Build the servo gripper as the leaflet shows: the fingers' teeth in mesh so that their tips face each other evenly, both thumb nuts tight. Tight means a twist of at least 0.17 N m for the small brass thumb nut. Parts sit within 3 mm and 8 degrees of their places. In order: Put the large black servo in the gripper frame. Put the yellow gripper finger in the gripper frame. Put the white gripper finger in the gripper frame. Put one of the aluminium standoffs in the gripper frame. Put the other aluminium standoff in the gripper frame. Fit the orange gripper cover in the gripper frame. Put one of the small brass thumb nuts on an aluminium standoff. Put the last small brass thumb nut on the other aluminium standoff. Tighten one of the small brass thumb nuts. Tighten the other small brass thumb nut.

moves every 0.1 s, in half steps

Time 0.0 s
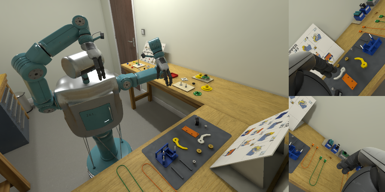C531 R446557405500600500546500411096t515488623i521606624m504606625e380540389 L525591444500600500454500589096t515512623i521394624m504394625e528601506

hold
R500498500 L500496500
R500490502e498490504 L500490502e498490502
R498478504e498480506 L498480502e498480506
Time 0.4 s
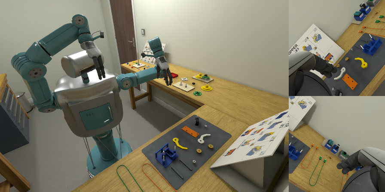C531 R446556405500600500546500411096t515488623i521606624m504606625e380539390 L525590444500600500454500589096t515512623i521394624m504394625e528600506

R498470504e498472506 L498470504e495468510
R498464502e495466508 L498462502e493458512
R500454502498500500500e495462512 L500454500498500500500e493450514
R500446502e497458516 L500446502e491442515
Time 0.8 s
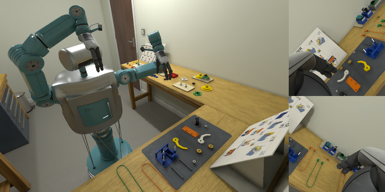C531 R445546406500600499546499411096t515488623i521606624m504606625e379532392 L524580444500600499454501589096t515512623i521394624m504394625e527590509

R500446502e497458514 L500446502e491440515
R500454500e495460510 L500454500e491444513
R500460498e493460508 L500460498e493450514
R500460498e493460508 L500460500e493450514
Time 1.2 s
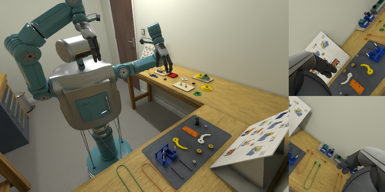C531 R445536406500600499546499411096t515488623i521606624m504606625e379523395 L524570444500600499454501589096t515512623i521394624m504394625e525578512

R500456500e495460508 L500456502e491448513
R500456502e495458510 L500456500e491446513
R500456500e495458510 L500456500e491446513
R500456498e495460510 L500456500e491446513
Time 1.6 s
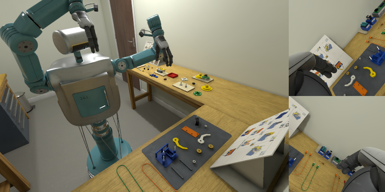C531 R445526406500600499546499411096t515488623i521606624m504606625e378514397 L524560445500600499454501589096t515512623i521394624m504394625e523566515

R500458498e495462508 L500460500e493448512
R500462500e496462506 L500462498e493452510
R500460500e496460506 L500460498e493450510
R502458500e495460508 L500456500e493446512
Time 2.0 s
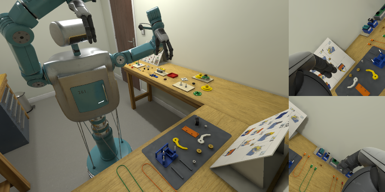C531 R445517406500600499546499411096t515488623i521606624m504606625e377505399 L524552444500600499454501589096t515512623i521394624m504394625e521555517

R502458500e497460508 L500458500e491446511
R500458500e496460506 L500460500e493448512
R500456498e496458506 L500458500500500500500e491446511
R500456496e496458506 L500456498e491444511
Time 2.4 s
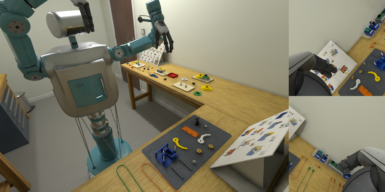C531 R445508406500600499546499411096t515488623i521606624m504606625e376496400 L524542444500600499454501589096t515512623i521394624m504394625e520543520

R500456498e497458508 L500456498e491442509
R500458498e498460506 L502458500e491446509
R502460500502500500500e498460506 L502458500500500500500e491446509
R502462500e498460504 L500462498e493448510
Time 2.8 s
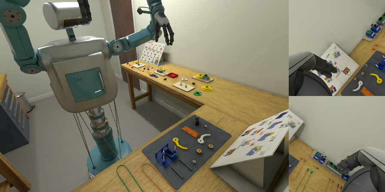C531 R446499405500600500546500411096t515488623i521606624m504606625e376487402 L525533444500600500454500589096t515512623i521394624m504394625e518531522

R500468498e496462498 L500468498e495454508
R500476498e496470496 L500476500e497466508
R500486498e498482498 L500486498
R502494498
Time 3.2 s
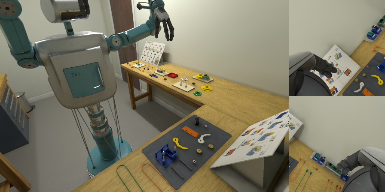C531 R446494405500600500546500411096t515488623i521606624m504606625e375481401 L525529444500600500454500589096t515512623i521394624m504394625e517523524

hold
hold
hold
hold
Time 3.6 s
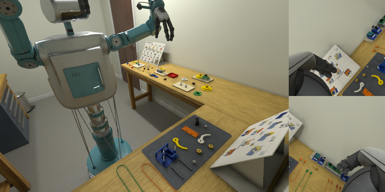C531 R446494405500600500546500411096t515488623i521606624m504606625e375481402 L525529444500600500454500589096t515512623i521394624m504394625e517523524

B504500502
R500500500 B513500509
B525501518
B537501526
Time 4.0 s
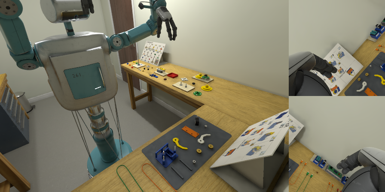C531 R452494401500600500549500413096t515488623i521606624m504606625e380481396 L529529443500600499450501587096t515512623i521394624m504394625e518523523

L506502494 B548502532
B555502537
B559502541
B561503543
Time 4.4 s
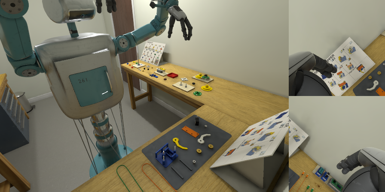C531 R473494386500600500559500419096t515488623i521606624m504606625e401481375 L545529437500600499440501580096t515512623i521394624m504394625e524523516

B560503542
B557503539
B551502535
B542502529
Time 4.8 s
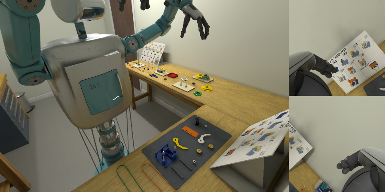C531 R496494375500600500568500427096t515488623i521606624m504606625e426481355 L562529434500600500431500573096t515512623i521394624m504394625e531523510

B531501522
B519500514
B507500506
hold
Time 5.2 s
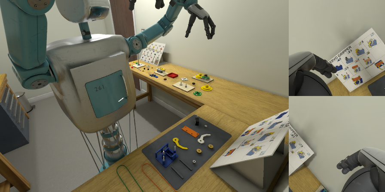C531 R503494372500600500571500429096t515488623i521606624m504606625e437481348 L566529434500600500429500570096t515512623i521394624m504394625e534523508

hold
hold
hold
hold
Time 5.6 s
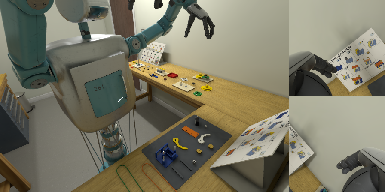C531 R503494373500600500571500429096t515488623i521606624m504606625e436481348 L566529434500600500429500570096t515512623i521394624m504394625e533523508

hold
hold
Lm500501500
Li498500500m500515500
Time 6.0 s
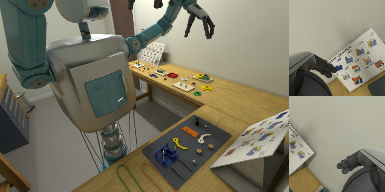C531 R502494373500600500571500429096t515488623i521606624m504606625e436481348 L566529434500600500429501570096t515512623i521394624m504394625e533523508

Li496500500m500547485
Li495500500m501556465
Li496500500m502544453
Lm502520462
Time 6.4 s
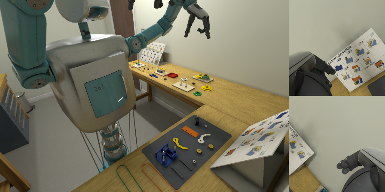C531 R502494373500600500571500429096t515488623i521606624m504606625e436481348 L566529434500600500429501570074t515512623i516395624m505451594e533523508

hold
hold
hold
hold
R504504502502498500500
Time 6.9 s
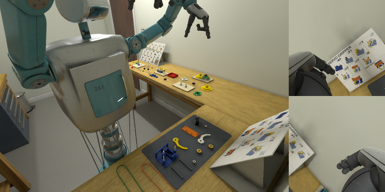C531 R502494373500600500571500429096t515488623i521606624m504606625e436481348 L566529434500600500429501570072t515512623i516395624m506457574e533523508

R508508507506496498500
R511514511512492499500
R517518517516488499500e505510484
R520524524520486497500e505512480
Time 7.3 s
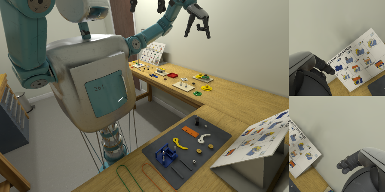C531 R505497376501600508575505434096t515488623i521606624m504606625e438483346 L566529434500600500429501570072t515512623i516395624m506457574e533523508

R522528530526484496500e506518474
R521530536532482496500e508524469
R521530542538480497500e511528465
R518528549544480497500e511532463
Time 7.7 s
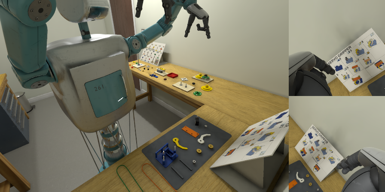C531 R510503384501595531583517447096t515488623i521606624m504606625e440487340 L566529434500600500429501570072t515512623i516395624m506457574e533523508

R514524555552480496500e511538459
R510516559558482496500e511544455
R504508560564482499500e511548455
R500496560570484501500e509554455
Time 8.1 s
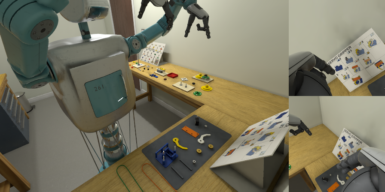C531 R512506398495575566590532470096t515488623i521606624m504606625e442496331 L566529434500600500429501570072t515512623i516395624m506457574e533523508

R496484554576488504500e507562452
R493470544582492506500e505566452
R490458529587494510500e502572452
R491450511593498515500e499578454
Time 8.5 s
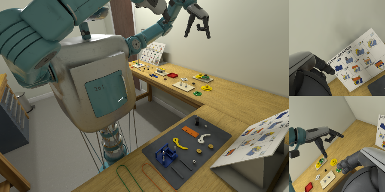C531 R510498409488524596589545500096t515488623i521606624m504606625e443510321 L566529434500600500429501570072t515512623i516395624m506457574e533523508

R497444490595504519500e495582456
R505442464597508523500e495586462
R513448439598510527500e487590463
R522462413600514533500e484592469
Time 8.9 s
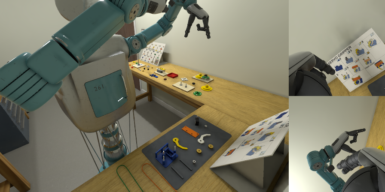C531 R510485405492462592583549527096t515488623i521606624m504606625e442527313 L566529434500600500429501570072t515512623i516395624m506457574e533523508

R532482392599518539500e478596472
R539508375599520543500
R542540365597524547500
R540574363592526553500e463590487
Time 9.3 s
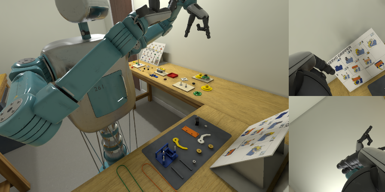C531 R520483374527410534574542552096t515488623i521606624m504606625e436547308 L566529434500600500429501570072t515512623i516395624m506457574e533523508

R536608364588526559500e458592493
R525640372584528562500
R509666380584530564500
R488684387589530567500e445584508
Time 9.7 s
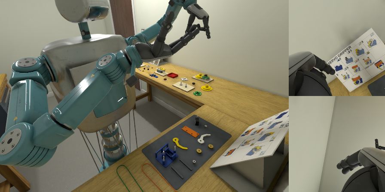C531 R527513344566431469568537563096t515488623i521606624m504606625e426565307 L566529434500600500429501570072t515512623i516395624m506457574e533523508

R464694393599528567500e439588516
R441690403606528564500e432580521
R421676422604528558500e428570523
R406662445598530553500e428562525
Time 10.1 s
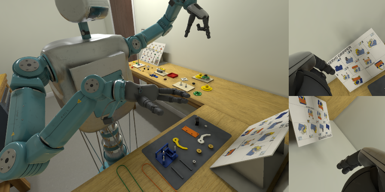C531 R515556322571507430569517571096t515488623i521606624m504606625e411583311 L566529434500600500429501570072t515512623i516395624m506457574e533523508

R396648466593530549500e430554527
R389628480587532544500e428544527
R387604484581536540500e430532527
R393578484572538533500e434522523
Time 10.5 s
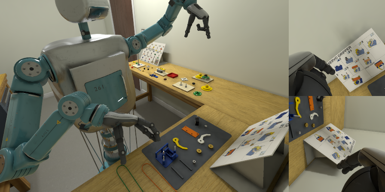C531 R493584317547564439579500561096t515488623i521606624m504606625e395592317 L566529434500600499429501570072t515512623i516395624m506457574e533523508

R405554483562540525500e440514520
R417538480555540520500e449510516
R425526482547538515500e453504513
R431518487541534515500e457502511
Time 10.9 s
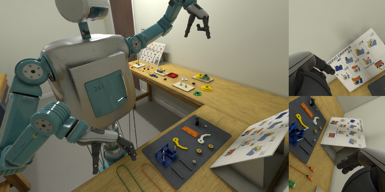C531 R470597315517594470595493531096t515488623i521606624m504606625e382595321 L566529434500600500429501570072t515512623i516395624m506457574e533523508

R438514491535530513500
R446510494529526512500
R454508497525522510500
R462504497519518509500
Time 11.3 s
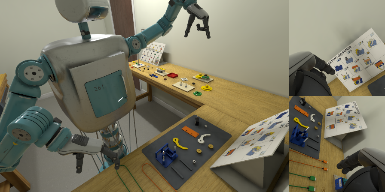C531 R457600314505599490599496510096t515488623i521606624m504606625e374594323 L566529434500600500429501570072t515512623i516395624m506457574e533523508

R470502498516516507500
R476502498512512505500
R484502499508506505500
R492500499504502502500
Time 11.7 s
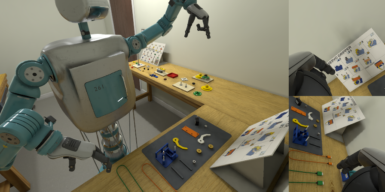C531 R452601315500600499600500501096t515488623i521606624m504606625e371594324 L566529434500600500429501570072t515512623i516395624m506457574e533523508

hold
hold
hold
L502502500
L508508499
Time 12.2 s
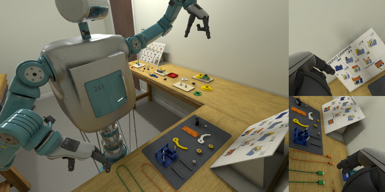C531 R452601315500600500600500501096t515488623i521606624m504606625e371594324 L566529434500600500429501570072t515512623i516395624m506457574e533523508

L516520499498500500500
L526532500498498498500
L534544498498496498500
L540554495496496498500
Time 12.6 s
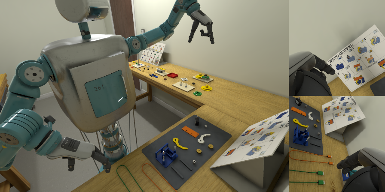C531 R452601315500600500600500501096t515488623i521606624m504606625e371594324 L572537434501600498428502569072t515512623i516395624m506457574e536531507

L545566493496496498500
L547578491498494496500e518586479
L545588489498494496500e509594481
L541596489496492496500e504600472
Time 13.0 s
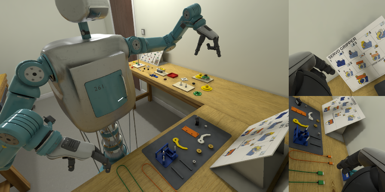C531 R452601315500600500600500501096t515488623i521606624m504606625e371594324 L582555432503600495425506566072t515512623i516395624m506457574e540549503

L537604487496490498500e496610466
L529608482498490498500e487610461
L519612481500490498500e477610458
L507612480500488500500e467608453
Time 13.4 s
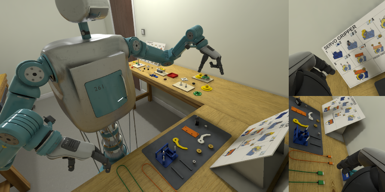C531 R452601315500600500600500501096t515488623i521606624m504606625e371594324 L588578428505600494420507560072t515512623i516395624m506457574e537573495

L499610480500486500500e457602451
R500500500 L491604479502486500500e449594450
L484598479504488502500e446584448
L477590480504488502500e444574450
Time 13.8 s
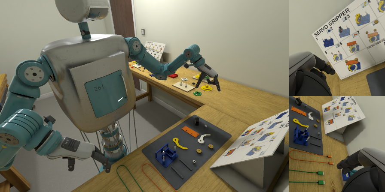C531 R452601315500600500600500501096t515488623i521606624m504606625e371594324 L585600424503600496415505552072t515512623i516395624m506457574e527594484

L473580484504488502500e443564454
L471568486504488504500e445552458
L473556488504490504500e451540460
L475546490504492502500e456532467
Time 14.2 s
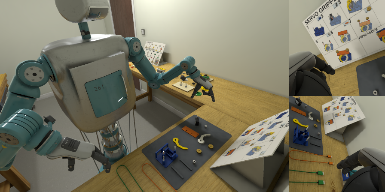C531 R452600315500600500600500501096t515488623i521606624m504606625e371594324 L580613421501600498411502545072t515512623i516395624m506457574e515605475

L478536492504494502500e464524475
L484524495502494502500e475514482
L490514497e485508489
hold
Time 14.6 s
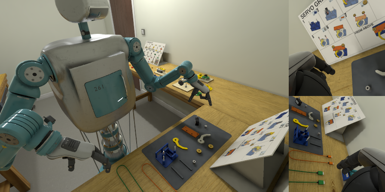C531 R452601315500600500600500501096t515488623i521606624m504606625e371594324 L576619420500600499409500542072t515512623i516395624m506457574e509609471

hold
hold
L500502500t500495501i500510501
L500508500502498500500t500490501i500515501
L500514500502496500500t500488501i500516501
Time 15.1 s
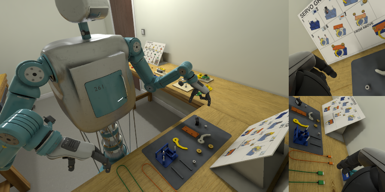C531 R452601315500600500600500501096t515488623i521606624m504606625e371594324 L576620420500600500409500541059t515505624i516407625m506457574e508610471

L500518500500496500500t500487500i500513500
L500522500500494500500t500488500i500514500
L500524500500494500500t500487500i500513500
L500524500500494500500t500487500i500511500
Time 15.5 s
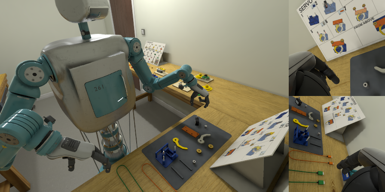C531 R452601315500600500600500501096t515488623i521606624m504606625e371594324 L576625420500600500407500537036t515491624i516423625m506457574e506611471

L500524500500494500500t500488500i500505500
L500526500500494500500t500499500i499500500
L500526500500494498500t500494500i500509499m500500499
L500524500500492498500t500501500i500502500m500499500
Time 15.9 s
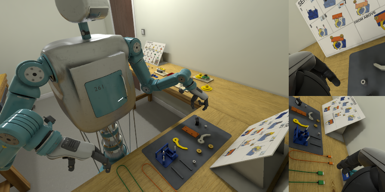C531 R452601315500600500600500501096t515488623i521606624m504606625e371594324 L576630420500600500406500533025t515483624i515429625m506457574e503612470

L500524498500492500500t500496500
L500526500500494500500t500496500i500502500
L500526500500494500500t501484497i502514497m500500498
L500524500500494500500t500499500i499500500m500501500
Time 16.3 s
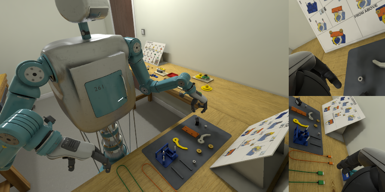C531 R452601315500600500600500501096t515488623i521606624m504606625e371594324 L576636420500600500404500528013t516474623i516436624m506456573e500613469

L500524500500494500500t499501500i499495501
L500524500500494500500t499506501m500500501
L500524500500494500500
L500522500500494500500
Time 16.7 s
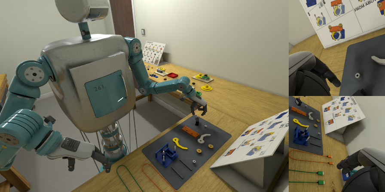C531 R452601315500600500600500501096t515488623i521606624m504606625e371594324 L576641420500600500403500524022t515479624i515428626m506456574e497613468

L500520500500494500500
L500516500
L500510500500498500500
hold
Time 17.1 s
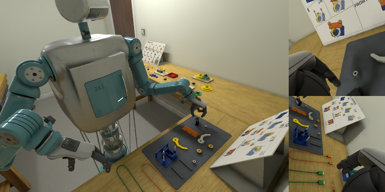C531 R452601315500600500600500501096t515488623i521606624m504606625e371594324 L576644420500600500402500521022t515479624i515428626m506456574e496614467

hold
hold
L500508500
L500516500t500497500i500504500
L500526502t500495500i500506500
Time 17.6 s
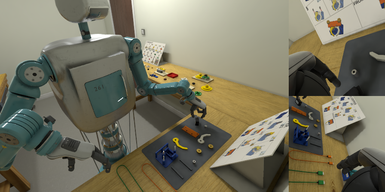C531 R452601315500600500600500501096t515488623i521606624m504606625e371594324 L576646420500600501402500521020t515478624i515429626m506456574e496614467

L500532502t500495500i500506500
L500528500t500496500i500506500
L500518500t500496500i500506500
Li500506500
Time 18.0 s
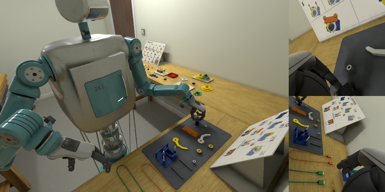C531 R452601315500600500600500501096t515488623i521606624m504606625e371594324 L576651420500600501402500521012t515473624i515435626m506456574e494614467

Lt500496500i501507500
Lt500496500i501507499
Lt500498500i501504499
Lt500492498i501509497m500500498
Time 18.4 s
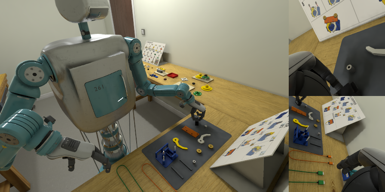C531 R452601315500600500600500501096t515488623i521606624m504606625e371594324 L576651420500600500402500521009t515472625i516440626m506456574e494614467

Lt501486496i502514495m500500497
Lt501484495i502516494
Lt502483495i503517494m500500497e520490530
Lm500500497e540480559
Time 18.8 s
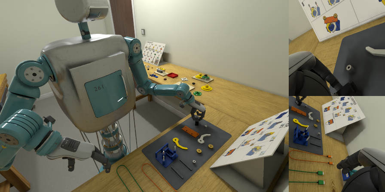C531 R452601314500600500600500501096t515488623i521606624m504606625e371594324 L576651420500600501402500521007t515470624i516441626m506456571e496613470

Lm500500497e549472566
L500500500m500500497e552466560
Le554460556
Lm500500497e556458550
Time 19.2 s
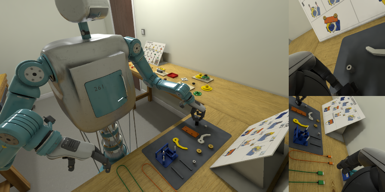C531 R452601315500600500600500501096t515488623i521606624m504606625e371594324 L576651420500600501402500521007t515470624i516441626m506456567e507606483

L500500500e557454544
L500500498e556450536
Lm500500497e554448530
Le554448524
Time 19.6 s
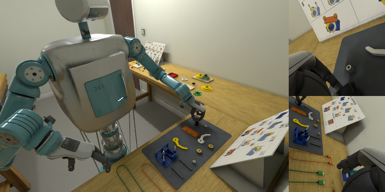C531 R452601315500600500600500501096t515488623i521606624m504606625e371594324 L576651420500600501402500521007t515470624i516441626m507456565e519596490

Le553448518
Le549448514
Le546450507
L498500500e542452503
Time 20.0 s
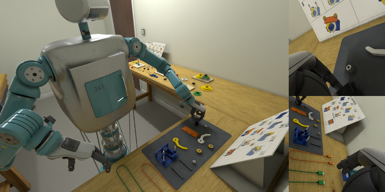C531 R452601315500600500600500501096t515488623i521606624m504606625e371594324 L576651420500600500402500521007t515470624i516441626m507456563e530585493

Le538454499
L500500502e534456496
Le531460494
Le527464492
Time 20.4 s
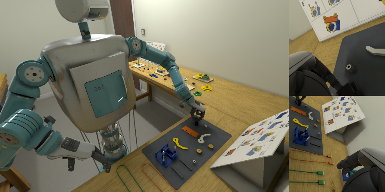C531 R452601315500600500600500501096t515488623i521606624m504606625e371594324 L576651420500600500402500521007t515470624i516441626m507456563e537576492

L500496500e521472493
L500490500e512482499
L500476500
L498462498
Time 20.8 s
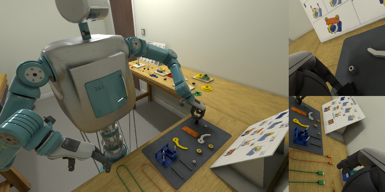C531 R452601315500600500600500501096t515488623i521606624m504606625e371594324 L576648420500600500402500521007t515470624i516441626m507456563e540571492

L491454489500496500500
L480454476502490502500
L463462457502480502500
L444472438500470502500
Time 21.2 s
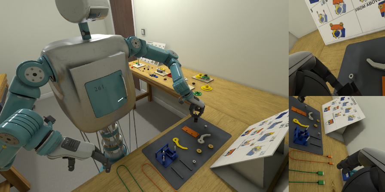C531 R452601315500600500600500501096t515488623i521606624m504606625e371594324 L570639414499600501401499510007t515470624i516441626m507456563e542572489

L429480425500462504500e501564410
L424482416502460504500e498564388
L424484416502460504500e489562379
L426486418500460504500e481554378
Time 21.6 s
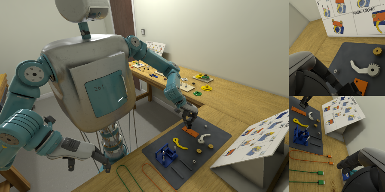C531 R452601315500600500600500501096t515488623i521606624m504606625e371594324 L554635396496600499402496480007t515470624i516441626m507456563e540585467

L427486423500464504500e505502378
L433488431500468504500e535446380
L444488438500468502500e534426386
L442488438500466504500e512434385
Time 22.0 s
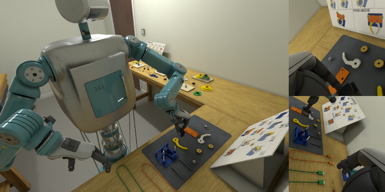C531 R452601315500600500600500501096t515488623i521606624m504606625e371594324 L540633381495600497410494457007t515470624i516441626m507456563e544579442

L431486429500462504500e489444379
L431490429500464504500e470460390
L442500438498468504500e464472411
L459516457498478502500e468488440
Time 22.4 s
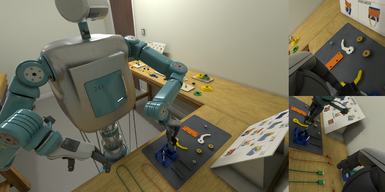C531 R452601314500600500600500501096t515488623i521606624m504606625e371594324 L526632367494600495424492436007t515470624i516441626m507456563e539570419

L478532476500488502500e476506468
L491542489
L498544498498498500500
L500536500
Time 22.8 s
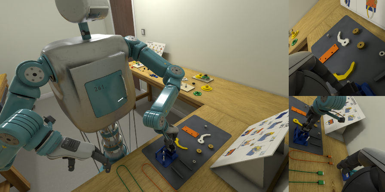C531 R452601315500600500600500501096t515488623i521606624m504606625e371594324 L524641365494600495426492433007t515470624i516441626m507456563e535573414

L500526500
L500514500
hold
hold
hold
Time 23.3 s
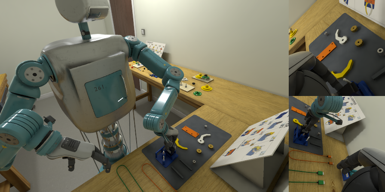C531 R452601315500600500600500501096t515488623i521606624m504606625e371594324 L524643365494600494426492433007t515470624i516441626m507456563e534575415

L500500500502500498500
L500502498
L500504496502500496500
L500510498504500496500t503483495m500499499
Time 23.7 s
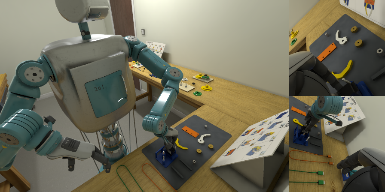C531 R452601315500600500600500501096t515488623i521606624m504606625e371594324 L524644364496600496426494433007t515470624i516441626m507456563e532575413

L502518498
L500524500502500498500
L500526500
L500524500
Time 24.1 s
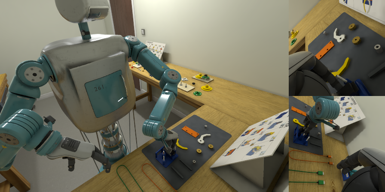C531 R452601315500600500600500501096t515488623i521606624m504606625e371594324 L525649364497600498426496433007t516470624i516441626m507455562e530577412

L500516500
L500508500498500500500
hold
L500502500
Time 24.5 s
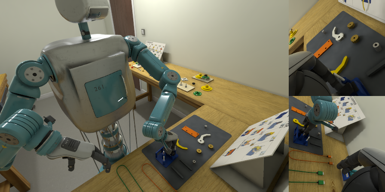C531 R452601315500600500600500501096t515488623i521606624m504606625e371594324 L525650364497600497426496433007t516470624i516441626m507455562e529578412

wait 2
Lt501492498i501508498
Lt500501500i500501500
Li500499500
Lt500502500i500499500
Lt500502500i500498500
Lt500502500i500497500
Lt500503500i499496499
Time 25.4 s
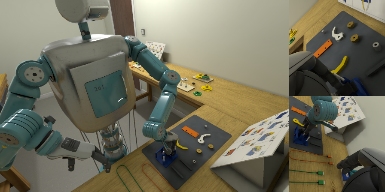C531 R452601315500600500600500501096t515488623i521606624m504606625e371594324 L525651364497600497426496433012t516473624i516438626m507455562e529578412

Lt500501500i499495499m500500502
Lt500499500i500497500m500501505
L500500500i500498500
L500496500m500501505
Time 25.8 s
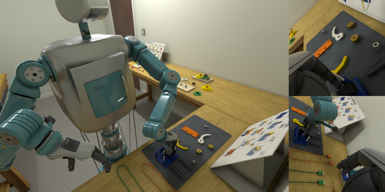C531 R452601315500600500600500501096t515488623i521606624m504606625e371594324 L525651364497600497426496433014t516474624i515433626m507456566e529578412

L500488500m500501505
L502474500m500500505
L502462500500502500500i500501500m500500505e516478501
L504458504502512500500t499500500m500500502e522472504
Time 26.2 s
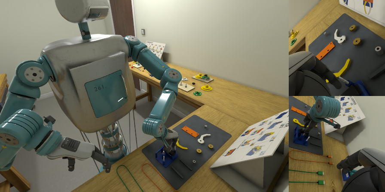C531 R452601315500600500600500501096t515488623i521606624m504606625e371594324 L525646364497600497426496433013t516473624i515433625m507457572e531576413

L506462506502528500500m499500502
L509476511502548498500
L515490517502566496500
L519500519502578496500m500500501e543468541
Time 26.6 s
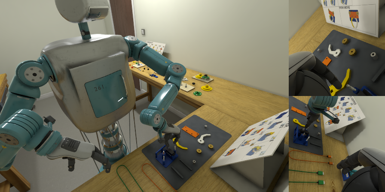C531 R452601315500600500600500501096t515488623i521606624m504606625e371594324 L526640366498600499411497455013t515473624i515434625m506457573e538570417

L518504521500582498500e547462550
L517508519500576498500e541468549
L513516517500562498500e529480542
L507518511500540500500
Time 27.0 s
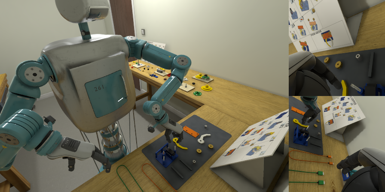C531 R452601315500600500600500501096t515488623i521606624m504606625e371594324 L530641370500600500401500511013t515473624i515434625m506457574e546564427

L504516504500520500500
L502512502500508500500
hold
hold
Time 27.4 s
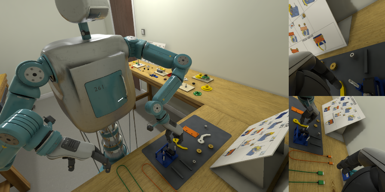C531 R452601315500600500600500501096t515488623i521606624m504606625e371594324 L531645372500600500403500526013t515473624i515434625m506457574e547564429

hold
Le499514510
Le494540528
Le489560541
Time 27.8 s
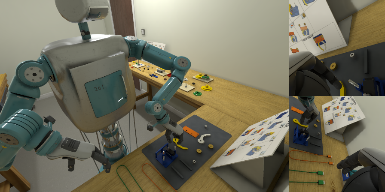C531 R452601315500600500600500501096t515488623i521606624m504606625e371594324 L531644372500600501403500525013t515473624i515434625m506457574e547568432

L500500500e483566543
Le477566540
Le471564538
Le467562536
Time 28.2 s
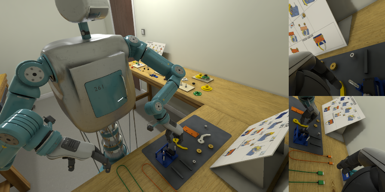C531 R452601315500600500600500501096t515488623i521606624m504606625e371594324 L531644371500600501403499525013t515473624i515434625m506457574e542582440

Le462560531
Le456558529
L500500498e452556527
Le448556522
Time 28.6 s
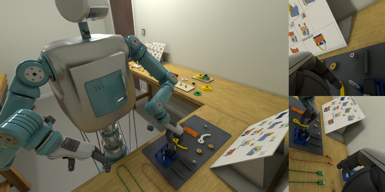C531 R452601315500600500600500501096t515488623i521606624m504606625e371594324 L531644371500600501403499525013t515473624i515434625m506457574e533594446

Le442554520
L498500500498502498500e437550517
L500500500e433546513
Le447534506
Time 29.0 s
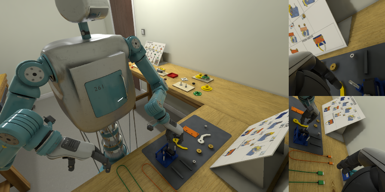C531 R452601315500600500600500501096t515488623i521606624m504606625e371594324 L531644372500600500403500526013t515473624i515434625m506457574e520605450

L500502500
hold
hold
hold
Lt500503501i500495501m500500503
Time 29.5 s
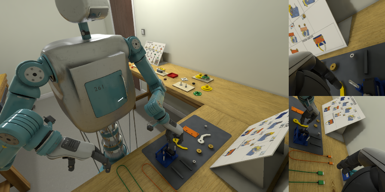C531 R452601315500600500600500501096t515488623i521606624m504606625e371594324 L531645372500600500403500526013t515473624i515434625m506457574e517607450

Lt500514502i501485502m499497519
Lt500528501i504472501m498476542
Lt500534498i506471499m499453547
Lt500527497i505478498m499441532
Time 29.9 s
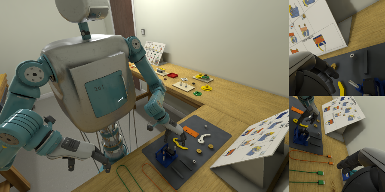C531 R452601315500600500600500501096t515488623i521606624m504606625e371594324 L531645372500600500403500526071t515502625i520404627m504427621e517607450

Li505486497m502458512
Lm502477500
hold
hold
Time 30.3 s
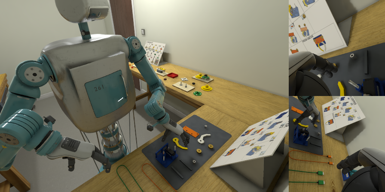C531 R452601315500600500600500501096t515488623i521606624m504606625e371594324 L531645372500600500403500526096t515512623i523394624m506394625e517607450

hold
hold
L500496500500498500500t500492501i500508501m500504500
L502492500500496500500t500486501i500513501m500510500
L502490502500494500500t500485501i500515501m500512500
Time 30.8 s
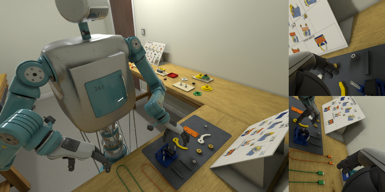C531 R452601315500600500600500501096t515488623i521606624m504606625e371594324 L531644372500600500403500525090t515505624i523402625m506398625e517607450

L504492502500490500500t500487500i500512500m500512500
L504496504500486500500t500487500i500512500m500512500
L506502504500484500500t500486500i500512500m500512500
L506506504500484500500t500486500i500512500m500512500
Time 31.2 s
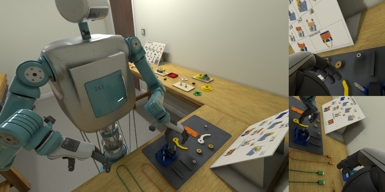C531 R452601315500600500600500501096t515488623i521606624m504606625e371594324 L532643372500600500401500514054t515487624i523419625m506415625e515607448

L506506504500482500500t500488500i500512500m500512500
L506506506502482500500t500491500i500512500m500512500
L506506506502484500500t500492500i500505500m500512500
L506506504500484500500t500498500i500505500m500507500
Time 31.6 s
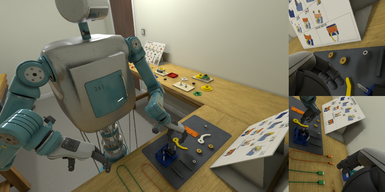C531 R452601315500600500600500501096t515488623i521606624m504606625e371594324 L533644374500600501400500503032t515476624i523431626m506428625e513608446

L506506504500482500500t500497500m500505500
L506506504500482500500t500499500m500501500
L504506504500484500500t501493498i500504499m500503499
L504506504500484500500t500499500i500501500m500501500
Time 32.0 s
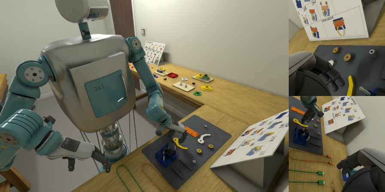C531 R452601315500600500600500501096t515488623i521606624m504606625e371594324 L535646375500600500401500488023t515472624i523435625m506433625e511609444

L506506506500482500500t501495499i500503499m500503499
L506504504500482500500t500502501i500499501m500501501
L506506504500484498500t500498500i500501500m500501500
L508506505500484498500t500502501i500498501
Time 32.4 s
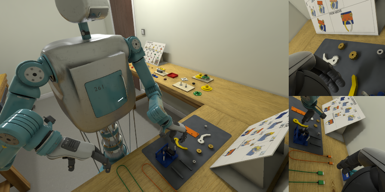C531 R452601315500600500600500501096t515488623i521606624m504606625e371594324 L536647376500600500403501476022t515471624i523435625m506434625e509609442

L506506506500482500500i500499500
L506504504500482500500m500499500
L506506504500484500500t500501500
L506506504500484500500
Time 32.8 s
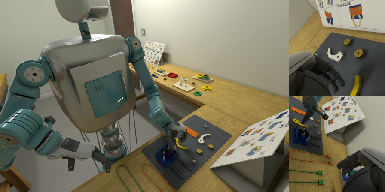C531 R452601315500600500600500501096t515488623i521606624m504606625e371594324 L537648377500600500407500463024t515473625i523434626m506433625e508609440

L506506504500484500500
L506510504500486500500
L504512502500488500500
L502514502500492500500e502498496
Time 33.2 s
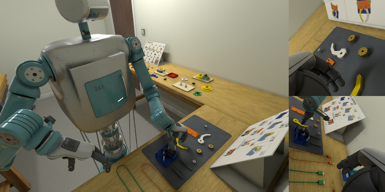C531 R452601315500600500600500501096t515488623i521606624m504606625e371594324 L538650378500600500411500454024t515473625i523434626m506433625e506609438

L502512500500496500500
hold
hold
hold
L500506500502500496500
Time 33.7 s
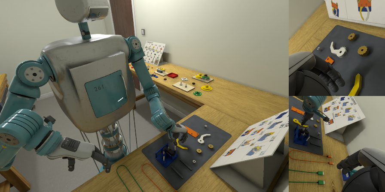C531 R452601315500600500600500501096t515488623i521606624m504606625e371594324 L538651378500600500412500453024t515473625i523434626m506433625e507609438

L498512502502500494500t500498500i500502500m500502500
L498522502502500494500t500495499i500502499m500501500
L498528500502500496500t500497500i500503500m500501500
L500524500t500495500i500505500m500504500
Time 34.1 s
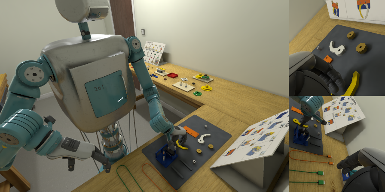C531 R452601315500600500600500501096t515488623i521606624m504606625e371594324 L538656378504600502412504453019t515470624i523436625m506434625e505609437

L500514500i500504500
L500506500t500496500i500505500m500504500
Lt500498500i500505500m500505500
Lt500499500i500501500m501500500
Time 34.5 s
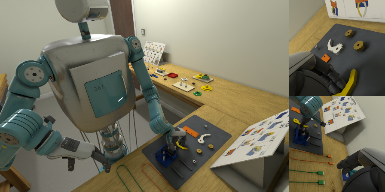C531 R452601315500600500600500501096t515488623i521606624m504606625e371594324 L538657378504600502412504453014t515468625i524440626m506438625e505610437

Lt501494498i500502499m500502499
Lt502487496i499504498m500504498
Lt502483494i499507497m499506497
hold
L502496502i499507497m499507497
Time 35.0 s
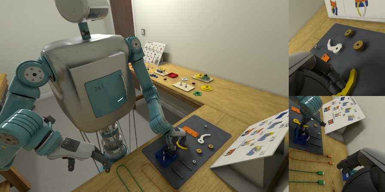C531 R452601315500600500600500501096t515488623i521606624m504606625e371594324 L538657378504600502412504453011t515466624i524440625m506439625e505610437

L502486502
L502468500t501488496i499507498m500505498
L500454500t501490498i499506499m500504499
L500444498e475504490
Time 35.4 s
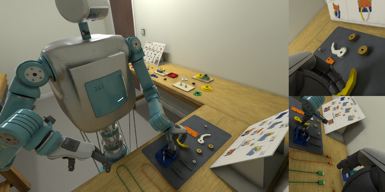C531 R452601315500600500600500501096t515488623i521606624m504606625e371594324 L538652378504600502412504453011t515466624i524440625m506439625e506609437

L500442498500502500500t501490497e445512484
L494448502502514500500t501489497i499506498m500505498e460510495
L492458501502530498500t502487496i499507498m499506498e491508517
L490470499500552498500t502486495i499508497m499507497e513508543
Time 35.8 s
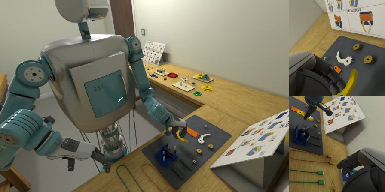C531 R451601314500600500600500501096t515488623i521606624m504606625e371594324 L537640378504600502407505463011t515466624i524440626m507439625e499611437

L484480497500572500500t502485495e527506566
L480486497500586502500e538500581
L478490496500594502500e546494588
L478492498500596502500e552484586
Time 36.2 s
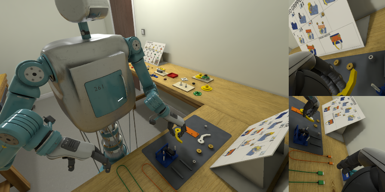C531 R452601315500600500600500501096t515488623i521606624m504606625e371594324 L534636377504600500403504523011t515466624i524440625m506439625e507611453

L478492496500596502500e560474583
L478492496498596502500e567462573
L478492496498594502500e572452563
L480490497500594502500e573442549
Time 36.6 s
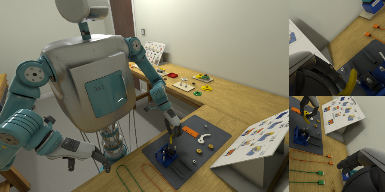C531 R452601315500600500600500501096t515488623i521606624m504606625e371594324 L529635376503600498435504576011t515466624i524440625m506439625e520604469

L480490497500596502500
L480492497500596504500
L482492497500594504500
L482490495500594504500
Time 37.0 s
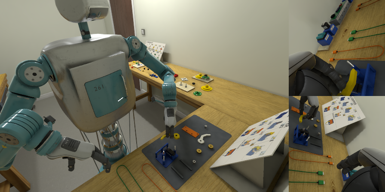C531 R452601315500600500600500501096t515488623i521606624m504606625e371594324 L524633376501600497510503600011t515466624i524440625m506439625e535591472

L482490495500594502500e539468461
L484492495500588502500e524484448
L484500493500580504500
L488512495500560502500
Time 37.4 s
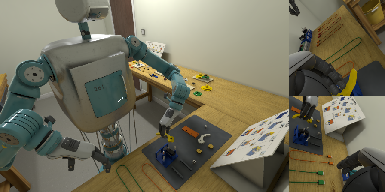C531 R452601315500600500600500501096t515488623i521606624m504606625e371594324 L520632375499600498563502578011t515466624i524440625m506439625e541586462

L492526497500538502500
L496536500502518500500
L500540500
L500532500500500500500t502488496i498507498m500505498
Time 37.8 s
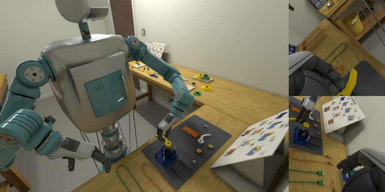C531 R452601315500600500600500501096t515488623i521606624m504606625e371594324 L519639375497600499580503560011t515466624i524440625m506439625e539588457

L500520500t501490497i499506498m500504498
L500510500
Li499506498
hold
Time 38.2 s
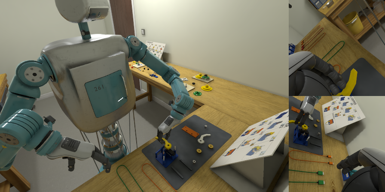C531 R452601315500600500600500501096t515488623i521606624m504606625e371594324 L519642375497600499580503560011t515466624i524440625m506439625e538589458

hold
L502500498500502498500
hold
L502506498
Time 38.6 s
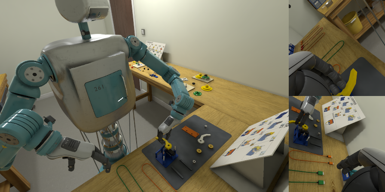C531 R452601315500600500600500501096t515488623i521606624m504606625e371594324 L519642374498600499581502559011t515466624i523440625m506439625e539589457

L504512500498502500500
L502512500
L500508500
L500506500
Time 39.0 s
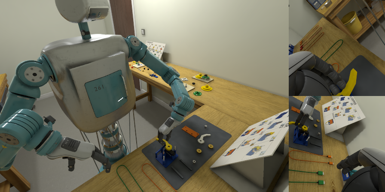C531 R452601315500600500600500501096t515488623i521606624m504606625e371594324 L520644374498600498581503558011t515466624i523440625m506439625e538590457

hold
hold
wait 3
L500506500500502500500
L500512500
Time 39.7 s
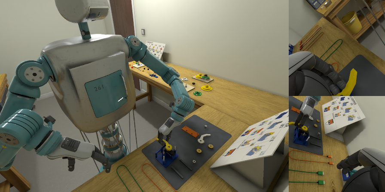C531 R452601315500600500600500501096t515488623i521606624m504606625e371594324 L520645374498600498581503558011t515466624i523440625m506439625e538590457

L500512500
L500510500
hold
hold
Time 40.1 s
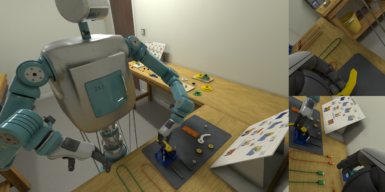C531 R452601315500600500600500501096t515488623i521606624m504606625e371594324 L520647374498600498582503558011t515466624i523440625m506439625e537591456

hold
Lt501495498i500503499m500502499
Lt499500500i500501500m500501500
Lt500501500i500499500m500499500
Lt500501500i500498500m500498500
Lt500502500i500497500m500497500
Li500497500m500497500
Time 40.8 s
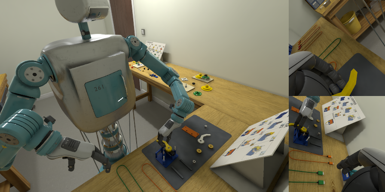C531 R452601315500600500600500501096t515488623i521606624m504606625e371594324 L520647374498600498582503558016t515468624i524438626m506437625e537591456

hold
Lt500502500m499500500
L500492500m500501500
L500476500t501501500
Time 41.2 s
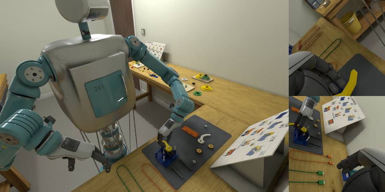C531 R452601315500600500600500501096t515488623i521606624m504606625e371594324 L520646374498600498582503558019t514470624i524436626m506436625e537591457

L500456500
L500440500502500500500m500499500
L502438500
L500450500
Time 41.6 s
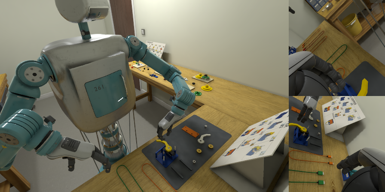C531 R452601315500600500600500501096t515488623i521606624m504606625e371594324 L520634374498600498582502558020t515470624i524436626m506435625e540587457

L500468500
L500486500
hold
hold
B500500499
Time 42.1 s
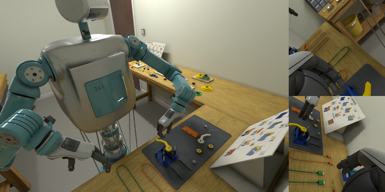C531 R452601315500600500600500501096t515488623i521606624m504606625e371594324 L520631374498600499582503558020t515470624i524436626m506435625e541586457

B500502490
B500507475
B500511459
B500514446
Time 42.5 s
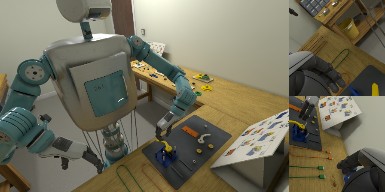C531 R444601316500600500600500491096t515488623i521606624m504606625e366594330 L517631369498600499587503550020t515470624i524436626m506435625e545586451

B500516438
B501517436
B501516439
B501513448
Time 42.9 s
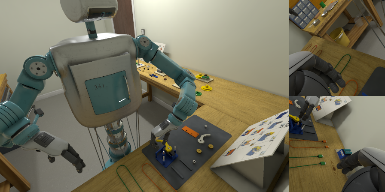C531 R429601320500600500596500472096t515488623i521606624m504606625e355594349 L511631358497600499595503532020t515470624i524436626m506435625e554586433

B500510461
B500506477
hold
hold
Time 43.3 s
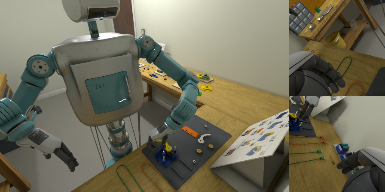C531 R424601322500600500594500467096t515488623i521606624m504606625e352594358 L509631355498600500596503526020t515470624i524436626m506435625e557586425

hold
hold
hold
L504494502500502500500
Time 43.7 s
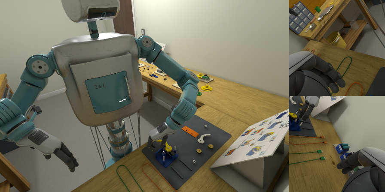C531 R424601321500600500594500467096t515488623i521606624m504606625e352594357 L509631355497600499596503526020t515470624i524436626m506435625e557586425

L510490505500506500500
L529492514500514500500
L550500526500522500500t500499500i500501500m500502500
L571512539500534500500t500496499i500502499m500501500
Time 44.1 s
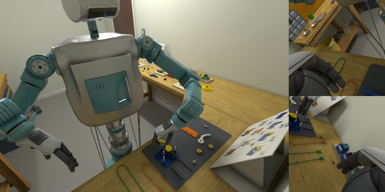C531 R424601321500600500594500467096t515488623i521606624m504606625e352594357 L517630359498600500599503514019t515470624i524436626m506436625e559584427

L587524548500542498500t500499500i500501500m500501500
L596528553500546498500m500501500
L598530553500548498500
L598532553500548498500
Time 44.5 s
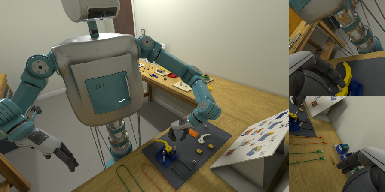C531 R424601321500600500594500467096t515488623i521606624m504606625e352594357 L537636370498600500598502479017t515469624i524437626m506437625e563580430

L598532553500548498500
L598530553500548498500
L598530553500548496500
L598532553500548496500
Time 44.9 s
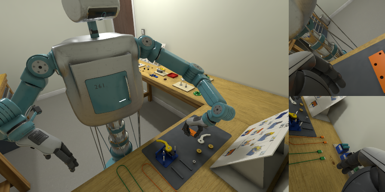C531 R424601321500600500594500467096t515488623i521606624m504606625e352594358 L559642382498600500584501446017t515469624i524437626m506437625e564577431

L595532551500546496500
L579534544500538498500
L562534533500530498500
L539530519500520496500
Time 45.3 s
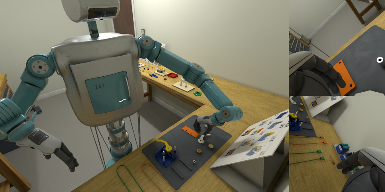C531 R424601321500600500594500467096t515488623i521606624m504606625e352594357 L574649390498600500568501427017t515469624i524437626m506437625e565577429

L517522509500510496500
L506510502
hold
hold
hold
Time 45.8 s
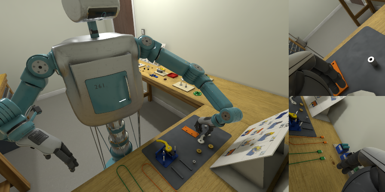C531 R424601321500600500594500467096t515488623i521606624m504606625e352594357 L576651391500600500566500425017t515469624i524437626m506437625e564577428

L500506500502500502500
L500514500504500504500
L498522498504500504500
L500526498504500502500
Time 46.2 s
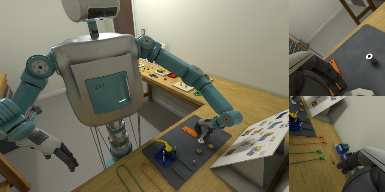C531 R424601321500600500594500467096t515488623i521606624m504606625e352594357 L575655391497600502566504425017t515469624i524437626m506437625e562578425

L500522500
L500514500
L500508500
hold
hold
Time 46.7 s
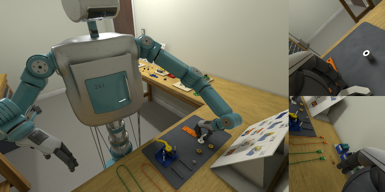C531 R424601321500600500594500467096t515488623i521606624m504606625e352594357 L575657391497600503566504425017t515469624i524437626m506437625e561580423

Lt500498500i500503500m500502500
Lt500496500i500506500m500504500
Lm500504500
Lt500496500i500506500m500504500
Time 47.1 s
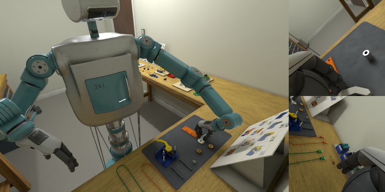C531 R424601321500600500594500467096t515488623i521606624m504606625e352594358 L575657391497600503566504425011t515467624i524441626m506440625e561580423

Lt500495500i500506500m500504500
Lt500495500i500506500m500504500
Lt500498499i500503499m501500500
Lt500492498i499504498m500502499
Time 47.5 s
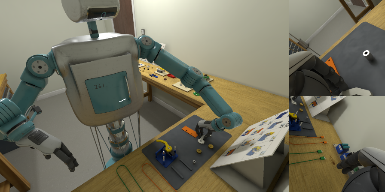C531 R424601321500600500594500467096t515488623i521606624m504606625e352594358 L575657391497600503566504425008t515467625i525445626m507443625e561580423

Lt501486495i498506497m500504497
Lt502482494i498508497m499507497
Li498508497m499506497
Lt502483494i498509497
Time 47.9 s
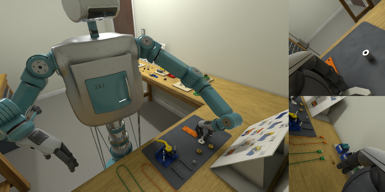C531 R424601321500600500594500467096t515488623i521606624m504606625e352594357 L576657391497600503566504425006t515465624i524445626m506444625e561580423

hold
hold
L498496502
L498484502
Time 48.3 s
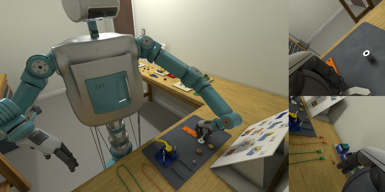C531 R424601321500600500594500467096t515488623i521606624m504606625e352594357 L575657391497600503566504425005t515465624i524445626m506444625e561580423

L500466500
L498452500500498500500e520476522
L484446495500490500500e522476526
L469448488500478502500
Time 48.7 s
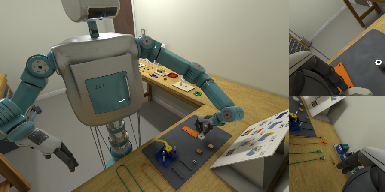C531 R424601321500600500594500467096t515488623i521606624m504606625e352594358 L574648390498600503568504427005t515465624i524445626m506444625e565576428

L441458478502458502500
L416466468502440502500
L397474460500428502500
L387476458500422502500
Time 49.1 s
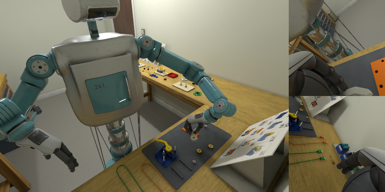C531 R424601321500600500594500467096t515488623i521606624m504606625e352594357 L554639383497600501594504466005t515465624i524445626m506444625e566576435

L383478457500418502500
L383478455500418502500e501502546
L383480455500418502500
L383480455498418502500
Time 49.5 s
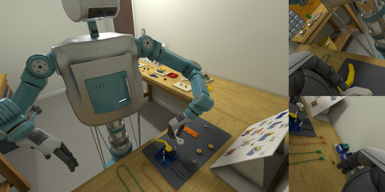C531 R424601321500600500594500467096t515488623i521606624m504606625e352594358 L529635373497600500597503526005t515465624i524445626m506444625e566577445

L387482456498422502500
L397486460498428502500
L418502468498444502500i497510496
L443518478496462502500
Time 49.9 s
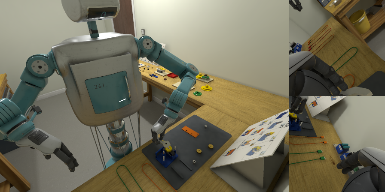C531 R424601321500600500594500467096t515488623i521606624m504606625e352594358 L511633366498600498576503564005t515465624i524445626m506444625e563583445

L471534488496480502500
L490540495498492500500
L498534498
L498522500
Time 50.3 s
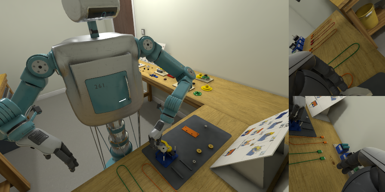C531 R424601321500600500594500467096t515488623i521606624m504606625e352594358 L507640365498600497570504571005t515465624i524445626m506444625e559588445

L500510500
hold
hold
L502500498498500502500
L502502498496500504500
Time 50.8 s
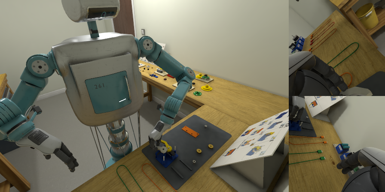C531 R424601321500600500594500467096t515488623i521606624m504606625e352594358 L507642364497600496570505571005t515465624i524445626m506444625e559588446

L502506498496500506500
L504512500496500506500
L504512500
L500510500
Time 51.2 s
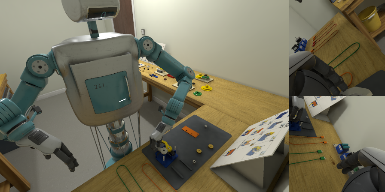C531 R424601321500600500594500467096t515488623i521606624m504606625e352594358 L508644364494600493570509571005t515465624i524445626m506444625e559588447

hold
hold
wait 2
L500502500
L500508500
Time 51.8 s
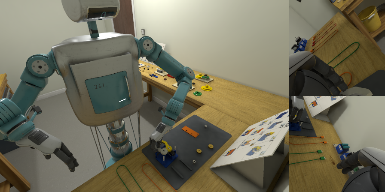C531 R424601321500600500594500467096t515488623i521606624m504606625e352594358 L508644364494600493570509571005t515465624i524445626m506444625e558588447

L500512500
L500512500
L500510500
hold
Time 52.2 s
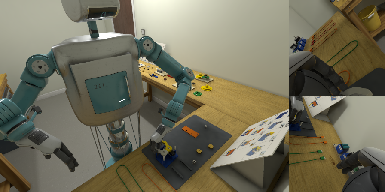C531 R424601321500600500594500467096t515488623i521606624m504606625e352594358 L508647364494600493570509571005t515465624i524445626m506444625e558589447

hold
hold
Lt501492498i499506498m500503499
Lt501500500i500501500m500501500
Lt500501500i500499500m500499500
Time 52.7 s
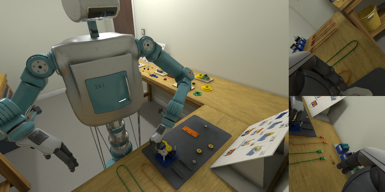C531 R424601321500600500594500467096t515488623i521606624m504606625e352594358 L507647364494600493570509571006t515466624i524445626m506443625e558589447

L500502500t500501500i500498500m500498500
Lt500502500i499498500m500497500
Lt500503500i499497500m500497500
Lt500507500i500489500m500494500
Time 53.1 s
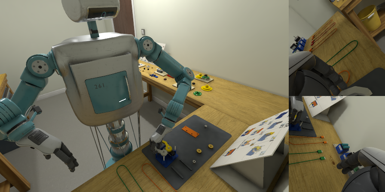C531 R424601321500600500594500467096t515488623i521606624m504606625e352594358 L507647364494600493570509571011t515467624i524442626m506441625e558589447

Lt500507500i500493499
Lt500507500
Lt500506500i500500499
L500496500t500501500
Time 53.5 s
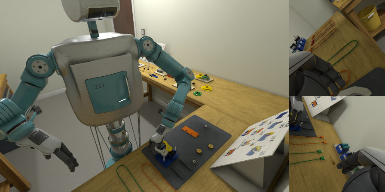C531 R424601321500600500594500467096t515488623i521606624m504606625e352594358 L508647364494600493570509571023t515474624i524435625m506436625e558589447

L500486500t500497500
L500472500
L500458498
L510452497500494498500
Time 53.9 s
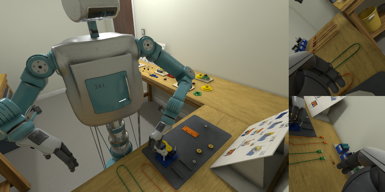C531 R424601321500600500594500467096t515488623i521606624m504606625e352594358 L507642364494600493570509571021t515471624i524436625m506436625e559588447

L527454492500486498500
L549470486502476498500t500503500i500497500m500497500
L574488477504462498500
L592502471506452498500
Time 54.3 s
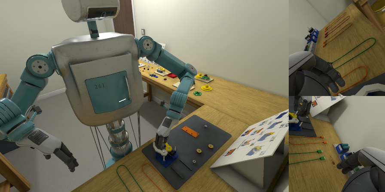C531 R424601321500600500594500467096t515488623i521606624m504606625e352594358 L518635361497600494556507583024t515473624i524434625m506434625e562584449

L605508470506446498500
L607512468506444498500
L605516470506446498500
L590522473506454498500
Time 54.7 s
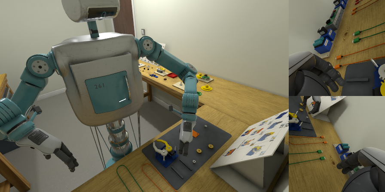C531 R424601321500600500594500467096t515488623i521606624m504606625e352594358 L540637354499600498519502598026t515474624i524433625m506433625e562584449

L570532477504464498500
L543542485502476498500
L521550493
L504546498500498498500
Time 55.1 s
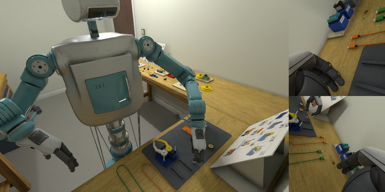C531 R424601321500600500594500467096t515488623i521606624m504606625e352594358 L551646351499600500500500600026t515474624i524433625m506433625e559587446

L500534500
L500520500
hold
hold
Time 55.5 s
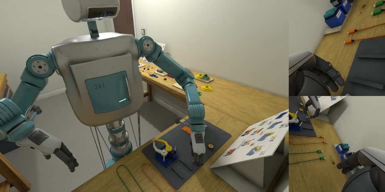C531 R424601321500600500594500467096t515488623i521606624m504606625e352594358 L551651351500600500500500600026t515474624i524433625m506433625e558589446

hold
L500504500
L500510500t500497500i500502500m500502500
L500520500t500498500i500501500m500501500
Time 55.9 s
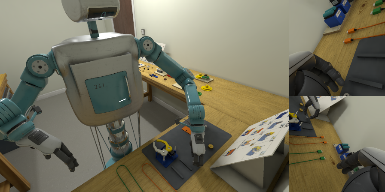C531 R424601321500600500594500467096t515488623i521606624m504606625e352594358 L551652351500600500500500600025t515473624i524433625m506433625e557590446

L500524500t501494499i500502499m500502499
L500520500t500496500i500504500m500504500
L500514500
Lt500498501m500503501
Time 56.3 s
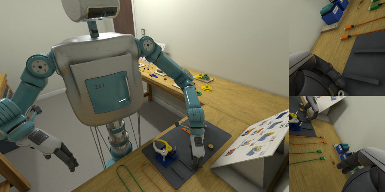C531 R424601321500600500594500467096t515488623i521606624m504606625e352594358 L551656351500600500500500600017t515469624i524437625m506437625e556591445

Lt500497500i500504500m500504500
Lt500497500i500504500m500505500
Lt500496500i500504500m500505500
Lt500496500i500504500m500505500
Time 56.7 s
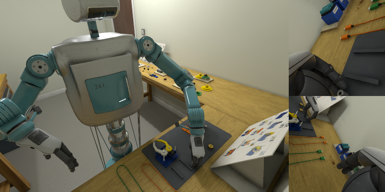C531 R424601321500600500594500467096t515488623i521606624m504606625e352594358 L551656351500600500500500600010t515466624i524441625m506442625e556591445

Lt500496500i500505500m500505500
Lt500501500i500505500m501500500
Lt500499500i500502500m500501500
Lt500494498m500502498
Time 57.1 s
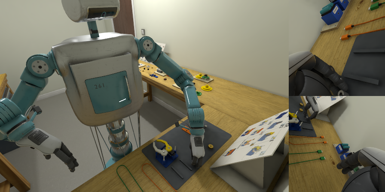C531 R424601321500600500594500467096t515488623i521606624m504606625e352594358 L551656351500600500500500600007t515466625i524445626m507443626e556591445

Lt501489497i499501499m499505498
Lt501490497m500504498
Li499503499
Lt500493498i499504498m500504498
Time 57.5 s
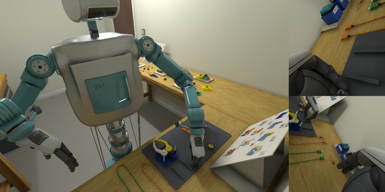C531 R424601321500600500594500467096t515488623i521606624m504606625e352594358 L551656351500600500500500600005t516463624i524443626m507444625e556591445

hold
hold
L496492502500498500500
L489482507
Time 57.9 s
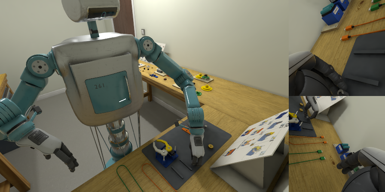C531 R424601321500600500594500467096t515488623i521606624m504606625e352594358 L551655352500600500499500600005t516464624i524444625m506444625e556591446

L477466518498496502500
L460454529496492504500
L441446542496488504500
L430442549496486504500t500491497i499504499m500505498
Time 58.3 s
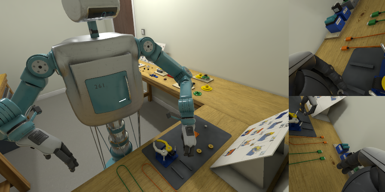C531 R424601321500600500594500467096t515488623i521606624m504606625e352594358 L540645359498600497492503600005t516464624i524444625m506444625e557590453

L437452545496488504500t500490497i499505499
L449468536498490504500
L468488522m499506498
L483500511500498500500i499505498
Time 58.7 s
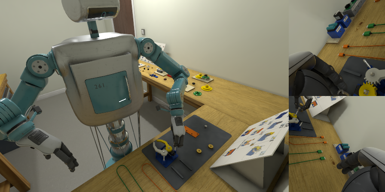C531 R424601321500600500594500467096t515488623i521606624m504606625e352594358 L531639365497600495486505599004t516463624i524444626m506444625e555590461

Lt500491497i499504498m500505498
Lt500493498i499503499m500504498
hold
hold
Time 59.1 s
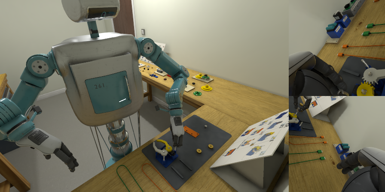C531 R424601321500600500594500467096t515488623i521606624m504606625e352594358 L531639366497600495486505599005t516464624i524443626m506444625e554591461

L500500500500500498500
L500502498500500496500
L500506498500500494500
L500514498502500494500
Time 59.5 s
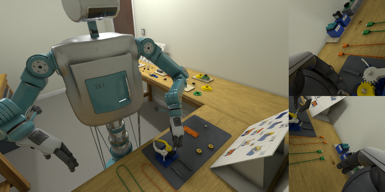C531 R424601321500600500594500467096t515488623i521606624m504606625e352594358 L531640365500600495486505599005t516464624i524444626m506444625e554592460

L500522500502500496500
L500528500500500498500
L500530500
L500526500
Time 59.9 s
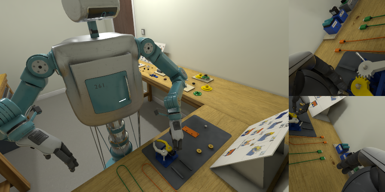C531 R424601321500600500594500467096t515488623i521606624m504606625e352594358 L531645365501600496486504599005t516464624i524444626m506444625e551594460

L500518500
L500512500
hold
hold
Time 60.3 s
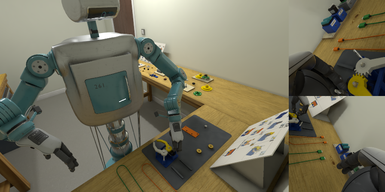C531 R424601321500600500594500467096t515488623i521606624m504606625e352594358 L531648365501600495486505599005t516464624i523444625m506444625e551594460

Lt500494498m500503499
Lt500498500i500501500m500501500
Lt500501500i500499500m500499500
Lt500501500i500498500m500499500
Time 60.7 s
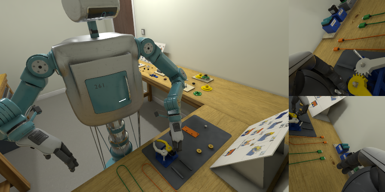C531 R424601321500600500594500467096t515488623i521606624m504606625e352594358 L531648365501600495486505599006t515465625i524444626m506444626e551594460

Lt500502500i500497500m500498500
Lt500502500i500497500m500497500
Lt500506499i500493500m500493499
Lt500504499i500492500
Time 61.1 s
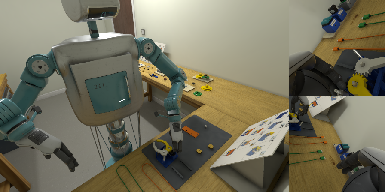C531 R424601321500600500594500467096t515488623i521606624m504606625e352594358 L531648365501600496486505599014t515469624i523440625m506439625e551594460

Lt500503500i500492501m500496500
Li500494500
L500500500
L500492500i501497500
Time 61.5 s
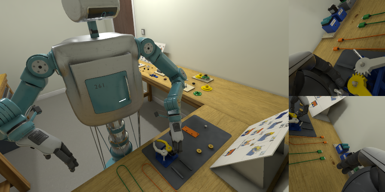C531 R424601321500600500594500467096t515488623i521606624m504606625e352594358 L531648365501600496486504599021t515471625i523433625m506436625e551594461

L502480502i501501501
L511470509500496500500i500503501
L525468520500492500500t500503500i499500500m500497500
L547480538502484500500i500499500
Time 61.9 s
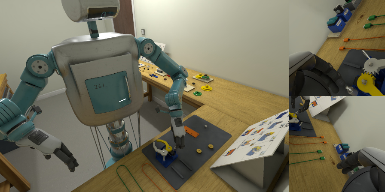C531 R424601321500600500594500467096t515488623i521606624m504606625e352594358 L534642367501600496483505598021t515471625i524435626m506436625e553591463

L570494553502476500500m500497500e528448550
L585508566502472500500
L595518575502468500500
L596522579502466502500
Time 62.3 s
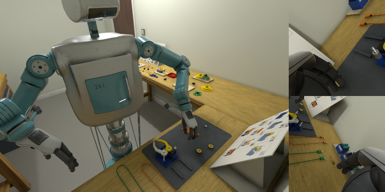C531 R425601321500600500594500467096t515488623i521606624m504606625e352594357 L551643381502600497464503593026t515474625i524433626m506433625e558579475

L599520577502468502500
L599520577504468500500
L597522577504466500500
L591520573502468500500
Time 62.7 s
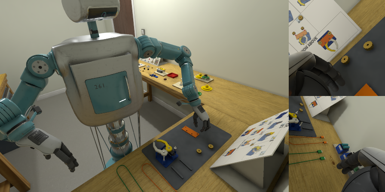C531 R424601321500600500594500467096t515488623i521606624m504606625e352594357 L575648400500600499440501580026t515474625i524433626m506433625e561565483

L582516564502472500500
L559512548502480500500
L538508531502488500500
L517504513500494500500
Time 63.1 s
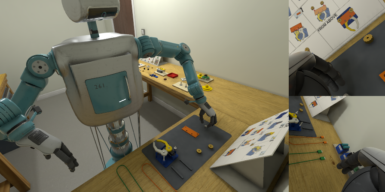C531 R424601321500600500594500467096t515488623i521606624m504606625e352594357 L586650409499600500430500572026t515474625i524433626m506433625e560562486

L506502504
hold
hold
L500504498
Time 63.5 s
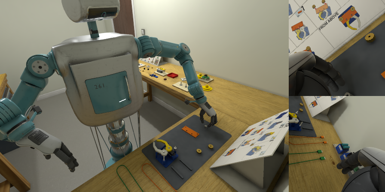C531 R424601321500600500594500467096t515488623i521606624m504606625e352594357 L586651409500600500429500571026t515474625i524433626m506433625e560562487

L500510498t500497500i500503500m500503500e502504494
L500518500t500495499i500503499m500502499
L502524500t501491498i499505499m500504499
L500520500t500495500i500505500m500504500
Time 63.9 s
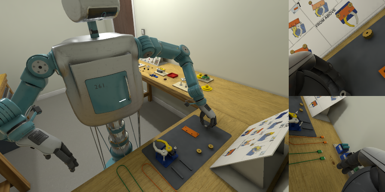C531 R424601321500600500594500467096t515488623i521606624m504606625e352594357 L587655409500600500430500571016t516468623i524437625m506436625e559564486

L500512500
L500506498t499499501i500504500m500504500
Lt500497500i500506500m500505500
Lt500496500i500506500m500505500
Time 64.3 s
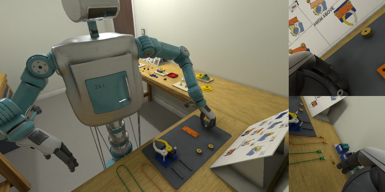C531 R424601321500600500594500467096t515488623i521606624m504606625e352594357 L586656409500600500430500571010t515466624i524441625m506440625e559566485

Lt500495500i500505500m500504500
Lt500501500m500505500
Lt500497499m500501499
L500498502t501493497i499504498m500502498
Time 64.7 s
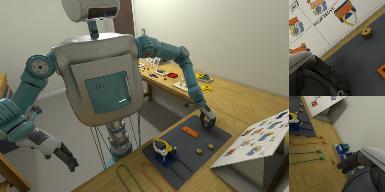C531 R424601321500600500594500467096t515488623i521606624m504606625e352594357 L587656409500600500429500571007t515466625i524445626m506444625e559566485

L500492502t501488496i499504498m500502498
L500482500t501491498i499503499m500502499
L498468498i499504499m500503499
L494458496m500504499
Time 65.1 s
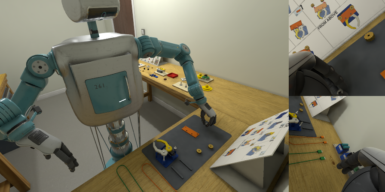C531 R424601321500600500594500467096t515488623i521606624m504606625e352594357 L586652409500600500429500571005t515463624i524445626m506443625e560563486

L479454484500498500500i499505498e510472499
L462458471500494500500e509488493
L441466452500490500500t501492497e507516480
L424474438500488500500t501491497e498554470
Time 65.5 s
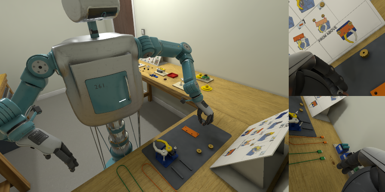C531 R424601321500600500594500467096t515488623i521606624m504606625e352594357 L579643403500600499426500568004t515464625i524445625m506443625e562560485

L413480429500488500500t501490497m500505498e481594464
L407482425500488500500t501490497e465620451
L405482423500488500500i498505498e455624435
L405480423498486500500e450616416
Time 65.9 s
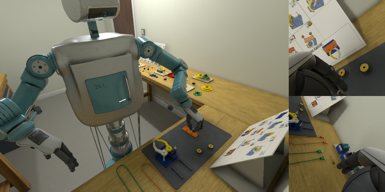C531 R424601321500600500594500467096t515488623i521606624m504606625e352594357 L559639387500600500420500560004t515463624i524445625m507443625e555584474

L405480423498486500500e445602402
L405482425500486500500
L407482425500488500500
L407482425500488500500
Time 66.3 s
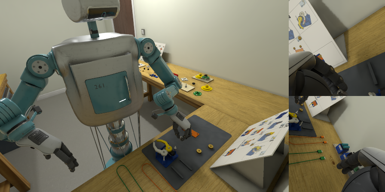C531 R424601321500600500594500467096t515488623i521606624m504606625e352594357 L536634369500600499414501551004t515463624i524445625m507443625e542603452

L409482425500486500500
L411486429500486500500e430524391
L424496440500490500500e442512416
L443508454500492500500e452506442
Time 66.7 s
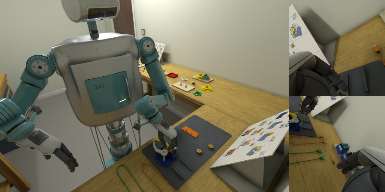C531 R424601321500600500594500467096t515488623i521606624m504606625e352594357 L518632355501600499410501543004t515463624i524445625m507443625e527610429

L466522473
L485532487498498500500
L496530498
L498520500
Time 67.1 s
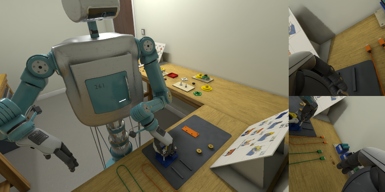C531 R424601321500600500594500467096t515488623i521606624m504606625e352594357 L515638352501600498409502541004t515463624i524445625m507443625e522611427

L500510500
L500504500
hold
hold
L500500500500500498500i499505499m499506497
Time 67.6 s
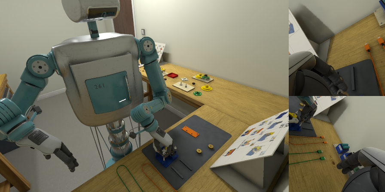C531 R424601321500600500594500467096t515488623i521606624m504606625e352594357 L515639352501600498409502541004t515463624i524445625m507443625e522611427

L500502500500500496500
L498506500500500494500
L498512500500500494500
L498522500
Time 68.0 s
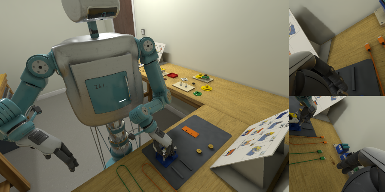C531 R424601321500600500594500467096t515488623i521606624m504606625e352594357 L515640352505600498409505541004t515463624i524445626m506443625e521611427

L500528500
L500528500
L500526500
L500520502
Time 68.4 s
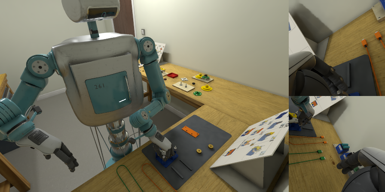C531 R424601321500600500594500467096t515488623i521606624m504606625e352594357 L515646352505600498409505541004t515463624i524445626m506443625e520611429

L500510502
L500504500
hold
hold
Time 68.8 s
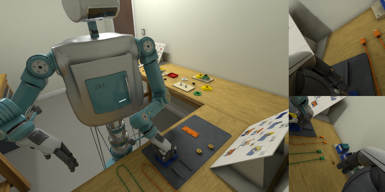C531 R424601321500600500594500467096t515488623i521606624m504606625e352594357 L515648352505600498409505541004t515463624i524445626m506444625e520612429

Lt500493497i499504498m500504498
Lt500498499i500501499m500501499
Lt500501500i500499500m500499500
Lt500501500i500498500
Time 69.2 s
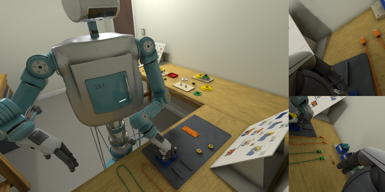C531 R424601321500600500594500467096t515488623i521606624m504606625e352594357 L515648352505600498409505541006t515464624i524444626m506443625e520612429

Lt500502500i500498500m500498500
Lt500502500i500497500m500497500
Lt500506500i500493500m500494500
Lt500505500i500493500m500494500
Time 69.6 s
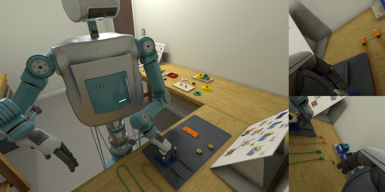C531 R424601321500600500594500467096t515488623i521606624m504606625e352594357 L515648352505600498409505541012t515467624i524441626m506439625e520612429

Lt500503500m500497500
Li500498500
L500498500
L500488500
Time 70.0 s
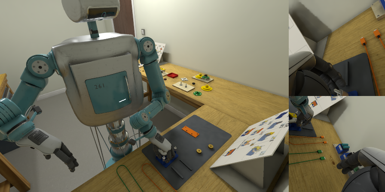C531 R424601321500600500594500467096t515488623i521606624m504606625e352594357 L515648352505600498409505541019t515470624i524436626m506436625e520612429

L500478500
L500472500e509494489
L500472500
L502482500
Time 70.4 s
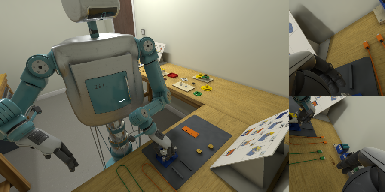C531 R424601321500600500594500467096t515488623i521606624m504606625e352594357 L515642352505600498409505541019t515470624i524436626m506436625e522611427

hold
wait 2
Lt500501500i500498500
Lt500510502i499488502m500506496
Lt500525502i498473502m499518477
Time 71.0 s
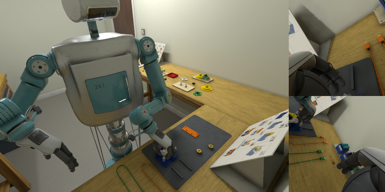C531 R424601321500600500594500467096t515488623i521606624m504606625e352594357 L515641352505600498409505541022t515472625i524433626m506437624e522611427

Lt500533501i495467500m499520460
Lt500533497i492471496m500513457
Li494483496m501501473
Li496493497m501500487
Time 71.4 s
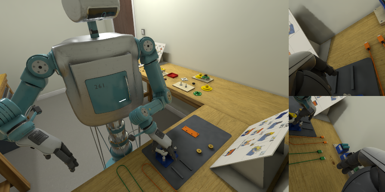C531 R424601321500600500594500467096t515488623i521606624m504606625e352594357 L515641352505600498409505541062t515505625i518400626m505457582e522611427

Lm501500496
Li499498499
Lm500500499
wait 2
L500492500t500499501i500506502
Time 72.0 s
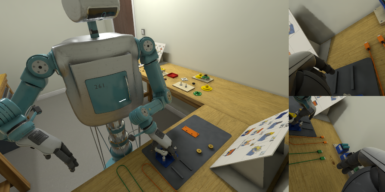C531 R424601321500600500594500467096t515488623i521606624m504606625e352594357 L515641352505600498409505541072t515512623i515394623m506456574e522611427

L502482502500502500500t500494501i500514502
L507474509500512500500t500488502i500517498
L520474522502524500500t500486501i499513495
L537488539502544500500i500510488
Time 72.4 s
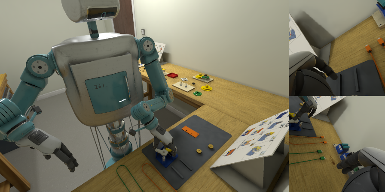C531 R424601321500600500594500467096t515488623i521606624m504606625e352594357 L517637354505600498413505549053t515502625i515412623m506456574e526610430

L552502556500562502500i500509485
L561512567500576502500t500498497i500504492e627430630
L565518573502582502500t500495493i500503493e633390632
L567520575502584502500t501489485
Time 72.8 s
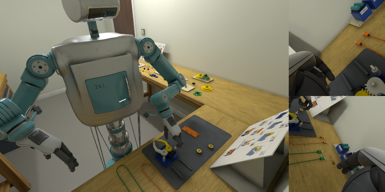C531 R425601321500600500594500467096t515488623i521606624m504606625e352594358 L529639368504600497450504587042t515495623i515420610m506456574e551596455

L565520575502586504500t501489490i500502500
L561520571502582504500t500495500i501504498m500500498
L561518567502576504500t499503501i500500499m500501500
L554514554502562502500t500500494i500499500m500500501
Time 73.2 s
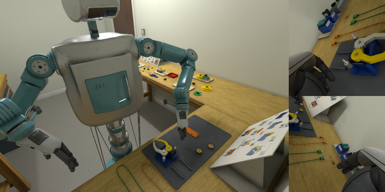C531 R424601321500600500594500467096t515488623i521606624m504606625e352594358 L542643383500600499510501599031t516486616i516424607m506457573e568564469

L543510537500544502500t499498495i500501500m500500501
L534510531500534500500t499500495i500499500
L530510530500532500500t499501500i500501499
L528510530502534500500t501499497i500499500
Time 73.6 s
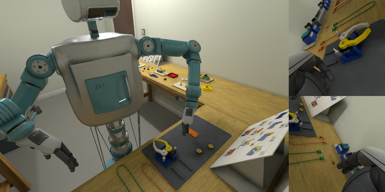C531 R424601321500600500594500467096t515488623i521606624m504606625e352594358 L550645391500600499538501592031t515486610i516422608m506457574e570555469

L532512532502538500500i500499500
L533516537502544500500
L535518539500548500500
L532526534500542500500
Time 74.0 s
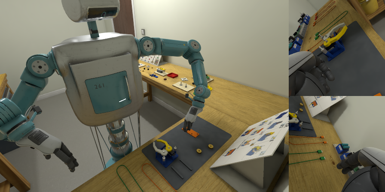C531 R424601321500600500594500467096t515488623i521606624m504606625e352594358 L556648397500600500561500579030t516484608i516422608m506457574e570555469

L524536526500534500500
L513536515500522500500
L506526506
L502516502
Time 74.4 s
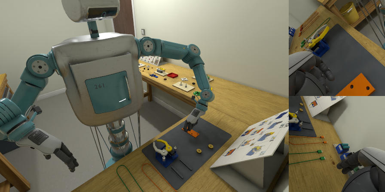C531 R424601321500600500594500467096t515488623i521606624m504606625e352594358 L561655402499600500577501564030t516484608i516421608m506457574e569561467

hold
hold
hold
L500504500
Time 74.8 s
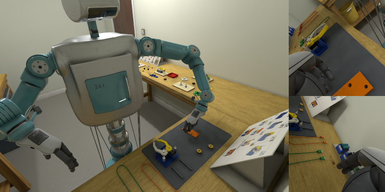C531 R424601321500600500594500467096t515488623i521606624m504606625e352594358 L561656402500600500577500564030t516484608i516421608m506457574e569562467

L498512500e503502492
L498522500
L500528500
L500524502
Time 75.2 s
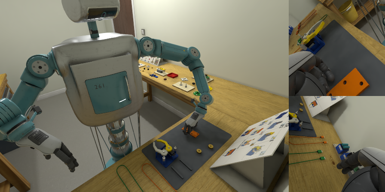C531 R424601321500600500594500467096t515488623i521606624m504606625e352594357 L561660402500600500577500564030t516484608i516421608m506457574e569564465

L500514500
L500506498
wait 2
Lt499498499i500503500
Lt500496499i501505500
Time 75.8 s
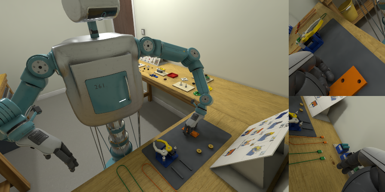C531 R424601321500600500594500467096t515488623i521606624m504606625e352594357 L561662402500600500576500564030t517484607i516422608m506457574e569565465

Lt500495499
Lt501495500i501505500
L500502502i500505500
Li500505500
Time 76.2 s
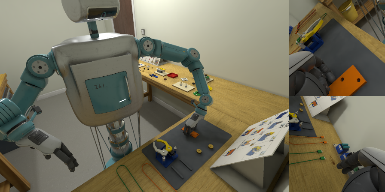C531 R424601321500600500594500467096t515488623i521606624m504606625e352594357 L561662402500600500577500564022t517479606i517427607m506457574e569566465

Lt500502500i500501500
Lt500500499i501502499m500500498
Lt500498499m500500497
Li500503499m500500497
Lt500497500i500504500m500500497
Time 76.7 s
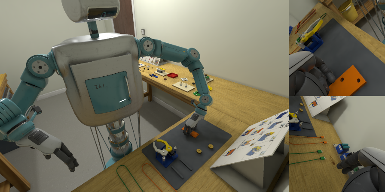C531 R424601321500600500594500467096t515488623i521606624m504606625e352594357 L561662402500600500577500564022t517479606i517428607m506456572e569566465

Lt500497500m500500497
Lm500500497
Lm500500497
L500498500m500500497
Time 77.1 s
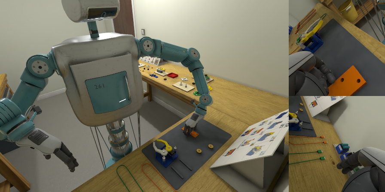C531 R424601321500600500594500467096t515488623i521606624m504606625e352594357 L561662402500600500577500564021t516479607i517429608m506456568e569565465

L500494500
L500488500m500500497
L500480498
L500476498
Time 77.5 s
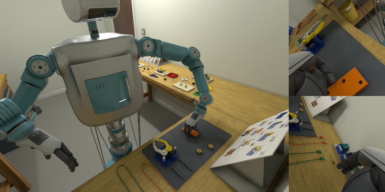C531 R424601321500600500594500467096t515488623i521606624m504606625e352594357 L561660402500600500577500564021t516479607i517429608m506456565e569564466

L500474500
L500474500
L500472500
L500472500
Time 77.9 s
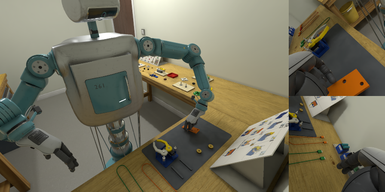C531 R424601321500600500594500467096t515488623i521606624m504606625e352594357 L561654402500600500576500564021t516479607i517429608m506456564e570559467

L500474498500502500500
L493474491500508500500
L483474483500520500500
L465472461500540502500
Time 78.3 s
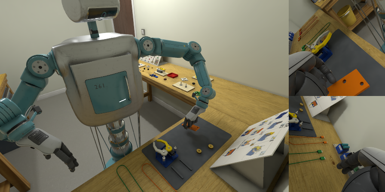C531 R424601321500600500594500467096t515488623i521606624m504606625e352594357 L560649401500600500579500561021t516479607i517429608m506456564e570557467

L446472442500560502500
L433472427500578500500
L426472418500588498500
L422472416500590498500e482556364
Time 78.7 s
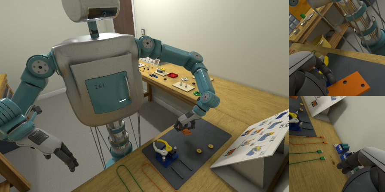C531 R425601321500600500594500467096t515488623i521606624m504606625e352594357 L547643388499600500599501517021t516479607i517429608m506456564e569570450

L420472416500590500500t501496499i501504499m500499500e473540352
L420472416502590500500
L424476420502586500500
L437486433500572500500
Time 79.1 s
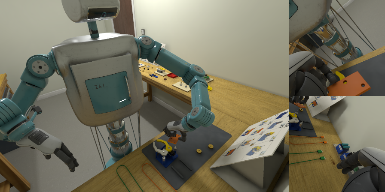C531 R424601321500600500594500467096t515488623i521606624m504606625e352594357 L529636368499600500583501445021t517479607i517429608m506456564e561577418

L451502450500554498500
L472520470500532498500
L487530487498514500500
L496528496498504500500
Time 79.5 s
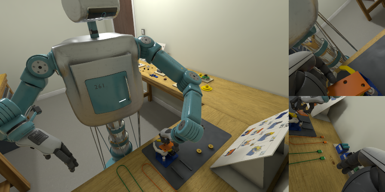C531 R424601321500600500594500467096t515488623i521606624m504606625e352594357 L522638361500600501565501424022t517479607i517429608m506455564e552578405

L498520500
L500510500500500500500
hold
hold
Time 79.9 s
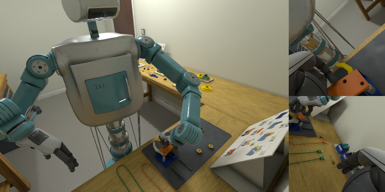C531 R424601321500600500594500467096t515488623i521606624m504606625e352594357 L521642360500600500564500424022t517479607i517429608m506455564e551579405

hold
L498500500502500496500
L498500500504500494500
L498500498509502491500
L500502498513502489500
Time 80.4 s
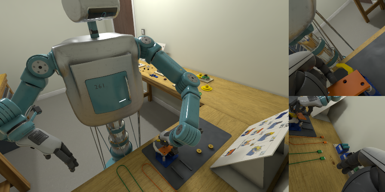C531 R424601321500600500594500467096t515488623i521606624m504606625e352594357 L521642360504600504564500423022t517479607i517429608m506455564e549579403

L500502498513502487500
L498502500511504487500
L498504500509504489500e484490477
L500508500509502491500
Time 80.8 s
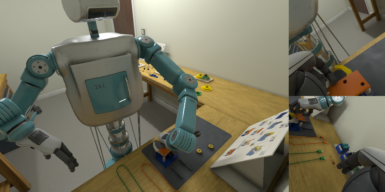C531 R424601321500600500594500467096t515488623i521606624m504606625e352594357 L521643360513598512562501422022t517479607i517429608m506455564e545578397

L500508500504500494500
L498508500e498494494
L500504500e502492494
hold
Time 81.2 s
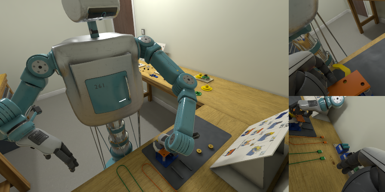C531 R424601321500600500594500467096t515488623i521606624m504606625e352594358 L521644360516598514562501422022t517479607i517429608m506455564e544577395

L500500500
Lt499496499
hold
L500500500502500498500
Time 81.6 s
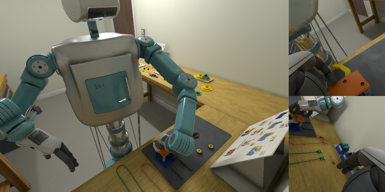C531 R424601321500600500594500467096t515488623i521606624m504606625e352594358 L521644361516598514563501422022t517479607i517429608m506455564e544577396

L500502500502500496500
L500506500502502494500
L500510500503502492500
L500516500
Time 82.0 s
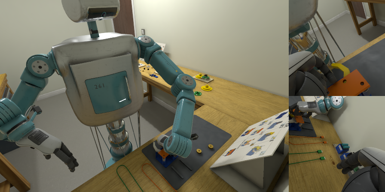C531 R424601321500600500594500467096t515488623i521606624m504606625e352594358 L522645361520597516562500422022t517479607i517429608m506455564e542577394

L500520500
L500516500
L500508500
L500504500
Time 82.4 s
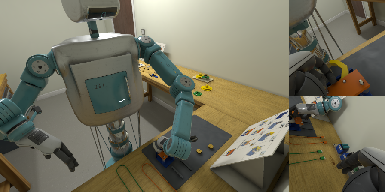C531 R424601321500600500594500467096t515488623i521606624m504606625e352594358 L522648361521597516562500421022t517479607i517429608m506455564e541578394

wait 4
Lt500497499
Lt500499500i500501500
Lt500501500i500499500
Lt500502500i500498500
Lt500503500i500497500
Lt500503500i500497500
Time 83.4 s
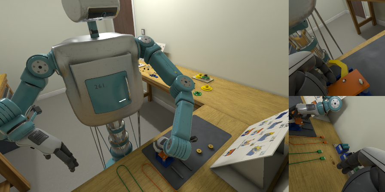C531 R424601321500600500594500467096t515488623i521606624m504606625e352594358 L522649361521597516562500421023t517480607i517427608m506455564e541578394

Lt499505501i499495500m500500502
Lt499503500m500501505
Lm500501507
Lm500501507
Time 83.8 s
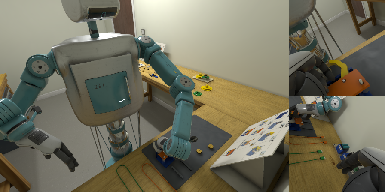C531 R424601321500600500594500467096t515488623i521606624m504606625e352594358 L522649361521597516562500421030t516484607i516422608m506456569e540578394

L500498500m500500505
L500486500i500500499
L500472500
L500464500m500500501
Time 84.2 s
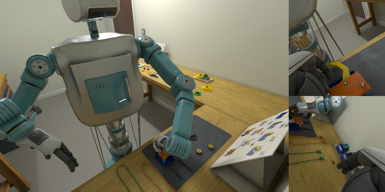C531 R424601321500600500594500467096t515488623i521606624m504606625e352594358 L522647361521597516562500421030t516484607i516422608m506457574e542577394

L500468500
L500480500
hold
hold
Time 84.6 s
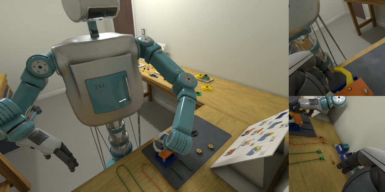C531 R424601321500600500594500467096t515488623i521606624m504606625e352594358 L522641361521597516562500421030t516484607i516422607m506457574e544576395

hold
Lt500500501i500499502m500500501
Lt501504508i500493511m499499512
Lt503513515i502483517m499487534
Lt499522515i504475513m499456547
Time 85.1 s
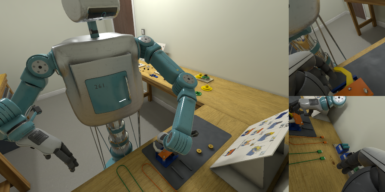C531 R424601321500600500594500467096t515488623i521606624m504606625e352594358 L522641361521597516562500421046t518492618i517409622m505453597e544576395

Lt500523508i506481506m501442538
Lt499515502i503491501m501456518
Lt500506500i504499501m501475502
Lt499503499i503499500m501488499
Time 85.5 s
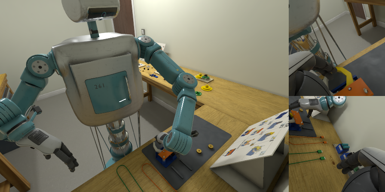C531 R424601321500600500594500467096t515488623i521606624m504606625e352594358 L522641361521597516562500421096t517511623i522395624m506400625e544576395

Lt498502500
hold
Ri499500500m500495500 Lt499501500
Ri497500500m500471496
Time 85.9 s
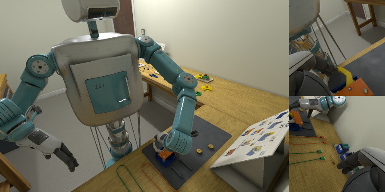C531 R424601321500600500594500467096t515488623i521606624m504604625e352594358 L522641361521597516562500421096t515512623i524396625m507394625e544576395

Ri495500500m501446477
Ri495500500m502446460
Rm502466454
Rm501488469
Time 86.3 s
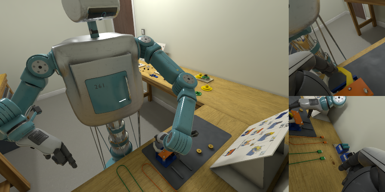C531 R424601321500600500594500467072t515488623i516605624m506545582e352594358 L522641361521597516562500421096t515512623i524396625m507394625e544576395

hold
hold
hold
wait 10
L500490500t500492501i500503500m500505500e506490498
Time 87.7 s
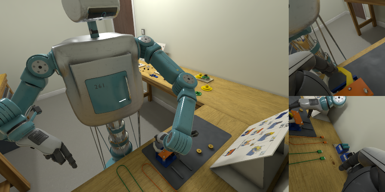C531 R424601321500600500594500467072t515488623i515605624m506544575e352594358 L522641361521597516562500421096t515512623i524396625m507394625e544576395

L502480500500498500500t500487501i500509500m500510500e512482497
L506470500500490500500t500484501i500511500m500513500e522476504
L512468501498478502500t500487500m500513500e529478514
L524474502498454504500t500487500i500508499m500513500
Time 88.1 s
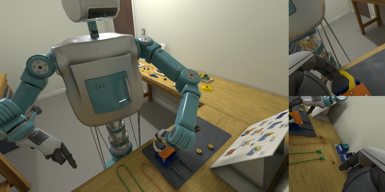C531 R424601321500600500594500467072t515488623i515605624m506544575e352594357 L523636361519597517568499427075t515497624i524408626m507406625e548571396

L534486502496432504500t500487500i500511500m500513501
L544500505494416504500t500486500i500512500m500512500
L548508507492406503500t500495500i500512500m500512500
L550512508492402503500t500497500i500506500m500505500
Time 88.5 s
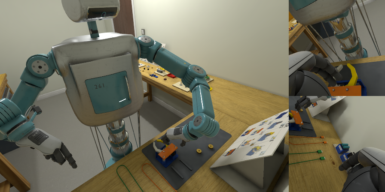C531 R424601321500600500594500467072t515488623i515605624m506544575e352594358 L531635362506598520597499478047t515483624i524420625m507422625e559572411

L552512508492400501500t500498500i500505500m500505500
L550512508492400499500i500504500
L549512510490402497500t500501500i500501500m500501500
L547512509490402495500t500497500i500503500m500502500
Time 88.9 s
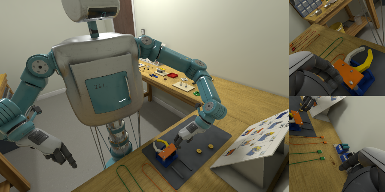C531 R424601321500600500594500467072t515488623i515605624m506544575e352594358 L541637363494599513587499549040t515481624i524426625m507426625e568572434

L545512509492402493500t500499500i500501500m500501500e521468594
L541510509494410494500t500497500
L535510509496420494500t500499500
L532510506496424494500e499494546
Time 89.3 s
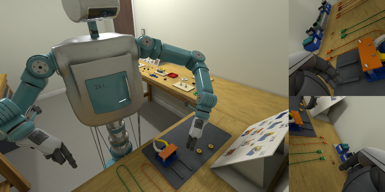C531 R424601321500600500594500467072t515488623i515605624m506544575e352594357 L550639364493600505543499590038t515480624i524427625m507427625e571565450

L532510506496424494500e487520543
L532510506498424494500e477540538
L534514504500424494500e474550524
L536522503501424492500
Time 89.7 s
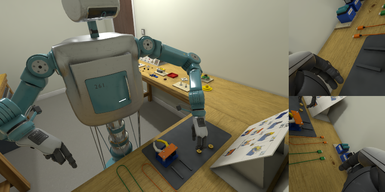C531 R424601321500600500594500467072t515488623i515605624m506544575e352594358 L558642366496600500482499598038t515480624i524427625m507427625e567572458

L530532502500438494500
L518540503500460496500
L508540503502480498500
L502530500
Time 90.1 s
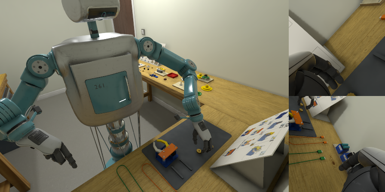C531 R424601321500600500594500467072t515488623i515605624m506544575e352594357 L562648366499600499452500588038t515480624i524427625m507427625e563581457

L500516500
L500506500500500498500
hold
hold
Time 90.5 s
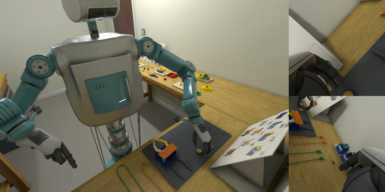C531 R424601321500600500594500467072t515488623i515605624m506544575e352594357 L562651366500600500451500587038t515480624i524427625m507427625e562582457

hold
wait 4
L500506500
L500512500t500497500i500503500m500502500
L500520502i500501500m500501500
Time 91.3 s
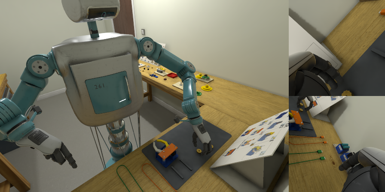C531 R424601321500600500594500467072t515488623i515605624m506544575e352594357 L562653366500600500451500587036t515479624i524428625m507428625e562583457

L502526500t501493499i500503499m500503499
L502522500t500496500i500504500m500504500
L500514500t500496500i500504500m500504500
Lt500497501m500504501
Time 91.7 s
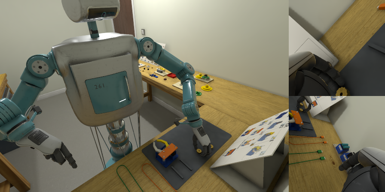C531 R424601321500600500594500467072t515488623i515605624m506544575e352594357 L562657366500600500451500587027t515474624i524432625m507432625e560585456

Lt500497500i500504500m500504500
L500502500t500496500i500504500m500505500
Lt499500500i500504500m500505500
Lt500501500i500505500m500505500
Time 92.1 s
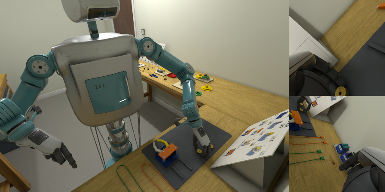C531 R424601321500600500594500467072t515488623i515605624m506544575e352594357 L562657366500600500451500587020t515472625i524436625m507436625e560585456

Li500505500m500499500
Lt500494498i500501499m500501499
Lt501488497i500501499m500502499
Lm500504499
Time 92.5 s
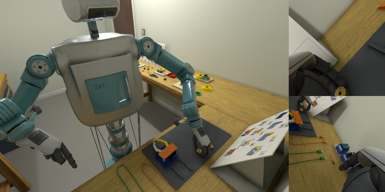C531 R424601321500600500594500467072t515488623i515605624m506544575e352594357 L562657366500600500451500587018t515470624i524437625m507437625e560585456

Lt501493499
Lt501493499i499504499m499505498
hold
Lt500491498i499505499
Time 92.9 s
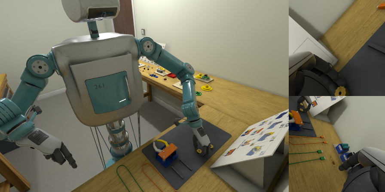C531 R424601321500600500594500467072t515488623i515605624m506544575e352594357 L562657366500600500451500587018t516470624i524437625m506437625e560585456

hold
Lm500505499
L500492500t500490497m500505498
L500484500
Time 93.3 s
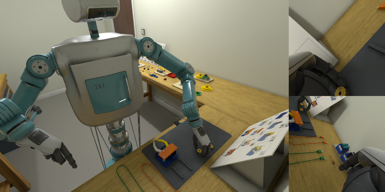C531 R424601321500600500594500467072t515488623i515605624m506544575e352594357 L562657366500600500451500587017t515470624i524437625m506437625e560585456

L500468500
L498454500
L484448495500492500500
L465448489500482500500t501490497i499506498m500506498
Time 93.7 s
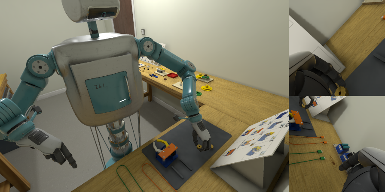C531 R425601321500600500594500467072t515488623i515605624m506544575e352594357 L560647365500600500447500585017t515469624i524437625m506437625e562582457

L435452479500470500500t501489497
L412458471500458498500t501488497
L394464468500448498500e436578415
L388464466498446498500
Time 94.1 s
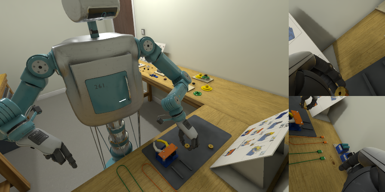C531 R424601321500600500594500467072t515488623i515605624m506544575e352594357 L544639361501600499426501567017t515469624i524438625m506437625e553594446

L402470469500452498500
L422478476500462498500
L433482479500470498500
L437486479500472498500e383548455
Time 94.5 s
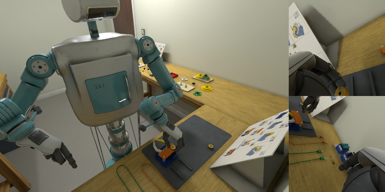C531 R425601321500600500594500467072t515488623i515605624m506544575e352594357 L524632354503600498408503540017t515469624i524438625m506437625e537604428

L441500482500472500500e345556475
L449516488502474500500e361540488
L468528494502486498500e414520500
L488536497500494498500
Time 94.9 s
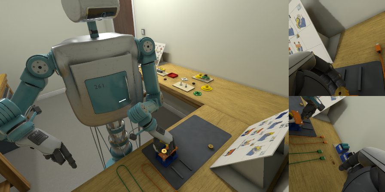C531 R424601321500600500594500467072t515488623i515605624m506544575e352594357 L515636352502600500403502526017t515469624i524438625m506437625e510613425

L498530500
L500520500
hold
L500502500
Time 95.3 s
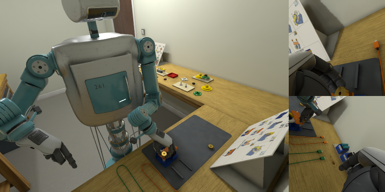C531 R424601321500600500594500467072t515488623i515605624m506544575e352594357 L515640352503600500403503525017t515469624i524438625m506437625e509613426

hold
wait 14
Lt500488496m500507497
hold
hold
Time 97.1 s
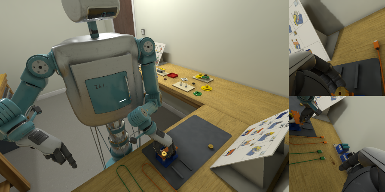C531 R424601321500600500594500467072t515488623i515605624m506544575e352594357 L515640352503600499403503525017t515469624i524438625m506438625e509613426

hold
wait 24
L500500500502500500500
L500502498504500502500
L500506498504500504500
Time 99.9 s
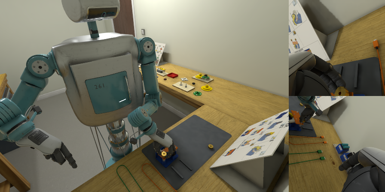C531 R424601321500600500594500467072t515488623i515605624m506544575e352594357 L515640352502600501403501525017t515470624i524438625m506438625e509613426

L500508498504500502500
L500508500
L500508500
hold
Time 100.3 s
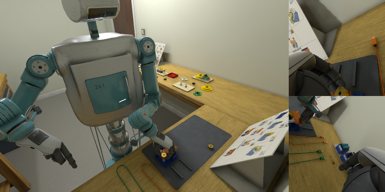C531 R424601321500600500594500467072t515488623i515605624m506544575e352594357 L515642352501600503403500525017t515469624i524438625m506438625e508613425

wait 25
Lt501491498m500506498
Lt500496499i500502499m500502499
Lt500501500i500499500m500499500
Lt500501500i500498500
Lt500501500i500498500m500498500
Lt500502500i500498500m500497500
Lt500504500i500495500m500494500
Lt500505500m500495500
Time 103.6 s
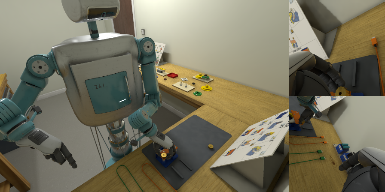C531 R424601321500600500594500467072t515488623i515605624m506544575e352594357 L515642352501600503403500525023t515473624i524435625m506435625e508613425

Lt500503500
hold
Li500499500
L500492500
L502482500
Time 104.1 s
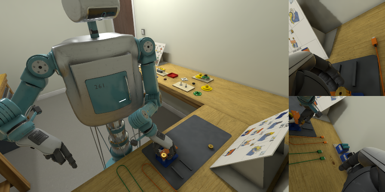C531 R424601321500600500594500467072t515488623i515605624m506544575e352594357 L515641352501600503403500525031t515476624i524431625m506430625e509613425

L512472503
L525468510t500503500i500497500m500497500
L553476518500500502500i500496500m500496500
L578490526t500503500
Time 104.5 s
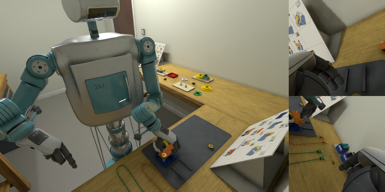C531 R424601321500600500594500467072t515488623i515605624m506544575e352594357 L519636353501600502403500525033t515477624i524429625m506429625e512613426

L600504533e561496547
L612512536498502500500
L618516537
L617516539
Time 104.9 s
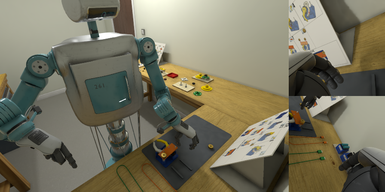C531 R425601321500600500594500467072t515488623i515605624m506544575e352594358 L544638361500600502403499526038t515479624i524426625m506426625e525611437

L617516539498500500500
L617516539e554478550
L608520536
L594526531498500500500
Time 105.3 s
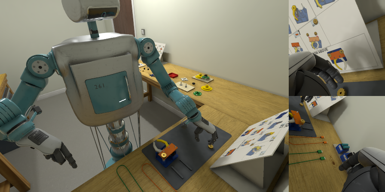C531 R425601321500600500594500467072t515488623i515605624m506544575e352594357 L569641369500600501404499526038t515479624i524426625m506426625e536607447

L569536523
L543540513
L520536505
L504526502
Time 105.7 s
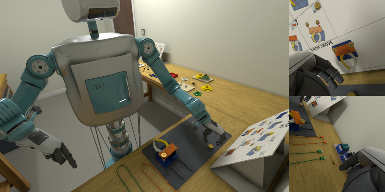C531 R424601321500600500594500467072t515488623i515605624m506544575e352594357 L580648372499600500404499527038t515479624i524426625m506426625e538606450

L498516502
hold
hold
hold
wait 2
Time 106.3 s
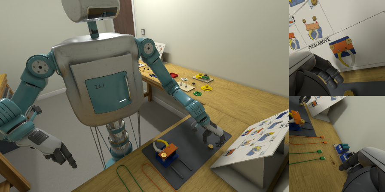C531 R424601321500600500594500467072t515488623i515605624m506544575e352594357 L580651373500600500404500526038t515479624i524426625m506426625e537606451

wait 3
L500504500
L500512500t500497500i500502500m500502500
L500522500i499500500m500501500
L500526500t501493499i499502500m500503499
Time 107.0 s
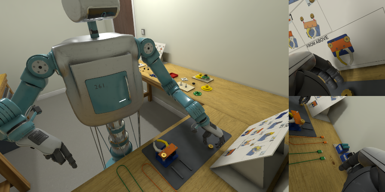C531 R424601321500600500594500467072t515488623i515605624m506544575e352594357 L580653373500600500404499526036t515478624i524427625m506427625e537607450

L500522500t500496500i500503500m500504500
L500514500t500496500m500504500
L500506500i501504501m500504501
Lt500497500i500504500m500504500
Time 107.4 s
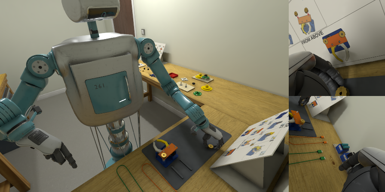C531 R424601321500600500594500467072t515488623i515605624m506544575e352594357 L580657373499600500404499527028t515473624i524430625m506431625e536607450

Lt500497500i500505500m500505500
L500500500t500497500i500506500m500505500
Lt500497500i500505500m500505500
Lt500502500i500505500m500502500
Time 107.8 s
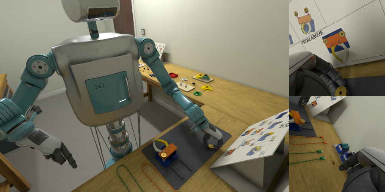C531 R424601321500600500594500467072t515488623i515605624m506544575e352594357 L580657373500600500404500527020t515471624i524435626m506436625e536607450

Lt500497499i499501499m500501499
Lt500492498i499503499m500503499
Lt501486496i499504498m500505498
Lt501489497m500504498
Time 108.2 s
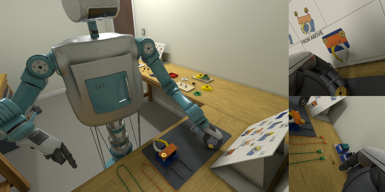C531 R424601321500600500594500467072t515488623i515605624m506544575e352594357 L580657373500600500404500527018t515470624i524437625m506437625e536607450

Lt501489497m500505498
Li499506499
hold
hold
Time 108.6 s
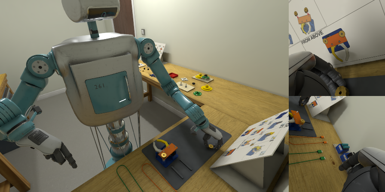C531 R424601321500600500594500467072t515488623i515605624m506544575e352594357 L580657373500600500404500527017t515469624i524437626m507437625e536607450

hold
R512508503506504496500t500505501i500490501 L498492500t501489497i499506498m499506498
R527520508517508493500t500510502i500484502 L492484499
R551538514529514488500t500512501i500484501 L476476496
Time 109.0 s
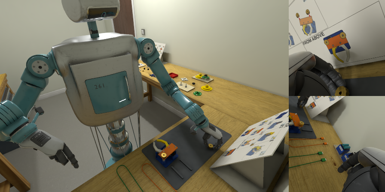C531 R427603322503600506593499464063t515492624i515596625m506544575e354596358 L579655373500600500404500526017t515470624i524437625m506438625e536607450

R571554519539520483500t500513500i500487500 L454468493t501488497e494502504
R588568527548526475500t500510500i500488500 L429464489
R600576531552530470500t500511500i500488500 L409464485
R604582534555530464500t500512500i500488500e573558576 L395464484498498500500
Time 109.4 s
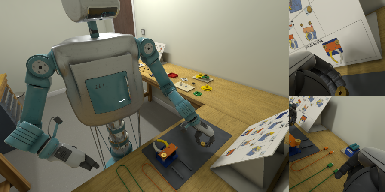C531 R446616329523590537585499448041t515506625i515580625m506544575e366606365 L565648370500600500404500527017t515469624i524437625m506438625e532609450

R604584534553530460500t500511500i500488500e574552586 L393464482
R604586538551532460500t500510500i500489500 L393466482500500502500
R603584540547530459500t500509500i500495500e551524572 L397468482500500502500
R599576543537526463500t500510500i500495500e525510540 L411478485500498502500
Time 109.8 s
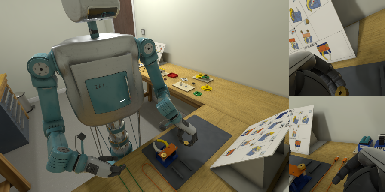C531 R471633338556559558572500431022t515519625i515568625m506544574e381614381 L542641367500600498403500526017t515469624i524437625m506438625e522613445

R591568545528522470500t500503500i500499500e513504517 L431488489
R581558548517516481500t500507498i501489497m500500499e512502501 L456498493
R572546551509508491500t500502500i500499500m501500500e515500493 L480504497
R563536549502504496500t500503499i500498499m501500500e515500487 L494504498
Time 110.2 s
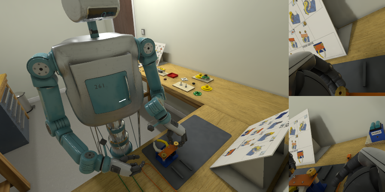C531 R489645348570540559564501423011t515526624i516561624m506544574e384615382 L531639365499600498403500525017t515469624i524437625m506438625e516614441

R551528540t501512497i501491497m500500498e515500485
R534520529t499501500i499502500m499500500e513498489
R521512520t500503500i500499500e509498493
R511506509t501508498i501494498m500500498
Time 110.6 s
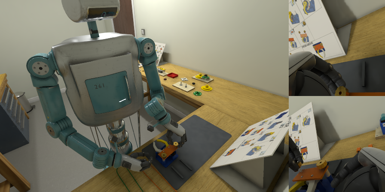C531 R498649355571540558564500423007t515530623i516561624m506544574e387615380 L531640365499600498403500525017t515469624i524437625m506438625e516614441

Rt500499501i500502501m500500501
Rt500497501i499506502m500500501
Rt499493502
R500500500
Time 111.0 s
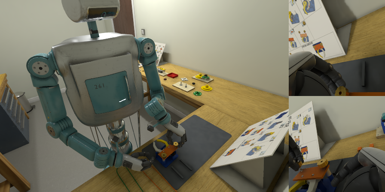C531 R498649355571540558563500423009t515530624i516564625m506544574e388615380 L531640365499600498403499525017t515469624i524437625m506438625e516614441

R506506502
R512512507
R519514511
R523516514t500503500i500497500
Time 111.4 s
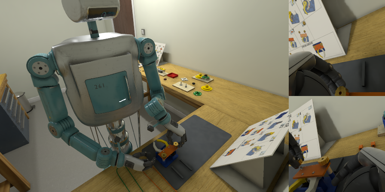C531 R501651357571540558563500423011t515528624i515565626m506544575e390615381 L531640365499600499403499525017t515469624i524437625m506438625e516614441

R523516516t500505500i500495500
R519512515i500495500
R515508513t500504500i501494500
R511506509t500504500i501494500
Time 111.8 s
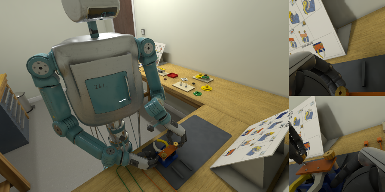C531 R505654360571540558564500423004t515533624i516560626m506544575e395615382 L531640365499600499403499525017t515469624i524437625m506438625e516614441

Rt500504500i501494500
R502502500t500504500i501494500
Rt500504500i501495499
Rt500503499i500495498
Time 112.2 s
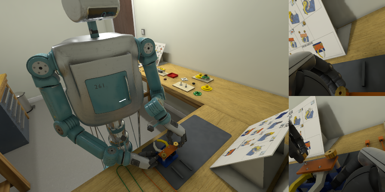C531 R506655360571540558563500423000t516536625i517555626m506544575e395615382 L531640365499600498403499525017t515469624i524437625m506438625e516614441

Rt501513495i502486494m500500497
Rt502522490i504478489
Rt503525489i505475488m500500497
Rm500500497
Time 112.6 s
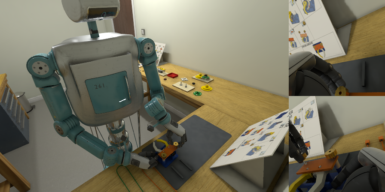C531 R506655360571540558563500423000t516538624i516553625m506544572e395615382 L531640365499600498403499525017t515469624i524437625m506438625e516614441

Rm500500497 L500502500
Rm500500497 L498506502
Rm500500497 L498510502
L500510500
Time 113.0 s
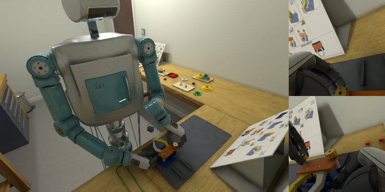C531 R506655360571540558563500423000t516538624i516552625m506544568e395615382 L531641365499600498403499525017t515469624i524437625m506438625e516614442

Rm500500497 L500508500
hold
Rm500500497 L500502500
hold
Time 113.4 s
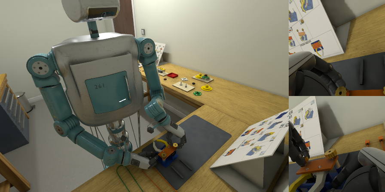C531 R506655360571540558563500423000t516538624i516553625m506544565e395615382 L531642365499600499403499525017t515470624i524437625m506438625e516614442

hold
Rm500501498 L500500500500550498500t500487496i499507498e548488536
L500500498502600498500t501486496m500506498
L500500502502618498500
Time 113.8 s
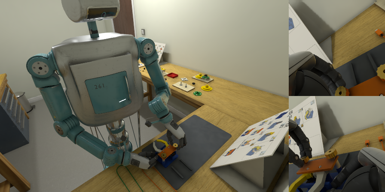C531 R506655360571540558563500423000t516538624i516552625m506545563e395615382 L531642365500600500425500566017t515469624i524437625m506438625e525612449

L500500502500620500500t500486496e626430565
L498500502500622502500
L498500502500620502500
L498500502500610502500
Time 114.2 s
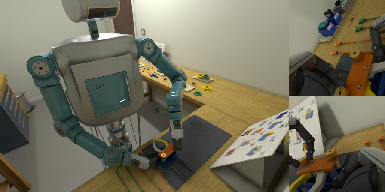C531 R506655360571540558563500423000t516538624i517552625m506545563e395615382 L531642365501600501503499600017t515469624i524437625m506438625e551595458

L500500502500602504500
R500500500 L500500502500596504500e559430460
L500500500498594502500e548438445
L502500500500596502500
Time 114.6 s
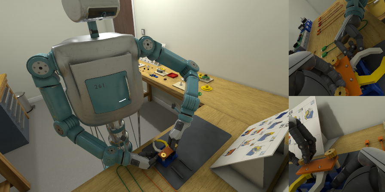C531 R506655360571540558563500423000t516538624i517552625m506545563e395615382 L531642365501600500568499573016t515469624i524438625m506438625e564580450

L502500500500606500500
L500500500500616502500
L500500500500620502500e482508396
L498500500500622500500
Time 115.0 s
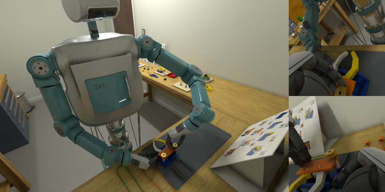C531 R506655360571540558563500423000t516538624i517552625m506545563e395615382 L531642365500600499600500497016t515469624i524437625m506438625e563580432

L498500502500622498500e470492392
L498500502502622498500
L500500500502622498500
L498500500500620498500t501489497i499505498m500505498e470476422
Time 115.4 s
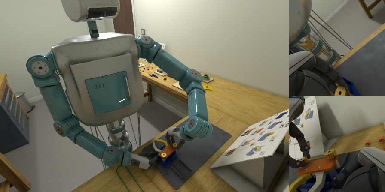C531 R506655360571540558563500423000t516538624i517552625m506545563e395615383 L531642365499600499568500427017t515469624i524437625m506438625e556578412

L498500500500620498500t500496499i500502499m500502499e481456428
L500500500500606498500t500501500i500499500m500499500e488446439
L500500502502522498500t499501500i500499500m500498500e502464476
L500500502502432500500t500502500i500498500m500498500
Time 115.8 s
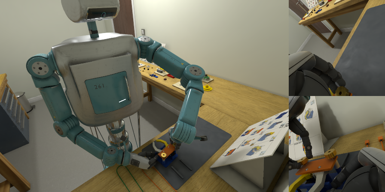C531 R506655360571540558563500423000t516538624i516552625m506545563e395615382 L531642365500600500515500401020t515471624i524436625m506436625e554569401

L502502502502388500500t500502500i500498500m500498500
L500502502502380500500t500505500i500495500m500494500
L500500500500378500500t500505500m500495500
L500500500500378500500t500503500
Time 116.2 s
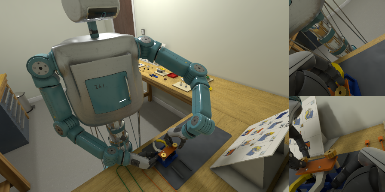C531 R506655360571540558563500423000t516538624i517552625m506545563e395615382 L531642365501600500590499456030t515476624i524431625m506431625e561572414

L500500502500378502500e541496601
L500500502500380502500m501500500
L500498500500386502500
L500498500500394502500
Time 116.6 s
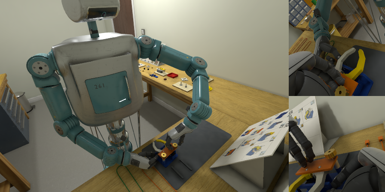C531 R506655360571540558563500423000t516538624i517552625m506545563e395615382 L531642365501600501592499539030t515476624i524431625m507430625e569570434

L500500500500404500500
L498500502500414500500
L496498502498422502500e496510550
L496498500498422502500e482540553
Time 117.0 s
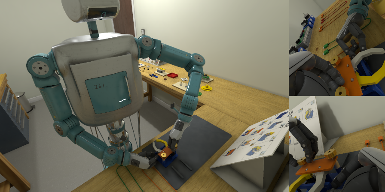C531 R506655360571540558563500423000t516538624i517552625m506545563e395615382 L531642365501600501557499582030t515476624i524431625m507430625e570569446

L498500500500416502500e464566554
L500500498500410500500e455576543
L502500500500400498500
L502500498500388498500
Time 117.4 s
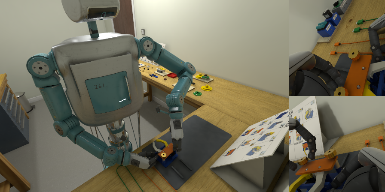C531 R506655360571540558563500423000t516538624i517552625m506545563e395615382 L530642365499600501495499600030t515476624i524431625m507430625e561584454

L504500498498380498500
L502500498500378498500t500499500i500501500m500502500
L500500500502378498500t500495500i500505500m500505500
L500500500502382498500m500505500
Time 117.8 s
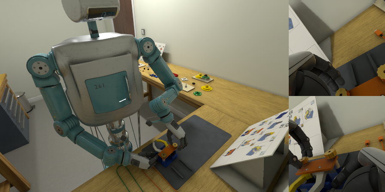C531 R506655360571540558563500423000t516538624i517552625m506545563e395615382 L531642365499600499413499549026t515474624i524433625m507433625e541604446

L498502502502420498500i500505500m500505500e430538441
L498500502502466498500t501501500i500505500m500505500
Lt501498500i499500500m500501500
Lt501493498i499501499m499502498
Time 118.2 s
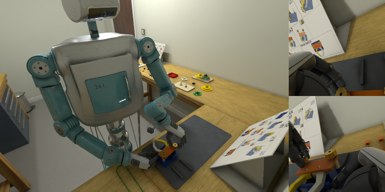C531 R506655360571540558563500423000t516538624i517552625m506545563e395615382 L531642365500600499403500525021t515474625i524438625m507438626e532609439

L498502500502504500500t501487497i499503499m499504498
L500502498502540500500t501484495i499506498m499506497
L500500498500588500500t501486496
L500500500498614500500t501486496i499506498m500506498e601432572
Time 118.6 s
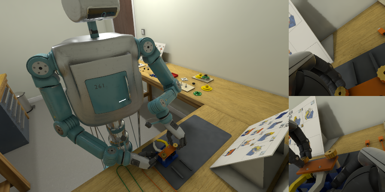C531 R506655360571540558563500423000t516538624i516552625m506545563e395615382 L531642365500600500422500563017t516470624i523438625m506438624e540605445

L500500502500620500500i499506498
L498500502500620502500
L498500502500620502500
L498500502500612504500
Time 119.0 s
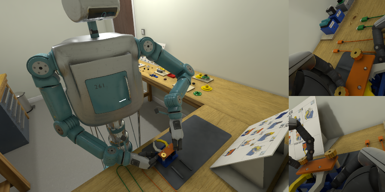C531 R506655360571540558563500423000t516538624i517552625m506545563e395615382 L531643365501600501499499600017t516470624i523438625m506438625e560586454

L500500502500600504500
L500500502500592504500e545428463
L500500500498584502500e534440452
L502500498498578500500
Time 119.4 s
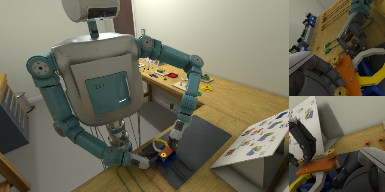C531 R506655360571540558563500423000t516538624i517552625m506545563e395615382 L531643365501600500561500579017t516470624i523438625m506438625e569571448

L502500500500580500500
L500500500500592502500
L500500500500604502500
L500500500500612500500t499487496i499507498
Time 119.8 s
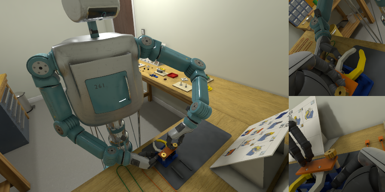C531 R506655360571540558563500423000t516538624i517552625m506545563e395615382 L531643365500600499595500531017t516469624i523437625m506438625e568573436

L498500500500618500500
L498500500502620498500e466504393
L500500500502622498500
L500500500502622498500
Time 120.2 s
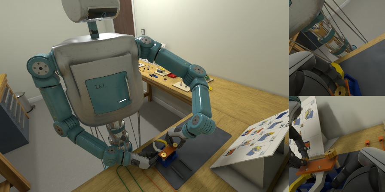C531 R506655360571540558563500423000t516538624i517552625m506545563e395615382 L531643365499600499578500437017t515469624i524438625m506438625e561574415

L500500500500620498500t499490497i499505499m500505498
L500500502500620498500t500496499i500502499m500502499e464484437
L500500500500610498500t500501500i500499500m500499500e474470446
L500500500502532498500
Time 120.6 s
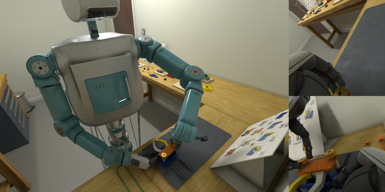C531 R506655360571540558563500423000t516538624i516552625m506545563e395615382 L531642365499600500511500401019t516471624i524436625m506437625e554571401

L500500502502440498500t500502500i500498500m500498500
L500500502500390500500t500502500i500498500m500498500e533508547
L500500500500380500500t500504500i500496500m500496500
L498498500500380500500i500497500m500497500
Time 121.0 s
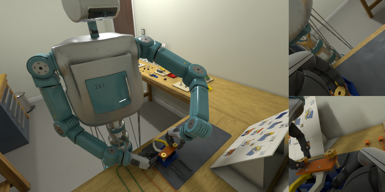C531 R506655360571540558563500423000t516538624i516552625m506545563e395615382 L531643365501600500577499436025t515474624i524433625m506434625e559572409

L498500500500378502500t500502500m500496500
L500500500500378502500t500501500i500498500
L500498500500380502500
L500498500500384502500
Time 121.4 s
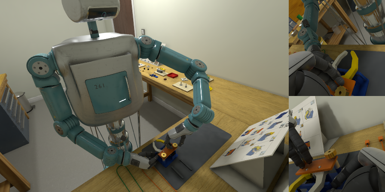C531 R506655360571540558563500423000t516538624i516552625m506545563e395615382 L531643365501600500598499520029t515475624i524431625m506431625e567572430

Rt502524490 L500498500500388502500
L500498500500398500500t500501500
L498500502498410502500
L496498500498418502500e494514552
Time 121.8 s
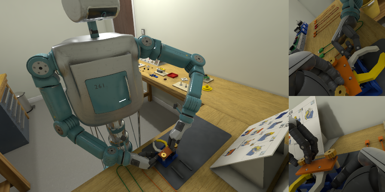C531 R506655360571540558563500423000t515538624i516552625m506545563e395615382 L531643365501600501566499575030t515476624i524431625m506431625e570569445

L494498500498420502500e476546552
L498500500500416500500e464562548
L500500500500410500500
L502500498500396498500
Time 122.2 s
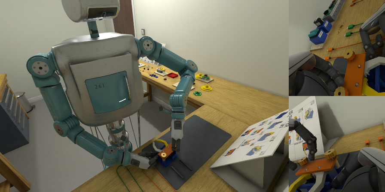C531 R506655360571540558563500423000t515538624i516552625m506545563e395615382 L530643365499600501500499600030t515476624i524431625m506431625e564580454

L502500498500384498500
L502498498498380498500
L502500498500380498500t500499500i500501500m501502500
L500500500502378498500t500493500i500507500m501504500
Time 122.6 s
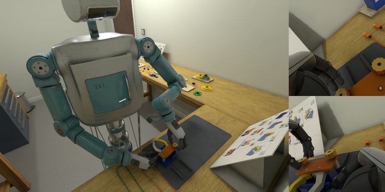C531 R506655360571540558563500423000t515538624i516552625m506545563e395615382 L531642365499600499423500564029t515476624i524431625m506431625e546600449

L498500502502386498500t500491500i500509500m500504500e401562423
L496500502502430498500t500500501i500503500m500505500
L498500500502474498500t501504500i500504500m500505500
Li500499500
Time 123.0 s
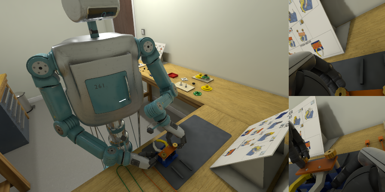C531 R506655360571540558563500423000t515538624i516552625m506545563e395615382 L531642365500600500403500525022t515475625i524438625m507437625e533608439

Lt501495499i500501500m500500499
Lt501487498i499503499m500502499
Lt501482496i499506498m499504497
L500500500500504500500t501488498i499504499m499504499
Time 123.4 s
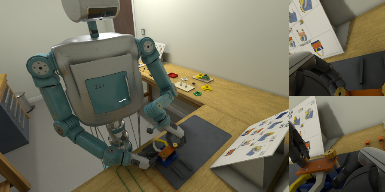C531 R506655360571540558563500423000t515538624i516552625m506545563e395615382 L531642365500600500403500526017t516470624i524438625m506437624e533608439

L502500498500540500500t500490498i499504499m500505498
L502500498500586500500i499505499
L502500502500614500500t500488497m500505498e601432572
L500500502500620500500t500486496i499506498m500506498
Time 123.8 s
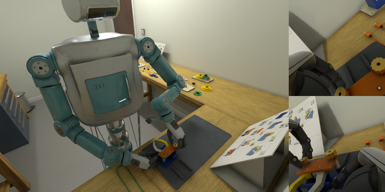C531 R506655360571540558563500423000t515538624i516553625m506545563e395615382 L531642365501600500438500578017t516470624i523439625m506437624e546601448

L500500502500620502500t500485496
L500500502500620502500
L500500502500612502500
L500500502500600504500e551424484
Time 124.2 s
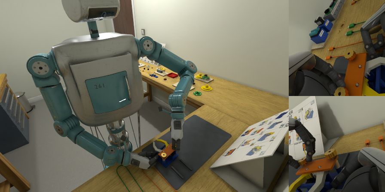C531 R506655360571540558563500423000t515538624i516552625m506545563e395615382 L530643365501600501517499598017t515470624i523439625m506437625e563582454

L500500502498592504500e545428465
L502500500498584502500e533442454
L504500498500578500500
L504500498500578500500
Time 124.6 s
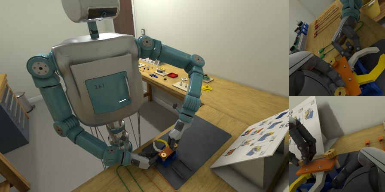C531 R506655360571540558563500423000t515538624i516553625m506545563e395615382 L531643365501600500571499570017t516469624i523438625m507437625e570571446

L502500500500592502500
L500500500500604502500
L500500498500612502500
L498500498500618500500e471510398
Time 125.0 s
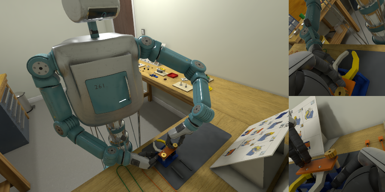C531 R506655360571540558563500423000t515538624i516552625m506545563e395615382 L531643365500600499600500501017t516469624i523438625m507437625e567574431

L498500500500620500500
L498500500500620500500
L498500500502622498500e455494406
L498500500502622498500t499489497i499506499m500506498
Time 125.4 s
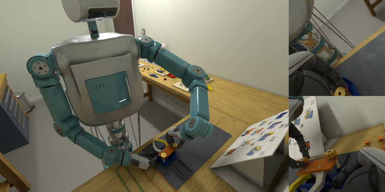C531 R506655360571540558563500423000t515538624i516552625m506545563e395615382 L531643365500600499563500422017t516469624i523438625m507437625e559574411

L500500500500620498500t500496499i500502499m500502499
L500500500500610500500t500501500i500499500m500499500e476476448
L500500500502532498500t500501500
L500500500502440498500t500501500i500498500m500498500e515496515
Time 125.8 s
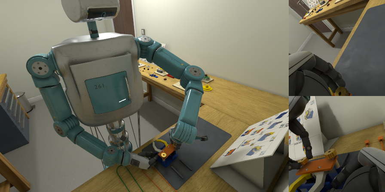C531 R506655360571540558563500423000t515538624i516552625m506545563e395615382 L531643365500600500524500403020t516471625i524437625m507435625e554570401

L500502502500392500500t500502500i500498500m500498500
L500500500500380500500t500505500i500494500m500495500
L500500500502380502500m500495500
L500500500500380502500m500497500
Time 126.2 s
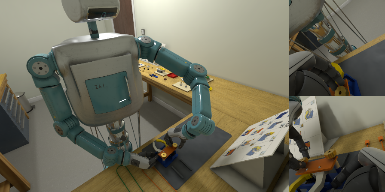C531 R506655360571540558563500423000t515538624i516552625m506545563e395615382 L531643365500600500590500456030t516475625i524431625m507431625e561572414

L500500500500380500500
L500498502500380500500t499500500
L500498502500386502500e529482596
L500500500498392502500
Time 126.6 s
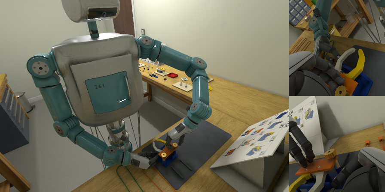C531 R506655360571540558563500423000t515538624i516553625m506545563e395615382 L531643365501600501595499530031t515476625i524430625m507430625e568571434

L500500500498400500500
L498498502500412502500
L494498500498420502500e492516550
L494500500498420502500e476548554
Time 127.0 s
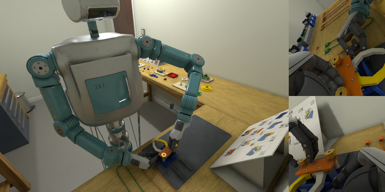C531 R506655360571540558563500423000t515538624i516552625m506545563e395615382 L530643365500600501549499587031t515476625i524430625m507430625e570570447

L498500500500416500500e464564550
L502500500500410500500
L502500498500398498500
L502500498500388498500
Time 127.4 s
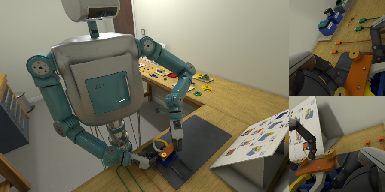C531 R506655360571540558563500423000t515538624i516552625m506545563e395615382 L530643365499600501481499598031t515476625i524430625m507430625e561584454

L502500498500380498500
L502500498500378498500t500497500i500501500m500502500
L500500500500380498500t500494500i500507500m500505500
L500500502502386498500t500497500i500509500e401566425
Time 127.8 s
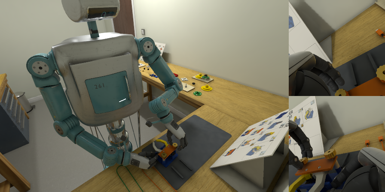C531 R506655360571540558563500423000t515538624i516553625m506545563e395615382 L531643365499600499412499547025t514474625i524434625m507433625e542603446

L498500502502424498500t501500500i500504500m500505500
L498500500502470498500i500504500m500505500
Lt501497499i500501500m500501500
Lt501491498i500503499m500501499
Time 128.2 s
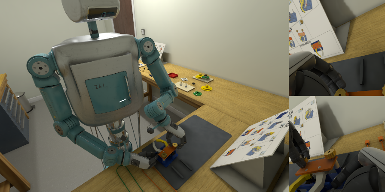C531 R506655360571540558563500423000t515538624i516553625m506545563e395615382 L531642365500600499403500526021t515473625i524439625m507437625e533608439

L498500500502506500500t501485497i499505499m499503498
L500500500502544500500t501483495i499506498m499506497
L502500500500590500500i499506498e580454560
L502500502498614500500t500485496i499507498m500507498
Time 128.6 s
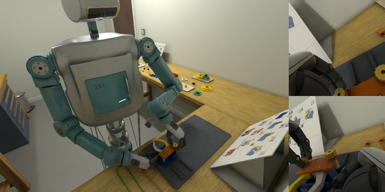C531 R506655360571540558563500423000t515538624i516553625m506545563e395615382 L531643365500600500423500564016t517470624i524440625m506437624e541604445

L502500502500618500500m500507498
L500500502500620500500e595400543
L500500502500618502500t498485496
L502500502500610502500
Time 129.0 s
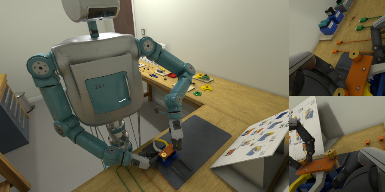C531 R506655361571540558563500423000t515538624i516553625m506545563e395615382 L530643365501600501500499600015t517470624i524441625m506437625e561585454

L502500502500598502500
L502500500498590502500e541432465
L504500498498584502500
L506500498500578502500e515468455
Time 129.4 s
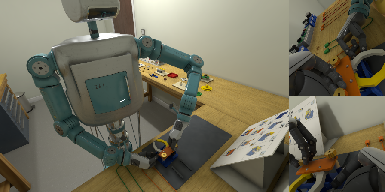C531 R506655360571540558563500423000t515538624i516553625m506545563e395615382 L530643366501600500561499579015t516470624i524441625m506437625e569571448

L504500498500580502500
L504500496500590500500
L502500496500600500500
L500500496500610502500
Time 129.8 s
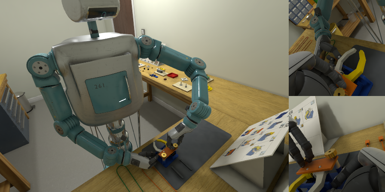C531 R506655361571540558563500423000t515538624i516553625m506545563e395615382 L531643366501600500595499533015t516469624i524441625m506437625e568572436

L500500498500616502500
L498500498500620500500
L498500498500620500500e461496399
L498500498500620500500
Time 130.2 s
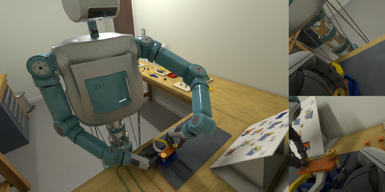C531 R506655360571540558563500423000t515538624i516553625m506545563e395615382 L531643365500600499580500440015t516469624i524441625m506437625e561574416

L498500500500620500500t498489497i499504499m500505498
L498500500500620500500t499496499i500502499m500502499
L496500500502610500500t500501500i500499500m500499500e472478446
L496500500502532498500t500501500i500499500m500499500e494476473
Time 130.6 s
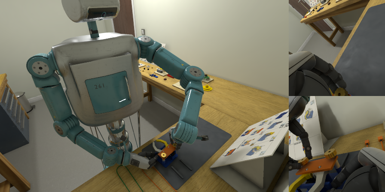C531 R505655360571540558563500423000t515538624i516553625m506545563e395615382 L531643365499600500518500402017t517471625i524440625m506437625e554571402

L498500500500442498500t500501500i500498500m500498500
L500500500500394500500t499502500i500498500m500498500
L500500500502382502500t500505500i500494500m500495500
L500500500500382502500t499506500i500491500m500495500
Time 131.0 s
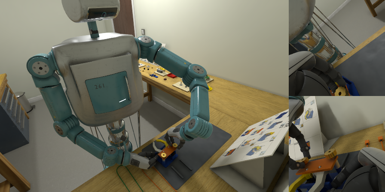C531 R506655360571540558563500423000t515538624i516553625m506545563e395615382 L531643365500600500579500439025t516474625i524435625m506432625e559572410

L500500500500382500500t499504500i499493500
L500500502500382500500t499501500
L500500502500382502500i499500500e535488601
L500500500500388502500i500501500m501500500
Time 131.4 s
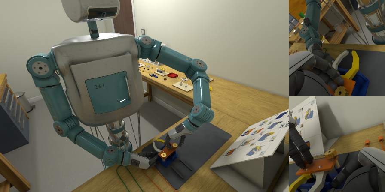C531 R506655360571540558563500423000t515538624i516553625m506545563e395615382 L531643365501600501597499522032t515476625i523430625m506430625e567572430

L500500500500398500500
L500500502498406500500
L498500502498414500500
L496500502498420502500e495512548
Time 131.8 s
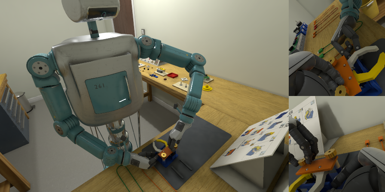C531 R506655360571540558563500423000t515538624i516553625m506545563e395615382 L531643365501600501567499574031t515476625i524431625m507430625e570568444

L494500500500420502500e478546553
L498500500500414500500e466564550
L500500500500408498500
L502500498500398498500
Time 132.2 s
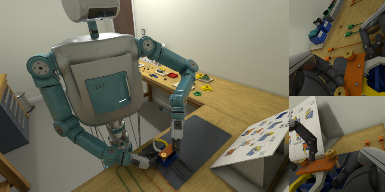C531 R506655360571540558563500423000t515538624i516553625m506545563e395615382 L530643365500600501501499600031t515476625i524431625m507430625e564580453

L502500498498388498500
L502500498498382498500
L502500498500380498500t500497500i500502500m500502500
L500500500502380498500t500494500i500505500m500505500
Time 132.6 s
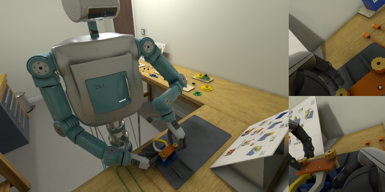C531 R506655360571540558563500423000t515538624i516553625m506545563e395615382 L531643365499600499424500565029t515475625i524431625m507431625e548599449

L498502502502384498500e399566424
L496502502502424498500t500499500i500505500m500505500
L498500500502470498500i500505500m500505500
Lt501498499i501500500m499500500
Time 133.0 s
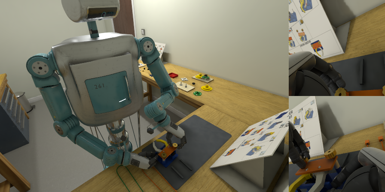C531 R506655360571540558563500423000t515538624i516553625m506545563e395615382 L531643365500600499403500525022t515474625i524438625m507437625e534608439

L498500500502500500500t501493498i500501499m499501499
L498500500502506500500t501487497i499502499m500502498
L500500500500546500500t501483495i499506498m500506497
L502500500500592500500
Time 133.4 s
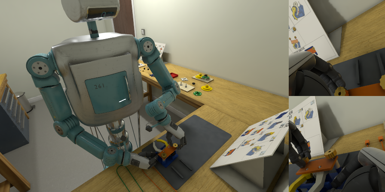C531 R506655360571540558563500423000t515538624i516553625m506545563e395615382 L531643365500600500412500547017t516470624i524438625m506437624e537606441

L502500502500614500500t501485496i499506498e601428568
L500500502500620500500
L498500502500620502500t500486496
L498500502500620502500
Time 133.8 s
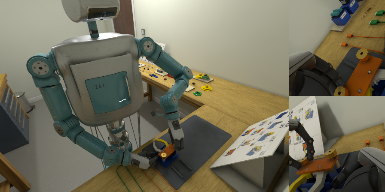C531 R506655360571540558563500423000t515538624i516553625m506545563e395615382 L531643365501600501480499598017t516469624i523438625m506437624e557589453

L500500502500610502500
L500498502500598504500
L500498500500590504500e541430463
L502498500498584502500e532442452
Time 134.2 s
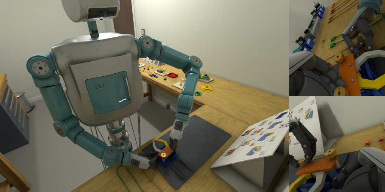C531 R506655360571540558563500423000t515538624i516553625m506545563e395615382 L531643366500600501550499587017t516469624i523438625m506437624e568573450

L504498498498578500500
L502498498500580500500
L500498498500590502500
L500498498500600502500
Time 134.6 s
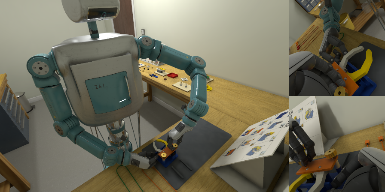C531 R506655360571540558563500423000t515538624i516553625m506545563e395615382 L531643365500600500591500541017t516469624i523437625m506437624e569571439

L498498500500610500500t499487496m500506498
L498500500500618500500e471510400
L498500500502620500500
L498498500502620498500
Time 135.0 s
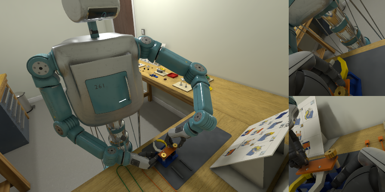C531 R506655360571540558563500423000t515538624i516553625m506545563e395615382 L531643365499600499595500468017t516469624i523437625m506437624e563573420

L498498502500620498500
L498500502500620498500t499490497i499505499m500505499e460488423
L500500500500622498500t499496499i500502499m500502499
L500498498502610498500t500501500i500499500m500499500e470480446
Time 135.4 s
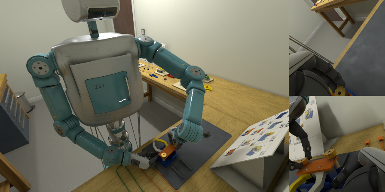C531 R506655360571540558563500423000t515538624i516553625m506545563e395615382 L531643365499600499524499403018t516469624i524437625m506436625e555572404

L500500500502532498500t500501500i500499500e492482477
L500500502502440498500t500502500i500498500m500498500
L500500502500392498500t500502500i500498500m500498500
L500500502500382500500t500504500i500496500m500496500
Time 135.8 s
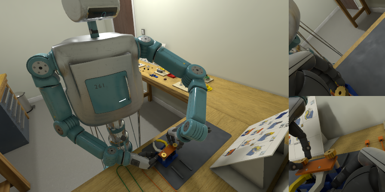C531 R506655360571540558563500423000t515538624i516553625m506545563e395615382 L531643365500600499562499422023t516472624i524434625m506434625e557571406

L500500500500380500500t500503500i500497500m500498500
L500500500502380500500t500503500m500498500
L500500502502380502500i500499500m500499500e541498597
L500500502500382502500t499502500i500499500
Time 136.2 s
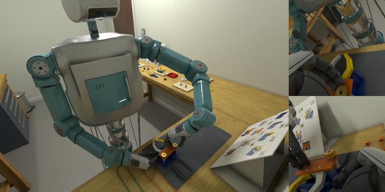C531 R506655360571540558563500423000t515538624i516553625m506545563e395615382 L531643365500600501600500499028t516475624i524432625m506431625e565572424

L500500500500388500500m500499500
L500500500500394500500i500499500
L500500502498404500500
L498500502498416500500
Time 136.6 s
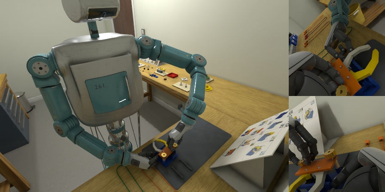C531 R506655360571540558563500423000t515538624i516553625m506545563e395615382 L531643365501600501578499562030t515476624i524431625m506431625e570569441

Rt503524489i505476488 L496500502498422502500e496508548
L494500500498422502500e482538551
L496500500500418500500e468560550
L500500500500412500500
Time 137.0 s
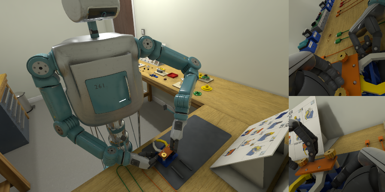C531 R506655360571540558563500423000t515538624i516553625m506545563e395615382 L530643365500600501523499597030t515476624i524431625m506431625e567575451

L502500498500402498500
L502500498500390498500
L502498498500382498500
L502498498500378498500t500499500
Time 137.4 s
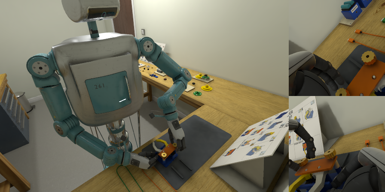C531 R506655360571540558563500423000t515538624i516553625m506545563e395615382 L531643365499600500454499589030t515476624i524431625m506431625e555592452

L500500500500378498500t500496500i500505500m500504500
L500502500502380498500t500499500i500509500e399572424
L498500502502416498500t500501500i500506500m500504500
L496498500502464498500i500504500m500504500
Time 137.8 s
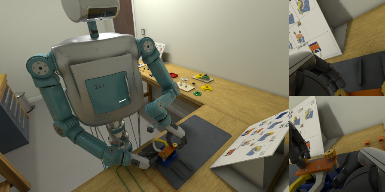C531 R506655360571540558563500423000t515538624i516553625m506545563e395615382 L531643365499600499404499529024t515475624i524437625m506434625e536607439

Li500502500m500504500
Lm500504500
Lt501496500i500501500m500500499
Lt501490498i499502499m500502499
Lt501485497i499505498m500504498
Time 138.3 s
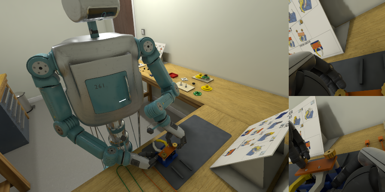C531 R506655360571540558563500423000t515538624i516553625m506545563e395615382 L531643365500600500403500526020t515473624i524439625m506437625e535607438

L500500500500502500500t501488497
L500500502500538500500i500505499m500506498
L500500506500586500500t501490497m500507498
L499500508500614500500t500488497i499505499e599428573
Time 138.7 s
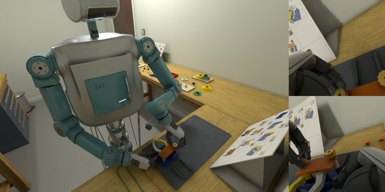C531 R506655360571540558563500423000t515538624i516553625m506545563e395615382 L531643365500600500415500553017t517471624i524441625m507438624e542603444

L498500506500620500500t499487497e604408564
L498502504500620500500i498507498m499508497
L500502504500620502500i499507498
L502500504500610504500
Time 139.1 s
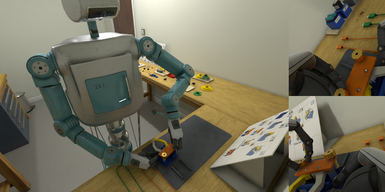C531 R506655360571540558563500423000t515538624i516553625m506545563e395615382 L530643366501600501478500597016t517470624i523441625m506438625e561584454

L502500504500600502500
L502500502500592502500e541432465
L504500500500582502500e531442454
L506500498498576502500t498487496i499505498
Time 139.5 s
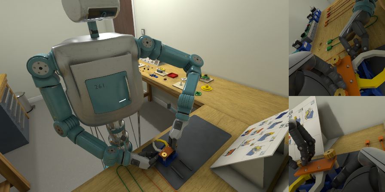C531 R506655360571540558563500423000t515539624i516553625m506545563e395615382 L530643367500600501554499584015t517470624i524442625m506438625e570570448

L504500498498576500500
L504500498500586500500
L502500498500598500500
L502500496500608502500
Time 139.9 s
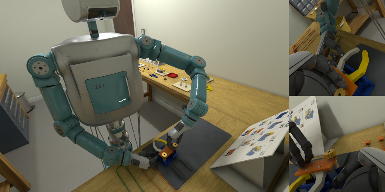C531 R506655360571540558563500423000t515539624i516553625m506545563e395615382 L530643367501600500593499536015t517470624i524441625m506438625e569571437

L500500496500616502500e473512400
L500500496500620500500t497488496
L498500498500622500500
L498500500500622500500
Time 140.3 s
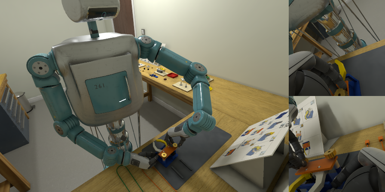C531 R506655360571540558563500423000t515538624i516553625m506545563e395615382 L531643367500600499588500452015t516471624i524442624m506438625e562573417

L498500498500620498500t497488497m500507498e460490417
L498500498500620498500t499495499i499502500m500503499
L498500498500618500500t501500500i500499500m500499500
L496500500502552500500t500501500i500499500
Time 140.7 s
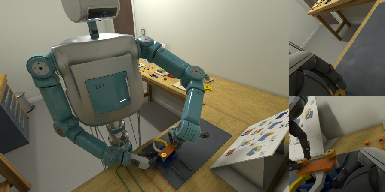C531 R505655360571540558563500423000t515538624i516553625m506545563e395615382 L531643366499600499519499402017t518472624i524441625m506438625e555571403

L496500500502458498500t499501500i500498500m500498500
L498500500500400500500t498502500i500498500m500497500e525506540
L500500500500386500500t499504500i500496500m500496500
L500500500500384500500t499505500i500491500m500494500
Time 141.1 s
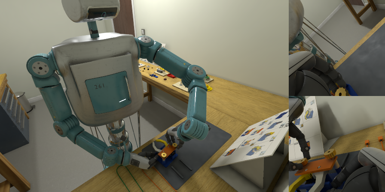C531 R506655360571540558563500423000t515538624i516553625m506545563e395615382 L530643366500600500567500426022t517474624i524438625m506435625e559572410

L500500500500384502500t499503500
L500498500500384502500t499500500e539496593
L500498502500384500500t499499500i500498500
L500500502500386500500m501499500
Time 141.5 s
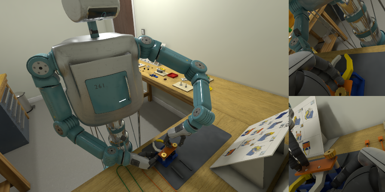C531 R506655360571540558563500423000t515538624i516553625m506545563e395615382 L530643366501600500600499503031t516476624i524430625m506431625e567572429

L500500500500388502500
L502500500498396502500
L500500500498410500500
L496500502498420500500e496508550
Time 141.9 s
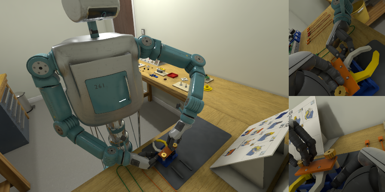C531 R506655360571540558563500423000t515538624i516553625m506545563e395615382 L531643366500600501575499566031t515476624i524430625m507430625e570569445

L494500500498420502500e480540553
L498500500500416502500e466560552
L500498500500420500500
L502498498498448498500
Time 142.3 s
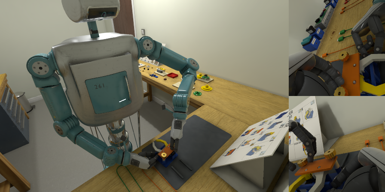C531 R506655360571540558563500423000t515538624i516553625m506545563e395615382 L530643366499600501517500598031t515476624i524430625m507430625e564579454

L502500498498480498500
hold
hold
hold
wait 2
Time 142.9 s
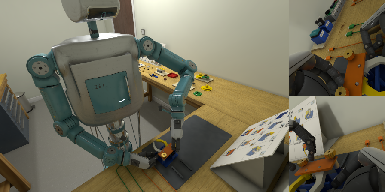C531 R506655360571540558563500423000t515538624i516553625m506545563e395615382 L530643366500600500509500600031t515476624i524430625m507430625e563581455

L498500498t500498500i500502500m500502500
Lt500492500i500507500m500508500
Lt500497500i500501500m500501500
Lt501486497i499506499m499506498
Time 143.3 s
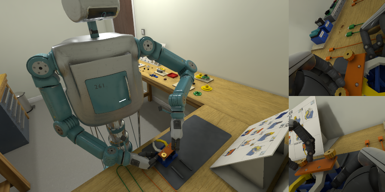C531 R506655360571540558563500423000t515538624i516553625m506545563e395615382 L530643366500600500509500600023t515472624i524434625m507434625e563581455

Lt500501500i500503500m500503500
hold
Li500503501m500498501
Lt500494499i499502500m500502499
Lt502480494i498508497m499509496
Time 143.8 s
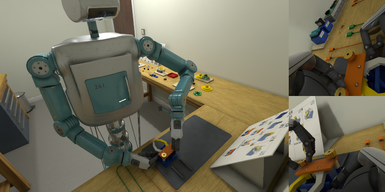C531 R506655360571540558563500423000t515538624i516553625m506545563e395615382 L530643366500600500509500600019t515471624i524438626m507435625e563581455

Lt503468487i498513494m499515493
L500500500500504500500t502475491i498511496m499512495
L500500500500532500500t502478493i499510497
L502500500500564500500
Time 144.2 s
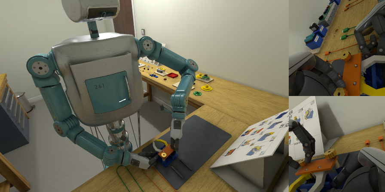C531 R506655360571540558563500423000t515538624i516553625m506545563e395615382 L530643366500600500525500597015t517467624i524439625m506436625e564579454

L502500498500576500500
L502500498500578500500t500478491i498510496m500512495
L502500498500580502500e505496462
L500500498500580502500t498477490i498511496m500513495
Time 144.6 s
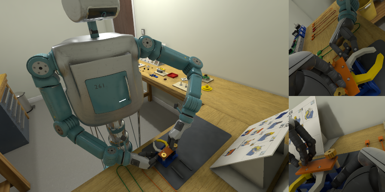C531 R506655360571540558563500423000t515538624i516553625m506545563e395615382 L531643366500600500574500567014t518467624i524439625m505437624e568574447

L500500498500580500500t498478491m500512495
L498500500500580500500
L498498500500580500500i498510496
L498500500500582500500
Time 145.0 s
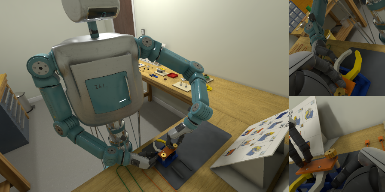C531 R506655360571540558563500423000t515538624i516553625m506545563e395615382 L531643366500600500598500522014t518467624i524440624m505437625e566577435

L498500500500582500500t497479492i498509497
L498500500502580500500
L498500500502580500500
L496500500502576500500t494479492m501510496e477494434
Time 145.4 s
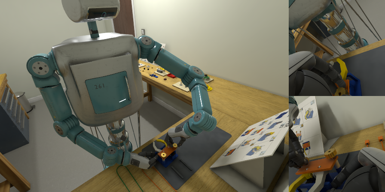C531 R506655360571540558563500423000t515538624i516552625m506545563e395615382 L531643366499600499590501457014t520468624i524439625m505438624e561578421

L498500502502548498500
L498500502500520498500t491479492
Lm500508497
Lt490480492
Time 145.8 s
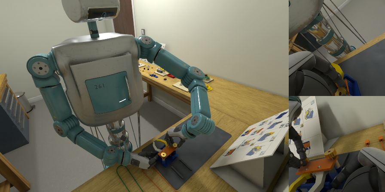C531 R506655360571540558563500423000t515538624i516552625m506545563e395615382 L531643366500600499583500445014t520468624i524439625m506438625e559577416

L498500502502504500500i499509497
L498502502502524500500
L498502500500542500500t490481493
L498500500500532500500
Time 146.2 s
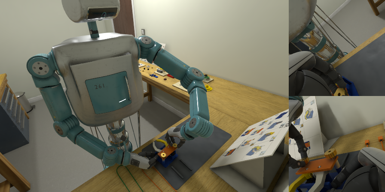C531 R506655360571540558563500423000t515538624i517552625m506545563e395615382 L531643366500600500574500433014t518468624i524440624m505438625e558577413

L496500500500514500500i499506498
Lt491481492i499505498
Lt490481492
Lt495486495i499503499m500507497
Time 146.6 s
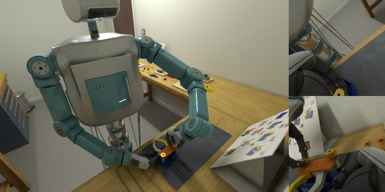C531 R505655360571540558563500423000t515538624i517552625m506545563e395615382 L531643366500600500570500429014t517468624i524442624m505437625e557577412

Lt497495499i500501500m500502499
Lt501500500i500499500m500499500
Lt500501500i500499500
Lt499501500i500498500m500498500
Lt498502500i500497500m500497500
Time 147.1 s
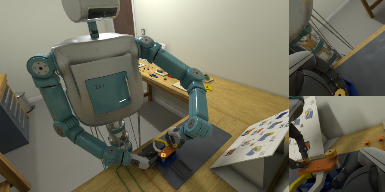C531 R505655360571540558563500423000t515538624i517552625m506545563e395615382 L531643366500600500570500428018t520471624i524440624m505436625e557577411

Lt498505500i500493500m500494500
Lt496507500i500491501m501494500
Lt495507500i500492501m501495500
Lt497504500
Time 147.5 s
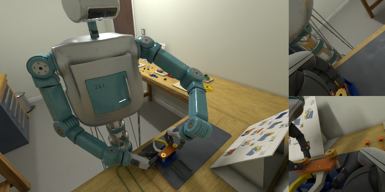C531 R506655360571540558563500423000t515538624i517552625m506545563e395615382 L530643366500600500570500428030t517476624i524433625m506431625e557577411

Lt499501500
L500492500t500499500i500499500
L500480500500498500500
L500468500500494500500
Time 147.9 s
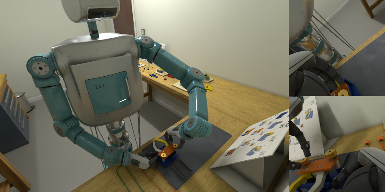C531 R506655360571540558563500423000t515538624i517552625m506545563e395615382 L530641366500600500570500429034t515478624i524429625m506429625e558576412

L500460498500484500500
L496464496500464500500
L492474493500444500500
L489486491500424500500
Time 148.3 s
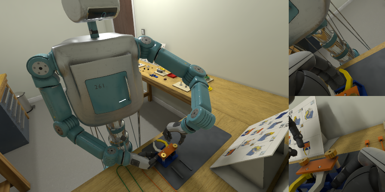C531 R506655360571540558563500423000t515538624i517552625m506545563e395615382 L529633365500600500586500449034t515478624i524429625m506429625e561575417

L487496487502410500500e524498560
L487500487502404502500
L485502487500402502500
L485502489498402500500
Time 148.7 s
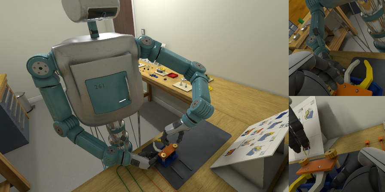C531 R506655360571540558563500423000t515538624i517552625m506545563e395615382 L526633362500600501599500516034t515478624i524429625m506429625e566575430

L487500489498404500500
L487500489498406502500
L483502489500408502500e491524547
L483502489500408500500e475548538
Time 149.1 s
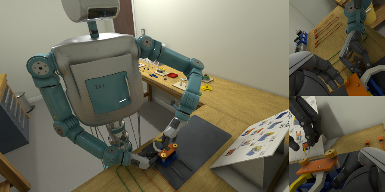C531 R506655360571540558563500423000t515538624i517552625m506545563e395615382 L524633360500600501571499570034t515478624i524429625m506429625e567576442

L485502487500406500500e466558526
L487500487498404500500
L487500485498404498500
L487502485500402498500
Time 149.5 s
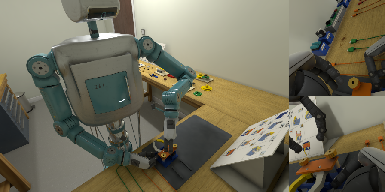C531 R506655360571540558563500423000t515538624i517552625m506545563e395615382 L521633357499600501509499600034t515478624i524429625m506429625e558589444

L485502485500402498500
L485502487500402498500
L485502489500402498500
L485502489502404496500
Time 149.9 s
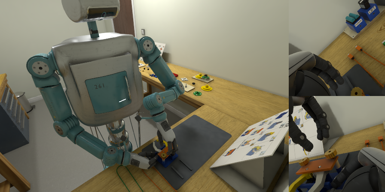C531 R506655360571540558563500423000t515538624i517552625m506545563e395615382 L517633354498600499434500575034t515478624i524429625m506429625e539604434

L485504489502410496500e407530427
L487512489502428498500e409524451
L490522493502450498500e407524479
L494532500502472498500e434518497
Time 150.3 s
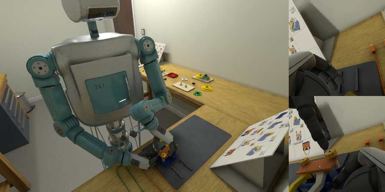C531 R506655360571540558563500423000t515538624i517552625m506545563e395615382 L515636352499600499405499530034t515478624i524429625m506429625e519611424

L496534500e480506505
L500530500500498500500e502500504
L500520500
L500510502
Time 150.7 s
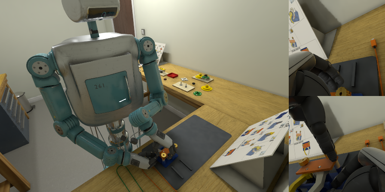C531 R506655360571540558563500423000t515538624i517552625m506545563e395615382 L514642352499600500403500526034t515478624i524429625m506429625e516611425

hold
L500500500
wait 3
L502500500t500498500m500501500
Lt500493500i500506500m500507500
L502500500t500492500i500508500m500508500
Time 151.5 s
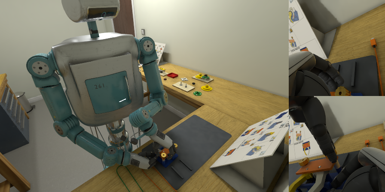C531 R506655360571540558563500423000t515538624i517552625m506545563e395615382 L515642352500600500403500526033t515477624i524429625m506429625e516611425

Lt500496499i500501500m500501500
Lt499500500i500500501m500501500
Lt500501500i500504500m500505500
Lt500502500i500505500m500505500
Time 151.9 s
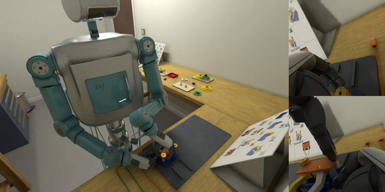C531 R506655360571540558563500423000t515538624i517552625m506545563e395615382 L515642352499600500403500526022t515473624i524436626m506436625e516611425

Li500506499m500505500
Lt501495499i499502499m500501499
Lt501488498i499504499m500503498
Lt501483496i499506498m500505497
Lt501486496i499507498m500506497
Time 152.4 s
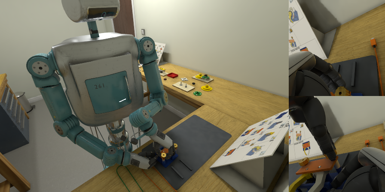C531 R506655360571540558563500423000t515538624i517552625m506545563e395615382 L515642352499600500403500526018t515470624i524437625m506437625e516611425

L500500500500502498500t501486496i499509497m499507497
L500500500500540500500m499508497
L502500500500588500500
L502500502500612500500e610472562
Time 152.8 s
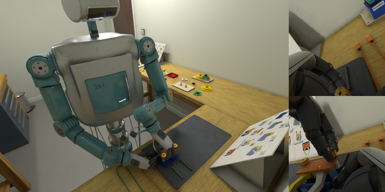C531 R506655360571540558563500423000t515538624i516552625m506545563e395615382 L515642352500600500422500563016t516470624i524438625m506438625e524611431

L500500502500618500500
L498500502500620502500
L498500502500622502500
L498500502500618502500e598418507
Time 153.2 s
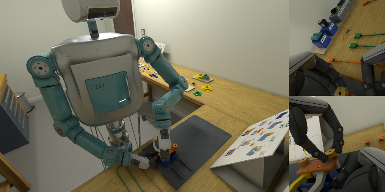C531 R506655360571540558563500423000t515538624i517552625m506545563e395615382 L515642352501600501500499600016t516470624i524438625m506438625e548599440

L500500502500612502500
L500500502500606504500e565420467
L500500502500600504500e550420446
L502500500500596502500e533428432
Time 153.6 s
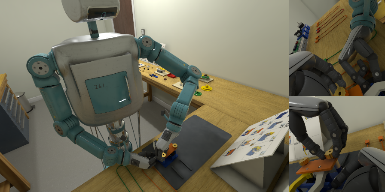C531 R506655361571540558563500423000t515538624i517552625m506545563e395615382 L514642352501600500564499577016t515470624i524439625m505438625e562582433

L502500500500594502500
L500500500500596502500
L500500500500602502500t500486496i498507498m501506498
L498500500500612500500
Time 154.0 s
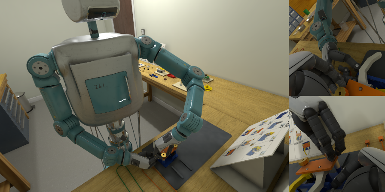C531 R506655360571540558563500423000t515538624i517552625m506545563e395615382 L515642352500600500599500515016t515470624i524439625m506438625e560577418

L498500500500618500500e449488400
L498500500500620500500
L498500500500622500500
L498500500500622498500
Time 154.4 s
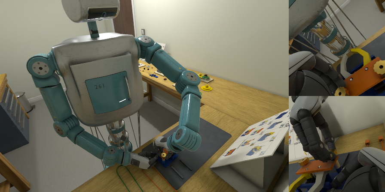C531 R506655360571540558563500423000t515538624i517552625m506545563e395615382 L515642352499600500566501425017t515470624i524439625m507438625e548575398

L500500502498620498500t500493498i500503499m500503499e441480435
L500500502498620498500t500501500i500499500m500499500
L500502500500558498500
L498502500502462498500t500501500i500498500m500498500
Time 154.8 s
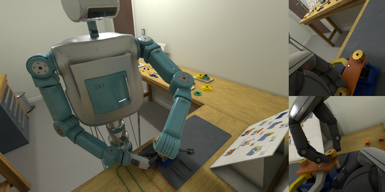C531 R506655360571540558563500423000t515538624i517552625m506545563e395615382 L515642352500600500517500402020t515472624i524437625m507437625e538571388

L500502500500402500500t499501500i500498500m500497500e541514537
L502502502500384500500t500502500i500497500m500496500
L500500500500380500500t500504500i500494500m500494500
L500500500500378500500t501505500e566516585
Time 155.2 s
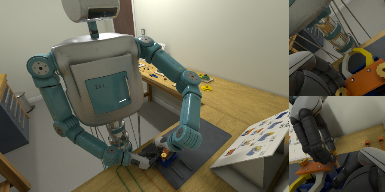C531 R506655360571540558563500423000t515538624i516552625m506545563e395615382 L515642352500600500586500448028t515475624i524433625m507432625e549575399

L500500500500378500500t501503500
L500500500500378500500t501500500
L500498500500384500500t500499500e549500596
L500498500498392502500
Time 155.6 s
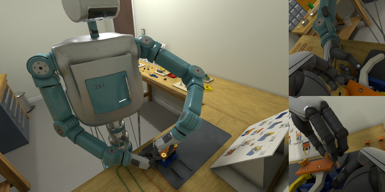C531 R506655360571540558563500423000t515538624i516552625m506545563e395615382 L515642352501600501595499532031t515477624i524431625m507430625e561577419

L498500500498398502500e521508576
L496498500498404502500e496540576
L494498500498406502500e469572574
L498498500498398500500e441594570
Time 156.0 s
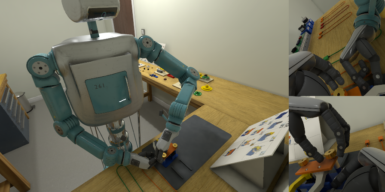C531 R506655360571540558563500423000t515538624i516552625m506545563e395615382 L514643352499600502550499587031t515477624i524431625m507430625e561584434

L500498498498390498500e422594552
L502498498498384498500
L502498496498380498500
L502498496498378496500
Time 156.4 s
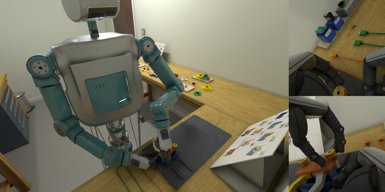C531 R506655360571540558563500423000t515538624i516552625m506545563e395615382 L515643352499600501467498594031t515477624i524431625m507430625e542603441

L500496498498378496500t500499500
L500496498498378496500t500495500i500505500m500505500e382542441
L502496498500378498500i500509500
L500496498500410498500t500495500i500504500m500505500
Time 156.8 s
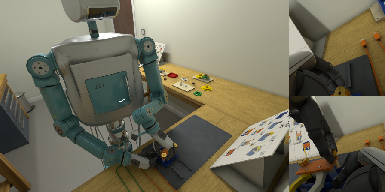C531 R506655360571540558563500423000t515538624i517552625m506545563e395615382 L515643352498600500406498535022t515473624i524436625m507434625e517612430

L498496500500458496500t500496500i500504500m500505500
Lt500496500i500499500m500505500
Lt500499500m499500500
Lt500495498i499502499m500502498
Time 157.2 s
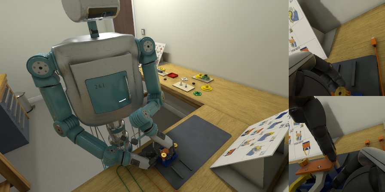C531 R506655360571540558563500423000t515538624i517552625m506545563e395615382 L515642352500600500403500526020t515471625i524436625m507436626e512613426

L500500500498530500500t501489496i499506498m499505497
L500500500498578500500t501485495i499508498m500507497e575494550
L500498500500610500500
L500498500500620500500
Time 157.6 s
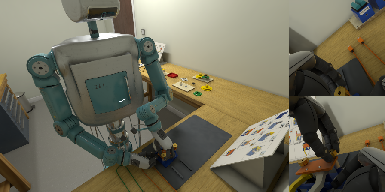C531 R506655360571540558563500423000t515538624i516552625m506545563e395615382 L515643352500600501434500575017t516469624i524438625m506437625e525611434

L500498500498622502500e623446549
L498498500498622502500
L498498502500618502500
L500498502500612502500
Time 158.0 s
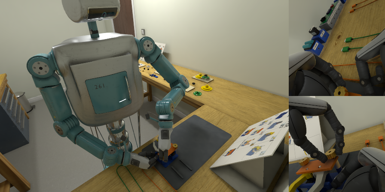C531 R506655360571540558563500423000t515538624i517552625m506545563e395615382 L515643352501600501517499599017t516469624i524438625m506437625e549598441

L500498500500608504500
L500498500500604504500e552430452
L500498500500602502500e539432437
L502498500500600502500
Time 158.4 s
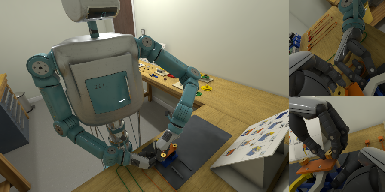C531 R506655360571540558563500423000t515538624i517552625m506545563e395615382 L515643352501600500581499559017t515469624i524438625m506437625e561583431

L500498500500602502500
L498498500500610502500
L498498500500616500500
L498500500500620500500
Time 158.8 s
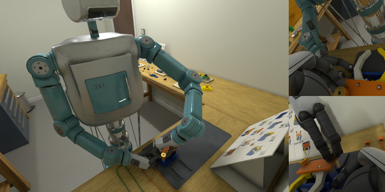C531 R506655360571540558563500423000t515538624i517552625m506545563e395615382 L515643352500600500598500481017t516469624i524438625m506437625e556581414

L498500500500620500500e443478400
L498500500500620500500
L498500500500622498500t500488496i499505498
L498500500500622498500t500495498i499502499m500502499
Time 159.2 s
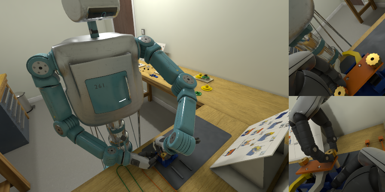C531 R506655360571540558563500423000t515538624i517552625m506545563e395615382 L515642352499600500546500411017t516470624i524438625m506437625e543576394

L498500500500618498500t499500500i500499500m500499500e458468449
L500500502500550498500t500501500
L500500502500454498500t500501500i500498500m500498500
L500500502500396500500t500501500i500498500m500497500e543512541
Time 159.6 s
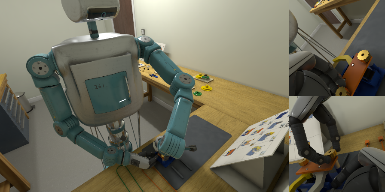C531 R506655360571540558563500423000t515538624i517552625m506545563e395615382 L515642352500600500538500407022t515473624i524437625m506436625e540573390

L500500500500382500500t500502500i500496500m500495500
L500500500500380500500t500502500
L500502502500378500500m500498500
L502500500500378500500
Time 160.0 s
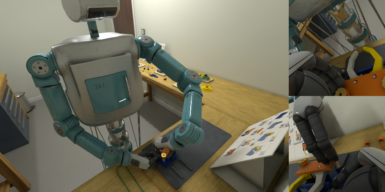C531 R506655360571540558563500423000t515538624i517552625m506545563e395615382 L515643352501600500592500460028t515475624i524433625m506431625e552577405

L502500500500378500500i500498500
L500500500500384502500m500499500
L498500500498390502500t500501500i500498500
L496498500498394502500e516516581
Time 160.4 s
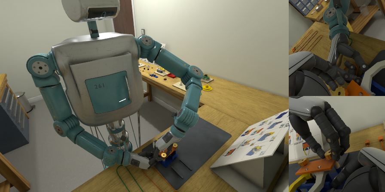C531 R506655360571540558563500423000t515538624i516552625m506545563e395615382 L515643352501600501590499544029t515475624i524431625m506431625e561579425

L496498500498396502500e486550581
Rt504525489i505477488 L496498500498396500500e450586579
L500498498498390500500e429592563
L502498498498384498500
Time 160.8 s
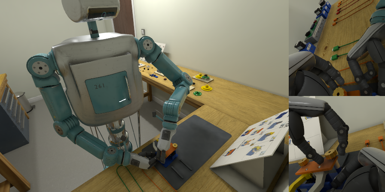C531 R506655360571540558563500423000t516538624i516552625m506545563e395615382 L514643352499600502523499597030t515476624i524431625m506430625e553594440

L502498496498382498500
L502498496498380498500
L502498498498378498500
L502496498498376496500t500498500i500502500m500502500
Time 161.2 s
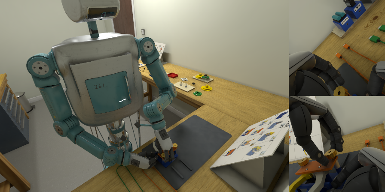C531 R506655360571540558563500423000t516538624i517552625m506545563e395615382 L515643352498600501449498586030t515476624i524431625m506430625e531609439

L500496498500378496500t500493500i500507500m500507500
L500496500500386496500t500499500i499500500m500500501e395514430
L500496500498428496500t500494499i499502500m500502500
L500498500498472498500t500498500i500503500m500503500
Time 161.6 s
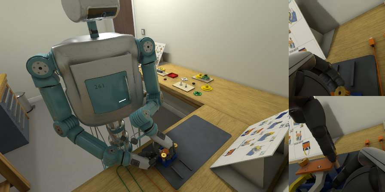C531 R506655360571540558563500423000t516538624i517552625m506545563e395615382 L515643352499600500404499528024t515472624i523433625m506433625e511613427

Li500504500m500505500
Lt500503501i500504500m500505500
L500498500500508498500t500499500i499500500m500501500
L500500500500550498500t501492498i500502499m500502498
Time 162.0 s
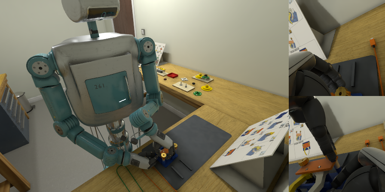C531 R506655360571540558563500423000t516538624i517552625m506545563e395615382 L515642352500600500405500532021t515472624i523436625m506437626e510613427

L500500500500594500500t501489497i499504499m500504498
L500500502500616500500t500492498i500503499m500504498e613478566
L500500500498620502500t500492498i499504499
L498498500500620502500t499490497i499505498m500505498
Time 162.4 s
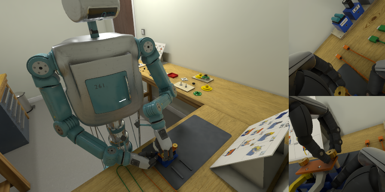C531 R506655360571540558563500423000t516538624i517552625m506545563e395615382 L515643352500600501461500592018t516470624i523437625m506437625e532609439

L498498500500620502500t500489497i499506498
L498498500500618502500t500487496m500506497
L500498502498616504500m499506498
L500498500498610504500
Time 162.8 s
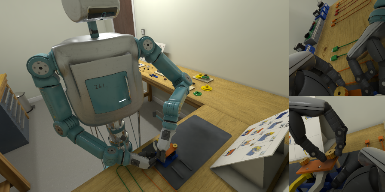C531 R506655361571540558563500423000t516538624i517552625m506545563e395615382 L515643352501600500545499589017t516469623i523437625m506437625e553594440

L500498500500606504500e555426440
L502498500500604502500e535436426
L504498498500602500500
L500498500500606502500
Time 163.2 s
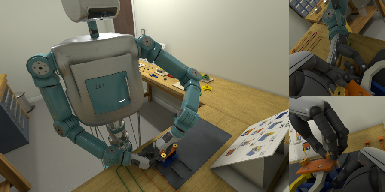C531 R506655360571540558563500423000t516538624i517552625m506545563e395615382 L515643352501600500595499532017t516469623i523437625m505437625e560582426

L498498500500614502500
L498498500500618500500
L498500500500620500500
L498500500500620500500
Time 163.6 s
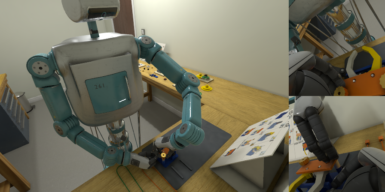C531 R506655360571540558563500423000t516538624i517552625m506545563e395615382 L515643352499600500585500448017t516469623i523438625m505437625e550580405

L498500500500620498500t499488497
L498500500500622498500t499493498i500503499m500504499e443472430
L498500500500622498500t500499500i500501500m500501500e454464441
L500500500500584498500t500500499i500499500m500499500e475460458
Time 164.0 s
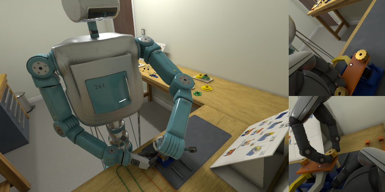C531 R506655360571540558563500423000t516538624i517552625m506545563e395615382 L515643352499600500516500401018t516471624i524437625m505437625e539574390

L500500502500492498500t500501500i500498500m500498500
L500500502500414500500t499501500i500497500m500497500e538502529
L500502502500384500500t500501500i500497500m500497500
L500500502500380500500t501501499i500497500m500497500
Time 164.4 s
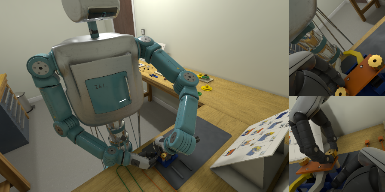C531 R506655360571540558563500423000t516538624i517552625m506545563e395615382 L515643352500600500559500419023t515473624i524435625m505435625e545573394

L500500502500380500500
L500500500500378500500
L500500500500378500500m500499500
L500500500500382502500t499501501i500499500m500498500
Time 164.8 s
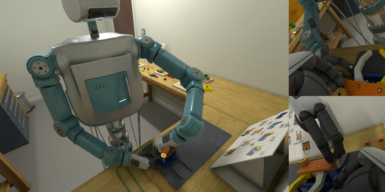C531 R506655360571540558563500423000t516538624i517552625m506545563e395615382 L515643352501600501600499507026t516474623i524433625m505433625e558577413

L500500500498390502500t499502501i500498500m501498500
L498498500498396502500i500498501m501498500
L496498500498400502500e505528575
L496498500498402502500e472566576
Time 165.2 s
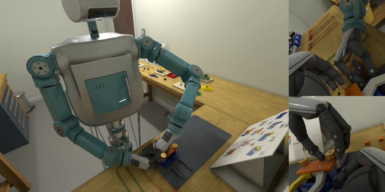C531 R506655360571540558563500423000t516538624i517552625m506545563e395615382 L515643352500600501568499574030t515476624i524431626m506430625e563580430

L498498500498396500500e445590572
L500498498498390500500
L502500496498384498500i500499500e420584530
L502498496498380498500
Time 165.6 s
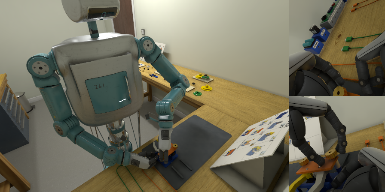C531 R506655360571540558563500423000t516538624i517552625m506545563e395615382 L514643352499600501493499600030t515476624i524430626m506430625e550597441

L502496498498378498500
L502496498498378498500
L502498498500378496500t500496500i500506500m500505500
L502498498500378496500e385528431
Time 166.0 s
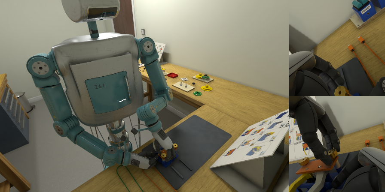C531 R506655360571540558563500423000t516538624i517552625m506545563e395615382 L515643352499600501418498557027t515474624i524432626m506432625e525611434

L500498500500400496500t500496500i500506500
L500498500500448498500t500496500i500506499m500505500
L500498500498484498500m500505500
Lt500497500i500501500
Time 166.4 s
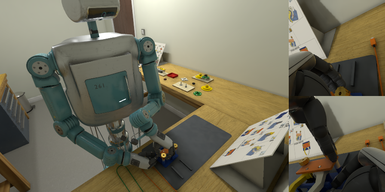C531 R506655360571540558563500423000t516538624i517552625m506545563e395615382 L515643352500600500403500526019t515472624i524437625m506437626e513612426

Lt500496499i499502499m500501499
L500500500500522500500t501491498i499505499m500503498
L500500500500568500500t501490497i499506498
L502498500500606500500t500489497i499507498m500505498e602482562
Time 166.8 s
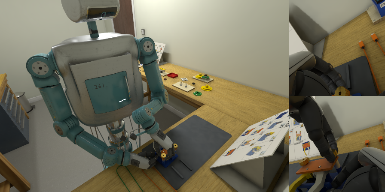C531 R506655360571540558563500423000t516538624i517552625m506545563e395615382 L515643352500600500417500556018t516470624i524438625m507437625e518612430

L500498502500618500500t500488497i499507498m500505498
L500498502500620500500t500487496i499508498m499506498
L498500502500622502500t500485496m499507498e620434535
L498498502498620502500
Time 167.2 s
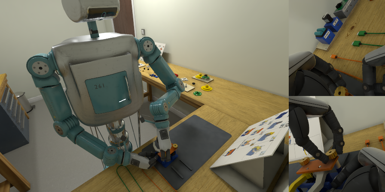C531 R506655360571540558563500423000t516538624i517552625m506545563e395615382 L515643352501600501492499600017t515469624i524438626m506437625e543602440

L500498502498614504500t501486496m500507497
Rt502525488i504478489 L500498500500608504500
L500498500500604502500e554432454
L500498500500602502500e541432437
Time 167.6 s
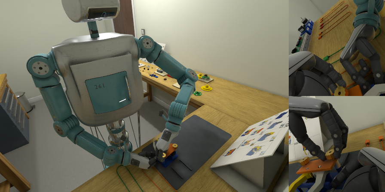C531 R506655361571540558563500423000t516538624i517552625m506545563e395615382 L515643352501600500566499575016t515469624i524438625m506437625e559587435

L502498500500600502500
L502500500500602502500
L498500500500608502500
L498498500500614500500e463488403
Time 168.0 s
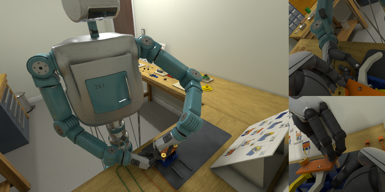C531 R506655360571540558563500423000t516538623i517552625m506545563e395615382 L515643352500600500600500507016t515469624i524438625m506437625e559581420

L498498500500618500500
L498500500500620500500
L498500500500622500500
L498500500500622498500
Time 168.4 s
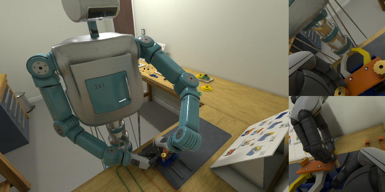C531 R506655360571540558563500423000t516538623i517552625m506545563e395615382 L515643352499600500576500435016t516470624i524439625m506438625e547578399

L498500500500620498500t500493498i499504499m500503499e443476434
L498500500498620498500t499500500i499500500m500499500e456466445
L500500500500568498500t500501500i500499500
L500500502500472498500t500501500i500498500m500498500e512496505
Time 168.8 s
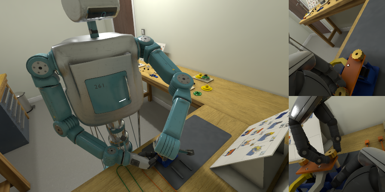C531 R505655360571540558563500423000t516538623i517552625m506545563e395615382 L515642352500600500516500401020t516472625i524437626m506437625e538572388

L500502502500406500500t500501500i500498500m500498500
L500502502500384500500t500501500i500497500m500497500
L500500502500378500500t500504500i500493500m500495500
L500500500500378500500t500504499
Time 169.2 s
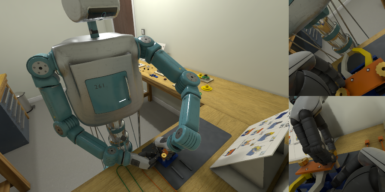C531 R506655360571540558563500423000t516538623i517553625m506545563e395615382 L515643352500600500584500446028t515475625i524433626m506433625e548576399

L500500500500378500500t500504499i500496500m500497500
Rt504524490i504477489 L502500500500378500500t500501500m500498500
L500500500500382502500t500499500e549502598
L500498500498390502500
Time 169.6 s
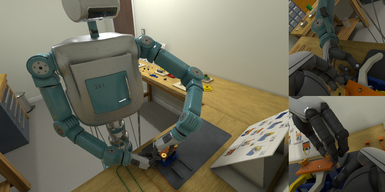C531 R506655360571540558563500423000t516539623i516553625m506545563e395615382 L515643352501600501595499530032t515477624i524430626m506430625e560579419

L498498500498398502500
L496498500498400502500e501534574
L494498500498400502500e466574578
L498498500498396500500e434598573
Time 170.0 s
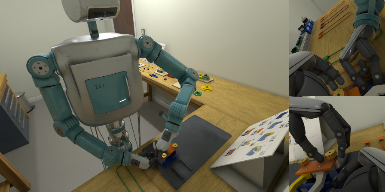C531 R506655360571540558563500423000t516539624i516553625m506545563e395615382 L514643352500600501550499587032t515477624i524430626m506430625e560586435

L502498498498390500500e418596554
L504500498498382498500
L504498498498378498500
L502496498498378498500
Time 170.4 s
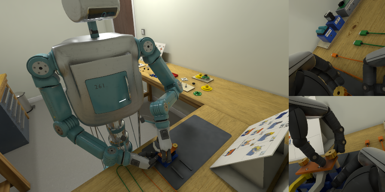C531 R506655360571540558563500423000t516539624i516553625m506545563e395615382 L515643352499600501466499594032t515477624i524430626m506430625e541604441

L502498498500378498500i500501500
L502498498500378496500t500495500i500506500m500506500e380538439
L500498498500378496500t500490500m500510500
L498496500500410496500i500506499m500505500
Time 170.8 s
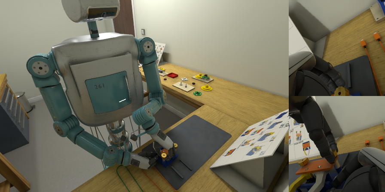C531 R506655360571540558563500423000t516539624i516553625m506545563e395615382 L515643352499600500406499535021t515471624i524435626m506436626e515613430

L498498502500458498500t500497500i500505500m500505500
Li500502500m500503499
Lt501494498i499504499m500506498
Lt501490497i499505498m500506497
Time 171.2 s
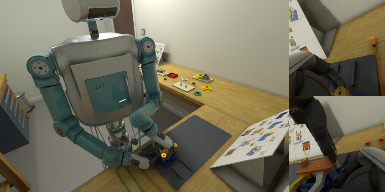C531 R506655360571540558563500423000t516538624i516553625m506545563e395615382 L515643352499600500403499526018t515470624i524437626m506437626e510613427

L500498500500530498500
L500498500500578500500t501490497i499506498m500507497e575494550
L500498500498610500500m500506498
L500498500498620500500t501489497m500506498
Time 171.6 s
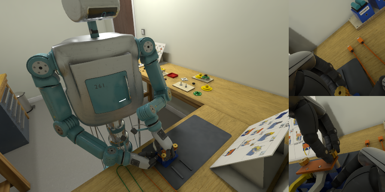C531 R506655360571540558563500423000t516538624i516553625m506545563e395615382 L515643352501600500434500576017t516469624i524437625m506437625e523612435

L498498500500622502500t500487497i499507499m500507498e625450547
L498498500500620502500t500486496i499508498
L498498502500618502500t500485496m500508497
L498498502500616504500
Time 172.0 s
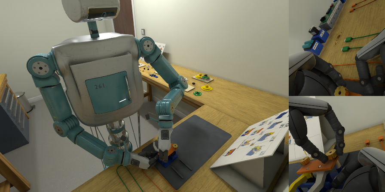C531 R506655360571540558563500423000t516538624i516552625m506545563e395615382 L515643352501600501507499600017t515469624i524438626m507437626e548599441

Rt503525489 L500498502500614504500
L500498500500608504500e556428450
L500500500500604504500e541432433
L502500500500604502500
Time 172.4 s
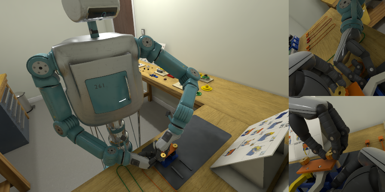C531 R506655361571540558563500423000t516538624i516552625m506545563e395615382 L515643352501600500583499556016t515469624i525438625m507437626e560584431

L502498500500604502500
L498498502500610502500t503485496
L498498500500618500500
L498500500500620500500
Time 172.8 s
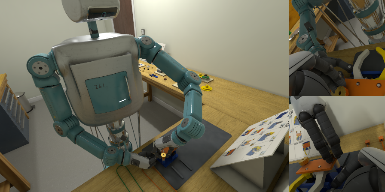C531 R506655361571540558563500423000t516538624i516552625m506545563e395615382 L515643352500600500597500476017t516469624i524438625m507438625e555581412

L498500500500620500500
L500500502498620500500e442474412
L500500502500620498500t501488496i499506498m499506497
L500500500500620498500t500495499i499502499m500502499e446472438
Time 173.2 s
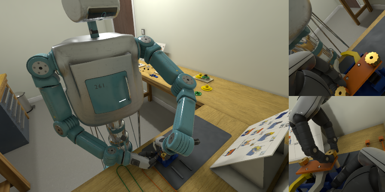C531 R506655361571540558563500423000t516538624i516552625m506545563e395615382 L515643352499600500552500415017t516470624i524438625m507438625e542576394

L500500500500610498500t499500500i500499500m500499500e461470453
L500500500500532498500t500501500i500498500m501498500
L500500502500438500500t500501500i500498500m500497500
L500500502500390500500t500501500i500497500m500497500e549514546
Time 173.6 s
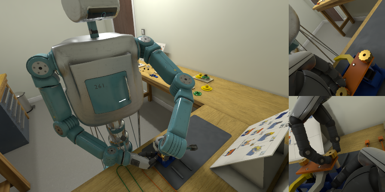C531 R506655360571540558563500423000t516538624i516553625m506545563e395615382 L515643352500600500532500405022t516473625i524437625m507436625e540574390

L500500500500380500500t500503499i500494500m500494500
L500500500500380500500t500504499
L500500500500378500500t499504499m500496500
L500500500500378500500t499502500
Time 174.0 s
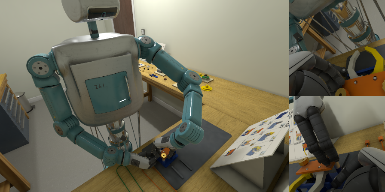C531 R506655360571540558563500423000t516538624i516553625m506545563e395615382 L515643352501600500597499475032t515477624i524431625m507430625e553578406

L500500500500380502500t499500500
L500500498498384502500
L500498498498390502500t500499500
L498498500498394502500i499500500e506526583
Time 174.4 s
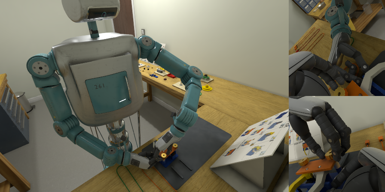C531 R506655360571540558563500423000t516538624i516553625m506545563e395615382 L515643352501600501583499555032t515477624i524431625m507430625e561580426

L496498500498396502500e474564582
L496498498498394500500e440590578
L500498498498388500500e421592560
L504498498498384498500
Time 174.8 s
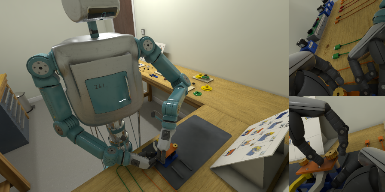C531 R506655360571540558563500423000t516538624i516553625m506545563e395615382 L514643352499600501529499596031t515477624i523431625m507430625e551596441

L504498496498382498500
L502496496498378498500
L502496498498376498500
L502498498498378498500t500497500i500504500m500504500
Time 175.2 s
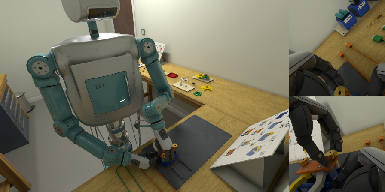C531 R506655360571540558563500423000t516538624i516553625m506545563e395615382 L515643352499600501444499583031t515477624i523431625m507430625e528611439

L502498498500378496500t500491500i500505500m500505500e381524433
L500498500500392496500t500491500m500505500
L498496500500438496500t500496500i500505500m500505500
Lt500502500i500505500m500505500
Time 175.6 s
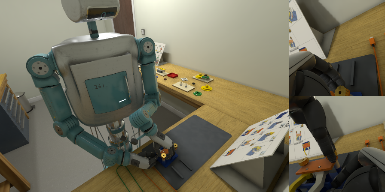C531 R506655360571540558563500423000t516538624i516553625m506545563e395615382 L515643352499600500404499527020t515470624i524435626m507435626e508614428

Lt501497499i500502499m500502499
Lt501490497i499504498m499504498
L500500498498514500500t502483495i499505498m499505497
L500500498498558500500i499506498
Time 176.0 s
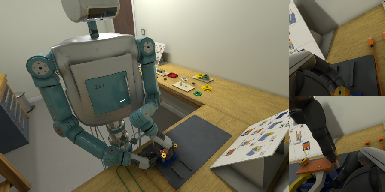C531 R506655360571540558563500423000t516538624i516553625m506545563e395615382 L515643352500600500406500535017t515469624i524436625m506437625e508614428

Rt502524489 L500498500500600500500i499507498m500506497e594492561
L500498502500618500500
L500498500500620502500m500506498
L498498500498620502500e626444537
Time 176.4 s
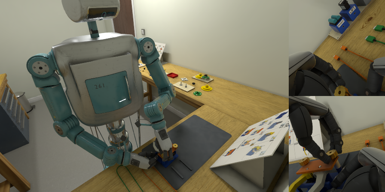C531 R506655360571540558563500423000t515538624i516553625m506545563e395615382 L515643352501600501465499594017t516468624i524436625m506437625e530610440

L498498500498620502500
L500498502500618502500
L500498502500614504500
L500498500500610504500t500487496
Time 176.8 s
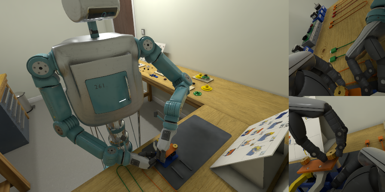C531 R506655360571540558563500423000t515538624i516553625m506545563e395615382 L515643352501600500549499587017t516468624i524436625m506437625e553594440

L500498500500606504500e547436439
L500498500500608502500e528444424
L502498500500610500500
L500498500500614502500
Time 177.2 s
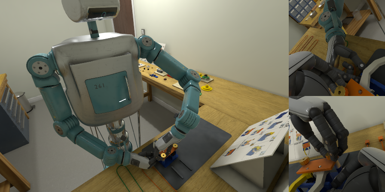C531 R506655360571540558563500423000t515538624i516553625m506545563e395615382 L515643352501600500597499525017t515468624i524436625m506437625e558584425

L498498500500618502500
L498498500500620500500
L498500502500622500500
L498500502500622500500
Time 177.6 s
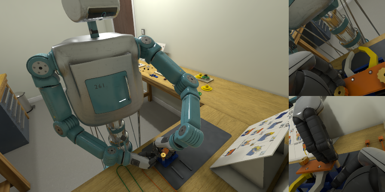C531 R506655361571540558563500423000t515538624i516552625m506545563e395615382 L515643352499600500580500440017t515468624i524437625m506437625e549581403

L498500502500620498500t500488497e444472422
L498500500500620498500t500495499i500503499m500502499e451466434
L500502500500618498500t500499500i500499500m500499500e462458445
L500502502500550498500t500500499i500498500m500498500e488468473
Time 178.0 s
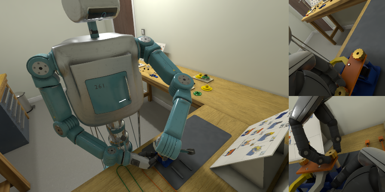C531 R506655360571540558563500423000t515538624i516552625m506545563e395615382 L515643352500600500510500401019t516470624i524436625m506436625e538573389

L500500502500456498500t500501499i500497500m500497500
L500502502500400500500t499501499i500497500m500497500
L500502502500384500500t500502500i500496500m500496500
L500500502500380500500t501501500
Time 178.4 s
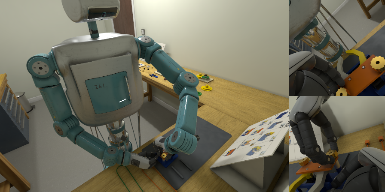C531 R506655360571540558563500423000t515538624i516553625m506545563e395615382 L515643352500600500572500431026t514474624i524433625m506433625e545575395

L500500500500380500500
L502500500500380500500
L502500500500380500500e557508600
L500500500498386502500m500499500
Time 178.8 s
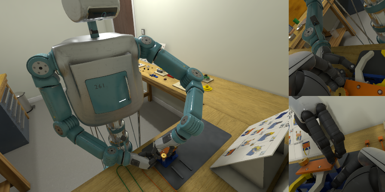C531 R506655360571540558563500423000t515538624i516553625m506545563e395615382 L515643352501600501599499512028t515474624i524431625m506431625e558578414

L498500500498392502500t500501500
L498498500498396502500i500499500e520510580
L496498500498398502500t500502500e494540578
L494498498498396502500e460578579
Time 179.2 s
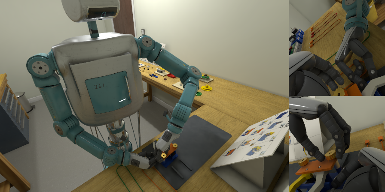C531 R506655360571540558563500423000t515538624i516553625m506545563e395615382 L514643352500600502564499577030t515475624i524431625m506431625e562582431

L498498498498392500500e435594569
L504498498498394498500
L506496496496430498500m501500500
hold
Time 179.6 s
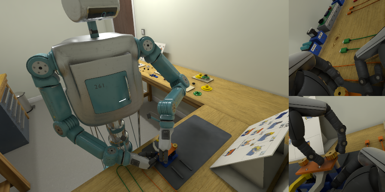C531 R506655360571540558563500423000t515538624i516553625m506545563e395615382 L515643352499600501510499599030t515476624i524430625m506430625e550597441

hold
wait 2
L500500498t500499500i500501500m500502500
Lt500493500i500507500m500505500
Lt500491500i500509500
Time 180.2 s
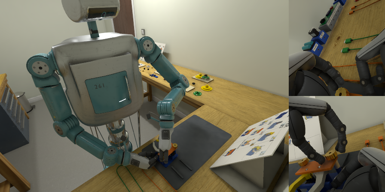C531 R506655360571540558563500423000t515538624i516553625m506545563e395615382 L515643352500600500509500600029t515476624i524431625m507431625e549598441

Li500504500m500505500
Lt500503500i500504500m500505500
Lt500496499m500502500
Lt502482494i499509497m499507496
Lt503473491i498511496m499509495
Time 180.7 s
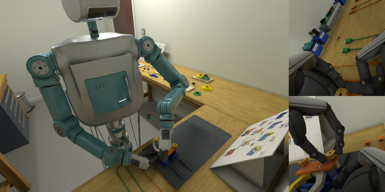C531 R506655360571540558563500423000t515538624i516553625m506545563e395615382 L515643352500600500509500600019t515472624i524438625m507437625e549598441

L500500500500504500500t502476492
L500498500500530500500t502476491m500510496
L500500500500560500500t503473490i498512496m499511496
L502500500500574500500t503473489m499512495
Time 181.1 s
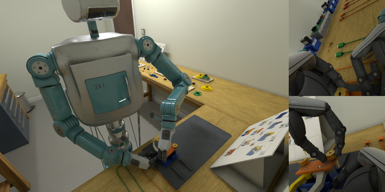C531 R506655360571540558563500423000t515538624i516553625m506545563e395615382 L515643352500600500530500595016t516469624i524439625m506438624e554593440

L502498500500576502500t502471488i498514495m499513494
L502500498500576502500t501473489m500512495
L500500498500578500500t500475490i498513495e507482456
L500498498500578500500t500476491m500511496
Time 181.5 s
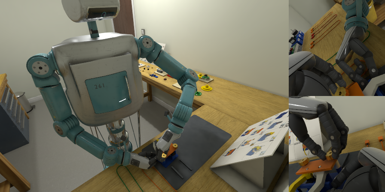C531 R506655360571540558563500423000t515538624i516553625m506545563e395615382 L515643352500600500572500570015t517468624i524439625m506438624e559586432

L500500500500578500500t499478492i497512496m500510496
L500500500500578500500t499479492i497511496m500509496
L500500500500578500500t499480493i498510496
L500500498500578500500t498481493m500508496
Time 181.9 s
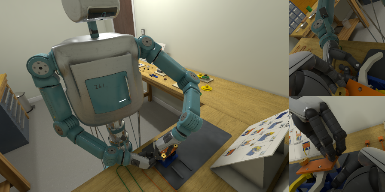C531 R506655360571540558563500423000t515538624i516553625m506545563e395615382 L515643352500600500598500519015t517468624i524439625m506438625e556585420

L500500498500578500500
L500500500500578500500
L500498500500578500500t497479492i497512496m500510496
L500498500502578498500t497477492i497513496
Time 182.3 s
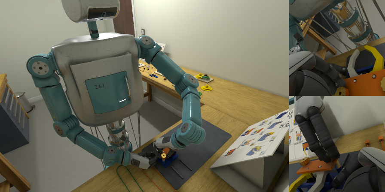C531 R506655360571540558563500423000t515538624i516553625m506545563e395615382 L515643352499600499590500457015t518468623i524438625m505438624e549582406

L500500500500572498500t496476491m500511496
L500500500500546498500i498514495
Lt495478491
Lt494479492i498514495m501510496
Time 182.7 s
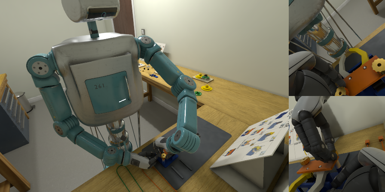C531 R506655361571540558563500423000t515538624i516553625m506545563e395615382 L515643352500600500570500429015t519468624i524438625m505438625e544580398

Lt493480493i498513496m501509496
Rt502519492i503482492 Lt495485495i499509497m501507497
Rt501507498i501494498 Lt498495498i500503499m500503499
Rt500499500i499500500 Lt501500500i500499500m499500500
Rt499499500i498501500 Lt501501500i500497500m499500500
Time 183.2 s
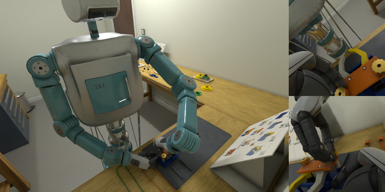C531 R506655360571540558563500423000t516537624i516554626m506545563e395615382 L515643352500600500570500429017t519469624i524438625m505436625e544580398

Rt499498500i499502500 Lt500501500i499497500m499499500
Rt500498499i500502499 Lt500502500i500497500m500498500
Rt500495500i499507499m500500502 Lt499506500i500494500m500494500
Rt500491500i499511499 Lt497510500i500492500m501490499
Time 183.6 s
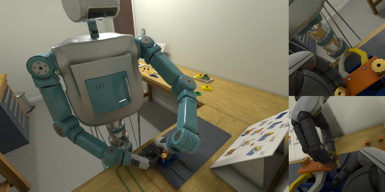C531 R506655360571540558563500423003t515533624i516558625m506545563e395615382 L515643352500600500570500429025t519473624i524433625m505433625e544580398

Rt500493500i499509500m500499507 Lt497508500m501492500
Rt499497500m500497506 Lt497505500m501496500
Rm500499507
Rt500500501m500501504 Li500499500
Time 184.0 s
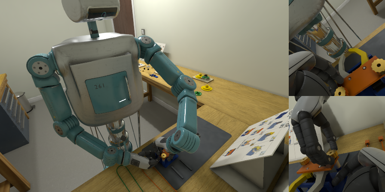C531 R506655360571540558563500423011t515528624i515565625m506543570e395615382 L515643352500600500570500429037t516479624i524427625m506426625e544580398

R498498500m500501504 L500498500
R492494495 L500490500
R485486489 L500478500
R474472478m500500501 L500462500
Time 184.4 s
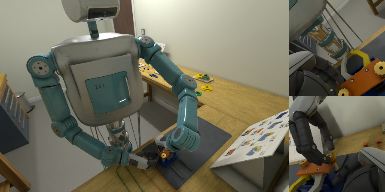C531 R504653359571540558563500423012t515528625i515565625m506543573e393615381 L515640352500600500570500429038t516480624i524427625m506427625e545580398

R464464469e456494475 L500448500
R459456463 L500438500
R455454461 L500436498e522464496
R455456463 L502438500e525456494
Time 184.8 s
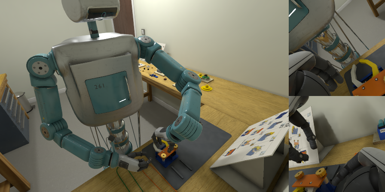C531 R494643351571540558563500423012t515528625i515565625m506543574e383614376 L515626352501600499570499429038t516480624i524427625m506427625e549574398

R458460467 L500442500e518464495
R470468476 L500456500e510476497
R481480485 L500472500e506482496
R493490491 L500488500e504488498
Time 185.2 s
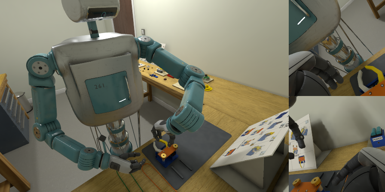C531 R488637346571540558563500423012t515528625i515565625m506543574e377612373 L515618352500600500570499429038t516480624i524427625m506427625e552568397

hold
R500500500 L500500500
hold
hold
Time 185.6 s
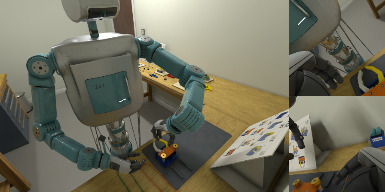C531 R488637346571540558563500423012t515528625i515565625m506543574e376612373 L515618352500600500570500429038t516480624i524427625m506427625e552567397

hold
hold
hold
hold
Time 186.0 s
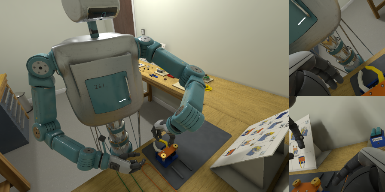C531 R488637346571540558563500423012t515528625i515565625m506543574e376612373 L515618352500600500570500429038t516480624i524427625m506427625e552567397

done
